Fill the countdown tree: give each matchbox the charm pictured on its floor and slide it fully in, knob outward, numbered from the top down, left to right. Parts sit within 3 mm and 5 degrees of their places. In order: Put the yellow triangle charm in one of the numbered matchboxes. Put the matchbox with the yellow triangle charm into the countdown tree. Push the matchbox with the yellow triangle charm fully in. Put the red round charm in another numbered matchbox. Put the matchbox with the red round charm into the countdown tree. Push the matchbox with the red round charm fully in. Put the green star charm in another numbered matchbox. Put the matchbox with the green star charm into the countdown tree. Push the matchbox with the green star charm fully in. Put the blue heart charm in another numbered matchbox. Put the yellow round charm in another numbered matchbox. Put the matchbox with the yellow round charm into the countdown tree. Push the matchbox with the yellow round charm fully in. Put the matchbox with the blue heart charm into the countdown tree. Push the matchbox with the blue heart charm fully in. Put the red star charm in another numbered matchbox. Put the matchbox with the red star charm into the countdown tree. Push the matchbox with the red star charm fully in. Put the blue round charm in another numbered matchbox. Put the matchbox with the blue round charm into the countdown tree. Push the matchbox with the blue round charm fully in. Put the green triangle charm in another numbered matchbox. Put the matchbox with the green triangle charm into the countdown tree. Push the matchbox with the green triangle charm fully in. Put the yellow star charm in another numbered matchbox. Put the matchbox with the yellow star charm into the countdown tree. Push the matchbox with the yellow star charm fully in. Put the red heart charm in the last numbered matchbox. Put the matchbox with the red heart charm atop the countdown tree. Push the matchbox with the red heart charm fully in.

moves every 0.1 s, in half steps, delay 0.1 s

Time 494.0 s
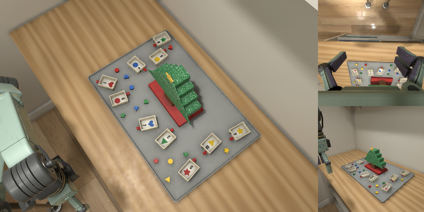C569 R442684262500600500438500579120e388663323

hold
R500494500
R500480500e500482500
R500466500e500466500
R500460500e500460500
R500466500e499464502
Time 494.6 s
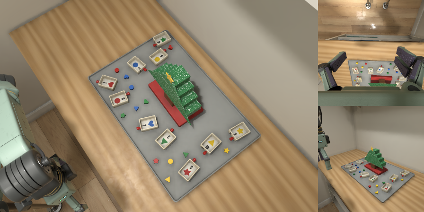C569 R442678262500600500438500579120e388659323

R500476500e499474502
hold
hold
hold
hold
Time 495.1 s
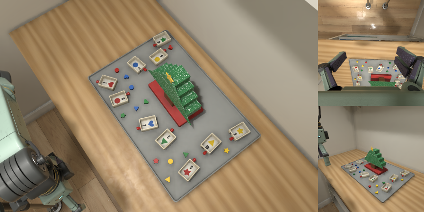C569 R442674262500600500438500579120e388654323

R503498503503500499500e492490497
R510496508504500495500e483480494
R520490516508500490500e474474491
R528484523512500485500e480478491
R537480528516500480500e491486495
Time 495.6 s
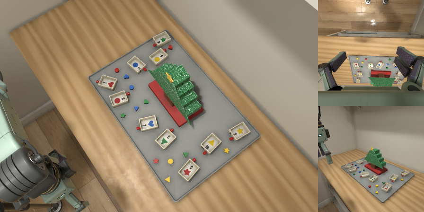C569 R445673265505600505438500579120e385650322

R546478533518500474500e495490496
R550476539520500473500
R551474541523500472500
R551472541523500472500
R554470540523500472500
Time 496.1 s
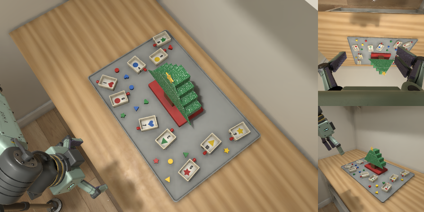C569 R458666275528593522438500579120e383647320

R554470540521500471500
R554470540521500471500
R547474536519500475500
R539480529516500478500
R531484521513500481500
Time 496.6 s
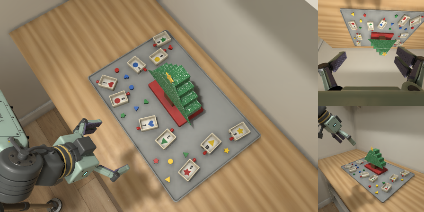C569 R471659285548579538438500579120e382646320

R524488517512500485500e506514506
R515492512508500490500e510516508
R510496508504500495500
hold
R502500501501500498500
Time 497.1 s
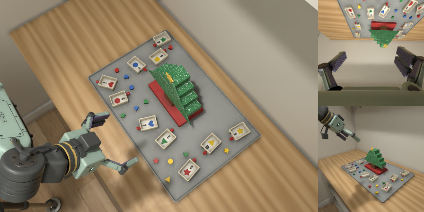C569 R476656289555571544438500579120e383648321

hold
hold
B501500500
B507499500
B519496500
B533493500
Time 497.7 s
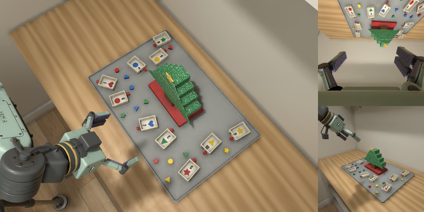C569 R477656289556570544438500579120e384648321

B545491500
B554490500
B559490500
B560489500
B558489500
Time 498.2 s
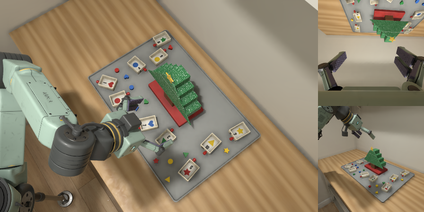C569 R502656303556571544438500579120e412648336

R500500500 B550490499
B541492499
B529495500
B517497500
hold
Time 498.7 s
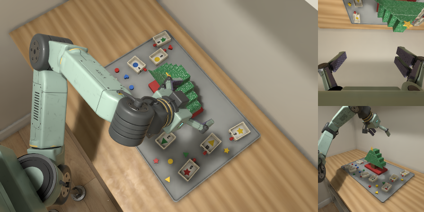C569 R524657314556571543438500579120e431648346

hold
hold
hold
hold
hold
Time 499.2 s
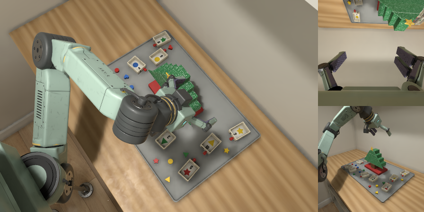C569 R524656313556571543438500579120e431648345

hold
hold
R499506496499500502500
R498512489497500503492
R495522479493502508500
R491534471492504512483
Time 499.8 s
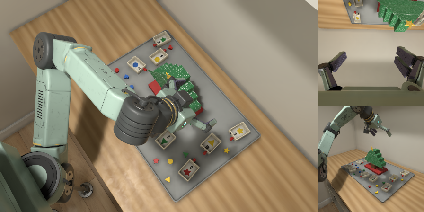C569 R523658312555572542439500579116e432649345

R486550463488504515500
R484560456487504519485
R483564452484504522500
R483568447483504524482
R482564449484506522500
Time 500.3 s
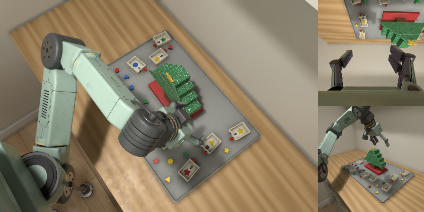C569 R519673300543585530442500581089e438651346

R480566448484506522484
R481566447485506524500
R481564447485506524482
R480566448486504523500
R481570451486504521485
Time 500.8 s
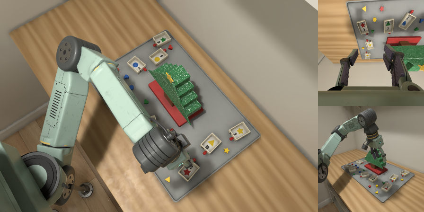C569 R515690287526595517446500584065e446655346

R483572458486504521500
R487576466487504519486
R488578473488504517500
R489576477491504514491
R491568482494504511500
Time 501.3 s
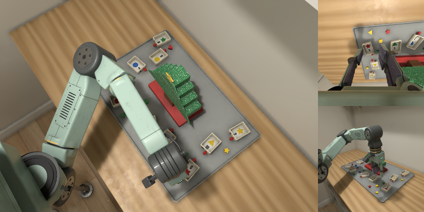C569 R510713275507600504449500586041e456666346

R494558487495504509496
R494546492495502507500
R498534495497502503500
R499524496
R499514496499500502500
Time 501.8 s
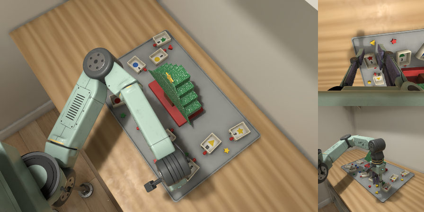C569 R509726273501600500451500587035e458673347

hold
hold
hold
R499504502
R499512502500500500497
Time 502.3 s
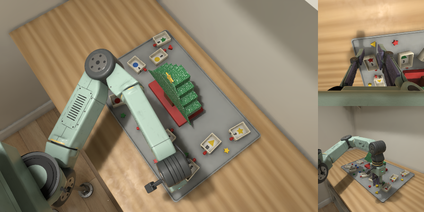C569 R509727272500600500451500587035e459673347

R497524503
R496532505498500499496
R497538503
R499538504500498500500
R499538502
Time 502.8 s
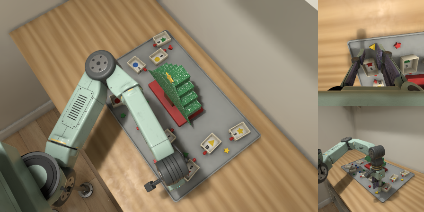C569 R508735273500600500451500587030e458677348

R499534502
R499526502
R500520500
R500514500
R500508500
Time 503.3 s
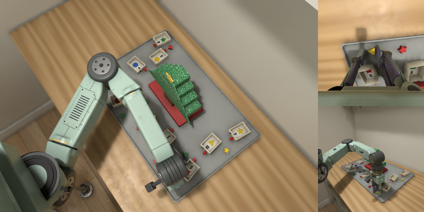C569 R508743274500600500450500587030e458681349

R500504500
hold
R500500500500500500484
hold
hold
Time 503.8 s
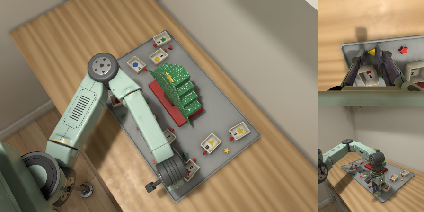C569 R508744274500600500450500587027e458681349

hold
hold
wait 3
R501494498
R501484498
R503472499e500494500
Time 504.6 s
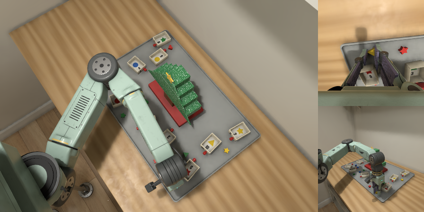C569 R508743273500600500450500587018e458681349

R504460501
R512450508500502500500
R523446519500506500500
R541462534500510500500
R555484543500512500500
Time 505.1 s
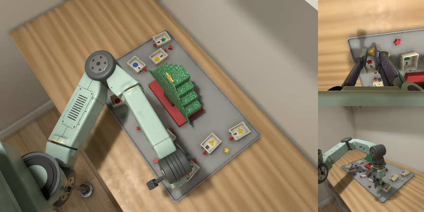C569 R511732275501600500452500588018e457677348

R562498547500512500500
R559502549502512501500
R560502551503512499500
R559502550501512498500
R560500551501512498500
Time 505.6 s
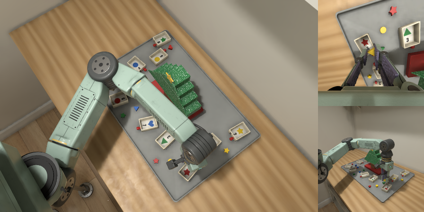C569 R527730288500600500462500593018e459678348

R561500549501512498500
R558504546501510498500
R557508543501510498500
R550516539503508499500
R542522532503506499500
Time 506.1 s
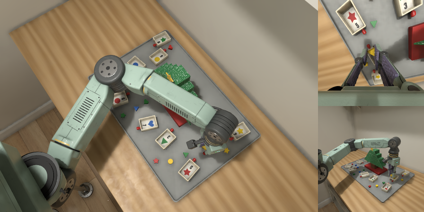C569 R544731303500600499473501596018e466680345

R529524521
R518524515
R510518508
R507510505
R503504503
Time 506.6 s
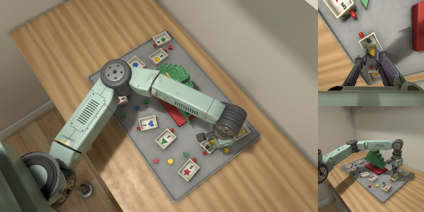C569 R550736307500600500475500597018e468683344

R502502501
hold
hold
R497502501
R496502505500500500515
R497502503500500500510
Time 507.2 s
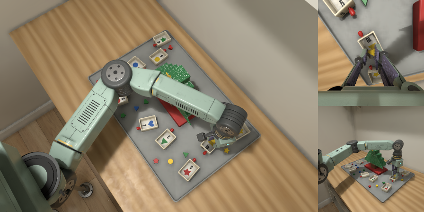C569 R550737307500600500475500597018e468683344

hold
R500500500
hold
hold
R500500500500498500500
R498498499501496498507
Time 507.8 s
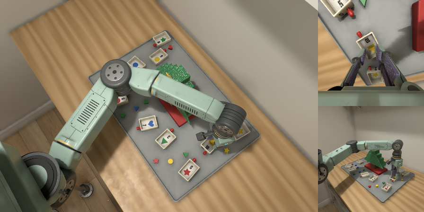C569 R550737308500600500475500597028e467683344

R497494497501490496500
R493492495500484494514
R490494492503480492500
R488494492503476491510
R487496489504474489500
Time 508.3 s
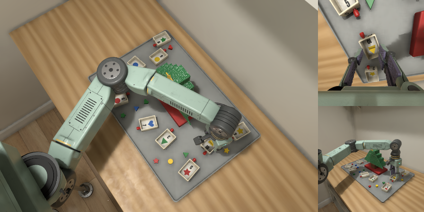C569 R548736307505600502462500593043e465682345

R487498489506472489509
R487498489506472489500
R487496489506474489506
R486498493505478493500
R487498493504482495504
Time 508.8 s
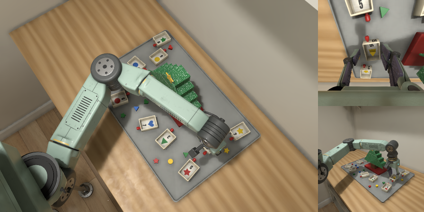C569 R544735303515598511438500579058e460679347

R491498495504486495500
R493498495504488495500
R495498496503492497500
R499498497503496499500
R500500500
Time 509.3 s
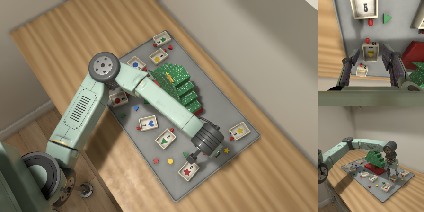C569 R543734302517597515431500572062e460677347

hold
hold
hold
Re501490498
Re498460495
Re496436488
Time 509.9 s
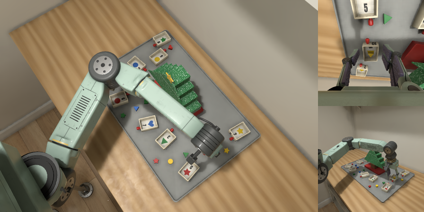C569 R543734302517597516431500572062e460676347

Re493430483
Re495428479
Re496430475
Re495432471
Re498438470
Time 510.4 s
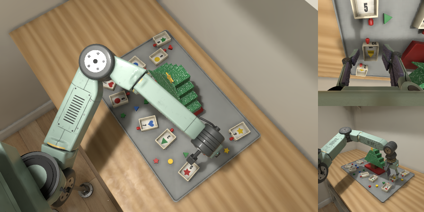C569 R543734302517597516431500572062e459658342

hold
Re498486493
hold
hold
hold
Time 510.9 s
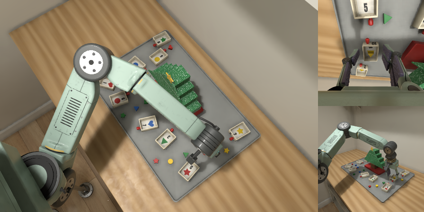C569 R543734302517597516431500572062e458649338

R500506500e502512505
R500514500e505524510
R500522500500498500500e507538515
R502526501e509546518
R504526501e509544516
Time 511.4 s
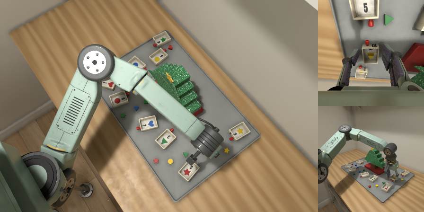C569 R543738302517597516430500572062e459654340

R504520501500500500500e507534511
R500514500
R500510500
hold
hold
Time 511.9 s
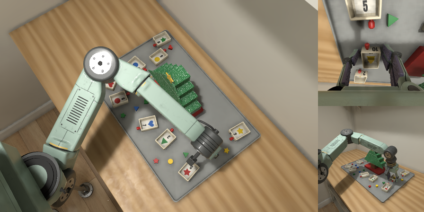C569 R543742303516597516430500572062e460661343

R500500500500500500480
hold
hold
hold
hold
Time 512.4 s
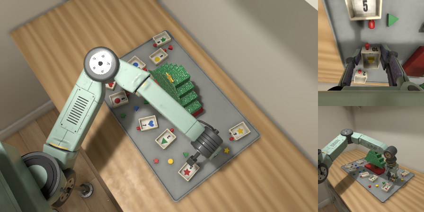C569 R543742303516597516430500572047e460661343

hold
hold
hold
R500492500500498500500e499506504
R500484500e498512506
R500470500500494500500e498512506
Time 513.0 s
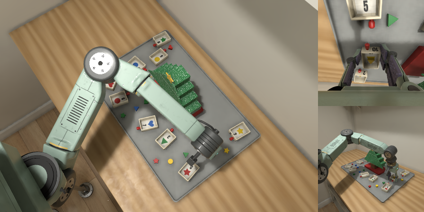C569 R543741303516597516430500571047e460662343

R502460501500488500500
R505456504500480500500
R511460506500470500500e513498492
R513468507500464500500e520516497
R512480508499464502500e522510493
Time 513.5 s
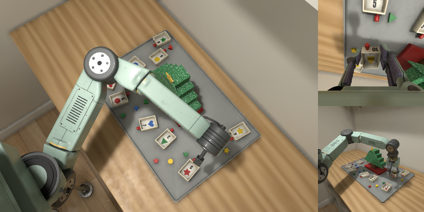C569 R545731304513597518417501556047e461662342

R511484510502464501500e519496488
R511486510502464501500
R511488510500464500500
R512488508500464500500
R512490508500464500500
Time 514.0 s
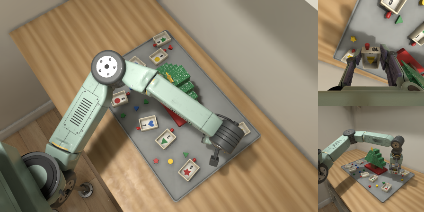C569 R548726306505597522403500525047e466662340

R514490509501464498500
R514490509501466498500
R513490511500466500500
R513490511500464500500
R511490510500464500500
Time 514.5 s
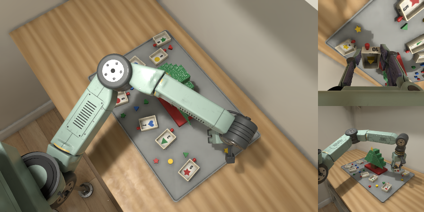C569 R552723309497597522401500487047e472660335

R512490508500464500500
R514490509502464501500
R512492513502464501500
R511492512501464498500
R509490512501464498500
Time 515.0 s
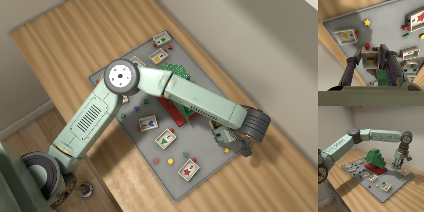C569 R555721312490597520411500454047e476660332

R509490512500464500500
R508492513500464500500
R507492515500464500500
R507492515500464500500
R509492518500464500500
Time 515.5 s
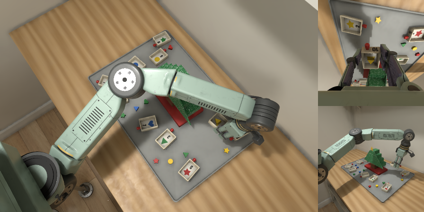C569 R557719315484597516430500429047e479660330

R507492522500464500500
R505494521500464500500
R503494522500464500500
R502494524500464500500e502494494
R501494526500464500500e502492494
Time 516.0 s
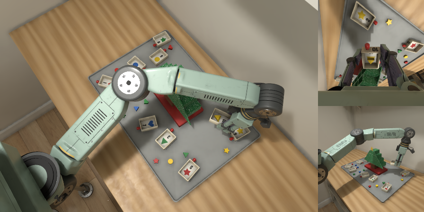C569 R558717322479597508461500408047e481660328

R501496526502464501500
R500498530500464500500
R497498533500464500500
R497496533501464498500
R496496535501464498500
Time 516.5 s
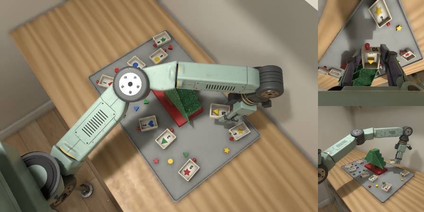C569 R558716329477597502492500400047e482661327

R493496538500466500500
R490498541500464500500
R487498542500462500500
R484498545500464500500
R479498552500464500500
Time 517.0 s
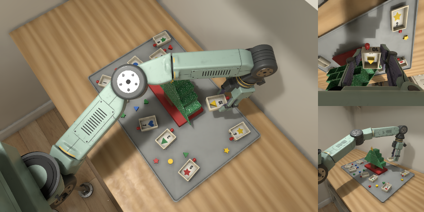C569 R555715342479598493530500404047e479662331

R474500555500466500500
R471500553500472500500
R469500551502476501500
R475500540501482503500
R480500531499486502500
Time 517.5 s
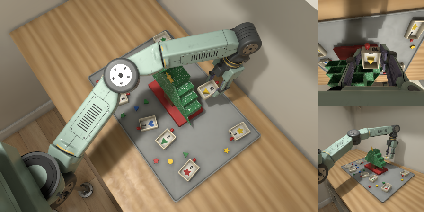C569 R548715354481598489552500415047e474663335

R486500521500492500500
R492500512500494500500
hold
hold
R500500500
hold
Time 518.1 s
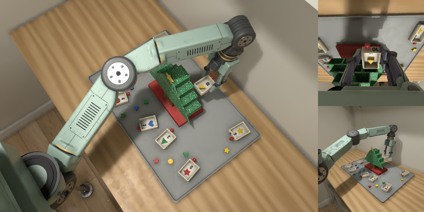C569 R546715358481597487557500418047e472663336

hold
R496502505
R492504512
R483508524
R475512534
R467514546
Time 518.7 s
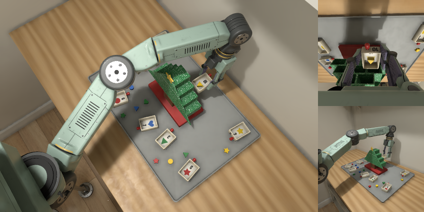C569 R543716362481597487557500418047e471663338

R462516552
R461516556
R461514556
R463514551
R467516546
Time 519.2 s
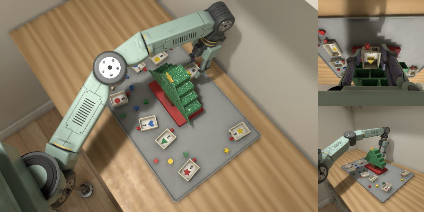C569 R533720376481597487557500418047e465666342

R471514539
R475510529
R477508522
R480506514
R487504506
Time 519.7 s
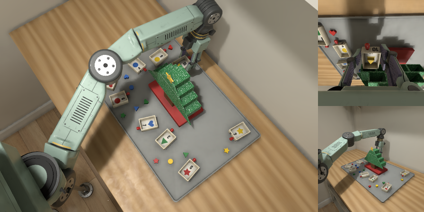C569 R525723385481597487557500418047e460668345

R490502503
hold
hold
hold
R499500497
R495500496
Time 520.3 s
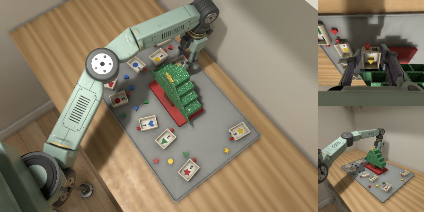C569 R524724386481597487557500418047e458668346

R493500495
R491500495
R491498495
R492498497
hold
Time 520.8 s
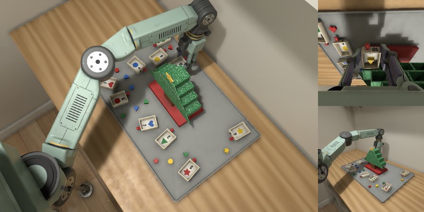C569 R522724384481597487557500418047e455666347

hold
hold
R498498499
R499498497
R497498497
R497500497
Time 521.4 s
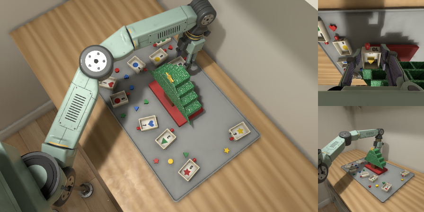C569 R521723384481597487557500418047e454666347

R497500497
R497500497
R497500497
hold
hold
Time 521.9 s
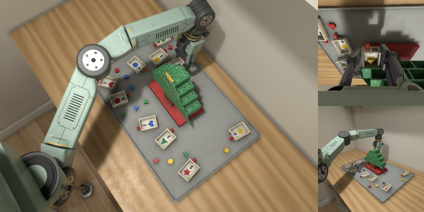C569 R520723383481597487557500418047e453666347

hold
R496500499
R492502497
R491500495
R491500495
R490500492
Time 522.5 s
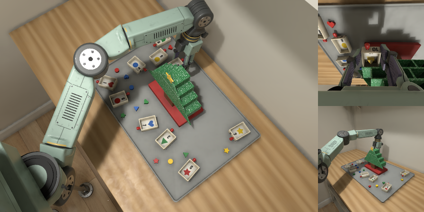C569 R519724382481597487557500418047e451665348

R490500492e485488501
R489500494
R491500495
R493500495
R492500497
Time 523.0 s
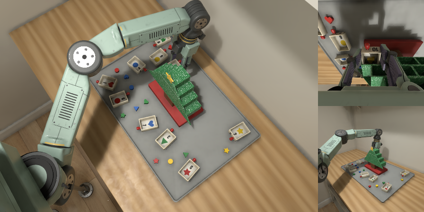C569 R516724380481597487557500418047e446663349

hold
hold
hold
R498500499500502500515
R498500499500502500511
hold
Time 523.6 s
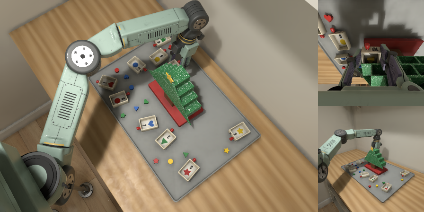C569 R516724380481597487557500418049e445662349

R502500501
R504500501
R506500502
R511502506498500499500
R516504510
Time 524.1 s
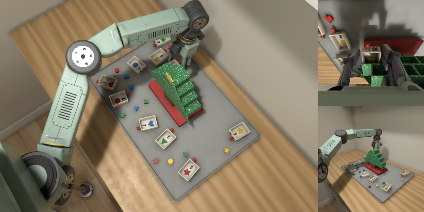C569 R516724381481597487557500418058e447663349

R521504514
R524504517
R524504517
R524504515
R523502506
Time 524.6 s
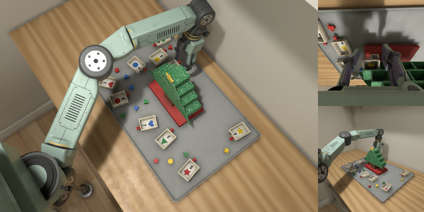C569 R522725385482597486557499418058e457667346

R522502493
R519502483501500503500
R516500478
R510500478
R502500484
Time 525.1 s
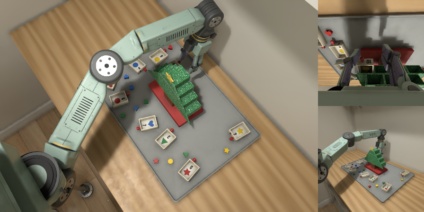C569 R527725382480597486557500418058e461668345

R493500489
R486500491
R484500490
R484498490
R484498490
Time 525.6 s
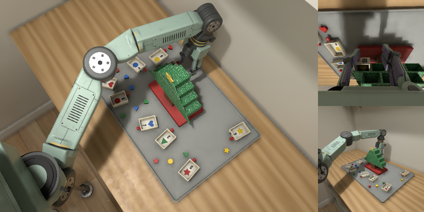C569 R525725379480597486557500418058e456666346

R485500488
R484500490
R486500491
R488500492
R493500495
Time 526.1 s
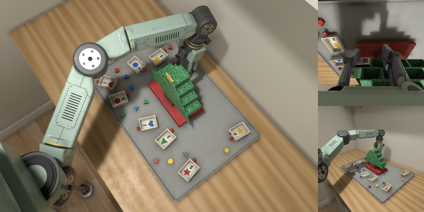C569 R521725376480597486557500418058e450664348

R494500498
R497500497
R499500497
hold
hold
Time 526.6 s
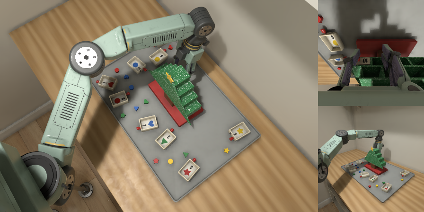C569 R520725375480597486557500418058e448663348

R498500499
R497500497
R495500496
hold
R496500499
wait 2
R494500498
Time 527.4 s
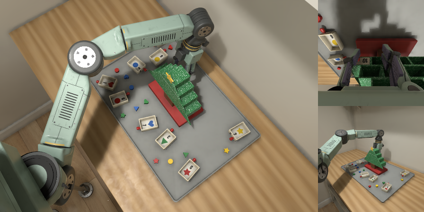C569 R519725374481597487557500418058e447663348

hold
hold
R494500498
hold
hold
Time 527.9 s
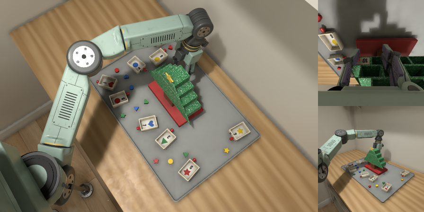C569 R519725374481597487556500417058e447663349

hold
R502500501
R507500505
R515494512500498500500
R519488517501500498500
R512480527501502496500
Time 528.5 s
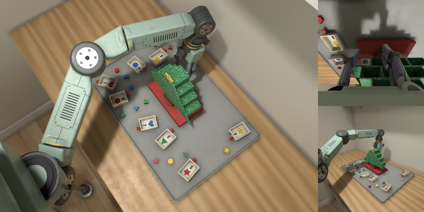C569 R522724376481597486557499418058e450663348

R494478540503502497496
R472486554504504495500
R454494564504506495500
R442498562504506495500
R436498560505508493494
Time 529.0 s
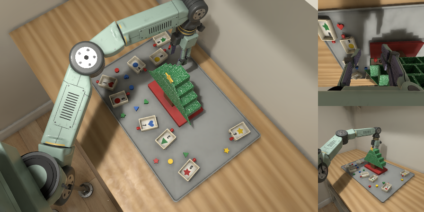C569 R513720391485598490553499415054e446663349

R430500554505508493500
R427502544505508493492
R420508527505508491500
R414514508505510491494
R415516495505510493500e395482492
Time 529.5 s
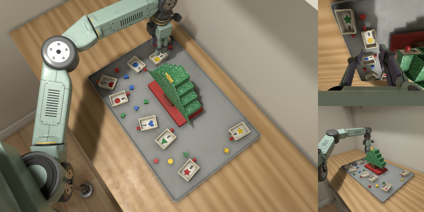C569 R492722400492600496546500411040e422661351

R417518488503508492495e398492489
R415520483503508492500e397502487
R414524480502506494494
R420524474501506496500e408510478
R426524470499504496500e412528479
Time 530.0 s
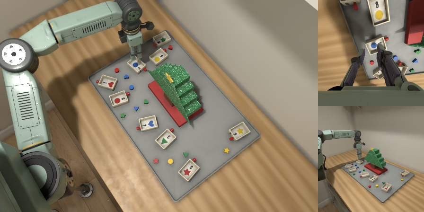C569 R471727396497600499540501408030e400660348

R434524470499504497500e423528479
R444522472501502498500e440516477
R459518477501502498500
R470514483
R481508489
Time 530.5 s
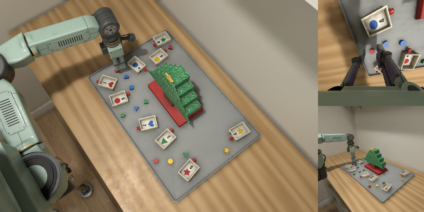C569 R456733388500600500537500407030e379665340

R487504493
R494502498
hold
hold
hold
R501502498
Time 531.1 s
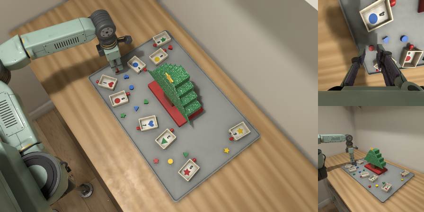C569 R454734387500600500537500407030e377665340

R499508497
R497518497
R497524497
R497528497
R499526497
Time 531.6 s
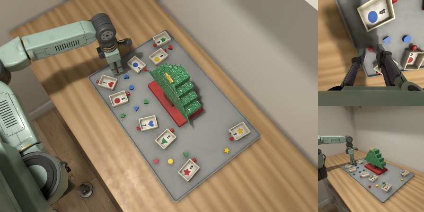C569 R453738387500600500537500407030e377666340

R500522500
R500516500
R500510500
R501504498
R501502498
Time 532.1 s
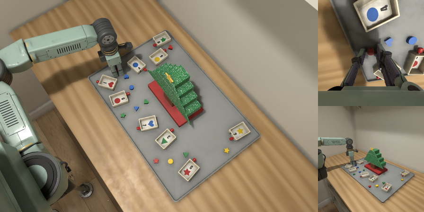C569 R453743387500600500537500407030e377669340

hold
hold
R500500500500500500484
hold
hold
hold
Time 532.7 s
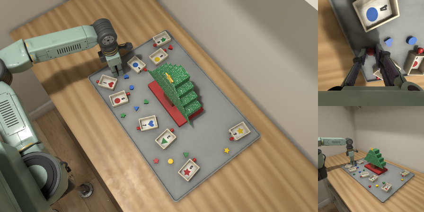C569 R453743386500600500537500407018e376669340

hold
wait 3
R500494500
R500486500
R499474502
R498464499
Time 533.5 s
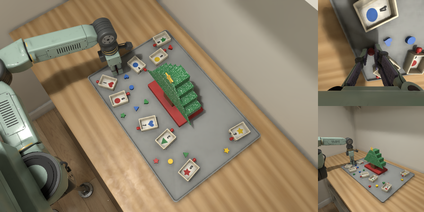C569 R453741386500600500537500407017e376667340

R498454487
R500454470
R503470450
R504492434
R506498428
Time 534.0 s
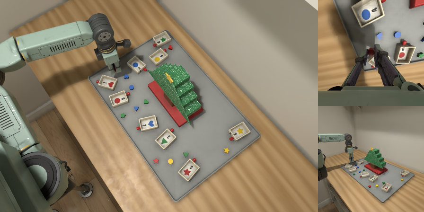C569 R453731380500600500537500407017e374662337

R505500425e477508488
R505500427e477528494
R503504431e481520493
R504508442
R504512453
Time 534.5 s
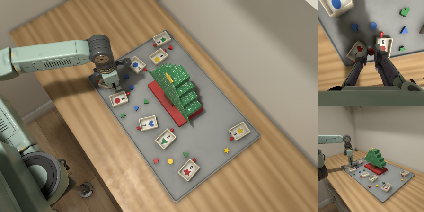C569 R455731360500600501537501407017e368664333

R503518467
R502522475
R503518486
R502510494
R501504498
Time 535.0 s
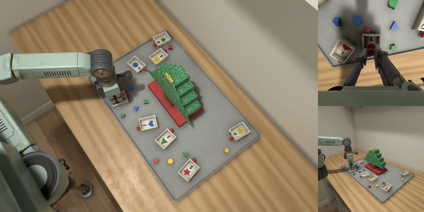C569 R456736352500600500537500407017e368664333

hold
hold
R500504500
R500508500500500500514
R502506501500500500511
hold
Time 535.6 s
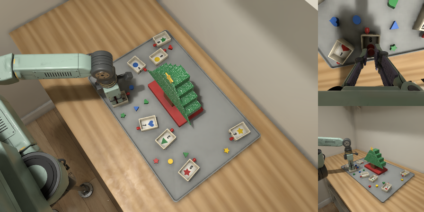C569 R456737351500600500537500407018e368665333

hold
hold
hold
R501500503499500502500
R505500504498500506513
R511498506497500509500
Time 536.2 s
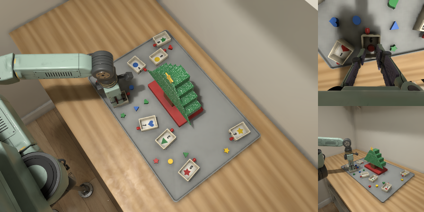C569 R456737352499600500537500407029e368665333

R517494506495500513523
R521494507494500517500
R521494507491500518523
R525498509491500520500
R526506511493500521500
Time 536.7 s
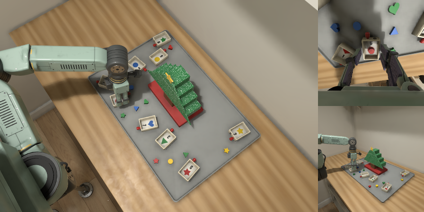C569 R460736353486599494537500407056e381662340

R516518508495500513500
R505526504498500506500
R497526501
R500520500
R500514500
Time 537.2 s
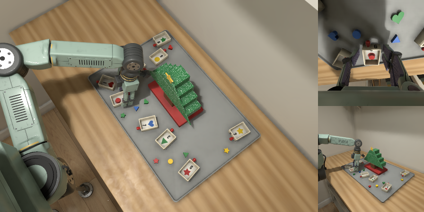C569 R464741355476597490538500407062e391663346

R500508500
hold
hold
R500500500500500500480
hold
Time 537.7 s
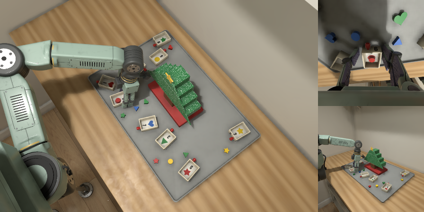C569 R464743355476597490537500407062e391664346

hold
hold
R500502500
hold
hold
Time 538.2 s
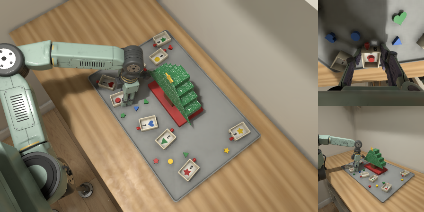C569 R464743355476597490537500407047e391664346

hold
R500496500
R500488500500498500500
R501472498500496500500
R500458500500494500500
R502444507500492500500
R505440517500492500500
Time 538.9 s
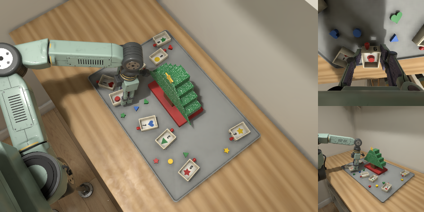C569 R464735355477597489541500409047e390659344

R513444536499494502500
R519452555499494502500
R521458567
R519464566
R523466566502498501500
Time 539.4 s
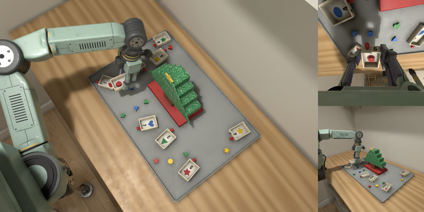C569 R467722366477596487545499411047e396656345

R533470563502496501500
R541476559502496501500
R548480557503496499500
R557488554503496499500
R564494546502494501500
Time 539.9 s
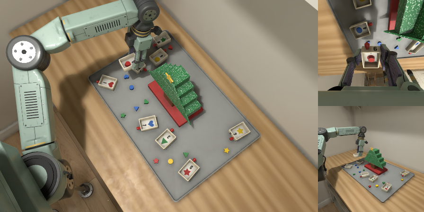C569 R478714385478597487549499413047e415658350

R568498541502494501500
R569498539502494501500
R569498539503494499500
R570500535503494499500
R572502525502494501500
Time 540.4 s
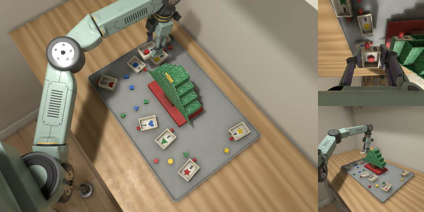C569 R495713395478596485553499416047e436662351

R574502512502496501500
R572504487502496501500
R566504468
R562504452
R557502442
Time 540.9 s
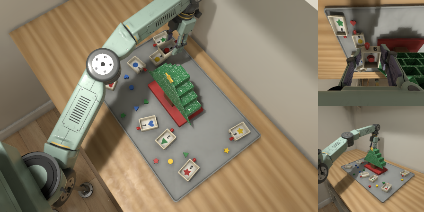C569 R516713394479596484557500418047e462668344

R550502441
R548502443
R541512449
R534522457
R521530469
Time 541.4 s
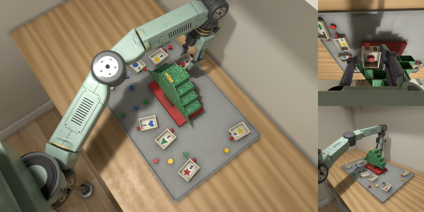C569 R529715379478596485557500418047e464667343

R512534479
R503530486
R497522490
R496514494
R497510497
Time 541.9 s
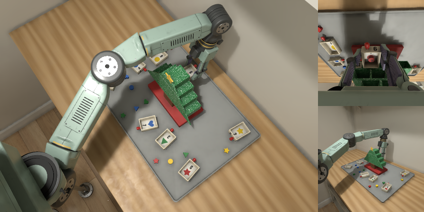C569 R530723374479596485557500418047e462670345

hold
hold
hold
R498500499
R496502499
R497502497
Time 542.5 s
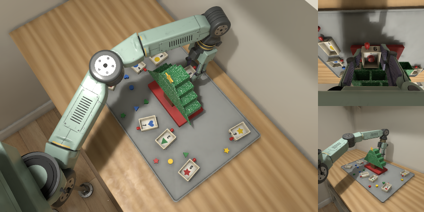C569 R530724373479596485557500418047e461670345

R495502496
R494504498502498501500
R496504499
R498502499500500500500
hold
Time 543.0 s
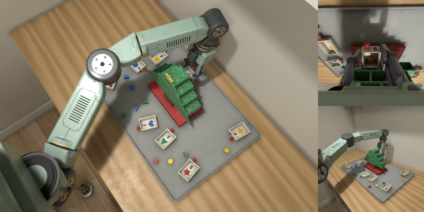C569 R529725373479597485558500418047e459670346

hold
R500498500
R500496500
hold
R498496499
hold
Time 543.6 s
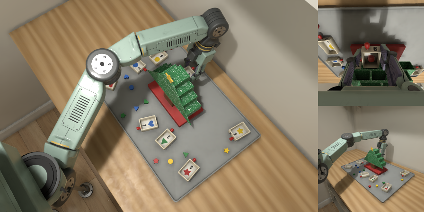C569 R529724373479597485558500418047e459669346

hold
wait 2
R500498500500502500500
hold
R499498497
R497500497
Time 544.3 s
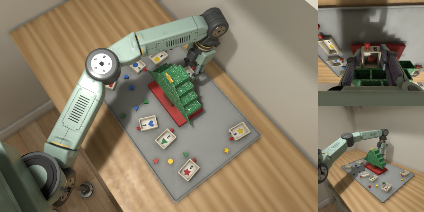C569 R529723373479597485557500418047e459669346

R494500498
R496498499
hold
R499500497
hold
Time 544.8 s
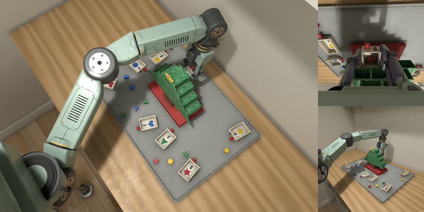C569 R528724372479597485557500418047e457669346

hold
hold
R496500499
R494500498
R493500495
R490500492
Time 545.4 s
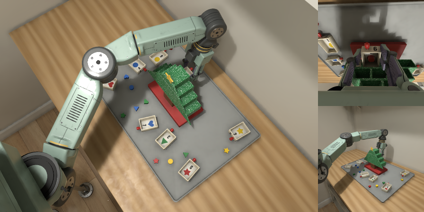C569 R527724372479597485557500418047e456668347

R488500492
R489500494
R489500494498500499500
R489500494
R493500495
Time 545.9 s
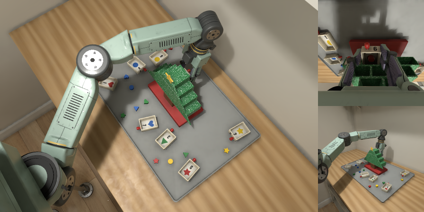C569 R524724370479597485557500418047e452668348

R495502496
hold
R498500499
hold
hold
R500500500500500500514
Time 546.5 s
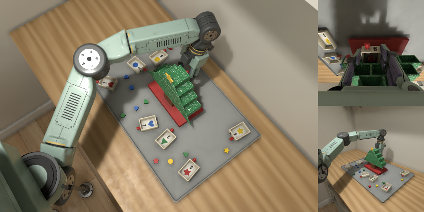C569 R523724369479597485557499418047e450667349

R500500500500500500511
hold
hold
hold
R503500503
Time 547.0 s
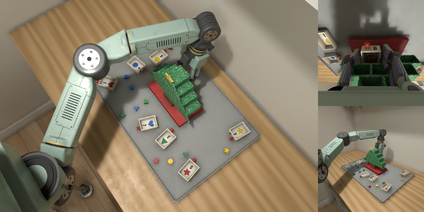C569 R523724369479597485557499418058e450667349

R506500506502500501500
R514502509
R519504513500498500500
R522504516501498498500
R524502517
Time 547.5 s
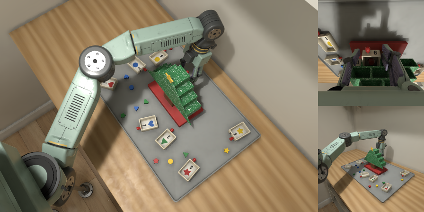C569 R527724372479597485558500418058e456669347

R526502516
R527504514
R526504505502498501500
R524502492
R522500480
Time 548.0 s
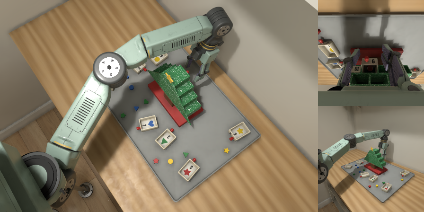C569 R534725374479597485558500419058e465671343

R516500478501500498500
R506500483
R496500488
R487500489499500502500
R483500488
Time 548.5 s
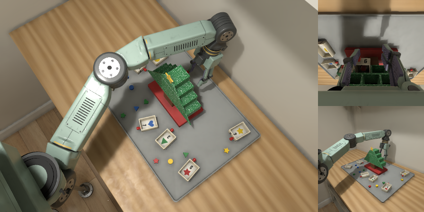C569 R535725369480597486558500419058e464671344

R483500488497500501500
R483500488497500503500
R482500485
R482500485497500503500
R483498488
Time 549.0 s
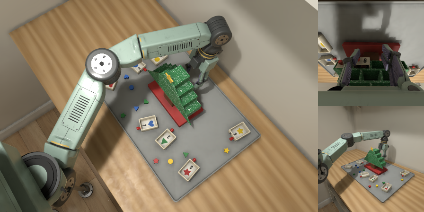C569 R530725366478596484558500419058e459669346

R484500490
R488500492499500502500
R492500493
R495500496
R496500499497500501500
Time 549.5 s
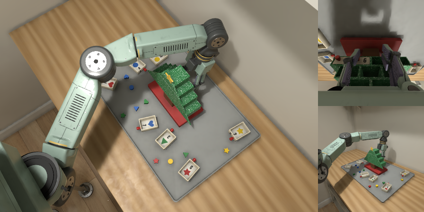C569 R527725363476596484558500419058e455668347

hold
hold
R502500501
R507500505
R515494512503498499500
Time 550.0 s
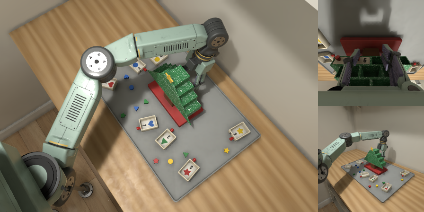C569 R528725364476595483558500419058e456669347

R519484517504500495500
R513472524505500491500
R496466535508500490500
R476468551507500492500
R460474560505500493496
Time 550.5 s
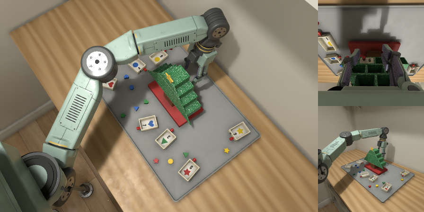C569 R529719370482597487558500419058e457666346

R449478567504502495500
R447478566504502495500
R447476566504500495500
R443476565504500495496
R434480549504496495500
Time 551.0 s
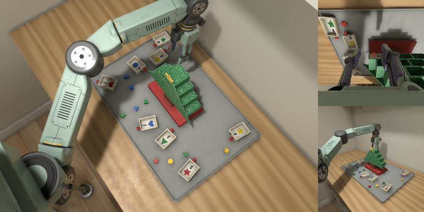C569 R515712389487599491558500418053e446663349

R424484528504492495500
R420490497504490495500
R422498468504488495495e388472499
R425502454503484497500
R428500451501484496500
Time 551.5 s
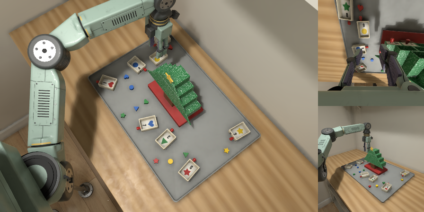C569 R492710388493600494566501425045e417657349

R430504446501484496500e399496485
R434508441501484496494e405512486
R444516436501484496500e416510481
R453522430501484498500e427508478
R463528425501484498500e439528487
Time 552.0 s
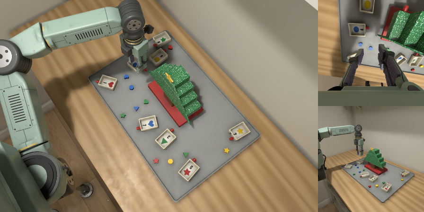C569 R477712373497600497576500435039e395657345

R468536423501484498494e445534489
R473536420501484498500e451520483
R475532421501484498492e459504479
R475534426501486498500e464502481
R478536431501488498500e470504483
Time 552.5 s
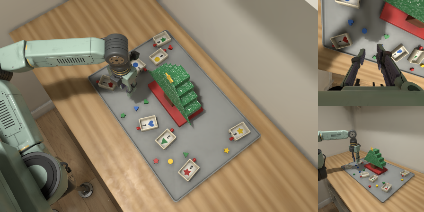C569 R468721352500600499584500446028e380661340

R479540440500490500500e475508487
R482542449500492500500
R486534463498494499500
R488526474498496499500
R493518483
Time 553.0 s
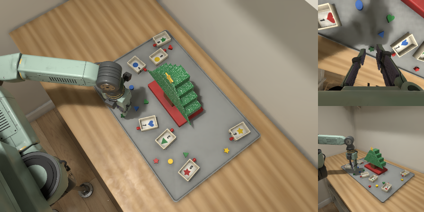C569 R463731338500600500588500453028e373663336

R498510489
R498504495
hold
hold
hold
R500504500
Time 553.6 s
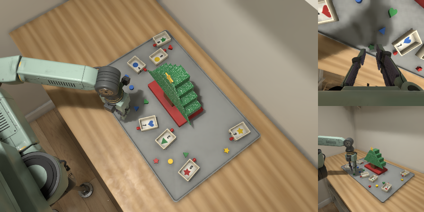C569 R462733336500600500589500454028e372664336

R500512500
R503520499
R503526499
R500528500500502500500
R500528500
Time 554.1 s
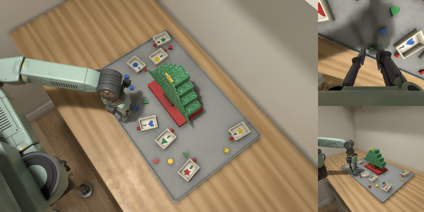C569 R463739336500600500588500453028e373666337

R500522500
R499516502
R499510502
R500508500
R500504500
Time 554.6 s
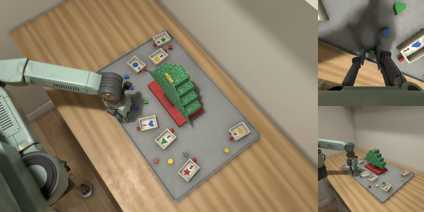C569 R462743336500600500588500453028e373668338

hold
hold
R500500500500500500488
hold
hold
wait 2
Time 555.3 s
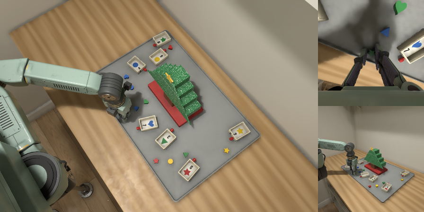C569 R462743336500600500588500453020e373668338

hold
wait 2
R500492500
R500482500
R499468502
R498458506500498500500
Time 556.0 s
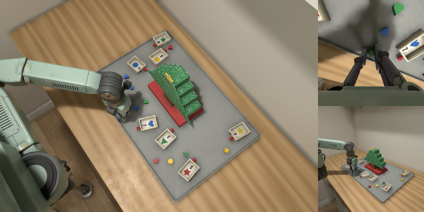C569 R463741336500600500588500453020e373667337

R499454521500490500500
R501454540499482502500
R499468561499476502500
R501486575500470500500
R500494578500466500500
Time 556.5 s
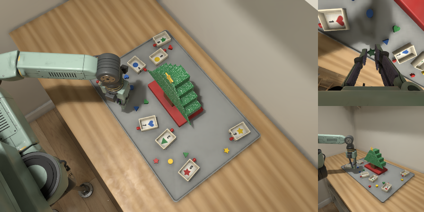C569 R462730349500600499595500470020e373662336

R500496578502466501500
R501494581502466501500
R504496580502466501500
R508496579503466499500
R514496575503466499500
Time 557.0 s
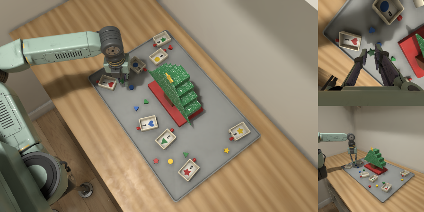C569 R463728371500600499600500503020e379661339

R520498569502464501500
R525502566502462501500
R531502562502464501500
R536500555502464501500
R540500555503464499500
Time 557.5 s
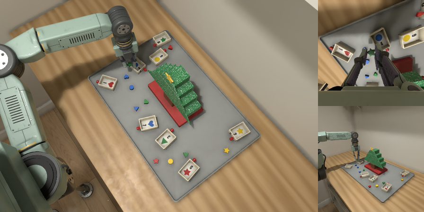C569 R469728387500600499594501533020e388661344

R543500553503464499500
R541502553500464500500
R543502553502464501500
R541504551503464499500
R545504552503462499500
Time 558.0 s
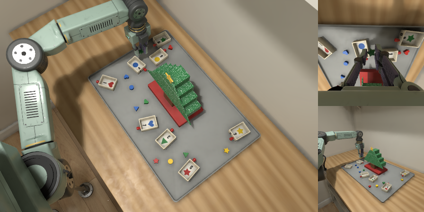C569 R480728402500600499578501563020e405663350

R547506553502464501500
R552508552502464501500
R555510554502466501500
R555512554502468501500
R551516548503472499500
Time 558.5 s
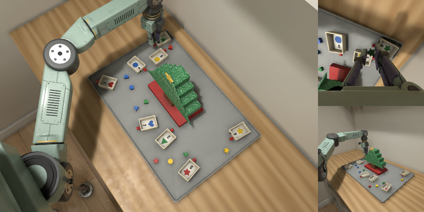C569 R494730417500600499552501585020e427669354

R545518541503478499500
R532522530504486501500
R521524520502492501500
R511520512
R504512506
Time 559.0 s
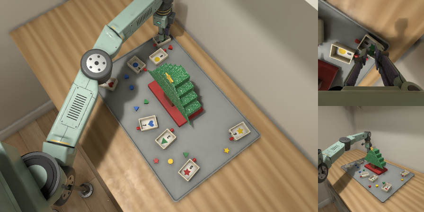C569 R503736425500600499538501592020e452679351

R501506503
hold
hold
R499504502
R499506504500500500515
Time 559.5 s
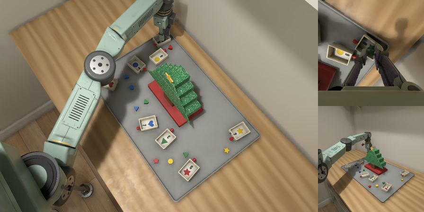C569 R503737426500600500538500592020e453680350

R499504502500500500510
hold
hold
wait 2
R500500500500496500500
R498500499501490498505
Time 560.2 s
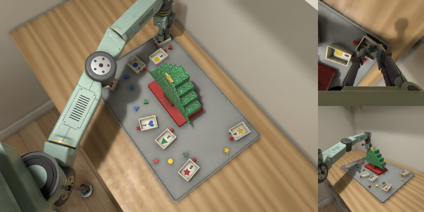C569 R503737426500600500538500592030e454680350

R496498499499482496500
R492496497498474495509
R494496494498470493500
R492498493498470493503
R491496495498468493500
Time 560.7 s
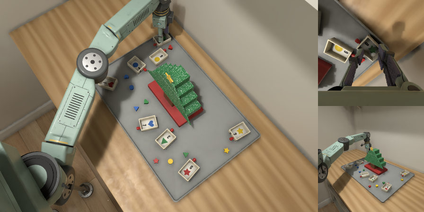C569 R501737425505600500517500599040e443677353

R493496495499468491504
R493496495499466491500
R491498495498468493500
R492498497500468494500
R492498497501468492506
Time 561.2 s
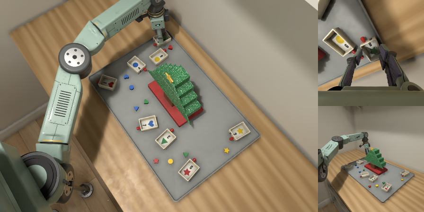C569 R499736424511599501486500599046e432675354

R491498495501468492500
R491500495503470492507
R493500495502472494500
R492500497502474494500
R494498498502480494500
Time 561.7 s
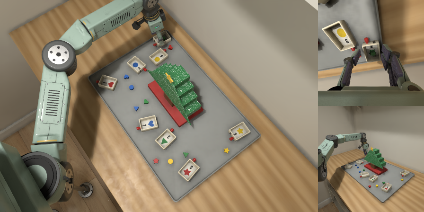C569 R497735423517598508458500591056e422671354

R496500499501486496500
R499500497501490498500
R498500499500494500500e499486497
R497500501500496500500e503486497
R500500500
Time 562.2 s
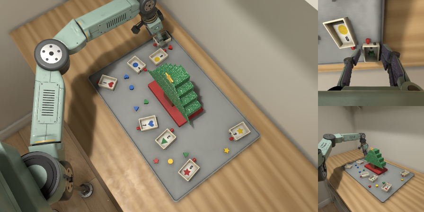C569 R496735422518598511448500586056e420668354

hold
hold
R499502502
R499508502
R499514502
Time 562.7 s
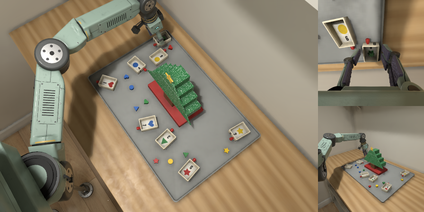C569 R496736422518598511448500585056e420669354

R499518502e504498499
R502516501
R502512501
R500510500
R500506500
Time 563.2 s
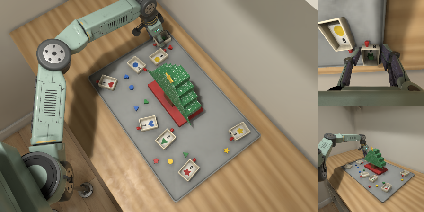C569 R496740423518598511448500585056e421669354

hold
hold
R500500500500498500486
hold
hold
hold
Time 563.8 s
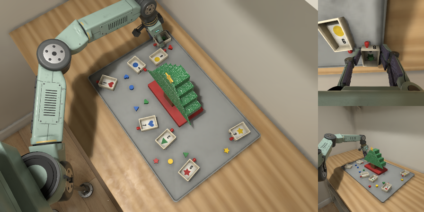C569 R496740423518598511447500585048e421669354

hold
hold
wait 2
R500494500500502500500
R500486500
R501470498500504500500
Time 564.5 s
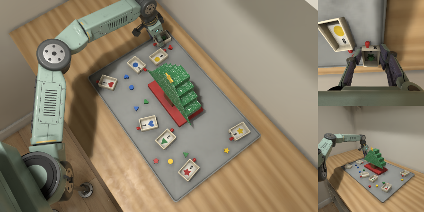C569 R496740423518598511448500585047e421669354

R501456498500508500500
R501454496500516500500
R504458495500526500500
R507468492500534500500
R508478490500536500500
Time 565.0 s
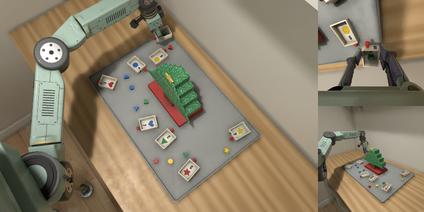C569 R497728422519598508462500593047e421665353

R508484490500536500500
R508488490500534500500
R508488490498534499500
R506488489500536500500
R506488489500536500500
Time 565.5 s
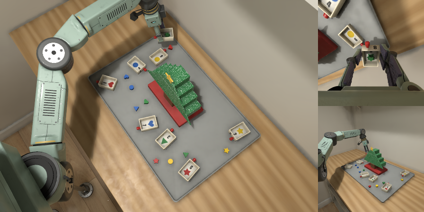C569 R499724419521598501495500600047e423666353

R506490489500534500500
R506490489500536500500
R506492489499536502500
R508490490500536500500
R508492488500534500500
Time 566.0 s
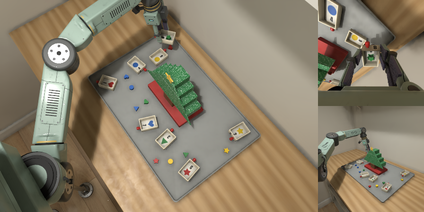C569 R501721416520598494529500596047e427668353

R507492487500534500500
R506492489500536500500
R508492490500536500500
R510492489500536500500
R508492488500536500500
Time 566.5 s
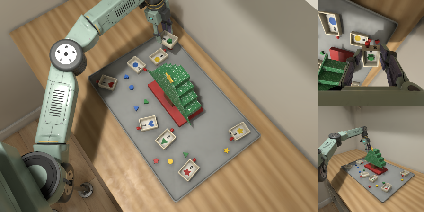C569 R503719413517598487560500580047e432669353

R508492488500534500500
R508494490502534501500
R508494488501536503500
R510494491499534502500
R510494489500534500500
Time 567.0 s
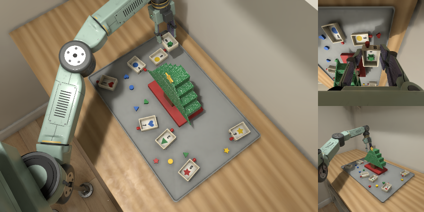C569 R506717410511598482585500553047e441669352

R510494489500536500500
R510494491500536500500
R508496488500534500500
R508496488500534500500
R508494488500534500500
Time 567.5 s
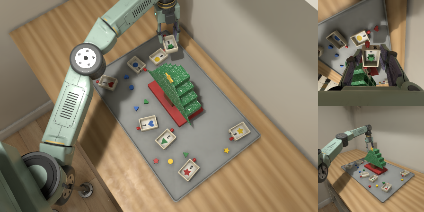C569 R508715407505598480597500522047e448669350

R510496489500536500500
R510496489500536500500
R511496487500536500500
R512494485500534500500
R514494486500534500500
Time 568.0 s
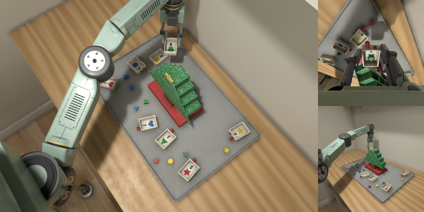C569 R511714403499598479600500491047e453670348

R514494484500536500500
R514496484501536503500
R516496480500534500500
R518494479500534500500
R519494475500536500500
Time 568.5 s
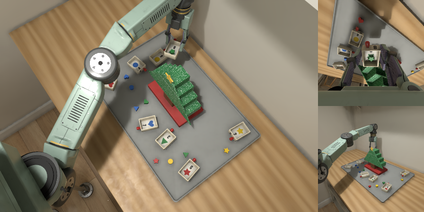C569 R515713399492598481591500459047e458669346

R527494467500536500500
R535496455500534500500
R541496444500532500500
R544498441498532499500
R547500440498530499500
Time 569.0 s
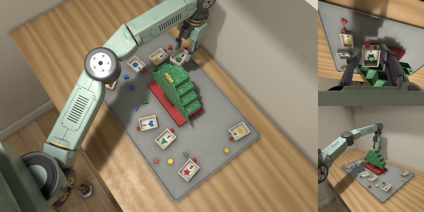C569 R525712385485598485570500429047e460666345

R550506437500526500500
R548510436500520500500
R542514441498512499500
R533520448
R525522458
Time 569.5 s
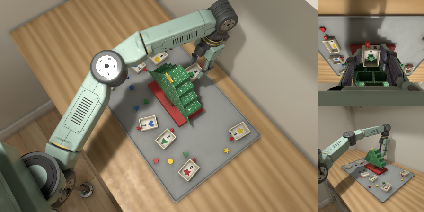C569 R536714370483598488558500419047e464666343

R520520469500500500500
R511516481
R505512491
R501510496
R501510498
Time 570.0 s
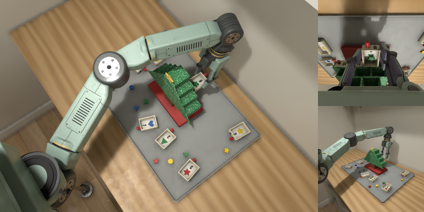C569 R540719364483598488558500419047e465668342

R500510500
R498510499
R497508497
R493504495
R492502493
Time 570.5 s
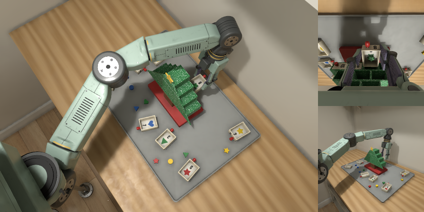C569 R540722364483598488558500419047e464669343

R492500493
R493498495
hold
R498500499
hold
hold
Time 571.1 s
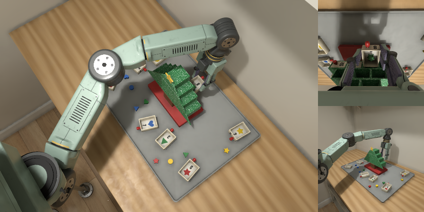C569 R538722362483598488558500419047e462668344

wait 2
R499502497
hold
R498500499
R496500499
R495500496
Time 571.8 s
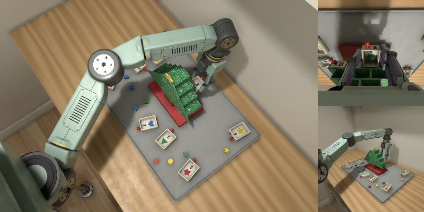C569 R537722362483598488558500419047e461668345

R495500496
R495500496
R493500495
R493502495
R493502495
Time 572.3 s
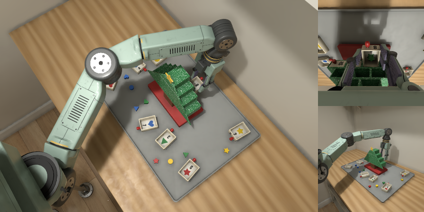C569 R536722361483598488558500419047e459668346

R499502497500500500500
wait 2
R498500499
R495500496
R493500495
R491502495
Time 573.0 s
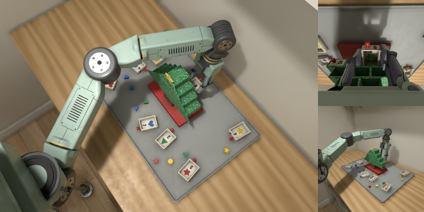C569 R535722360483598488558500419047e458668346

R489500494
R490500492
R492500493
R491500495
R493500495
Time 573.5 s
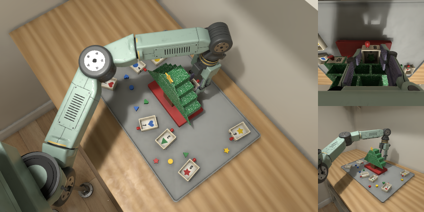C569 R533722358483598488558500419047e454667347

R496500494
hold
hold
hold
R500500500500500500515
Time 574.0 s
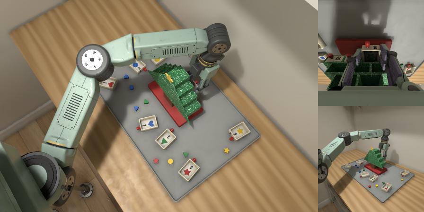C569 R532722358483598488558500419047e453667348

R500500500500500500510
hold
hold
hold
R503502503
R510504508
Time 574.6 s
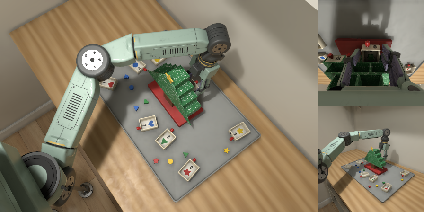C569 R532722358483598488558500419057e453667347

R516506510
R521506514
R523506519499500502500
R524508517
R524510517
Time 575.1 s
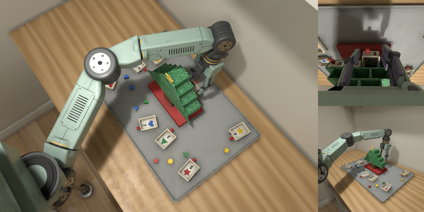C569 R536723361482598487558500419057e460669345

R523508508500502500500
R523506495
R522502485500500500500
R518500479
R512500479
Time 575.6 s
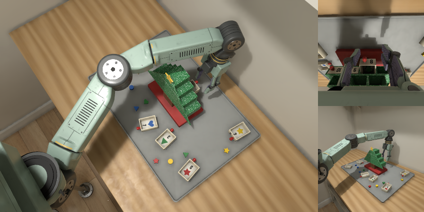C569 R543725362482597487558500418057e468671342

R501498485
R491498488
R484498490497500501500
R482500490497500503500
R482502490499500504500
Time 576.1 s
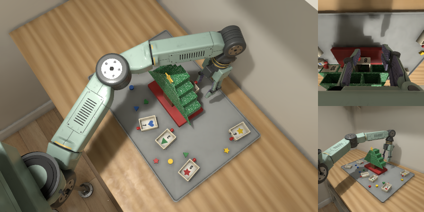C569 R542725357481597487558500418057e466670343

R481502487499500504500
R481500487497500503500
R483500488496500505500
R483500488
R487502489497500503500
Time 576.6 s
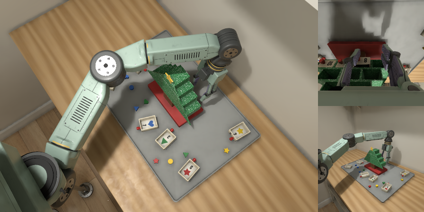C569 R537725354478596484558500418057e461670345

R490500492
R491502495
R495500496499500502500
R497500497
hold
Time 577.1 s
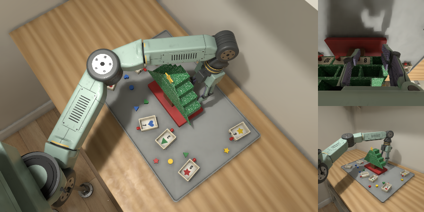C569 R535725352476596483558500418057e460670345

hold
R501500503
R506498506
R513494511501500498500
R518486515504500495500
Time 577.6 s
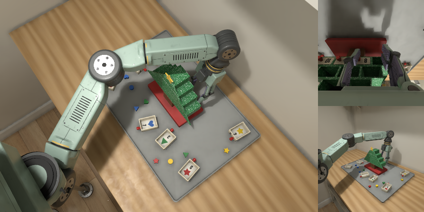C569 R536724353477596483557500418057e462670345

R515474522505500493500
R506466532507500492500
R481472546507500492500
R460478558504502495500
R452484564501502496500
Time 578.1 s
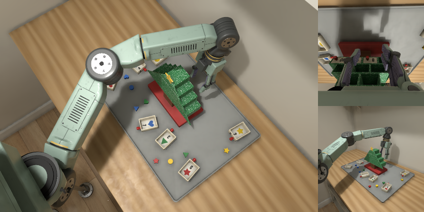C569 R535718362482598488557500418057e460667345

R451486567501502496497
R451484567503504497500
R449482567503504497500
R451482567
R451484572503502497500
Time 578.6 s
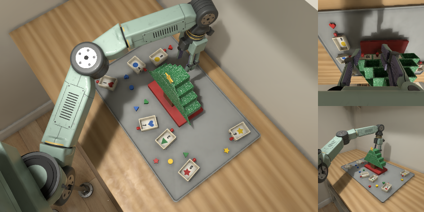C569 R522713380485598490555500416054e450665348

R449488567503504497500
R442490556503506497494
R434496538504508495500
R424502518504512495490
R420508497503514492500e394484507
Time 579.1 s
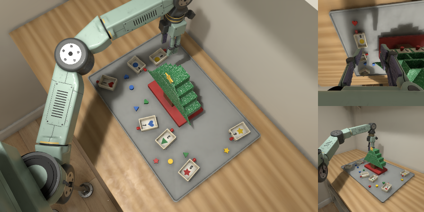C569 R505711395489599494550500413046e439663351

R423514479503516492496e390486499
R421518470502516494500e389494495
R424522469502516494495
R426528470502516494500
R432536470500516494500
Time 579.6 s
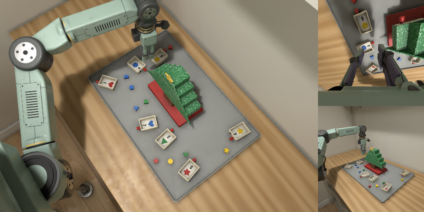C569 R482717388495600499535501406036e403661349

R436544471499514496500
R443546476499512496493
R454544480499510496500
R464540483499510497500
R471534486498508499500
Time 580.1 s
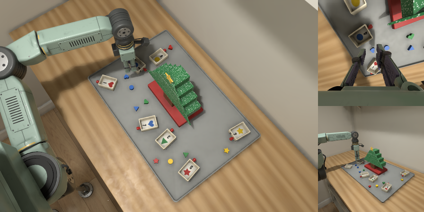C569 R468728382499600500525501403029e387666345

R479526488
R486518493501502498500
R491512497
hold
hold
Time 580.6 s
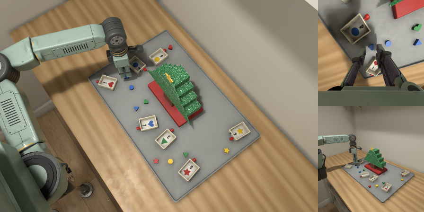C569 R464733379500600500521500402029e381669343

hold
R500506500
R500512500
R498522499500502500500
R498528499
R497530501
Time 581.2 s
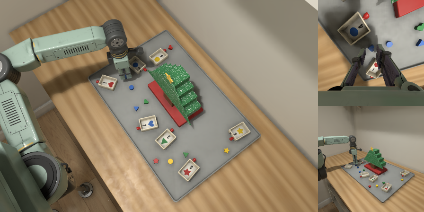C569 R464737379500600500521500402029e380671343

R497528501
R499524502
R500518500
R500512500
R500506500
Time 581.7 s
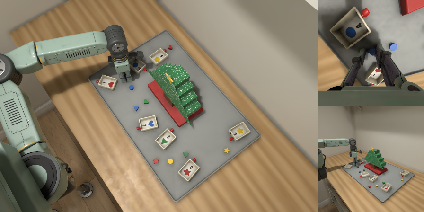C569 R463743380500600500520500402029e380674344

R500502500
hold
hold
R502500501
R502500501500500500486
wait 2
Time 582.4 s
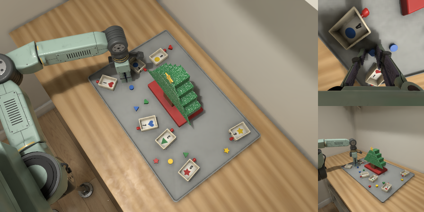C569 R464744380500600500520500402024e380674344

hold
hold
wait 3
R500494500
R500484500
R500470500
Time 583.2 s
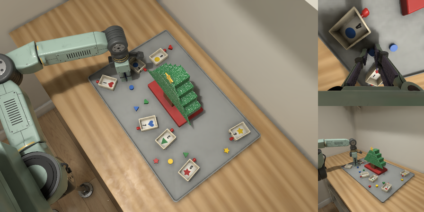C569 R464743380500600500520500402018e380674344

R501458498500498500500
R505452487500488500500
R510456472497478501500
R513472462499470502500
R515490459500466500500
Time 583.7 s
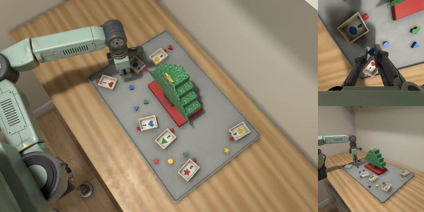C569 R465732376500600500532500405018e381667342

R515496459500464500500
R515498459498464499500
R515500459498466499500
R517500459500464500500
R517500457500464500500
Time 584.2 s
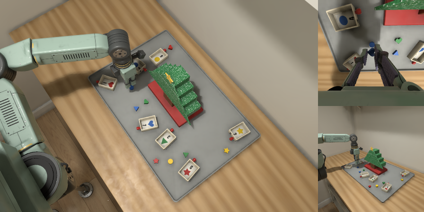C569 R469731365500600500559500419018e382663341

R518500460498464499500e508492501
R518500460498464499500e508508507
R518500460500464500500e509518512
R520500461500464500500e514506509
R522500461498464499500e517490506
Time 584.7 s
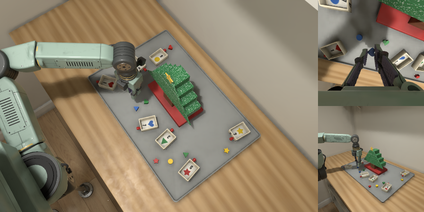C569 R474731353500600500585500447018e385662343

R522500461498464499500e520486505
R522500463500466500500e520502509
R523500464500466500500e523516514
R523500464500464500500e525508513
R523502464500464500500
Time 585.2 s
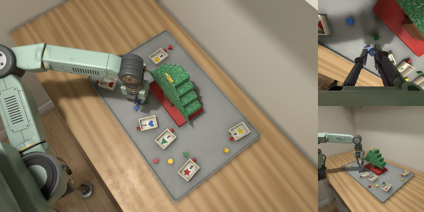C569 R480731343500600500597500475018e390662345

R524502462500464500500
R523504464498464499500e528504510
R523506466498466499500e528524516
R522508468500470500500e527516514
R520510469500474500500
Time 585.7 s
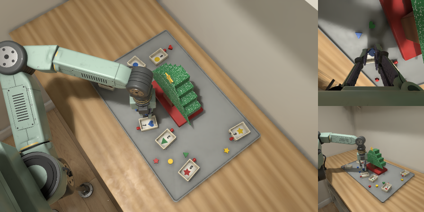C569 R486732334500600499600500509018e397662348

R516516474500482500500
R510522482500490500500
R508520488498494499500
R505512493
hold
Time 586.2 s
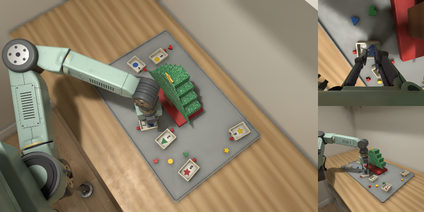C569 R490736327500600499597500524018e403663350

hold
R500500500
hold
R500500500502500501514
R500500500502500501512
hold
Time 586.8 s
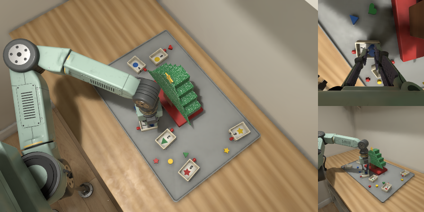C569 R490737327500600500597500524020e404663350

hold
hold
hold
R501494498
R502488494
R507480487500506500500
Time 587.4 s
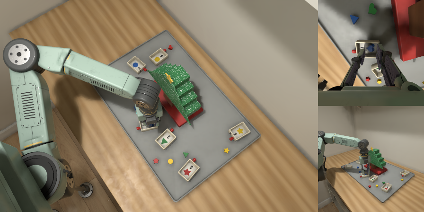C569 R491736327500600500597500524030e404662350

R510476478500512500500
R513486469500520500500
R518496462500528500500
R522500457500532500500
R524500457500534500500
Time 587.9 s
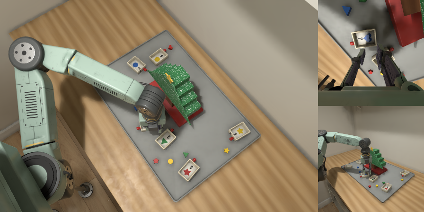C569 R494732319500600500600500507030e409661350

R524502457498534499500
R522502457498534499500
R522502455500534500500
R524502456500536500500
R523502459500534500500
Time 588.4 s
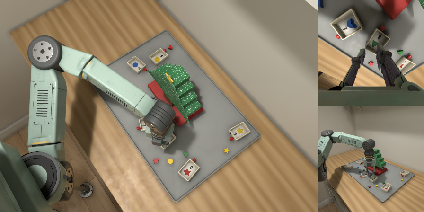C569 R501733306500600500596500470030e424662352

R523500459500534500500e548512502
R521500459500532500500
R520502461498532499500
R518502466498528499500
R516500472500524500500
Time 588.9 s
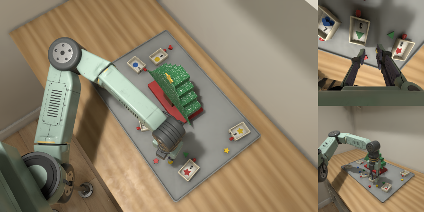C569 R507733295500600500582500443030e437664351

R512500479501518498500
R508500484501514498500
R506500489500510500500
R505500491498506499500
hold
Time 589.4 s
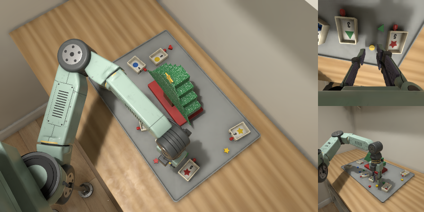C569 R509733291500600500575500433030e441664350

R500500500500502500500
R500500500
hold
R500502500
R500506500
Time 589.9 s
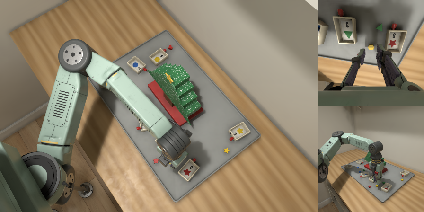C569 R509733290500600500574500433030e442665350

R498510499
R498520499
R501528498
R501528498
R500524500
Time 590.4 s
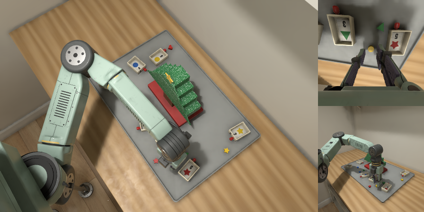C569 R509738290500600500574500433030e443666351

R498522499
R500518500
R500512500
R500506500
hold
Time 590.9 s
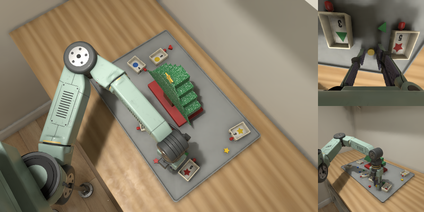C569 R509743290500600500574500433030e443669351

hold
R500500500500500500484
hold
hold
hold
hold
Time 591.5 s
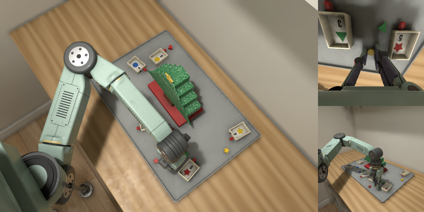C569 R509743290500600500574500433018e444669351

hold
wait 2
R500494500
R499486497
R499472497
R497458501
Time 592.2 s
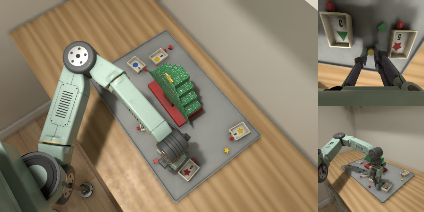C569 R509741290500600500574500433018e443668351

R490450516
R479452531
R466472547500502500500e437502511
R460490560e423514513
R456500565499502502500
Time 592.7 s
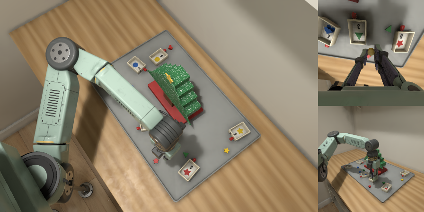C569 R502730300501600500573499432018e428665353

R457502568
R458502566502502501500
R458500564502504501500
R458498566
R456498569500502500500
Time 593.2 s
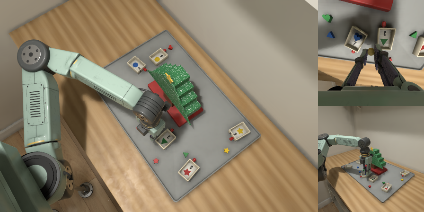C569 R492730316500600500572500430018e410668353

R454500569500502500500
R457500568500504500500
R461498567
R465498570501502503500
R466500573e462516489
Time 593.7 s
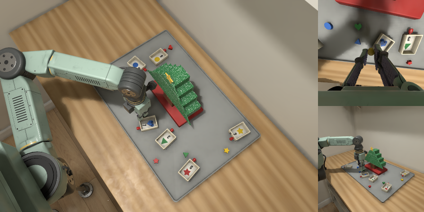C569 R480730335501600499570499428018e391673349

R466500573502502501500
R470498574
R472498573500502500500
R476500574500504500500
R478500575
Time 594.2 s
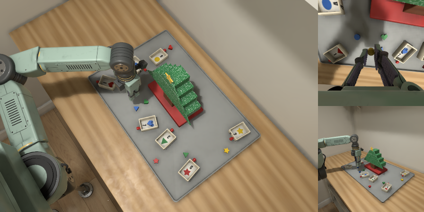C569 R471730355500600499568499427018e382676345

R486500576502502501500
R493500578
R504502578502502501500
R516502576
R530500570502502501500
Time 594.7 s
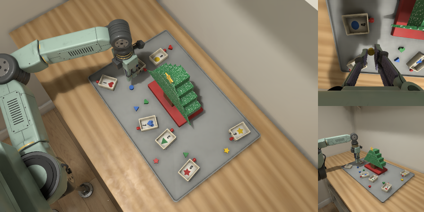C569 R469730376500600499567499426018e383677346

R543500564
R550502556503502499500
R557504550
R564504540
R568506530
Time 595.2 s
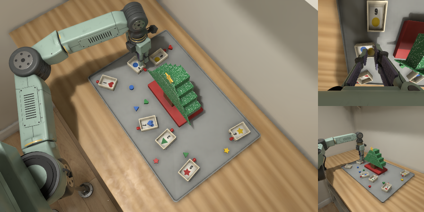C569 R484731393500600499566499425018e403678353

R562510524
R552514521
R536518519
R519522517
R508520513
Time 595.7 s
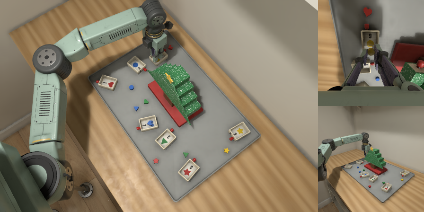C569 R495735400500600499566500425018e416680356

R504512508
hold
hold
hold
R500502500500502500500
R502504501500502500514
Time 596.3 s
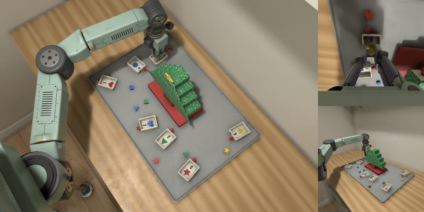C569 R496737401500600500566500425018e417681356

R502504501500500500511
hold
hold
hold
hold
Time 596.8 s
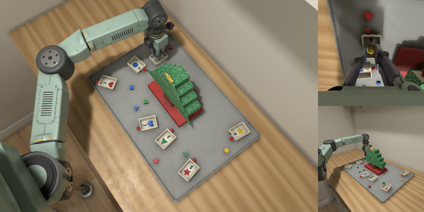C569 R496737401500600500565500424023e417681356

hold
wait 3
R504500501
R505498504499500502512
R510494508497500503500
R513492511496500505522
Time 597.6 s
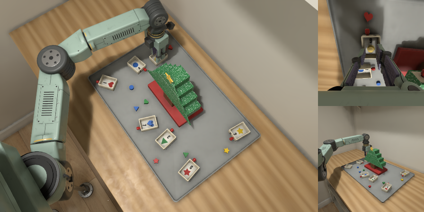C569 R497737401499600499565500424031e420681356

R516494514495500507500
R518498515495500507520
R518502515495500507500
R516508514495500507500
R512518508
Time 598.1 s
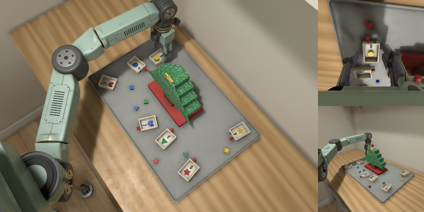C569 R501736405493600494565500424061e434681355

R505528504499500502500
R501526503
R502520501
R500514500
R500508500
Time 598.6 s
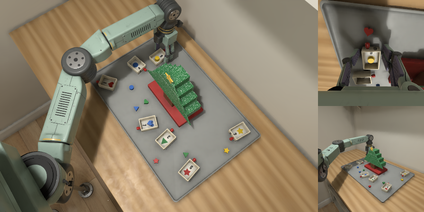C569 R502742406492599493565500424061e435684355

R500504500
hold
hold
R500498500500500500481
hold
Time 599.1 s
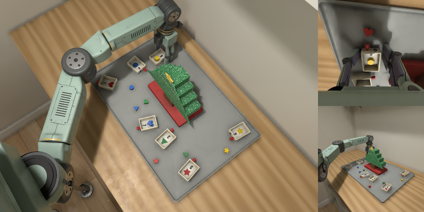C569 R502743406492599493565500424061e435684355

R500500500
hold
hold
hold
hold
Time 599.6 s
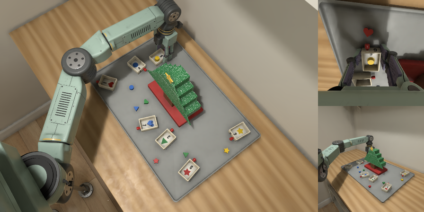C569 R502743406492599493565500424047e435684355

hold
R500494500500502500500
R500486500
R500472500500504500500
R501458498500506500500
R503444497500506500500
R507434492500508500500
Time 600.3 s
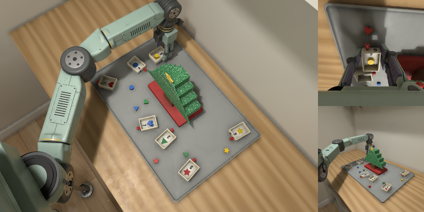C569 R502736406492599494563500422047e436679355

R521434484
R535438474500504500500
R546444467
R549452464499502502500
R550466460499502502500
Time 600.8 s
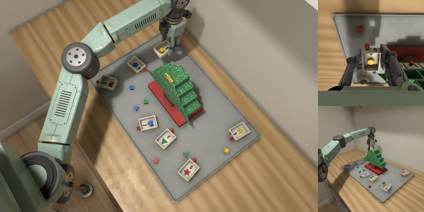C569 R511719400492599494559500419047e444671352

R551476452500502500500
R547490451500502500500
R541498455
R533502461498502499500
R527502467
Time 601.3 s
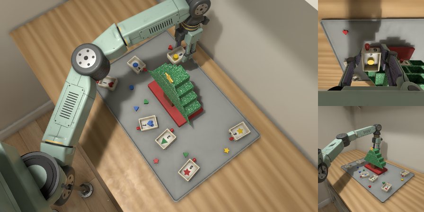C569 R522714388491599494558501418047e450670350

R516502478
R511502487
R507502492
R505502491
R506502489
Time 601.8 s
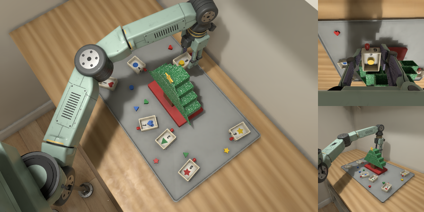C569 R527715383491599494557500418047e451670349

R505502491
R501502492
R497502490
R493502491
R491500495
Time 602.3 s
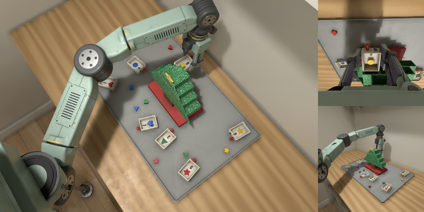C569 R527716380491599494557500418047e450670350

R492500497
R496500499
hold
hold
R497500497
R495502496e492508504
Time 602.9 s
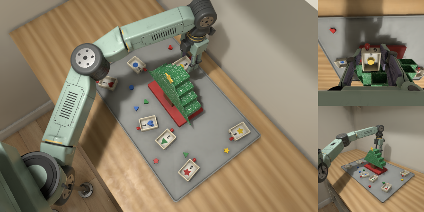C569 R526716379491599493557500418047e449670350

R494502498
R496502499500500500500
hold
R499500497
hold
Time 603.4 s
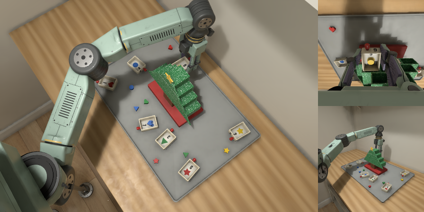C569 R525716378491599494557500418047e447671351

R500500500
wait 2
R499500497
R497500497
R495500496e490490499
Re490484499
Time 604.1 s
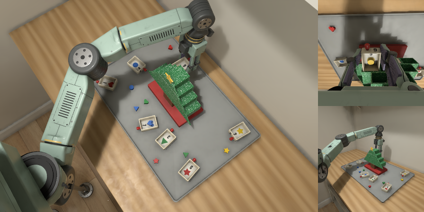C569 R525716378491599494557500418047e446671351

R496500499e492484497
hold
hold
hold
R497500497
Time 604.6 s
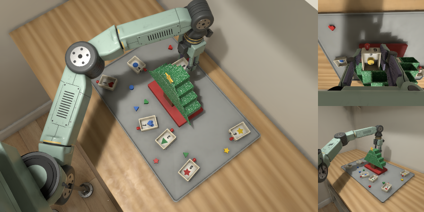C569 R524716378491599494557500418047e445668351

R493500495
R491498495
R489500494
R488500492
R486500491
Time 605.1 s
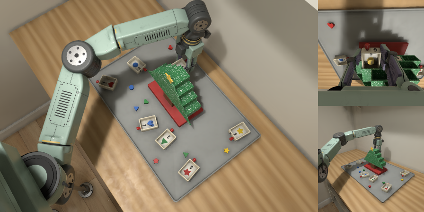C569 R522716376491599494557500418047e443668351

R488500492
R490500492
R491500495
R492498497
R494498498
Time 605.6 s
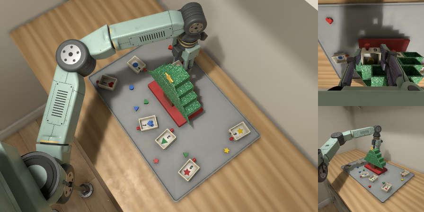C569 R519716374491599494557500418047e438667352

hold
R500500500
hold
R500500500500502500514
R500500500500502500510
hold
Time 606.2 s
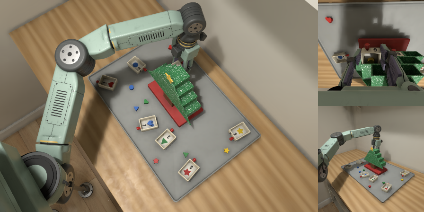C569 R518716374491599494557500418049e438667352

hold
hold
R503500503
R507500505
R514502509
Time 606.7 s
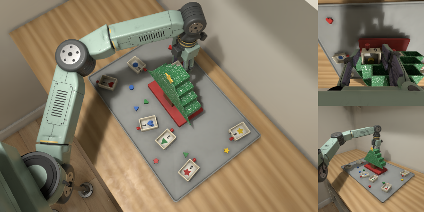C569 R519716374491599494557500418057e438667352

R519504513
R520502516502498501500
R523502514
R524500515
R526502511
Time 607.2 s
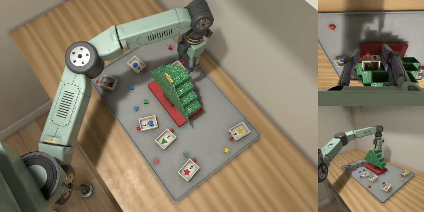C569 R525716379491599494557500418057e447668350

R523502500
R521500488
R518500479
R515502476
R507502481
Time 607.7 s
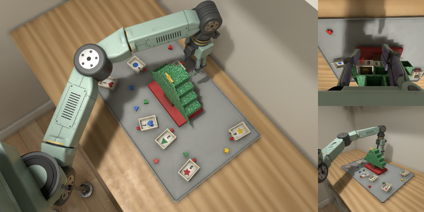C569 R530717376491599494557501418057e451668349

R498500489
R490500492
R486500491498500499500
R484498490
R484498490
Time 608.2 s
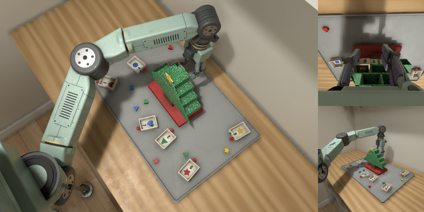C569 R528717372491599494557500418057e447668350

R482500490499500502500
R482500490
R484500490
R486500493497500501500
R490500492
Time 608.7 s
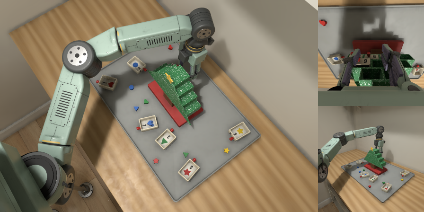C569 R524717370491599494557500418057e443667351

R492500493
hold
R496498499
hold
hold
R504500501
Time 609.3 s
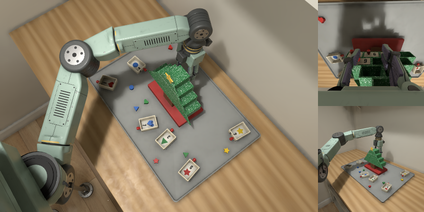C569 R522716369490599493557500418057e441667351

R511500506
R517492512
R523484514
R534478501502506501500
R542476483502514501504
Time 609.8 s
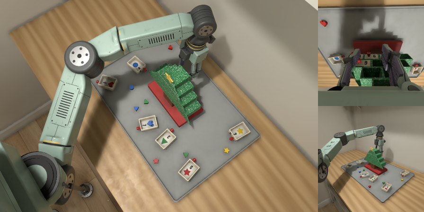C569 R526715371490599493557500418057e446667350

R550480460501522498500
R556486443501528498500
R561488437501530498500
R561488437501530498500
R559488434501532498500
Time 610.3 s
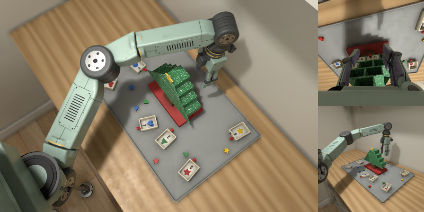C569 R540710360489599495539500408061e459665345

R553488434501532498500
R539490437501534498500
R522494449500536500500
R510496455500538500500
R500498458500536500500
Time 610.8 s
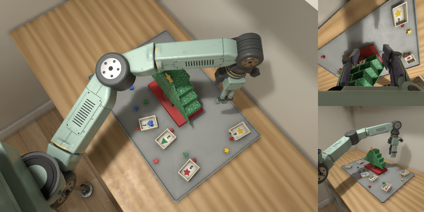C569 R552707343489599499508500400061e470664338

R492498461500536500500
R489498466498536499500
R486498467498536499500
R486498467500536500500
R486498467500536500500
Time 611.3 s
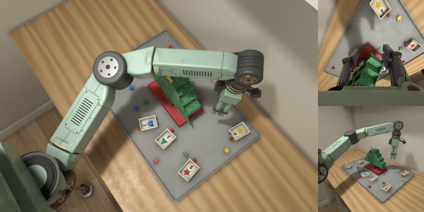C569 R550706332490599503473500404061e468663339

R487496466500536500500
R486496467499534502500
R486496467499534502500
R484498469497536501500
R482500472498536499500
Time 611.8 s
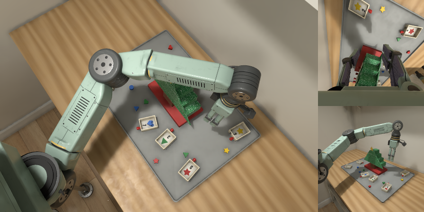C569 R546705323492599507442501419061e465662340

R481502474500536500500
R480502474499536502500
R478504477499536502500
R477506481500536500500
R474506482502536501500
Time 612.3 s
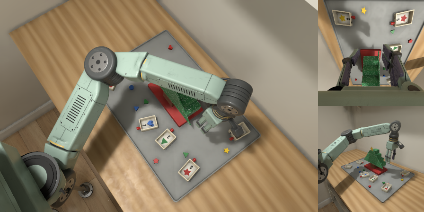C569 R540706316495599509415500447061e460663343

R474504484502534501500e480494508
R470506489499536502500e472484507
R468508493499536502500e469488508
R466512494502534501500
R463512496502536501500
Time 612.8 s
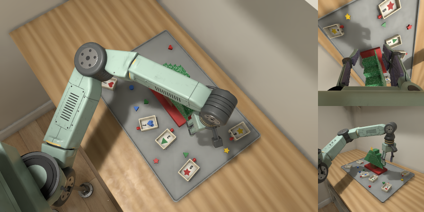C569 R532708312498599512402501478061e453661346

R462512499501536503500
R461514501502536501500
R461516503502536501500
R460516505502536501500
R458516504502536501500
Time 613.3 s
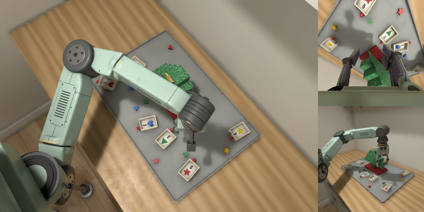C569 R521712312502599514401501513061e442665351

R458514504502536501500e450504510
R458514504500536500500e445490506
R460514505500536500500e447498507
R460516505502536501500
R459518507502536501500
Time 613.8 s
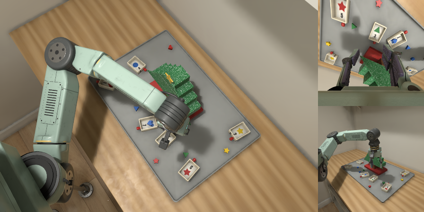C569 R510716314508599514411501546061e428667353

R461520508503536499500
R462522510503534499500
R461522514502534501500
R459524515500536500500
R458526517501536498500
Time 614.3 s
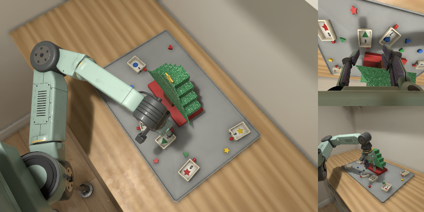C569 R499722316513598513432500573061e412676355

R457528521503536497500
R458528523503536497500
R460526522501534498500
R465524520500530500500
R469524516501526498500
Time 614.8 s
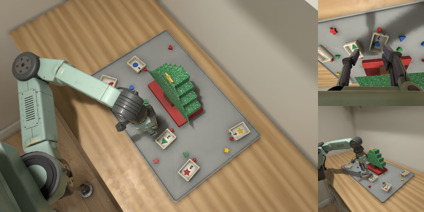C569 R489729322520598509457500590061e396687352

R476518513501522498500
R481514512501518498500
R487510508502510501500
R492506506502506501500
hold
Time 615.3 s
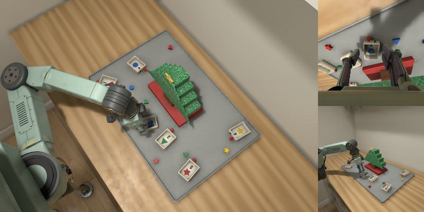C569 R483733325522597505475500597061e385694348

hold
hold
R500502500
R498506499
R498512499
R500516500
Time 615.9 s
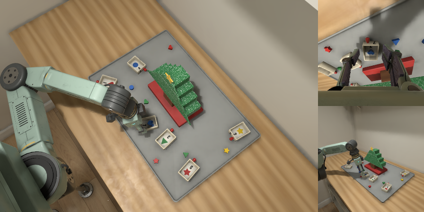C569 R482734325522597506477500597061e384694348

R502520501
R499522502
R499520502
R500518500
R500514500e501516498
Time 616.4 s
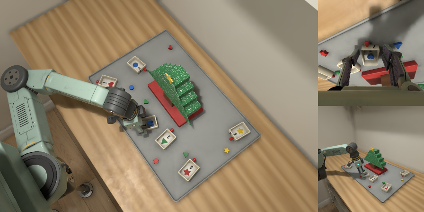C569 R482739326522597506477500597062e383697347

R500512500
R500508500
R501504498
R500502500
hold
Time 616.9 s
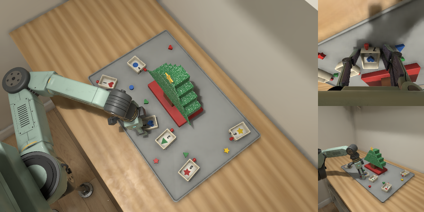C569 R482742326522597506477500597062e383700347

R500500500
R500500500500500500480
hold
R500500500
hold
hold
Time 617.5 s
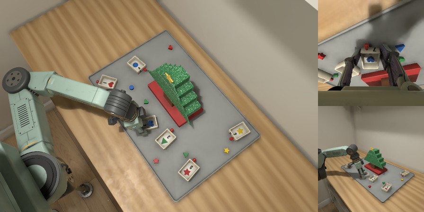C569 R482742326522597506477500597050e383700347

hold
hold
hold
R500494500
R501484498500498500500
R501470498500496500500
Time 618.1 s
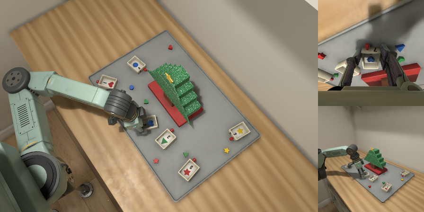C569 R482742326522597506477500597047e383700347

R503458499500492500500
R510446495498484499500
R519442488497478501500
R535456474499472502500
R549474464500466500500
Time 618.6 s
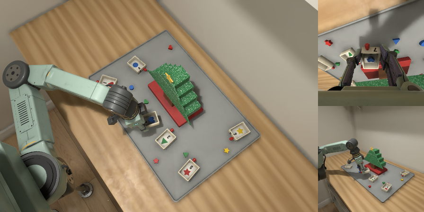C569 R484730324521597507465500594047e389691350

R556484461500464500500
R556488461500464500500
R556488461501464498500
R556486462501464498500
R555486464499464497500
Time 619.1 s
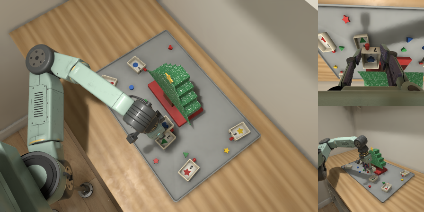C569 R500724313517597515434500575047e419675355

R555484464498462499500
R554484468500464500500
R550486473501464498500
R545488480501464498500
R543490486500466500500
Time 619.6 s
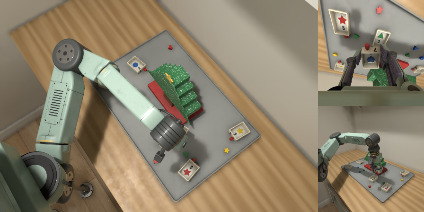C569 R514720305511597520413500550047e439666352

R542494489500464500500
R541494491501464498500
R539496497501464498500
R537496503500464500500
R534496506500466500500
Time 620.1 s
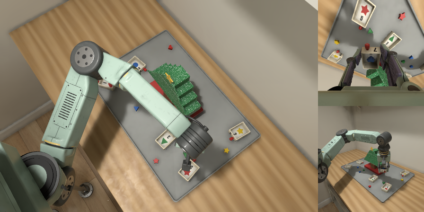C569 R525718302504597522402500518047e453661346

R534496506501466498500
R535498508501464498500
R535498510501464498500
R533500509500464500500
R530498511500464500500
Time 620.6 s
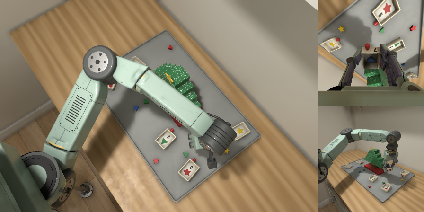C569 R535718304496597522401500483047e462660341

R531498509501466498500
R533498509501464498500
R532500511500464500500
R532500511500464500500
R529500513501464498500
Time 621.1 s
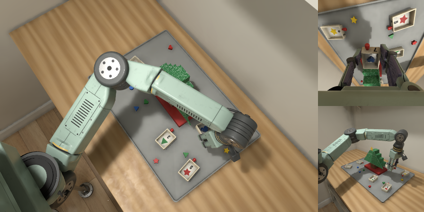C569 R544717307489597519413500451047e470660337

R528498516501464498500
R526500518500464500500
R524502517500464500500
R521502518501466498500
R520500522501464498500
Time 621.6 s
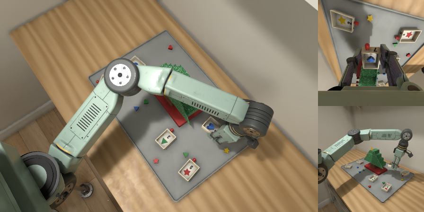C569 R551717311483597514435499424047e477661332

R517500523500464500500
R515500524502464501500
R513500530502464501500
R510500531500464500500
R507502534501464498500
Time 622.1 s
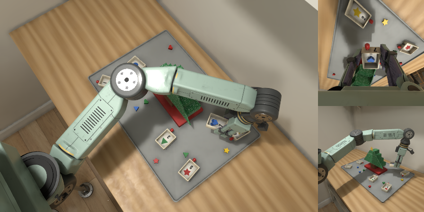C569 R556718318478597508465500406047e480663330

R505504534501464498500
R504504536500464500500
R504504536500464500500
R504504537500464500500
R501502539500466500500
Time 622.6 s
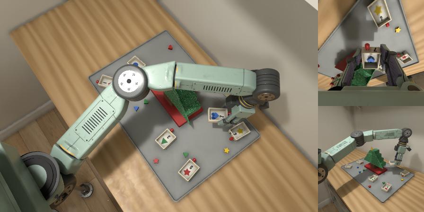C569 R557719328477597499503500400047e481665330

R501502540502466501500
R498504542502464501500
R494506540500464500500
R490506541501464498500
R483504543501466498500
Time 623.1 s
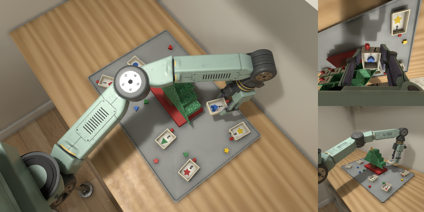C569 R557720340479597491536500407047e480667332

R476504543500470500500
R473506539500476500500
R477506530500484500500
R483506519500490500500
R487506512500494500500
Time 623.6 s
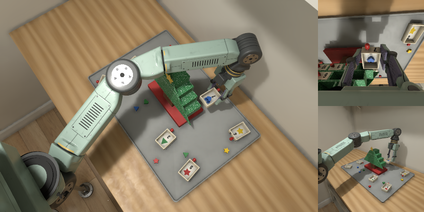C569 R551721350482598487556500417047e473668338

R493506508
R495506507
R495506507
R494506506
R492506504
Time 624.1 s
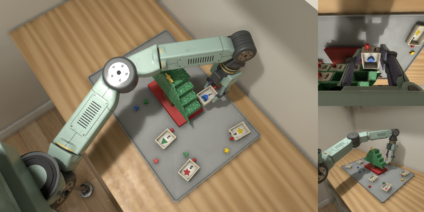C569 R549723352482597487558500418047e472668339

R490504499
R491502497
R491500495
R493500495
R496500499499500502500
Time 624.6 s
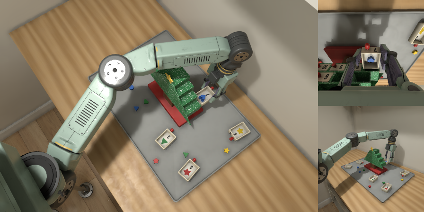C569 R546724351482598487558500418047e469668341

hold
R500500500
hold
hold
R499500497
R497498497
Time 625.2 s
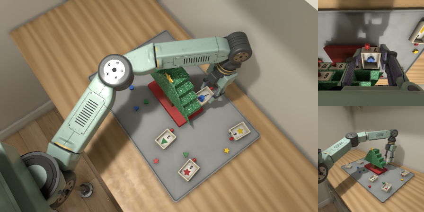C569 R546724351481597487558500418047e469668341

R496498499500498500500
R496500499
R497500497
R495498496
R495498496
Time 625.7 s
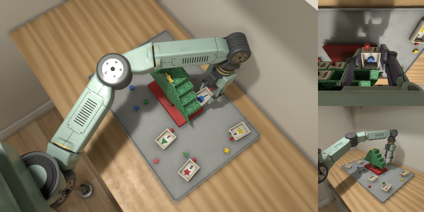C569 R545723350482597487559500419047e467668341

R495500496
R496500499
R498500499
hold
hold
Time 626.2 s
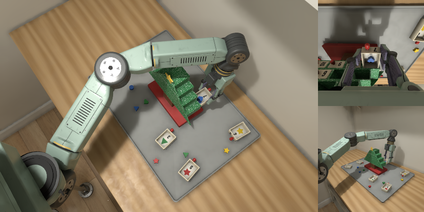C569 R544723350482597487559500419047e466667342

R499500497
R495500496
R491500495
R489500494
R490500492
R490500492
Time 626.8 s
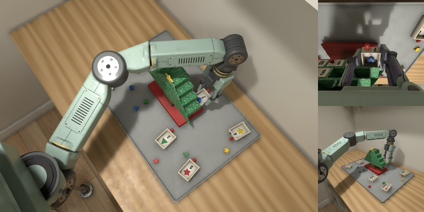C569 R542723349481597487559500419047e464667343

R490500492
R489500494
R489500494
R491500495
hold
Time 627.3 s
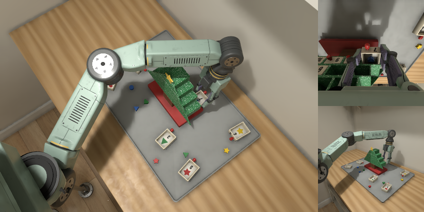C569 R539723347482597487559500419047e461666344

hold
hold
R500500500500500500515
R500500500500500500510
hold
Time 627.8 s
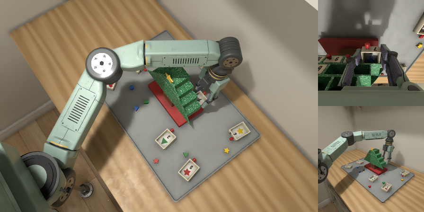C569 R539723346482597486559500419052e460666344

hold
R502500501
R503500503
R508502507
R515504512500502500500
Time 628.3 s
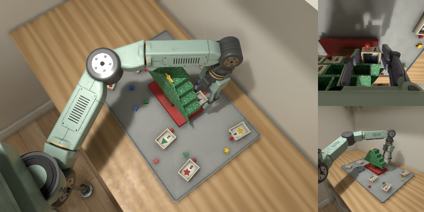C569 R540724347482597486559500419057e461666344

R519504513
R522506516
R524506517
R524504515
R523502506
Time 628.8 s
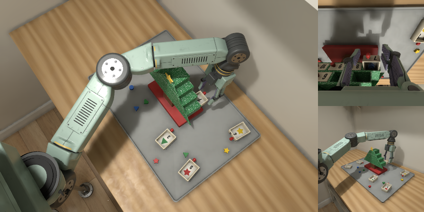C569 R545725351481597486558500418057e467668342

R524502493
R521502482
R519500477
R509498480
R501498485
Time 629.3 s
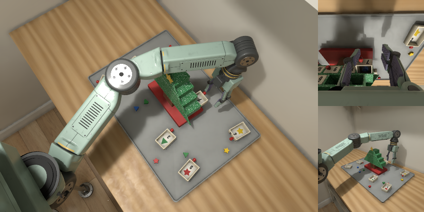C569 R551725348481597487558500418057e474670338

R493498489
R489500490
R484500490
R482500490
R481500487
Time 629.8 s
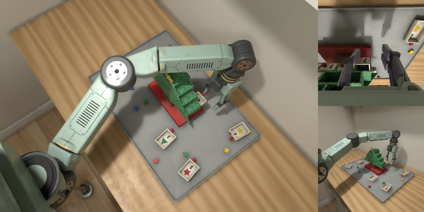C569 R548725345481597487558500418057e471669340

R483500488
R485500488
R484500490
R486498491
R489498494
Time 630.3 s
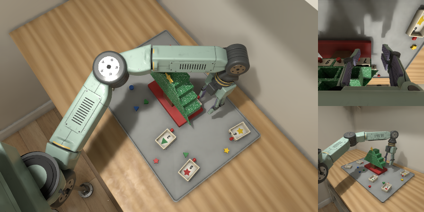C569 R544725342482597487558500418057e465667342

R493500495
hold
hold
R499502497
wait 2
R501500503
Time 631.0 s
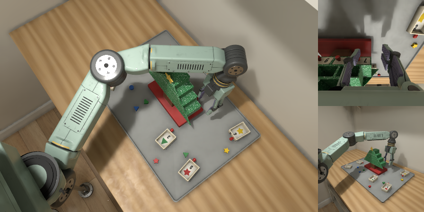C569 R543725341482597487558500418057e463667343

R506498506
R516494510
R524486511
R529478502503498499500
R534476487504496495495
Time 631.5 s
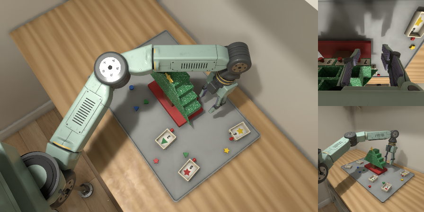C569 R546723343481597486558500418057e467667341

R537480460507494492500
R538490439508490490490
R531494424508488488500
R520494420508486490495
R496496420507484492500
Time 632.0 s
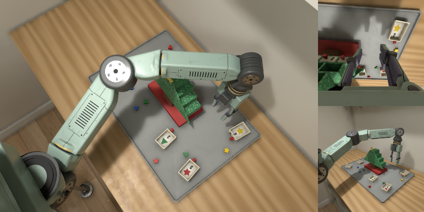C569 R556719328490599492565500424046e471662337

R476500419507482492495
R460502422505480493500e465498520
R453502428504482495496e467506520
R446506436503482497500e467508520
R436508441503480497500e466512524
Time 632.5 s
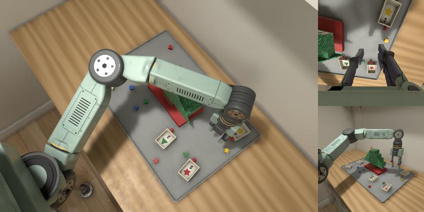C569 R547719307498600498577500436035e463660341

R432512453503480497500e462506523
R430516463501482498496
R424520469500482500500
R421522476499484502496e457524525
R421522483499484502500e454536528
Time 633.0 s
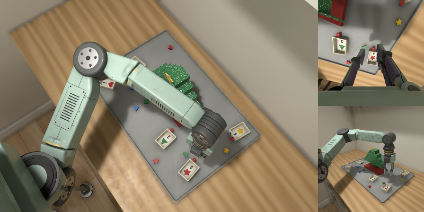C569 R530723296501600500586499449031e453659345

R420524486499484502500
R419524488499484502500
R426522488499484502500
R435522492499486502500
R443520493499490502500
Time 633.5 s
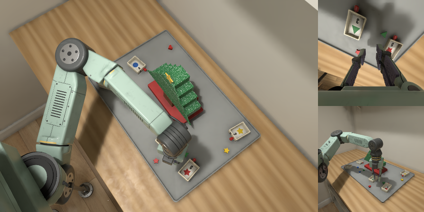C569 R508729292501600500593499463028e439663350

R453514494499492502500
R465510496497494501500
R475506500497496501500
R485504501500496500500
hold
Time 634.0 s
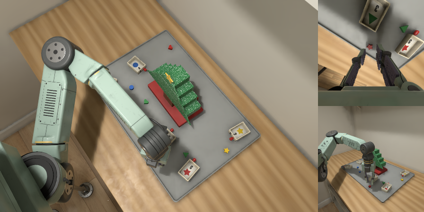C569 R496733291500600500596499471028e429663352

R498502499
hold
R500500500
hold
R500504500
R501510503
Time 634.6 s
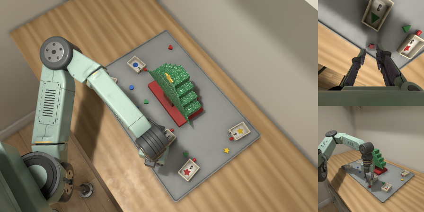C569 R496733291501600500596499471028e429663352

R501520503
R501528503
R500530500
R500528500e507518505
R500522500
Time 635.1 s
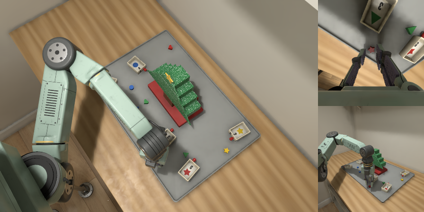C569 R496740291500600500596500471028e431667353

R500516500
R500510500
R502506501
hold
hold
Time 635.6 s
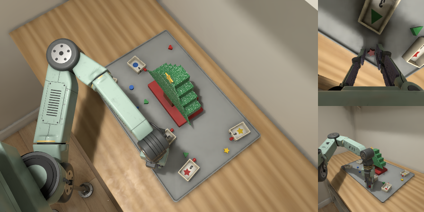C569 R496743291500600500596500471028e431668353

hold
R500500500500500500488
hold
hold
hold
hold
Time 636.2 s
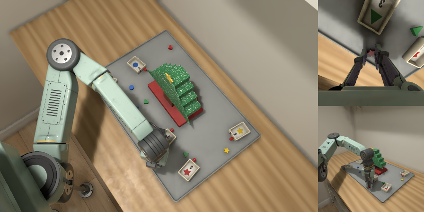C569 R496743291500600500596500471020e431668353

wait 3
R500494500
R500486500
R500472500
R503460499
R517454493499504502500
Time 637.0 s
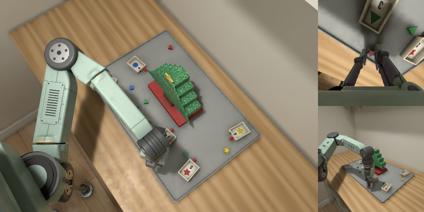C569 R496739291501600500596499471020e431667353

R537456486499506502500
R554474479500508500500
R567492477500510500500
R570502476500512500500
R570504476501512498500
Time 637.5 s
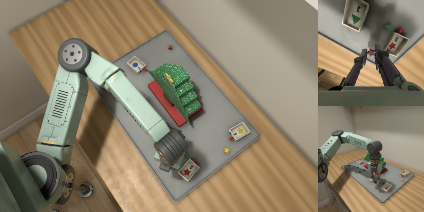C569 R511732286499600500593501463020e447663349

R560508479501508498500e559514483
R551512482501506498500
R536518487501504498500
R524520492
R514518496
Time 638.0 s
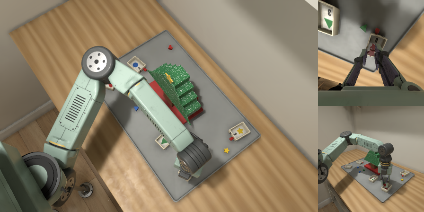C569 R523735281500600500591500458020e460666345

R507512498498502499500
R503506499
hold
hold
R500500500500500500515
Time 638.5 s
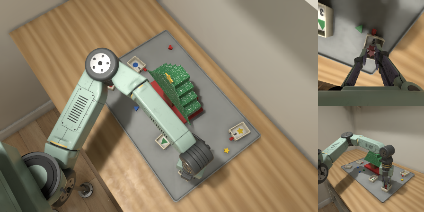C569 R525737281500600499590500457020e460667345

R500500500500500500510
hold
hold
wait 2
R501496503500502500500
R503494503500504500511
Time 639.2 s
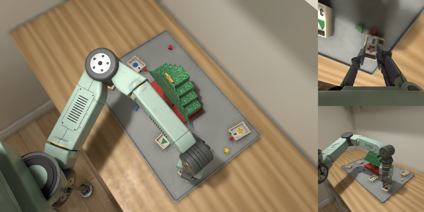C569 R525737281500600499590500457030e460667344

R506494506497510501500
R512492508495516502520
R513494511492522504500
R512498513492526506518
R512504515494528506500
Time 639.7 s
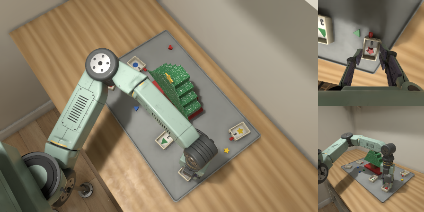C569 R527735283498600496585500447050e460669345

R512510513494526506500
R508520507497516503500
R503526503
R500524500
R500520500500500500500
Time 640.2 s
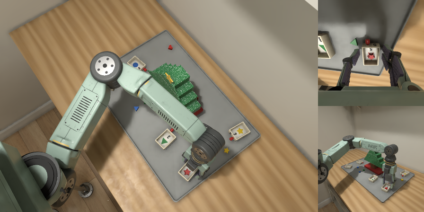C569 R529739286493599492574500432060e462674346

R501514498
R499508497
R498504499
hold
hold
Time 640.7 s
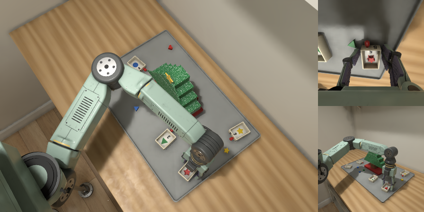C569 R529743285493599492574500432060e462675346

R500500500500500500482
hold
hold
hold
hold
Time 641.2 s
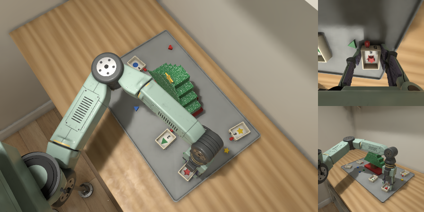C569 R529743285493599492574500432047e462675346

hold
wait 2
R500494500
R500486500500502500500
R500472500500506500500
R502458501500508500500
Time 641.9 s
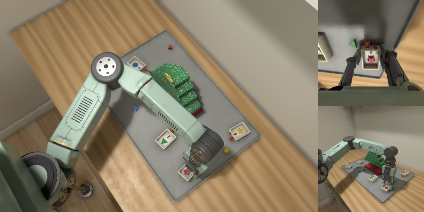C569 R529740285493599492573500431047e462674346

R513448511500508500500
R528444523500506500500
R545456535500504500500
R555472543
R560480547500502500500
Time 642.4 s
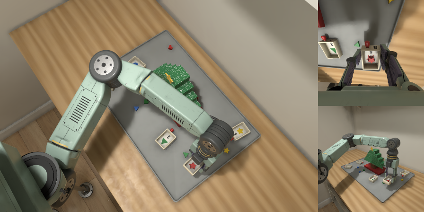C569 R536728291493599492569500427047e465670343

R557482548
R558480552
R555480555503502499500
R551480559503504499500
R548480562501504498500
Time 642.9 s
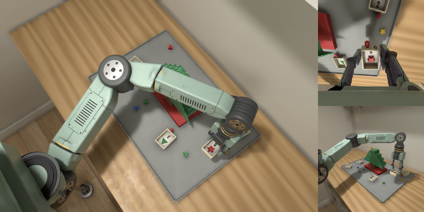C569 R552722305492599492567500426047e472669338

R542480566501506498500
R535480568503506499500
R528480569502506501500
R519482572500506500500
R505486576501506498500
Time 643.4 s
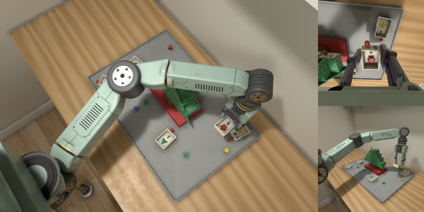C569 R562716324491599493563500422047e478669334

R491490573503504499500
R475494570502504501500
R463496568
R458498566500502500500
R454498564
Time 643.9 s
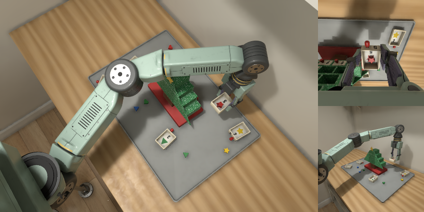C569 R557714342491599493560500420047e474668337

R451498561502502501500
R449500560502504501500
R448500556
R451500548
R461500539500502500500
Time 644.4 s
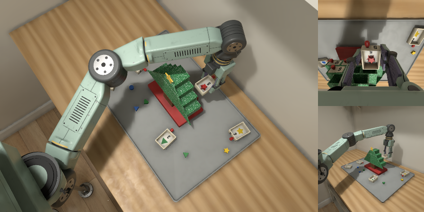C569 R544714358491599494558500419047e461668344

R470500530
R482502521
R491502514
R492504510
R493504508
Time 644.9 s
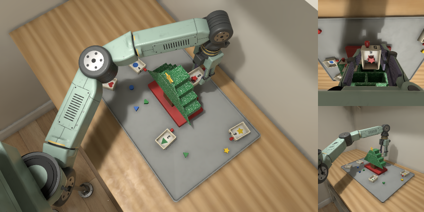C569 R536714366491599494558500418047e455668347

R495504509
R495504509
R492502504
R490502499
R491500497
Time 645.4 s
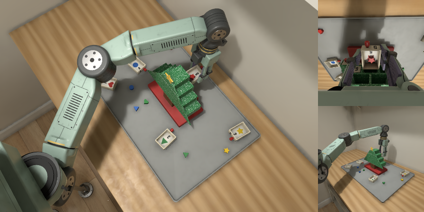C569 R534715368491599494558500418047e453668348

R491500495
hold
R497500497
hold
hold
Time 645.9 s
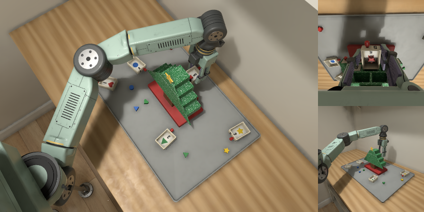C569 R533715367491599494558500418047e451668349

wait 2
R498500499
R497500497498500499500
R497500497
R494500498
R494500498
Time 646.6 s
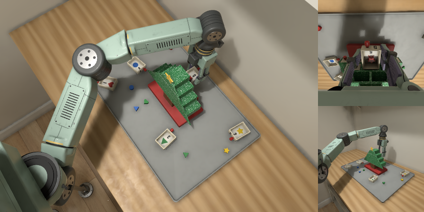C569 R532715366492599493558499418047e450668349

R495500496
R495500496
R495500496
R495498496
R496498499
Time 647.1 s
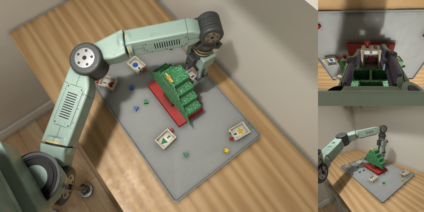C569 R531715365492599494558499418047e449668349

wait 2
R498500499
R497500497
R493500495
R491500495
R491500495
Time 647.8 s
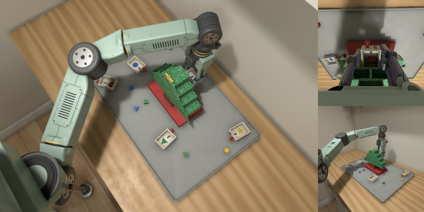C569 R530715365492599494558499418047e447668350

R492500493e492506506
R491500495
R491502495
R493500495
R497500497
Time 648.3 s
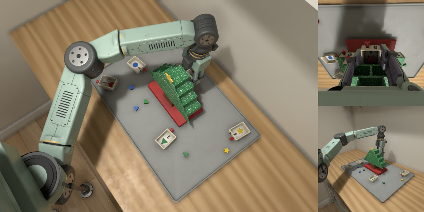C569 R527716363492599494558499418047e444668351

R499500497
hold
hold
R500500500500500500515
R500500500500500500511
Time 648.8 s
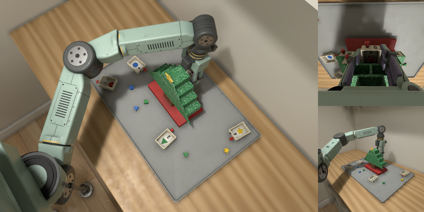C569 R527715363492599493558499418047e444668351

hold
hold
hold
R503500503502500501500
R508500507
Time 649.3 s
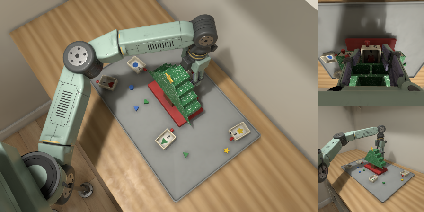C569 R527715363492599494558500418058e444668351

R514500509
R521500514
R524502517
R526504518
R526504518
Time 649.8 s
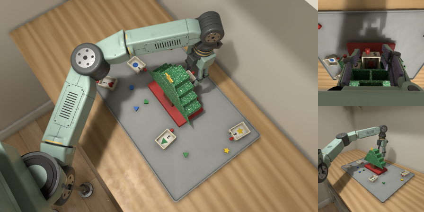C569 R532716366491599494558500418058e449669350

R526502516
R526500505
R524498492
R521498482
R517500476
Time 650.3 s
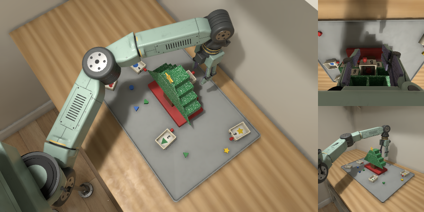C569 R539716367491599494558500418058e458669346

R505500480
R495500485
R487500489
R485500488
R483500488499500502500
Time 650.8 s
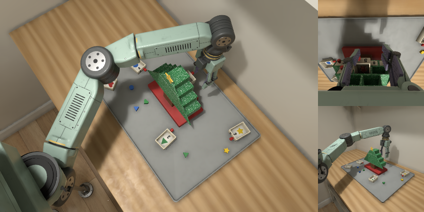C569 R538716363492600495558500418058e456669347

R479502488
R479502486497498501500
R481502487
R485500488
R487500489499500502500
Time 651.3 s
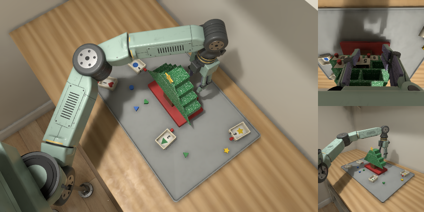C569 R533716359491599494558500419058e450669349

R488500492
R490500492
R493500495
R496500499
R498500499
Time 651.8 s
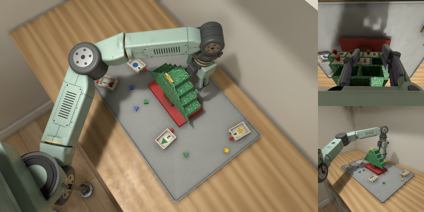C569 R531716357490599494558500419058e448668350

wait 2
R503500503
R508498507499500502500
R515492512
R520484516
R510476527500502500500
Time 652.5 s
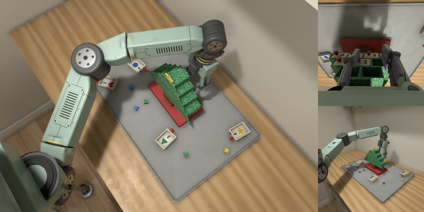C569 R533715359490599493558500418058e452668348

R495474538501504498500
R475482553501508498500
R460490564501510498495
R454494571501512498500
R450496576503512499500
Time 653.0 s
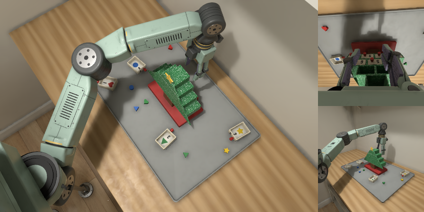C569 R529710371490599494554500416057e450666349

R448496575503512499500
R444496574501512498494
R437498563501518498500
R431502552503522497494
R426504535503528497500
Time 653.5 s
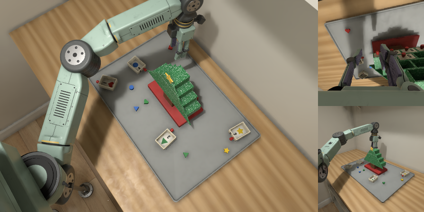C569 R512709392492600496539500408046e437667352

R423506519501534496500
R425508503501536496500
R429510490499536496494
R436510484499536496500
R435512481499536496500
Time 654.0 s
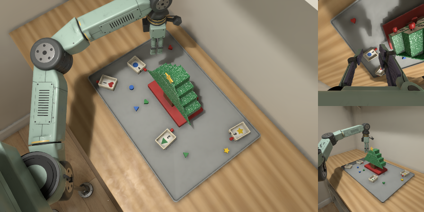C569 R493711394495600500512500401041e418667353

R438516476499536496500
R446518472499534497495e431496484
R454522469497536497500e438494482
R460524464496536499494
R465530460498536499500
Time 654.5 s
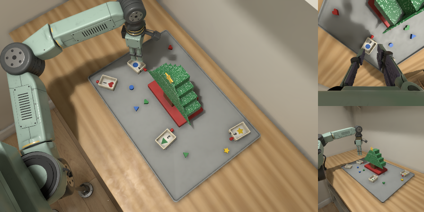C569 R476716386499600501474501403032e394669349

R471536456498536499500
R480538455498534499500
R488540456498534499500
R494538458498530499500
R494534462498526499500
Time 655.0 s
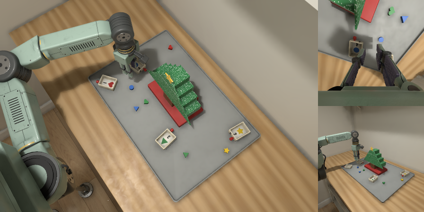C569 R471727374500600500444501417029e384676347

R496528469500522500500
R499524474499516502500
R498516482499510502500
R500508489498506499500
R499504496
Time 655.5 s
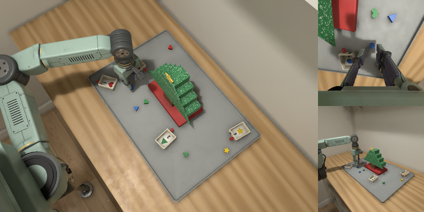C569 R470733367500600500431500428029e382679346

R500502500500502500500
R500500500
hold
hold
hold
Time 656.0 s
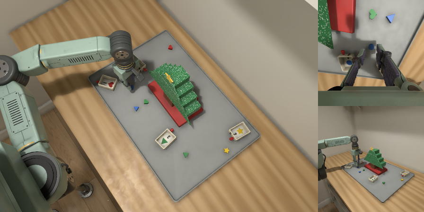C569 R470733367500600500430500428029e382679346

R498504499
R498512499
R500520500500498500500
R500526500
R498528499
R498526499
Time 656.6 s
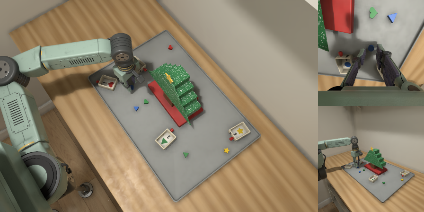C569 R470738367500600500431500428029e382682346

R500522500
R503518499
R500512500
R498508499
hold
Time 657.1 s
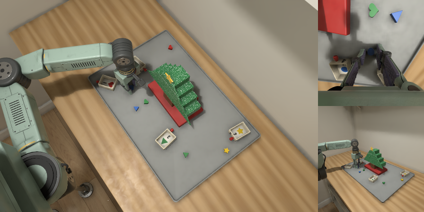C569 R470743367500600500431500428029e382684346

hold
R500500500500500500486
hold
hold
hold
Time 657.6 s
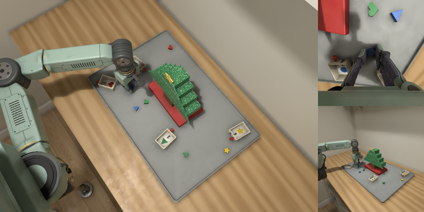C569 R469743366500600500431500428021e381684346

hold
hold
R502494501
R502486501
R500474500
R499462504
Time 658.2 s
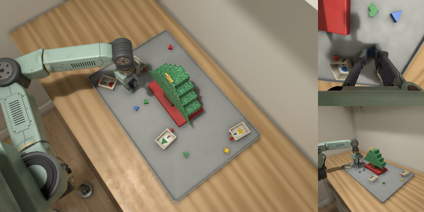C569 R470742367500600500431500428018e382683346

R504454514
R506454530
R507470551
R508490568
R508502573
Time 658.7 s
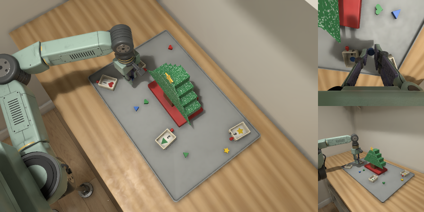C569 R471731375500600500431500428018e386678348

R508506568
R504508561502498501500
R504514550
R503520535
R505522523
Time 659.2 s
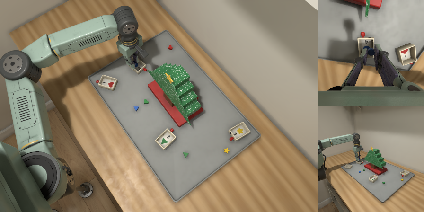C569 R472733391500600499431499427018e392679350

R502516513
R502510507
R499506502
R500502500
hold
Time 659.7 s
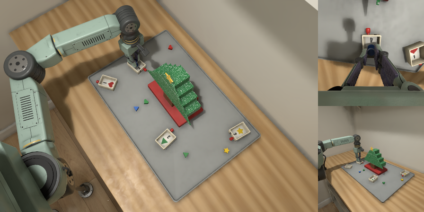C569 R473737394500600500431500427018e393681351

hold
R498502499
R498502499500500500512
hold
hold
hold
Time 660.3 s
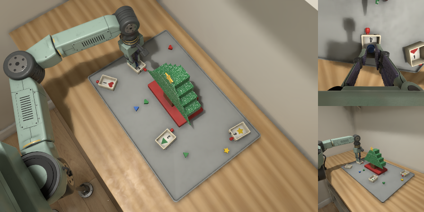C569 R472737394500600500431500427029e393681351

hold
hold
R501498496
R504496495500500500512
R507494492
R510494489500500500520
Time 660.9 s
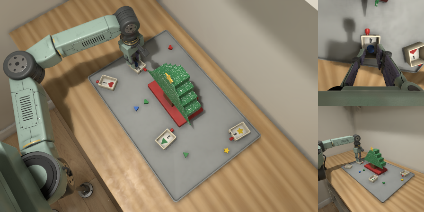C569 R473737393500600500431500427031e393681351

R514496486
R516498484502502501516
R516502484
R516508484
R510518491
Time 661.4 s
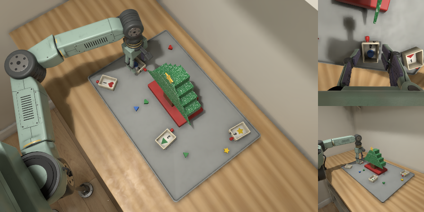C569 R476736390499600501431500428061e395680351

R503526497
R500526500
R499522502
R500514500
R500508500
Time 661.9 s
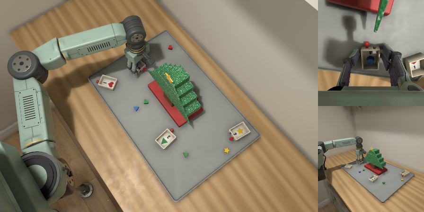C569 R478742389499600501431500428061e395683352

hold
hold
R500500500499500502481
hold
hold
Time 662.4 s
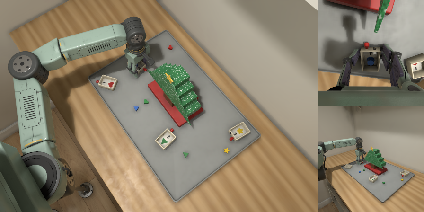C569 R478743388499600501431500428061e396684352

hold
hold
hold
hold
hold
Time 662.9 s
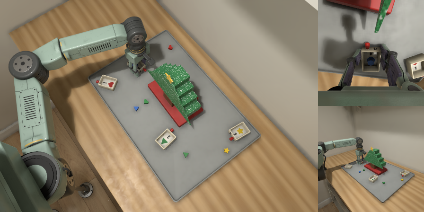C569 R478743388499600501431500428047e396683352

hold
hold
R500492500
R500484500500498500500
R498470499500496500500
R500456500500494500500
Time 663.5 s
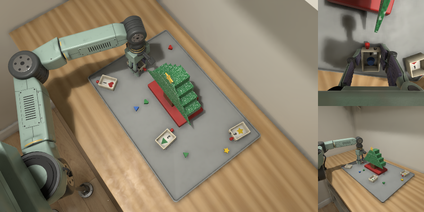C569 R478741388499600501431500427047e396683352

R503442503500488500500e506478500
R507436509500482500500
R517446517500474500500
R524458523500466500500
R526466528500464500500
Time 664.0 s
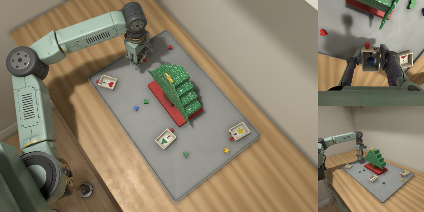C569 R479727390499600501442500418047e399676352

R525470530502464501500
R526472528502466501500
R527474525502466501500
R531476521500464500500
R534476518501466498500
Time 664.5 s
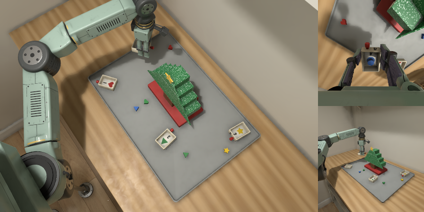C569 R488718399498600500477499403047e413670354

R537478515503466499500
R538482511502464501500
R542484508502464501500
R544486507500466500500
R545488505500466500500
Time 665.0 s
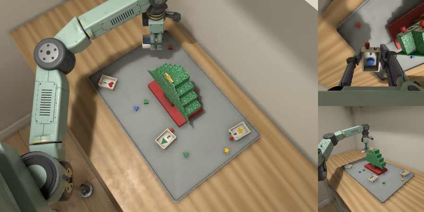C569 R497713402498600499507500400047e424668354

R548490502502464501500
R553490495502464501500
R557488488501466498500
R559490476501470498500
R562492463502474501500
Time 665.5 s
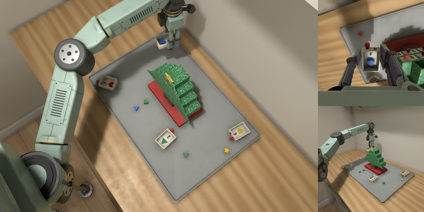C569 R513709401499600499542499409047e442666351

R558494450502482501500
R550496441500490500500
R549498439498494499500
R550498437498496499500
R548498436500496500500
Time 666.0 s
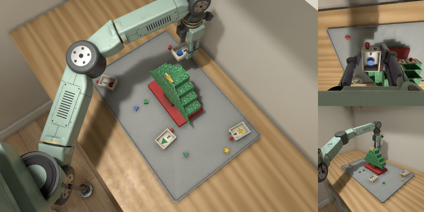C569 R528708386498600499554500416047e449665349

R548498436501496498500
R550502437500496500500
R547506438498496499500
R536510441498496499500
R524512443
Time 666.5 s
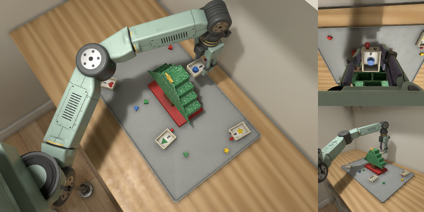C569 R541709369499600499557500418047e456664346

R512514455
R504516465
R500514477
R500512487
R500510494
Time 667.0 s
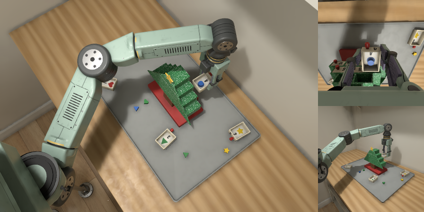C569 R543712359499600499558500418047e455665347

R499510496
R499510497
R499510497
R497508497
R496502494
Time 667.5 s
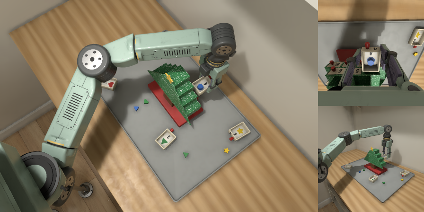C569 R543715358499600498558499418047e455666347

R493500495
R491500495
R493500495
R497500497
hold
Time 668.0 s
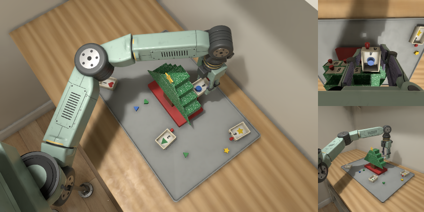C569 R541716356499600499558499418047e453666348

hold
R498500499
R499500497500498500500
R499500497
R498500499
R496500499
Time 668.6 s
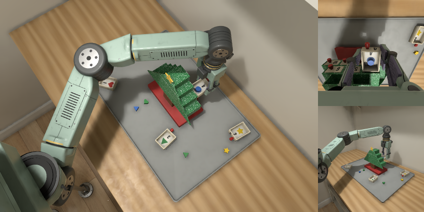C569 R541716356499600499558500419047e452666348

R495500496
R496500494
R496500494
R495500496
R494500498
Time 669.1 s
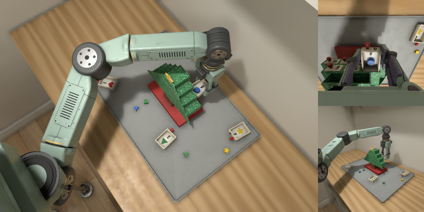C569 R540716355499600499558500419047e451666348

hold
hold
hold
R499500497
R495498496
R491498495
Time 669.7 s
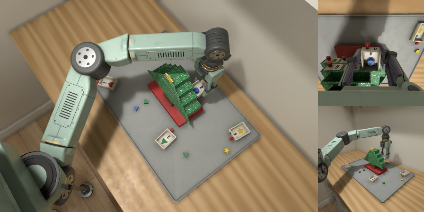C569 R539716354499600498558499419047e450666349

R492500493
R492500493
R492500493
R491498495
R491498495
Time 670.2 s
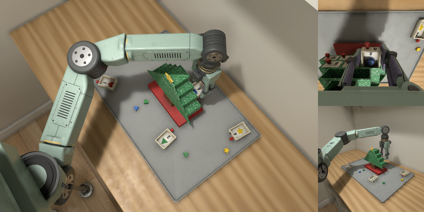C569 R536716353499600499558500419047e447665349

R492500493
R494500494
hold
hold
hold
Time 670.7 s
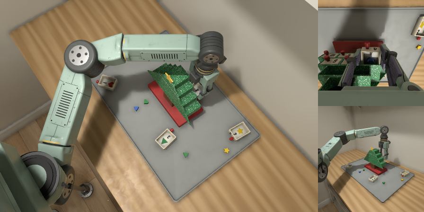C569 R535716352499600499558500419047e446665350

R500500500500500500515
R500500500500500500511
hold
hold
hold
hold
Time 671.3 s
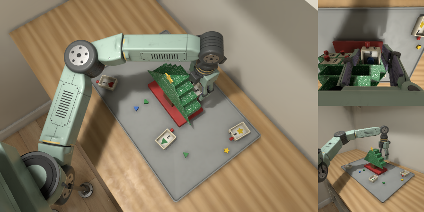C569 R535716352499600499558499419058e446665350

hold
R503500503
R510500508499500502500
R517502512499500504500
R521502514498500506500
R522502516496500505500
R524502517496500505500
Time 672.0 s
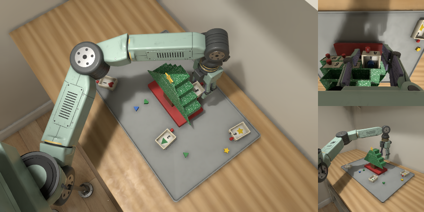C569 R538716354496600497558500419058e451666348

R524502517496500505500
R526502509499500504500
R526502499499500504500
R522500486
R518500479
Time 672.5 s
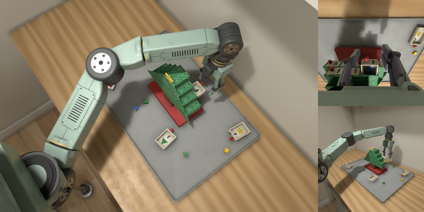C569 R545716357492599494558500419058e462667344

R509500480
R500500483
R491500488
R488500492
R485500488
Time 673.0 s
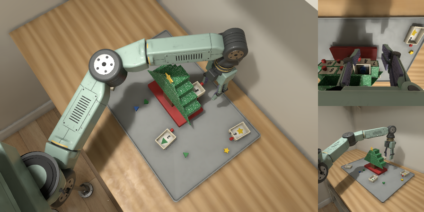C569 R546716352492599494558500419058e462667344

R484500486
R481500487499500502500
R481500487
R483500488497500501500
R484500490
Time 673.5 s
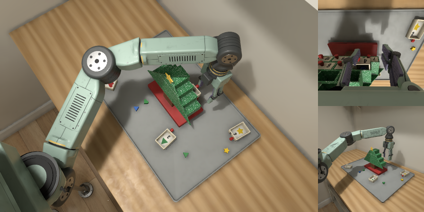C569 R542716349491599494558500419058e458666346

R486500491499500502500
R488500492
R491500495
R495500496
hold
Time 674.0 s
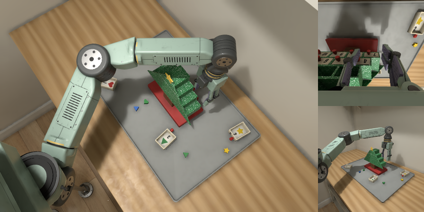C569 R538716346491599493558500419058e454666347

hold
hold
R502500501
R507500505
R516494510
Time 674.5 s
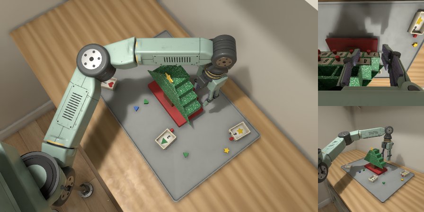C569 R539716346490599493558500419058e454666347

R523488512
R529480502
R532476488501498498495
R538484465501496496500
R541492444503494497492
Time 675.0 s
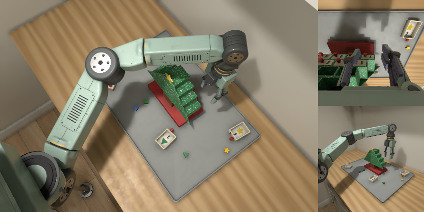C569 R546712346491599493559500419055e461665344

R540498434503494497500
R537500426504494495494
R519504422504492495500
R500510422504490495493
R482516424504488495500
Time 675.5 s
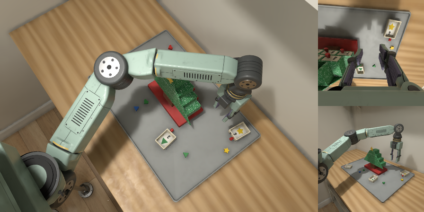C569 R554712327495600496564500423043e468663339

R468520427502488494495
R460522433501488496500e474502514
R457526436501486498493
R450532442501486498500
R445534453501488498500
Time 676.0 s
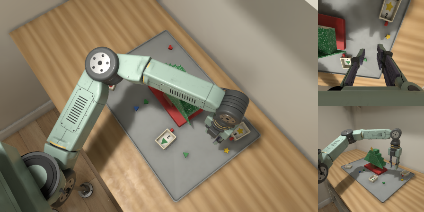C569 R543720306500600500574500433029e460662343

R441538464500490500500
R442542473500490500500
R447540481500490500500
R454532486497492501500
R464526489497494501500
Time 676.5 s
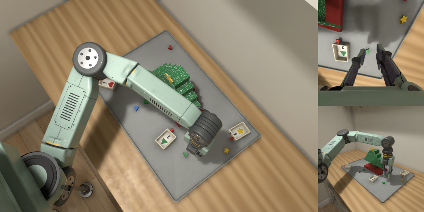C569 R529729299501600501580500439029e453662346

R473520493
R481514493499498502500
R488508498
R494502500
R498500499500500500500
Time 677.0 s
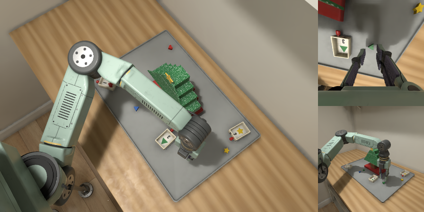C569 R523733297500600500581500442029e449663348

hold
hold
R500506500
R499512502
R499520502
R499526502
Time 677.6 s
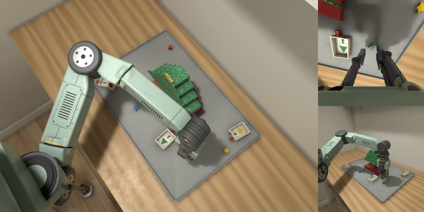C569 R523734297500600500581500442029e449664348

R501528498
R501526498
R501522498
R500518500
R500512500
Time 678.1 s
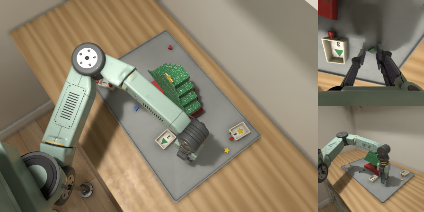C569 R523741297500600500581500442029e450667349

R500506500
R500502500
hold
R500500500500498500485
hold
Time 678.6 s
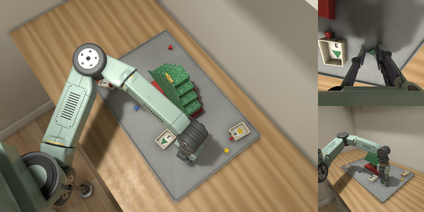C569 R523743297500600500582500442029e450667349

hold
hold
hold
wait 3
R500494500
R499486502
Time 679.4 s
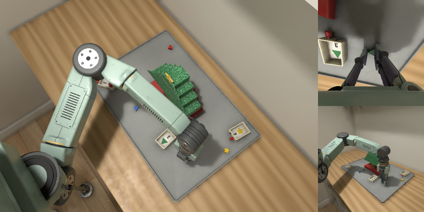C569 R523743297500600500582500442018e450667349

R499474502
R497464501500502500500
R490456505500510500500
R483454511500518500500e475490504
R477468517500526500500e469500508
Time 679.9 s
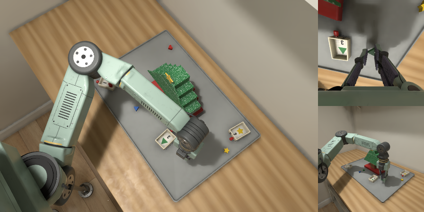C569 R522735298500600500580500440018e448664349

R472486520500532500500
R470498519499534502500
R470502519499534502500
R470504519500532500500
R470502519502532501500
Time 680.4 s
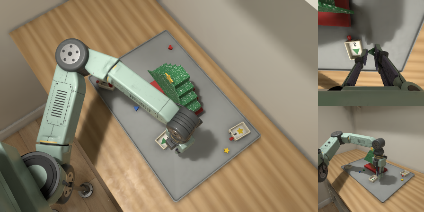C569 R514731303500600499557499418018e436666352

R472502518502532501500
R471504517500532500500
R472508518500528500500
R475512517499522502500
R480518514499514502500
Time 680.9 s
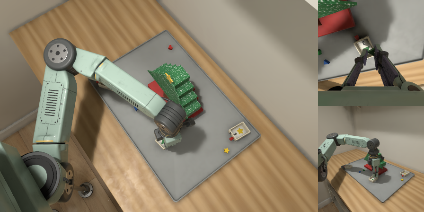C569 R506732308500600500531500405018e427669354

R483522511500510500500
R487518506
R493510502
hold
R500502500
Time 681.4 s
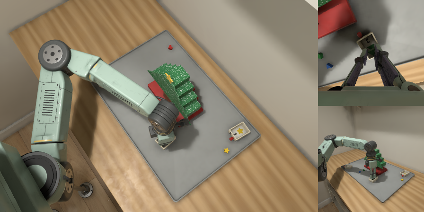C569 R503736310500600500525500403018e424672354

hold
hold
R501502503
R501502503500500500515
R502502501500500500512
hold
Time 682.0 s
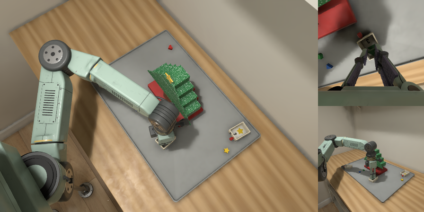C569 R503737310500600500525500403018e424672354

R500500500
hold
hold
R501498503500496500500
R505496504501492498511
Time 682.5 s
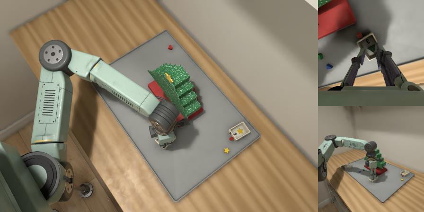C569 R503737310500600500527500404030e424672354

R509494505501484496500
R510492508502474494518
R511494510502470494500
R514498509502468494513
R513500511504468495500
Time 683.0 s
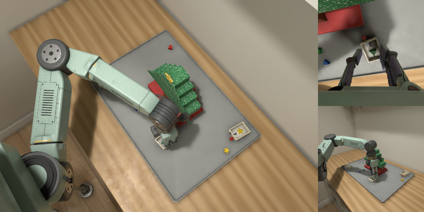C569 R506736312504600502545500411049e424670354

R513500511504468495510e503498499
R511504510504468495500
R510508508504470495500
R507516505503482497500
R502526501501494498500
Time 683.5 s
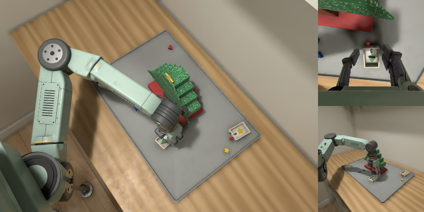C569 R509737315507600507569500428062e425668353

R500526500
R500520500
R500512500
R499508502
hold
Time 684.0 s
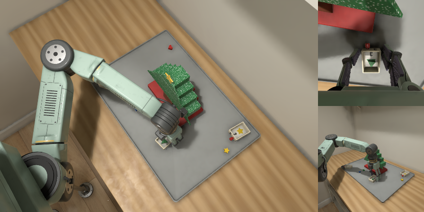C569 R509742315507599507570500429062e426671354

hold
R500500500500500500480
hold
hold
hold
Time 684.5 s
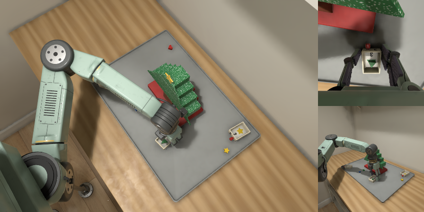C569 R509743315507599507570500428048e425671354

hold
hold
hold
hold
R501492498
R501484498500502500500
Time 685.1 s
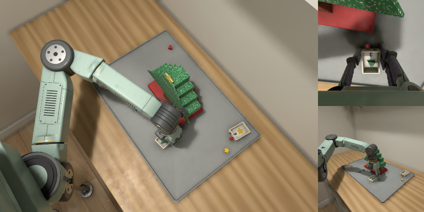C569 R509742315507599507570500428047e425671354

R498472499500504500500
R500460500500506500500
R506448494500508500500
R517440487500508500500
R533446473
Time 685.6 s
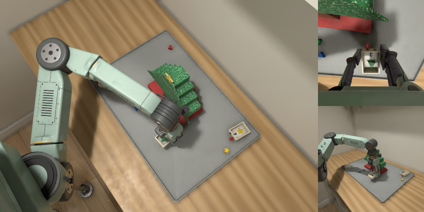C569 R511730314508599507565500424047e426665353

R547458464500502500500
R555468460
R556470461500502500500
R561468471
R565468485500502500500
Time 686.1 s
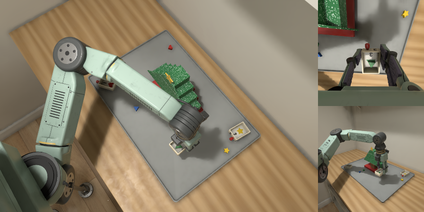C569 R525720304508599507564500423047e444659348

R567472503
R565476519501502498500
R565478533501502498500
R562482541501502498500
R558484546501502498500
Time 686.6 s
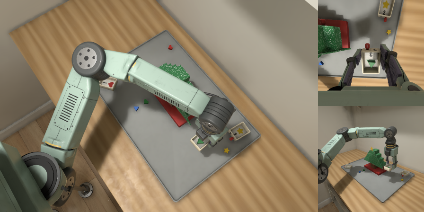C569 R542713308508600506563500422047e454658344

R557484548501502498500
R559484549501502498500
R555484549
R548484555503502499500
R540484561503504499500
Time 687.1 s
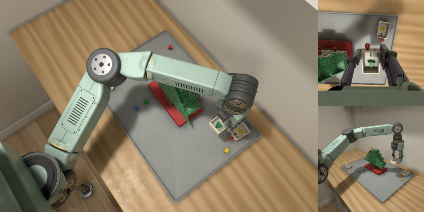C569 R557709322508600506562500421047e464660340

R525486568
R507490575500502500500
R487492574500502500500
R473492575501502498500
R465494570501502498500
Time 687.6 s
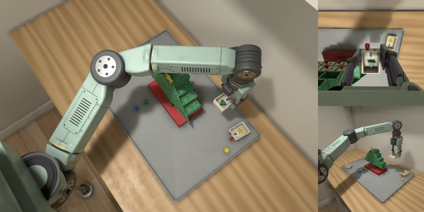C569 R560706341508600506559500420047e466661339

R458494564
R456496563
R455496562502502501500
R453498560
R453502555
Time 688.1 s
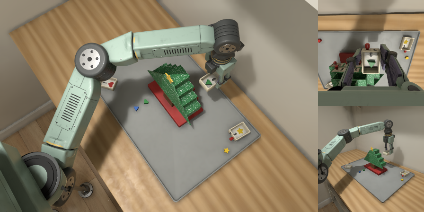C569 R548705359509599506558500419047e455661345

R450506550499502502500
R453508543
R461506531
R468506525
R479504516
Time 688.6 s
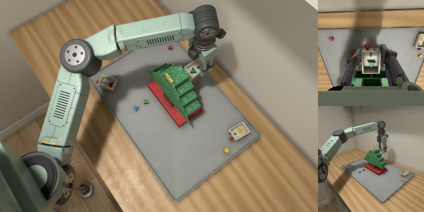C569 R535706371508599506557500418047e443662349

R488504511
R494502506
R495502507
R495504509
R493504508
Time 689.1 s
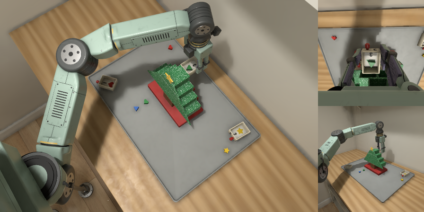C569 R532707374508599506557500418047e441663350

R492502504
R490500499
R491500497e487508506
R491500495e489508507
R495502496e491502501
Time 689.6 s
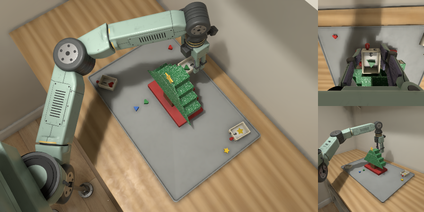C569 R530707374508599506557500418047e439664351

R497502497
R498500499
hold
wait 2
R498498499
hold
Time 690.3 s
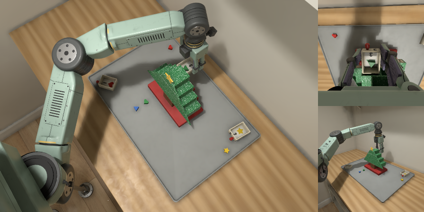C569 R529707373508599506557500418047e437664351

R497498497
R495498496
hold
R496500499
R494500498498500499500
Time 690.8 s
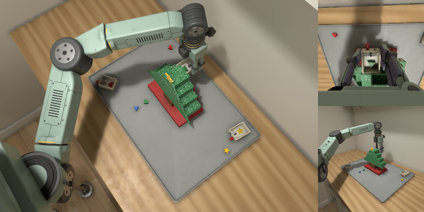C569 R529707373508599506557500418047e436663351

R495498496
R499498497500500500500
hold
hold
R496498499
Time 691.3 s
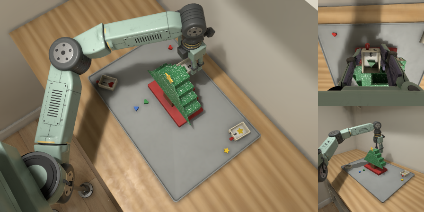C569 R528707372509599506557500418047e435663351

R493498495
R491500495
R492500493
R492500493
R492500493
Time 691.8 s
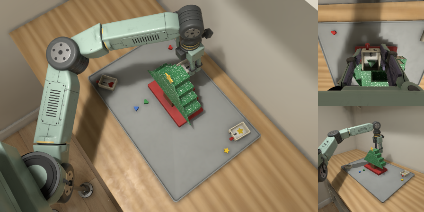C569 R526707371509599506557500418047e434663351

R491500495
R491500495
R494500494
R496500494
hold
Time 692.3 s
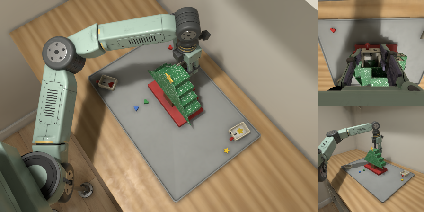C569 R524707369509599506557500418047e431663352

hold
hold
R500500500500500500514
R500500500500500500510
hold
hold
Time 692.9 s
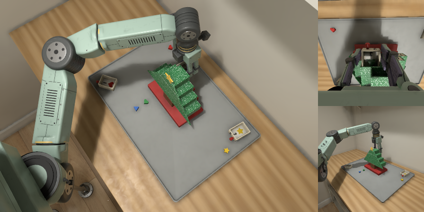C569 R524707369509599506557500418057e431663352

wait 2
R502500501
R504500501499500502500
R510502508498500506500
R515502512494500511500
R521504514492500512500
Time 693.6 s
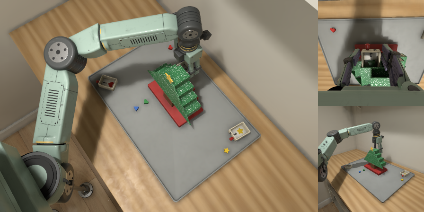C569 R525707370507600505557500418057e433663351

R522504516492500512500
R522504516492498512500
R524504515493498513500
R525502507494500511500
R523502495495500509500
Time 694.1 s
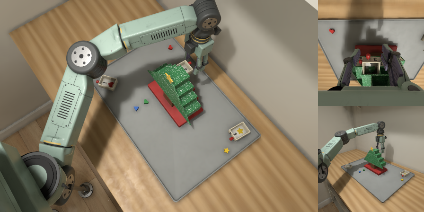C569 R531708374495600496558500419057e450664348

R520500486
R520500479
R512500479
R502500484
R493500491500500500500
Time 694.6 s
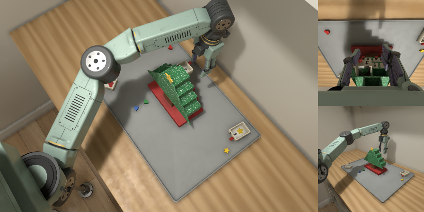C569 R536708370491599494558500418057e458665345

R488500492
R486500491
R483500488499500502500
R481500487
R481498489
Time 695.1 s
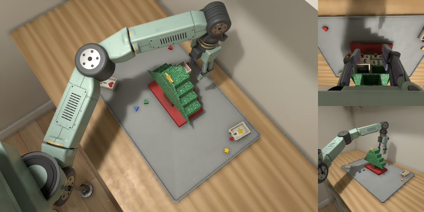C569 R533708367490599494558501418057e452664347

R482498490
R485500488497500501500
R486500491
R486500491
R488500492
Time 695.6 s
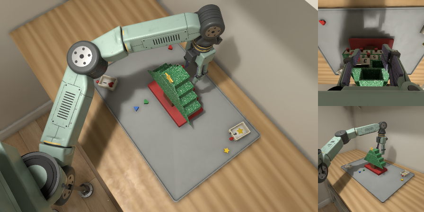C569 R528708364490599493558500418057e447664349

R492500493
R493500495
R495500496
hold
hold
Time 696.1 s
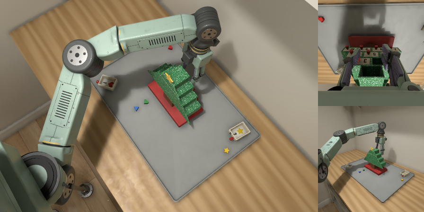C569 R527708363490599493557500418057e445663349

hold
R501500503
R506500506
R517494512
R525488513
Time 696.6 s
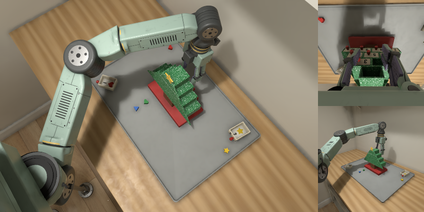C569 R527708364490599493558500418057e446663349

R534482501500506500500
R541482485501514498496
R553490466503520497500
R560498449503526497500
R564502440503530497500
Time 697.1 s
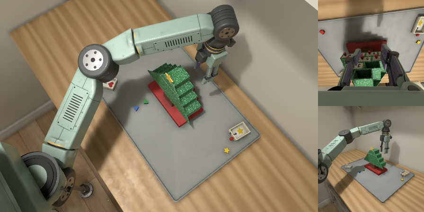C569 R539704360491599495548500412053e457662345

R563504437501532496495
R553506440501534496500
R543506445501534496500
R535506449501536496500
R527508454499536496495
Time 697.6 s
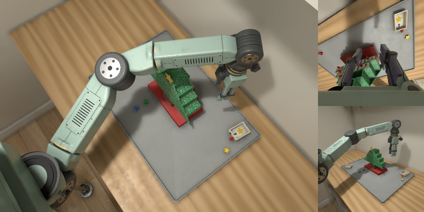C569 R553705344492600499518500402048e469663338

R520510461499534496500
R516512461499536496500
R513512464499536497500
R511512468499534497497
R512514466499536497500
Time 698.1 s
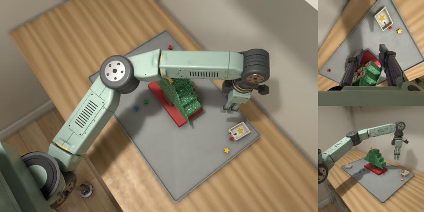C569 R559709332496600501480500402041e473665337

R511514468501534498500
R511514468501534498500
R511514468499536497496
R511512468498536499500
R511510470498534499500
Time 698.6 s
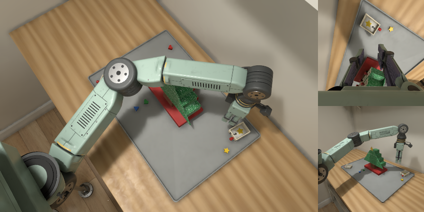C569 R562712324498600502452500413036e474667336

R509512469499534497500
R507514468499536497500
R507516468498534499500
R507518468498536499496
R506520472498536499500
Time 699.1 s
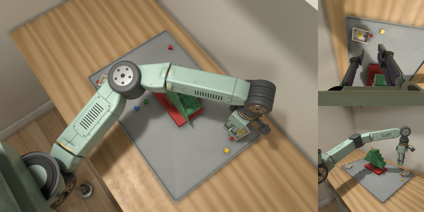C569 R564717314499600501423500436035e478670335

R505522474498534499493
R503524473498534499500
R499524472500536500500
R497526473500536500500
R496528475500536500500
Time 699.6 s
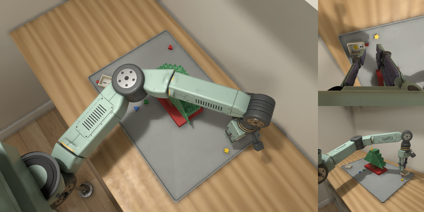C569 R564722308500600500407500462028e479673335

R495528479500534500500
R494528481498532499500
R495526483498530499500
R495524483500526500500
R496518486500520500500
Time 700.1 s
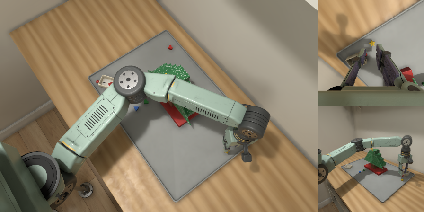C569 R563730302500600500400500492028e479677335

R495512490500516500500
R498508495500510500500
R499506496500506500500
hold
hold
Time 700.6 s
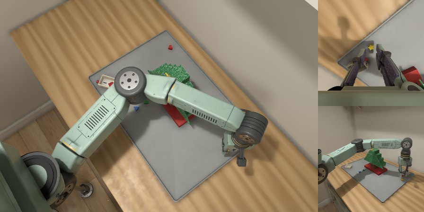C569 R562733300500600500400500504028e479679335

hold
Re498490499
Re495462496
Re494440492
Re494434487
R500500500e494434481
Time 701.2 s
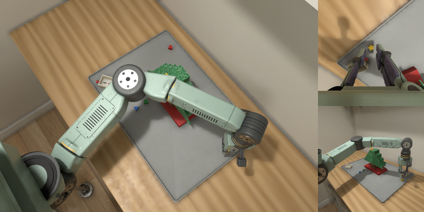C569 R562733300500600500400500503028e479672334

Re495436477
Re496440475
Re498448476
hold
hold
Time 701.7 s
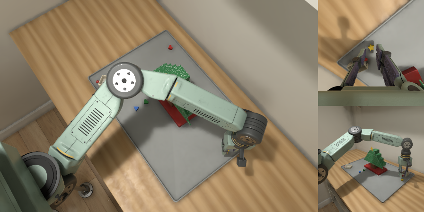C569 R562733300500600500400500504028e478655328

hold
hold
R500506500
R499512502e502516507
R499520502e502530513
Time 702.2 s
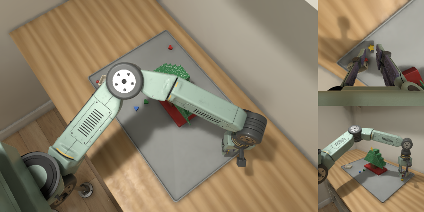C569 R562734300500600500400500503028e478655328

R501526503e503538516
R502528501e505536515
R502526501e505530510
R500524500
R499518502
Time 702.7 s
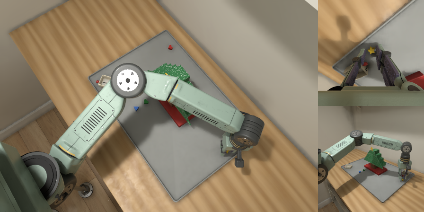C569 R563741301500600500400500503028e479665332

R499512502
R500508500
hold
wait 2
R500500500500500500488
hold
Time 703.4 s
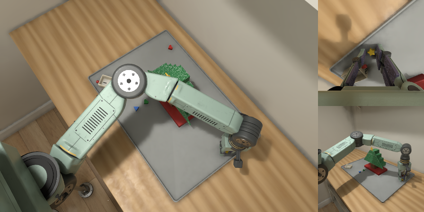C569 R563743301500600500400500503028e479666332

hold
hold
hold
hold
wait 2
R500494500
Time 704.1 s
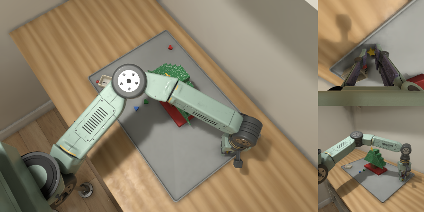C569 R563743301500600500400500503020e479666332

R500486500
R500472500
R501462503500502500500
R507456509500510500500
R514456515500518500500
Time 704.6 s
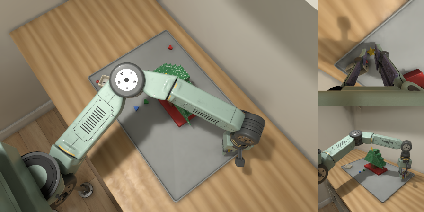C569 R563736301500600500400500505020e478663332

R518470521500526500500
R520488526500530500500
R522498527500532500500
R522502527500534500500
R522504529502534501500
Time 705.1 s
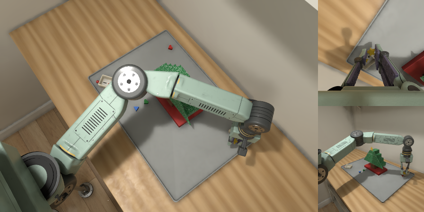C569 R568731308500600500405500532020e480664330

R522504527500532500500
R521502524501532498500
R520504526501532498500
R521508524500526500500
R521512524500522500500
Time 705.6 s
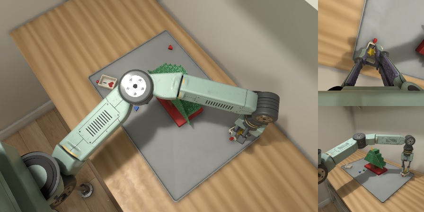C569 R575732316500600499420500561020e485670328

R516518521503516499500
R512522515503510499500
R509516510
R505510504
R501504503
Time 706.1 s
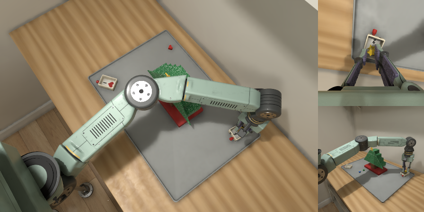C569 R578736319500600500426500567020e488673326

hold
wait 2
R500500500500500500515
R500500500500500500510
hold
hold
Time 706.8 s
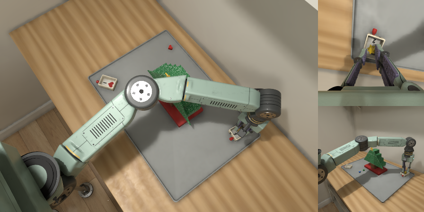C569 R578737320500600500426500567025e488673326

hold
hold
R498498499500502500500
R494496498501506498512
R491494495503512497500
R487492493503516497521
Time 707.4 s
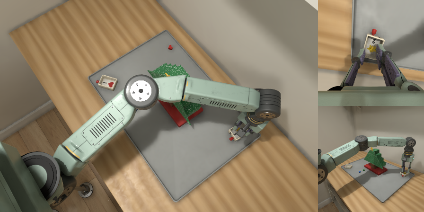C569 R577736319501600501428500569033e486672328

R482494491504522495500
R479498493505526493517
R480502491505528493500
R480508491505526493500
R487518493504516495500
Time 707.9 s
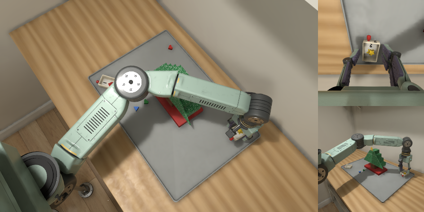C569 R572735317507600504444500583061e480670333

R496526499501506498500
R499528497
R500524500
R499514502
R499508502
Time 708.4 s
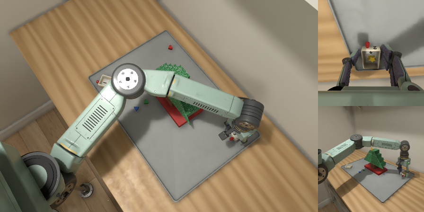C569 R571742316509599505450500587061e478672335

hold
hold
R501500498500500500480
hold
hold
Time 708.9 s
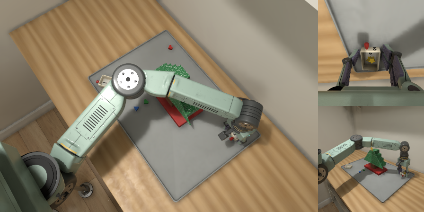C569 R571742316509599505450500587059e478672335

hold
hold
hold
hold
hold
R500492500
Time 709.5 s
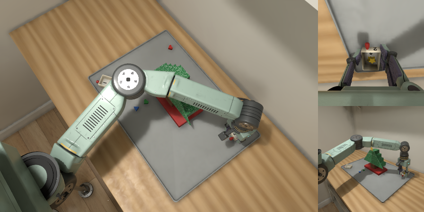C569 R571743316509599505450500587047e478672335

R500484500500498500500
R500470500500494500500
R499456502500490500500
R499452504500482500500
R496456505500472500500
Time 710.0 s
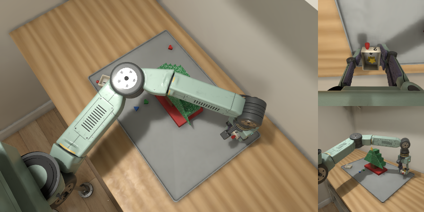C569 R570734317509599506443500582047e477668334

R497466508500468500500
R497474508500464500500
R495480507499464502500
R495482507499466502500
R495484509500464500500e499480491
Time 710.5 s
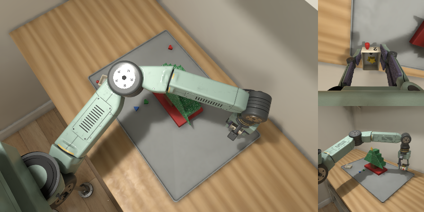C569 R570727318507599508421500562047e477664333

R495484509502464501500
R495484509502464501500
R495486509500466500500
R495488509500466500500e499502502
R495490509500464500500e502512507
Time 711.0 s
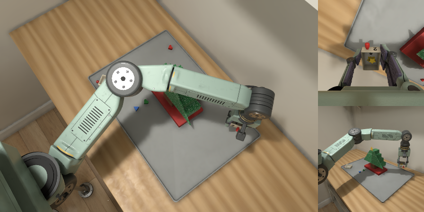C569 R568722321503599510404500529047e477660331

R497490509500464500500e501508503
R496488511500466500500
R494488511500464500500
R494488511500466500500
R494488511500466500500
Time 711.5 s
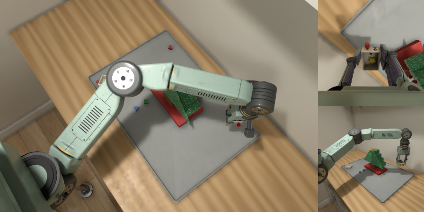C569 R567720323500599510400500498047e477660331

R496488511500464500500
R496490511500464500500
R493490513500464500500
R493490513500464500500
R492488512500464500500
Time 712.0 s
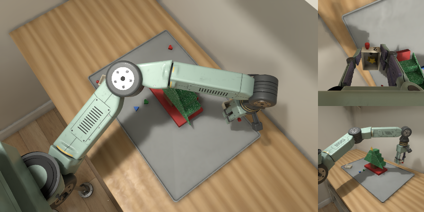C569 R565716327497599510406500465047e477658330

R492490512500466500500
R493490514500466500500
R492490516500464500500
R492490516500464500500
R492492516500466500500
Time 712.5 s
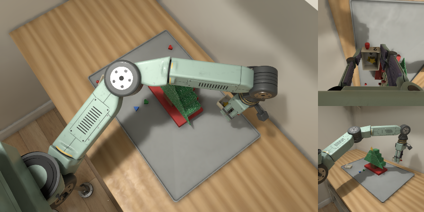C569 R563713331494599508426500433047e477656330

R490492516499466502500
R490492516499464502500
R491492518500464500500
R491492518502464501500
R491492518500466500500
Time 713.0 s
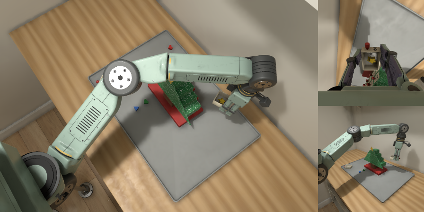C569 R561711335491599505450500414047e476656330

R491494518500466500500
R489496519500464500500
R489494519500464500500
R489492519500466500500
R488492521500464500500
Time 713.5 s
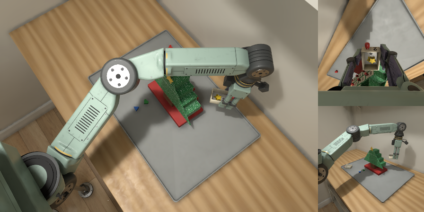C569 R558710340490599502481500402047e474655331

R488492521500464500500
R488492523500464500500
R486492523500466500500
R482494526500466500500
R479496529500464500500
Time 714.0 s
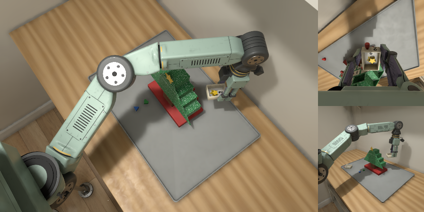C569 R554707346490599498515500401047e472654332

R473496533500464500500
R468494535500466500500e475486510
R466494537500468500500e473488510
R468494535499470502500e473500516
R472498530499476502500e477510522
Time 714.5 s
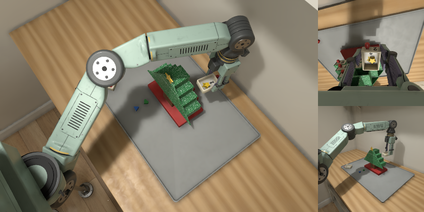C569 R546706356491599495546500411047e465652335

R475500527500482500500e479508516
R483502517500490500500e485504507
R490500511500494500500
R492502510
R492504510500498500500
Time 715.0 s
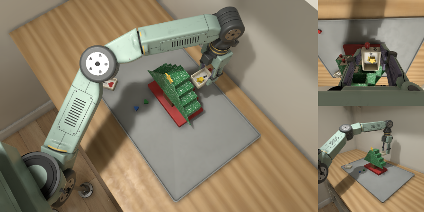C569 R541706362492599494557500418047e460653339

R495504509
R494504506
R490502503
R490500499
R491498497
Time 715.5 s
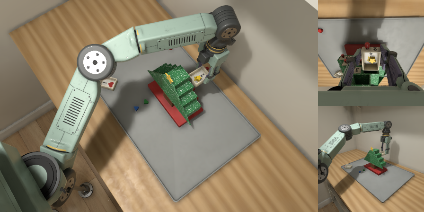C569 R539707363492599494558500418047e458653340

R491500495
R495500496
R497500497
hold
hold
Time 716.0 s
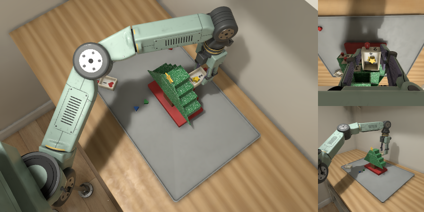C569 R538707362492599494558500418047e456652341

hold
R498500499
R496500499e496508505
R496500499e495512509
R497502497e497512508
R497502497e498506506
R497502497
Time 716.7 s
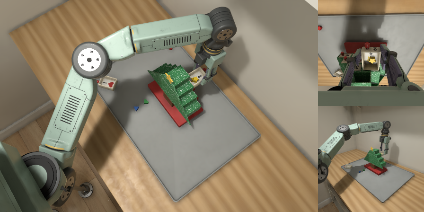C569 R537707362492599494558500418047e455654342

R496500499
R495500496
R493500495
R493500495
hold
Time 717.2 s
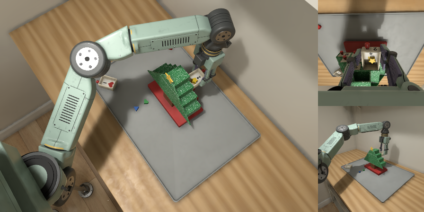C569 R535707361492599494558500418047e453654343

hold
hold
R499500497
R495500496
R491500495
R491498495
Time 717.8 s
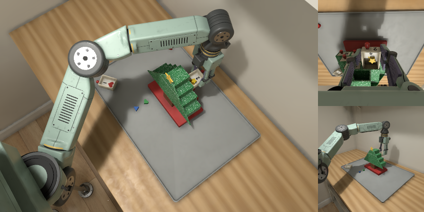C569 R535707360492599494557500418047e452653343

R490498492
R488500492
R490500492499498502500
R491500495e491508507
R491500495e490514511
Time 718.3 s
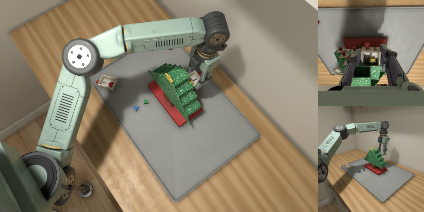C569 R532707358491599494558500419047e449652343

R493500495500500500500e490512509
R496500499e496508505
hold
hold
hold
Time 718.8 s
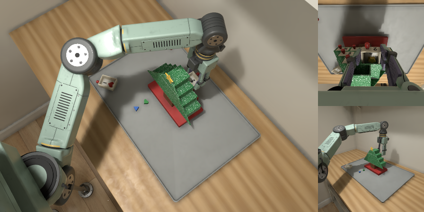C569 R531707357491599494558500419047e447655345

R500500500500500500515
R500500500500500500511
hold
hold
R502500501
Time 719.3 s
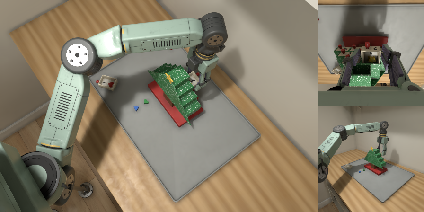C569 R531707357491599494558500419058e447655345

R506502502
R511502506
R515502512
R518502515
R522504516500502500500
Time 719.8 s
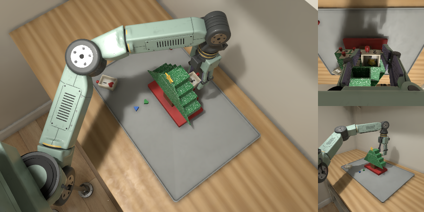C569 R533707359491599494558500419058e450656345

R524504515
R524502515
R523502508
R523502495
R522502486
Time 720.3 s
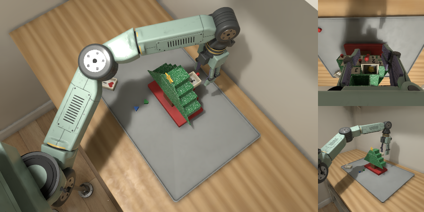C569 R540708362491599493558500418058e459658342

R518502479
R512502479
R502500484
R493498489
R488498492
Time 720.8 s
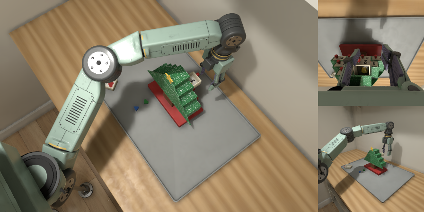C569 R542709358491599494558500418058e461658341

R486500491
R483502488499500502500
R482500485
R484498486497500501500
R485498488
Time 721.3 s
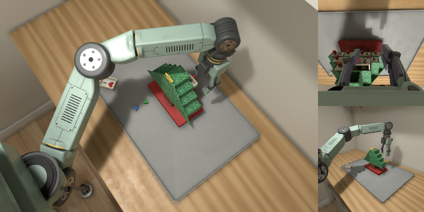C569 R538708354490599494557500418058e456657343

R484500490
R486500493
R489500494
R493500495499500502500
hold
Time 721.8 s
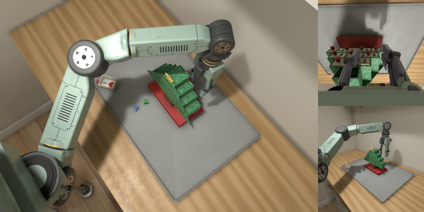C569 R535708352490599493557500418058e452656344

R498500499
R498500499
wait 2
R503500503
R508500507
R517494512
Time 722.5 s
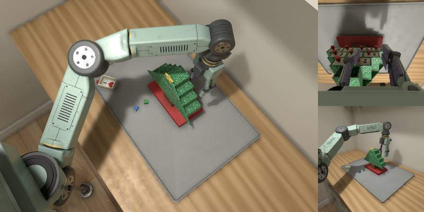C569 R535708352490599493557500418058e452656344

R521488518500498500500
R516484527501492498500
R503484539503484499495
R491490550503476497500
R480500557503470497500
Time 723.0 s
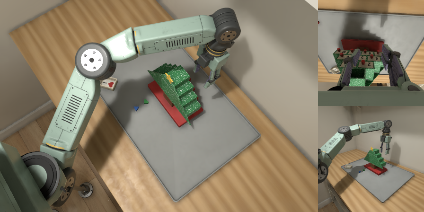C569 R538705360491599492564500423055e457656342

R474506561503466497500
R474506563504464495493
R474508561505464498500
R475510559505466498500
R476512557505466498500
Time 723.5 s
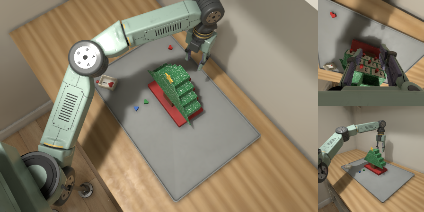C569 R531706376496600494585500448046e451657345

R473516558503466497495
R474520555503466499500
R474524555504464499500
R476526551504466499500
R476528549503466499495
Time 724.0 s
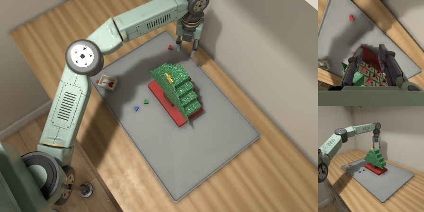C569 R523712393500600496598500482041e447661348

R475532546502464501500
R476536543502466501500
R478538539503466499500
R478540539504464499494
R478540539504466501500
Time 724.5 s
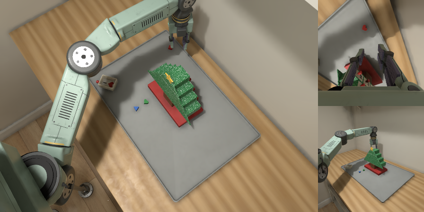C569 R517721404501600498599500513035e446665350

R478538537502468501500
R479536535502470501500
R481530529502476501500
R486522523502480501500
R490518516500484500500
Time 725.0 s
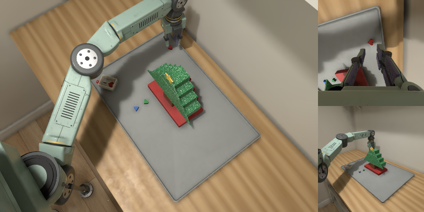C569 R512731413500600499592500539030e446670351

R494512511500490500500
R497508508502494501500
hold
hold
hold
R497504501
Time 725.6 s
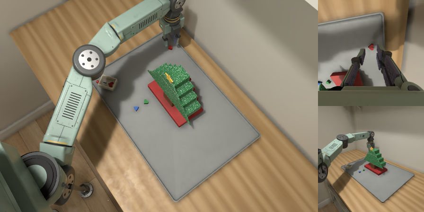C569 R510733415500600500589500546030e446673351

R497510501
R500520500
R500528500500498500500
R499532502
R499528502
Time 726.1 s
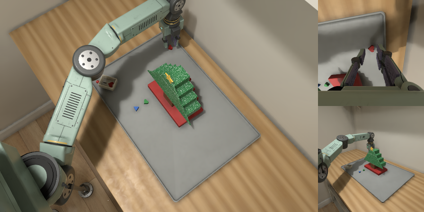C569 R510738416500600500588500547030e446675352

R498524499
R498518499
R500512500
R502508501
hold
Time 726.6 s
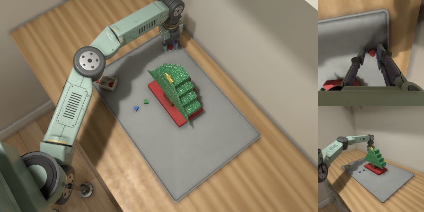C569 R510743416500600500588500547030e445677352

hold
R501500498
R501500496500500500485
hold
hold
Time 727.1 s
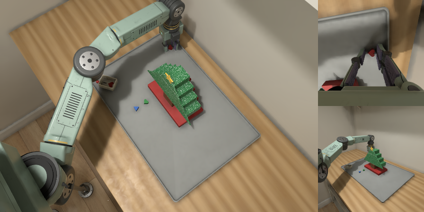C569 R510744415500600500588500547029e445677352

hold
hold
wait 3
R500494500
R500486500
R500472500
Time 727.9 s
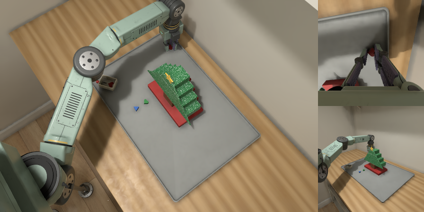C569 R510743415500600500588500547018e445677352

R499462497
R488452492500496500500
R472448484500490500500
R456458476498486499500
R444478467498480499500
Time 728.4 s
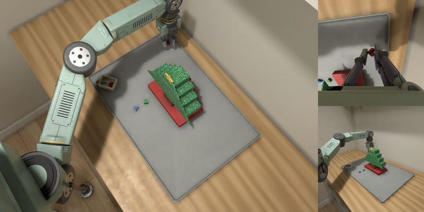C569 R505730412500600500585500552018e436667352

R439492462498478499500
R435496456500478500500
R436496458497478501500e417476490
R436496460497478501500e421490489
R436496460498478499500e419504490
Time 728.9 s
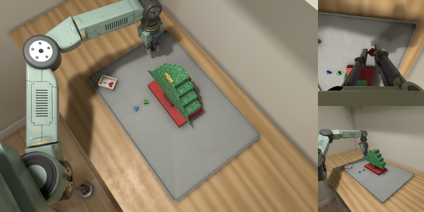C569 R487729401500600501572499569018e412660350

R438498459498478499500e422506487
R439500457497476501500e424512488
R439502455497476501500e428512483
R440506453498476499500e430500475
R438508453498476499500e432494470
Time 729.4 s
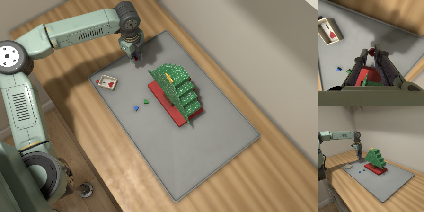C569 R471729389501600501556499583018e391661345

R439508451497476501500e431512473
R443510452497478501500e435520475
R443512457497478501500e439508468
R446510460500480500500e449498465
R454514462500482500500
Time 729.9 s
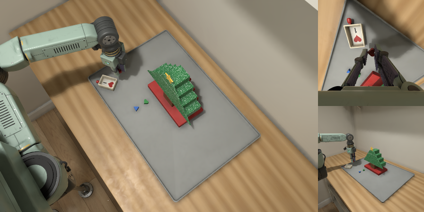C569 R456731377500600500538500592018e377662339

R465516468497486501500
R474520478497492501500
R483520488498496499500
R490518492
R493512495
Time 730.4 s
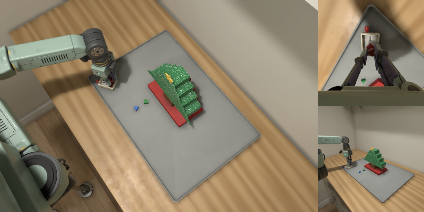C569 R448736371501600500530500596018e367663332

R496506499
hold
hold
R498502499
R497502497500500500512
hold
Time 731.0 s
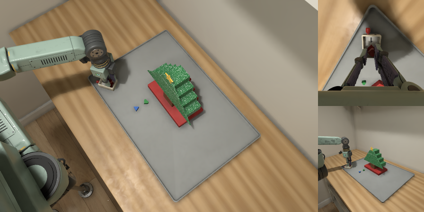C569 R448737370501600500530500595018e367664331

hold
R500502500
hold
hold
R497500501500500500503
R492496504501500498513
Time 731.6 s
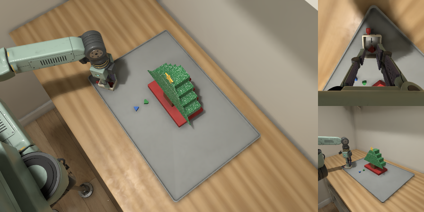C569 R447737370501600500530500595030e366663331

R485494505499500496500
R480492508496500492518
R477494511497502490500
R477498511497502490510
R481510506496500492500
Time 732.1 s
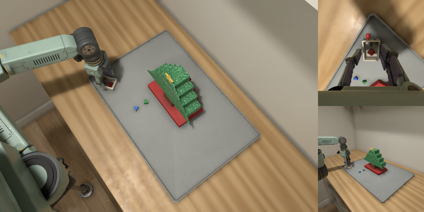C569 R443736372506600498530500595054e362665328

R488524504498500495500
R495528502
R500524500
R500516500
R500508500
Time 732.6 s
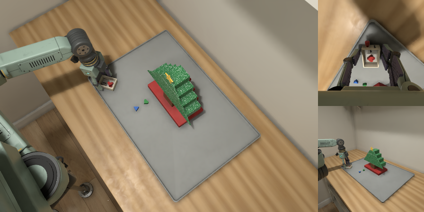C569 R440741373510599496531500595058e359670326

R500504500
hold
hold
R500500500501500498484
hold
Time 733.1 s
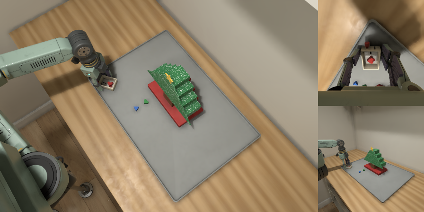C569 R440742373510599497531500595058e358670326

R500500500500500500500
hold
hold
hold
hold
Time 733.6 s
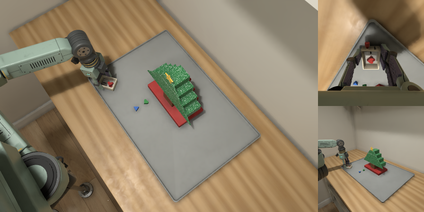C569 R440742373510599497531500595047e358670326

hold
R500492500
R500484500500502500500
R500472500500506500500
R502460501500508500500
R509448505500514500500
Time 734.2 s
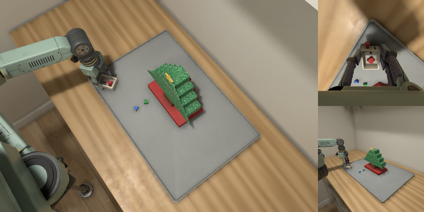C569 R440739373510599497533500595047e358669326

R519444511500524500500
R531456515497530501500
R538470520499534502500
R540478525500534500500
R542480525501534498500
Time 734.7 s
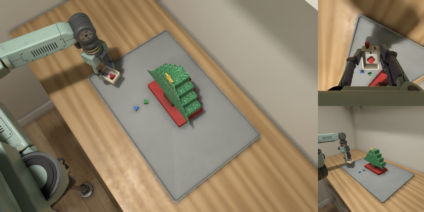C569 R448726377508599494556500583047e367665333

R542482525500534500500
R542482525502536501500
R540482525502536501500
R540482525501534498500
R542480525501534498500
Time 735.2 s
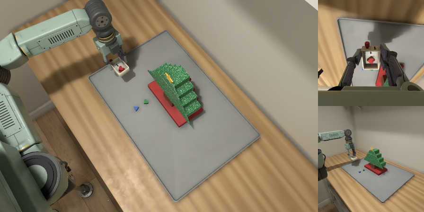C569 R459720384506599491580500560047e380666342

R543482524500534500500
R543482522502534501500
R545480522502534501500
R545480522500534500500
R546482520500534500500
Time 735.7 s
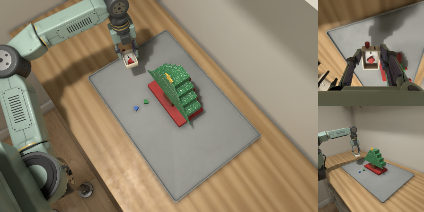C569 R471715390503599489595500530047e395665348

R545482518503534499500
R545480516503536499500
R546480514500536500500
R548482513500534500500
R551482512502534501500
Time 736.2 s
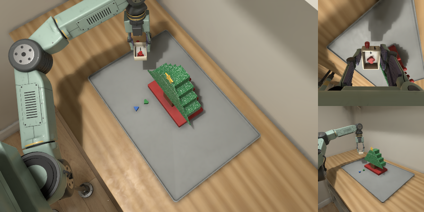C569 R482710394500599489600500501047e408665351

R549480511502534501500
R552480510503534499500
R552480510501534498500
R552480508500534500500
R550482507502534501500
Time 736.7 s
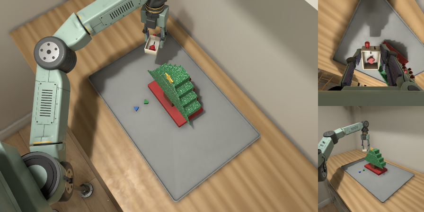C569 R496705397497599489595499468047e427664352

R554480502502536501500
R555482494502534501500
R559486483503534499500
R561486471501532498500
R561488460500528500500
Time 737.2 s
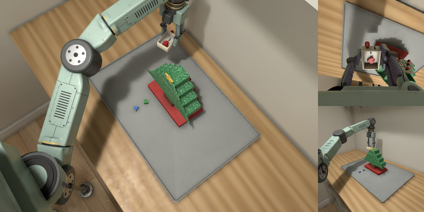C569 R511700396494599491579500439047e446662349

R558490450500524500500
R552494442500520500500
R545496438500516500500
R541496438501514498500
R536496447500512500500
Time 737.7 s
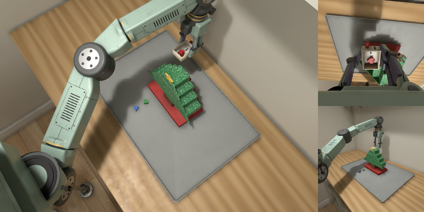C569 R526698383492599493564500423047e455661345

R527498459498510499500
R521500465498508499500
R514502477
R508502488
R505502491
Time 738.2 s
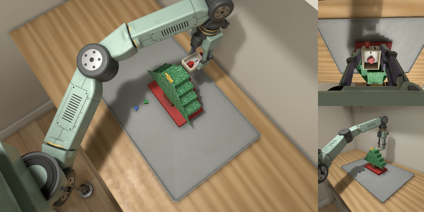C569 R533697372492599494557500418047e457660344

R505502491
R507502492
R505504491
R501504492
R496502492
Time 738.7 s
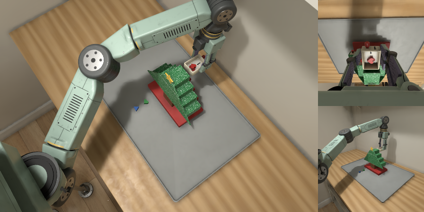C569 R535698369492599494557500418047e458661344

R492502493
R492502493
R496500494
hold
hold
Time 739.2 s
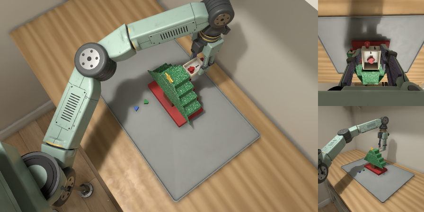C569 R534699367492599494558500418047e455661345

hold
R496500499
R494498498
R494498498
R496500499499502502500
hold
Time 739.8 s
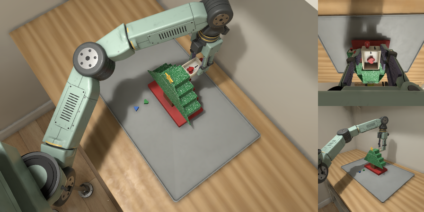C569 R533698367492599494557500418047e454660345

R500500500
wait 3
R500502500
R498502499
R496502499
R496500499
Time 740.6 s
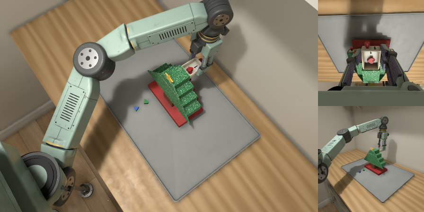C569 R532699367491599494557500418047e454661345

R497498497
R495498496500500500500
hold
R498500499
hold
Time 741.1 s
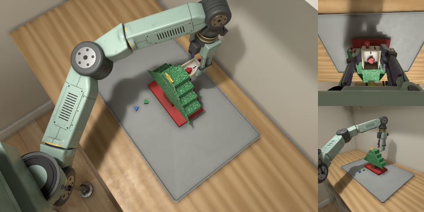C569 R531698366491599494557500418047e453660346

hold
R496500499
R495500496
R493500495
R492500493
R490500492
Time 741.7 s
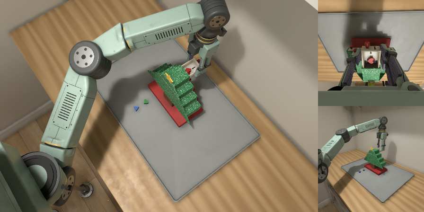C569 R530698365491599494557500418047e451660346

R490500492
R490500492
R490500492
R491500495
R493500495
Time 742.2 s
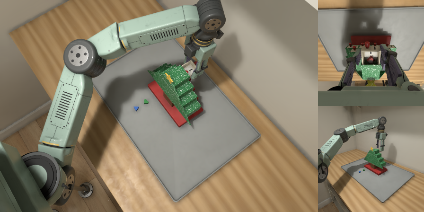C569 R527698363491599494557500418047e447660347

hold
hold
R500500500
hold
R500500500500500500514
R500500500500500500511
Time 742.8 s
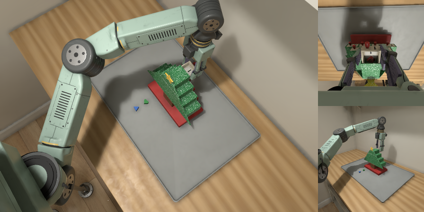C569 R527698363491599494557500418047e446660348

hold
hold
hold
R503500503
R507502505
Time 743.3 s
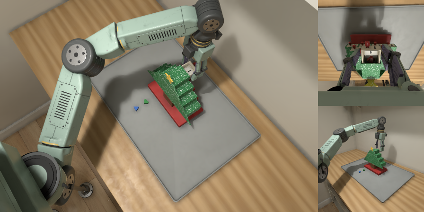C569 R527698363491599494557500418058e447660347

R514502509
R521504514500498500500
R524504515
R524504515
R526504518500500500500
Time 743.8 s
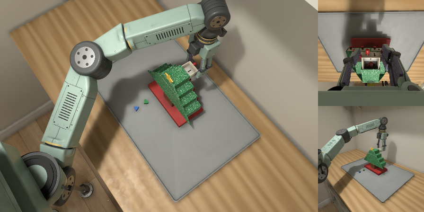C569 R532699366491599493558500418058e452661346

R524504515
R524502504
R522502493
R519500483
R516500478
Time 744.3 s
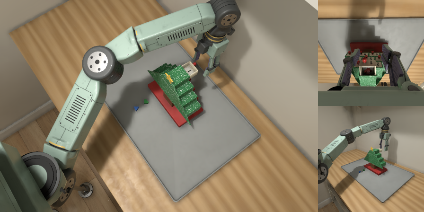C569 R538700367491599493558499418058e460662343

R507500481
R496500486
R489500490
R485500488
R482500490
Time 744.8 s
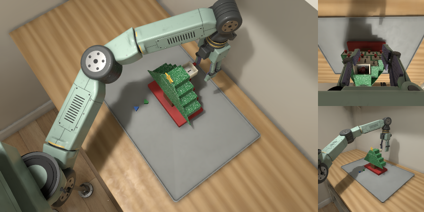C569 R537700362491599494558500418058e458661344

R481500489497500501500
R481500489
R483500488
R485500488499498502500
R486498486
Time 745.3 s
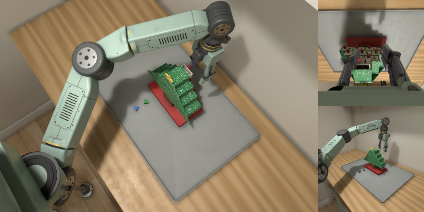C569 R533700360491599493558499418058e453661346

R489498490499500502500
R493500495
R495500496
hold
hold
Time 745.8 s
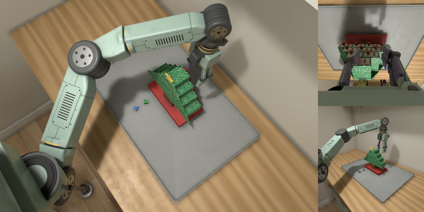C569 R531700357490599492558500419058e450660346

hold
R500502500
R498502499
hold
R498500499
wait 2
R502500501
R505498504500500500508
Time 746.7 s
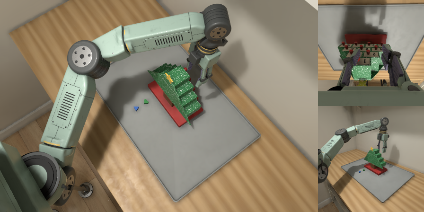C569 R531700357490599492558500418058e450660347

R513498511
R517498517500500500519
R516496521
R511494523500500500519
R507490522
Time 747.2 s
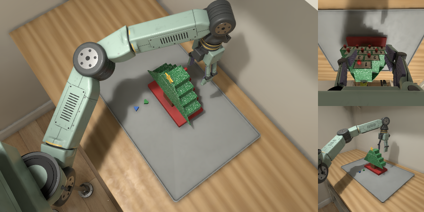C569 R534699361490599492558500419079e456661344

R507490522500502500521
R507490524
R507490524500500500516
R506490519
R505492517501500503515
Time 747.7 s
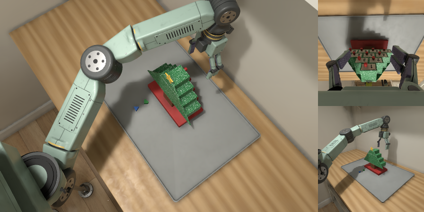C569 R536697367489599491557499418105e460660342

R505494515
R504494512
R501494509
R500496506
hold
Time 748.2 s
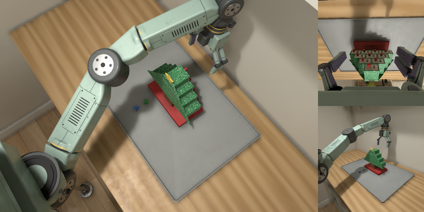C569 R537695371488599492557500418120e465660340

hold
hold
R496500505
R490498511501500498500
R480496521
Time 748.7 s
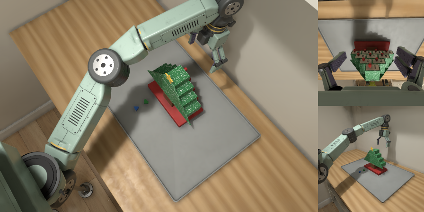C569 R536695372488599492557500418120e465660339

R472494532501500498500
R463492544501500496500
R455490554501500496500
R449488560503500497500
R445488565503500497500
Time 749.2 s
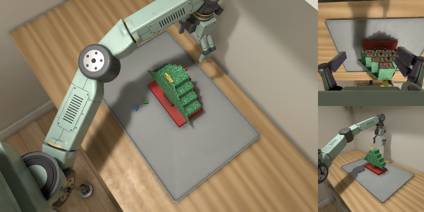C569 R526692383491599493557499418120e459659343

R442490562503500497500
R439492559504500495500
R434490553504500495500
R430488547503500497500
R428490540503500497500
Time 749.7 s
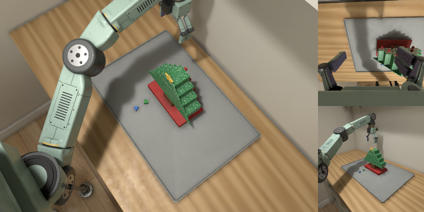C569 R509689399495600496557500418120e448658346

R429494534504500495500
R438494527504500495500
R444492520
R457494514501500498500
R467496510501500498500
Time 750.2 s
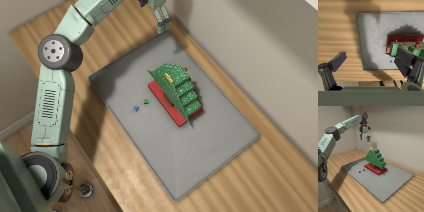C569 R492687407499600499557500418120e432656349

R476498507501500498500
R486500504
hold
hold
hold
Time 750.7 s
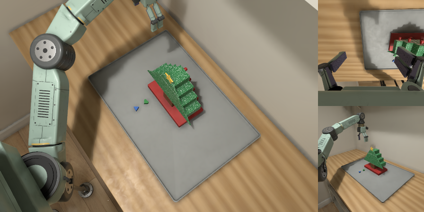C569 R488687408500600499557500418120e426656349

hold
hold
hold
hold
hold
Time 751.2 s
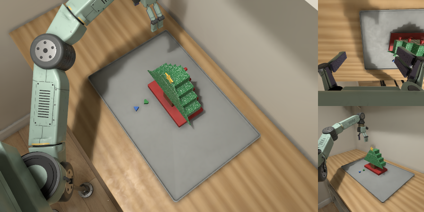C569 R488687408500600499557500418120e426656349

hold
hold
hold
hold
hold
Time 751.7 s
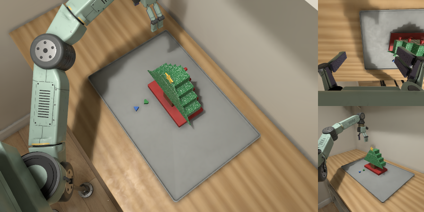C569 R488687408500600499557500418120e426656349

done
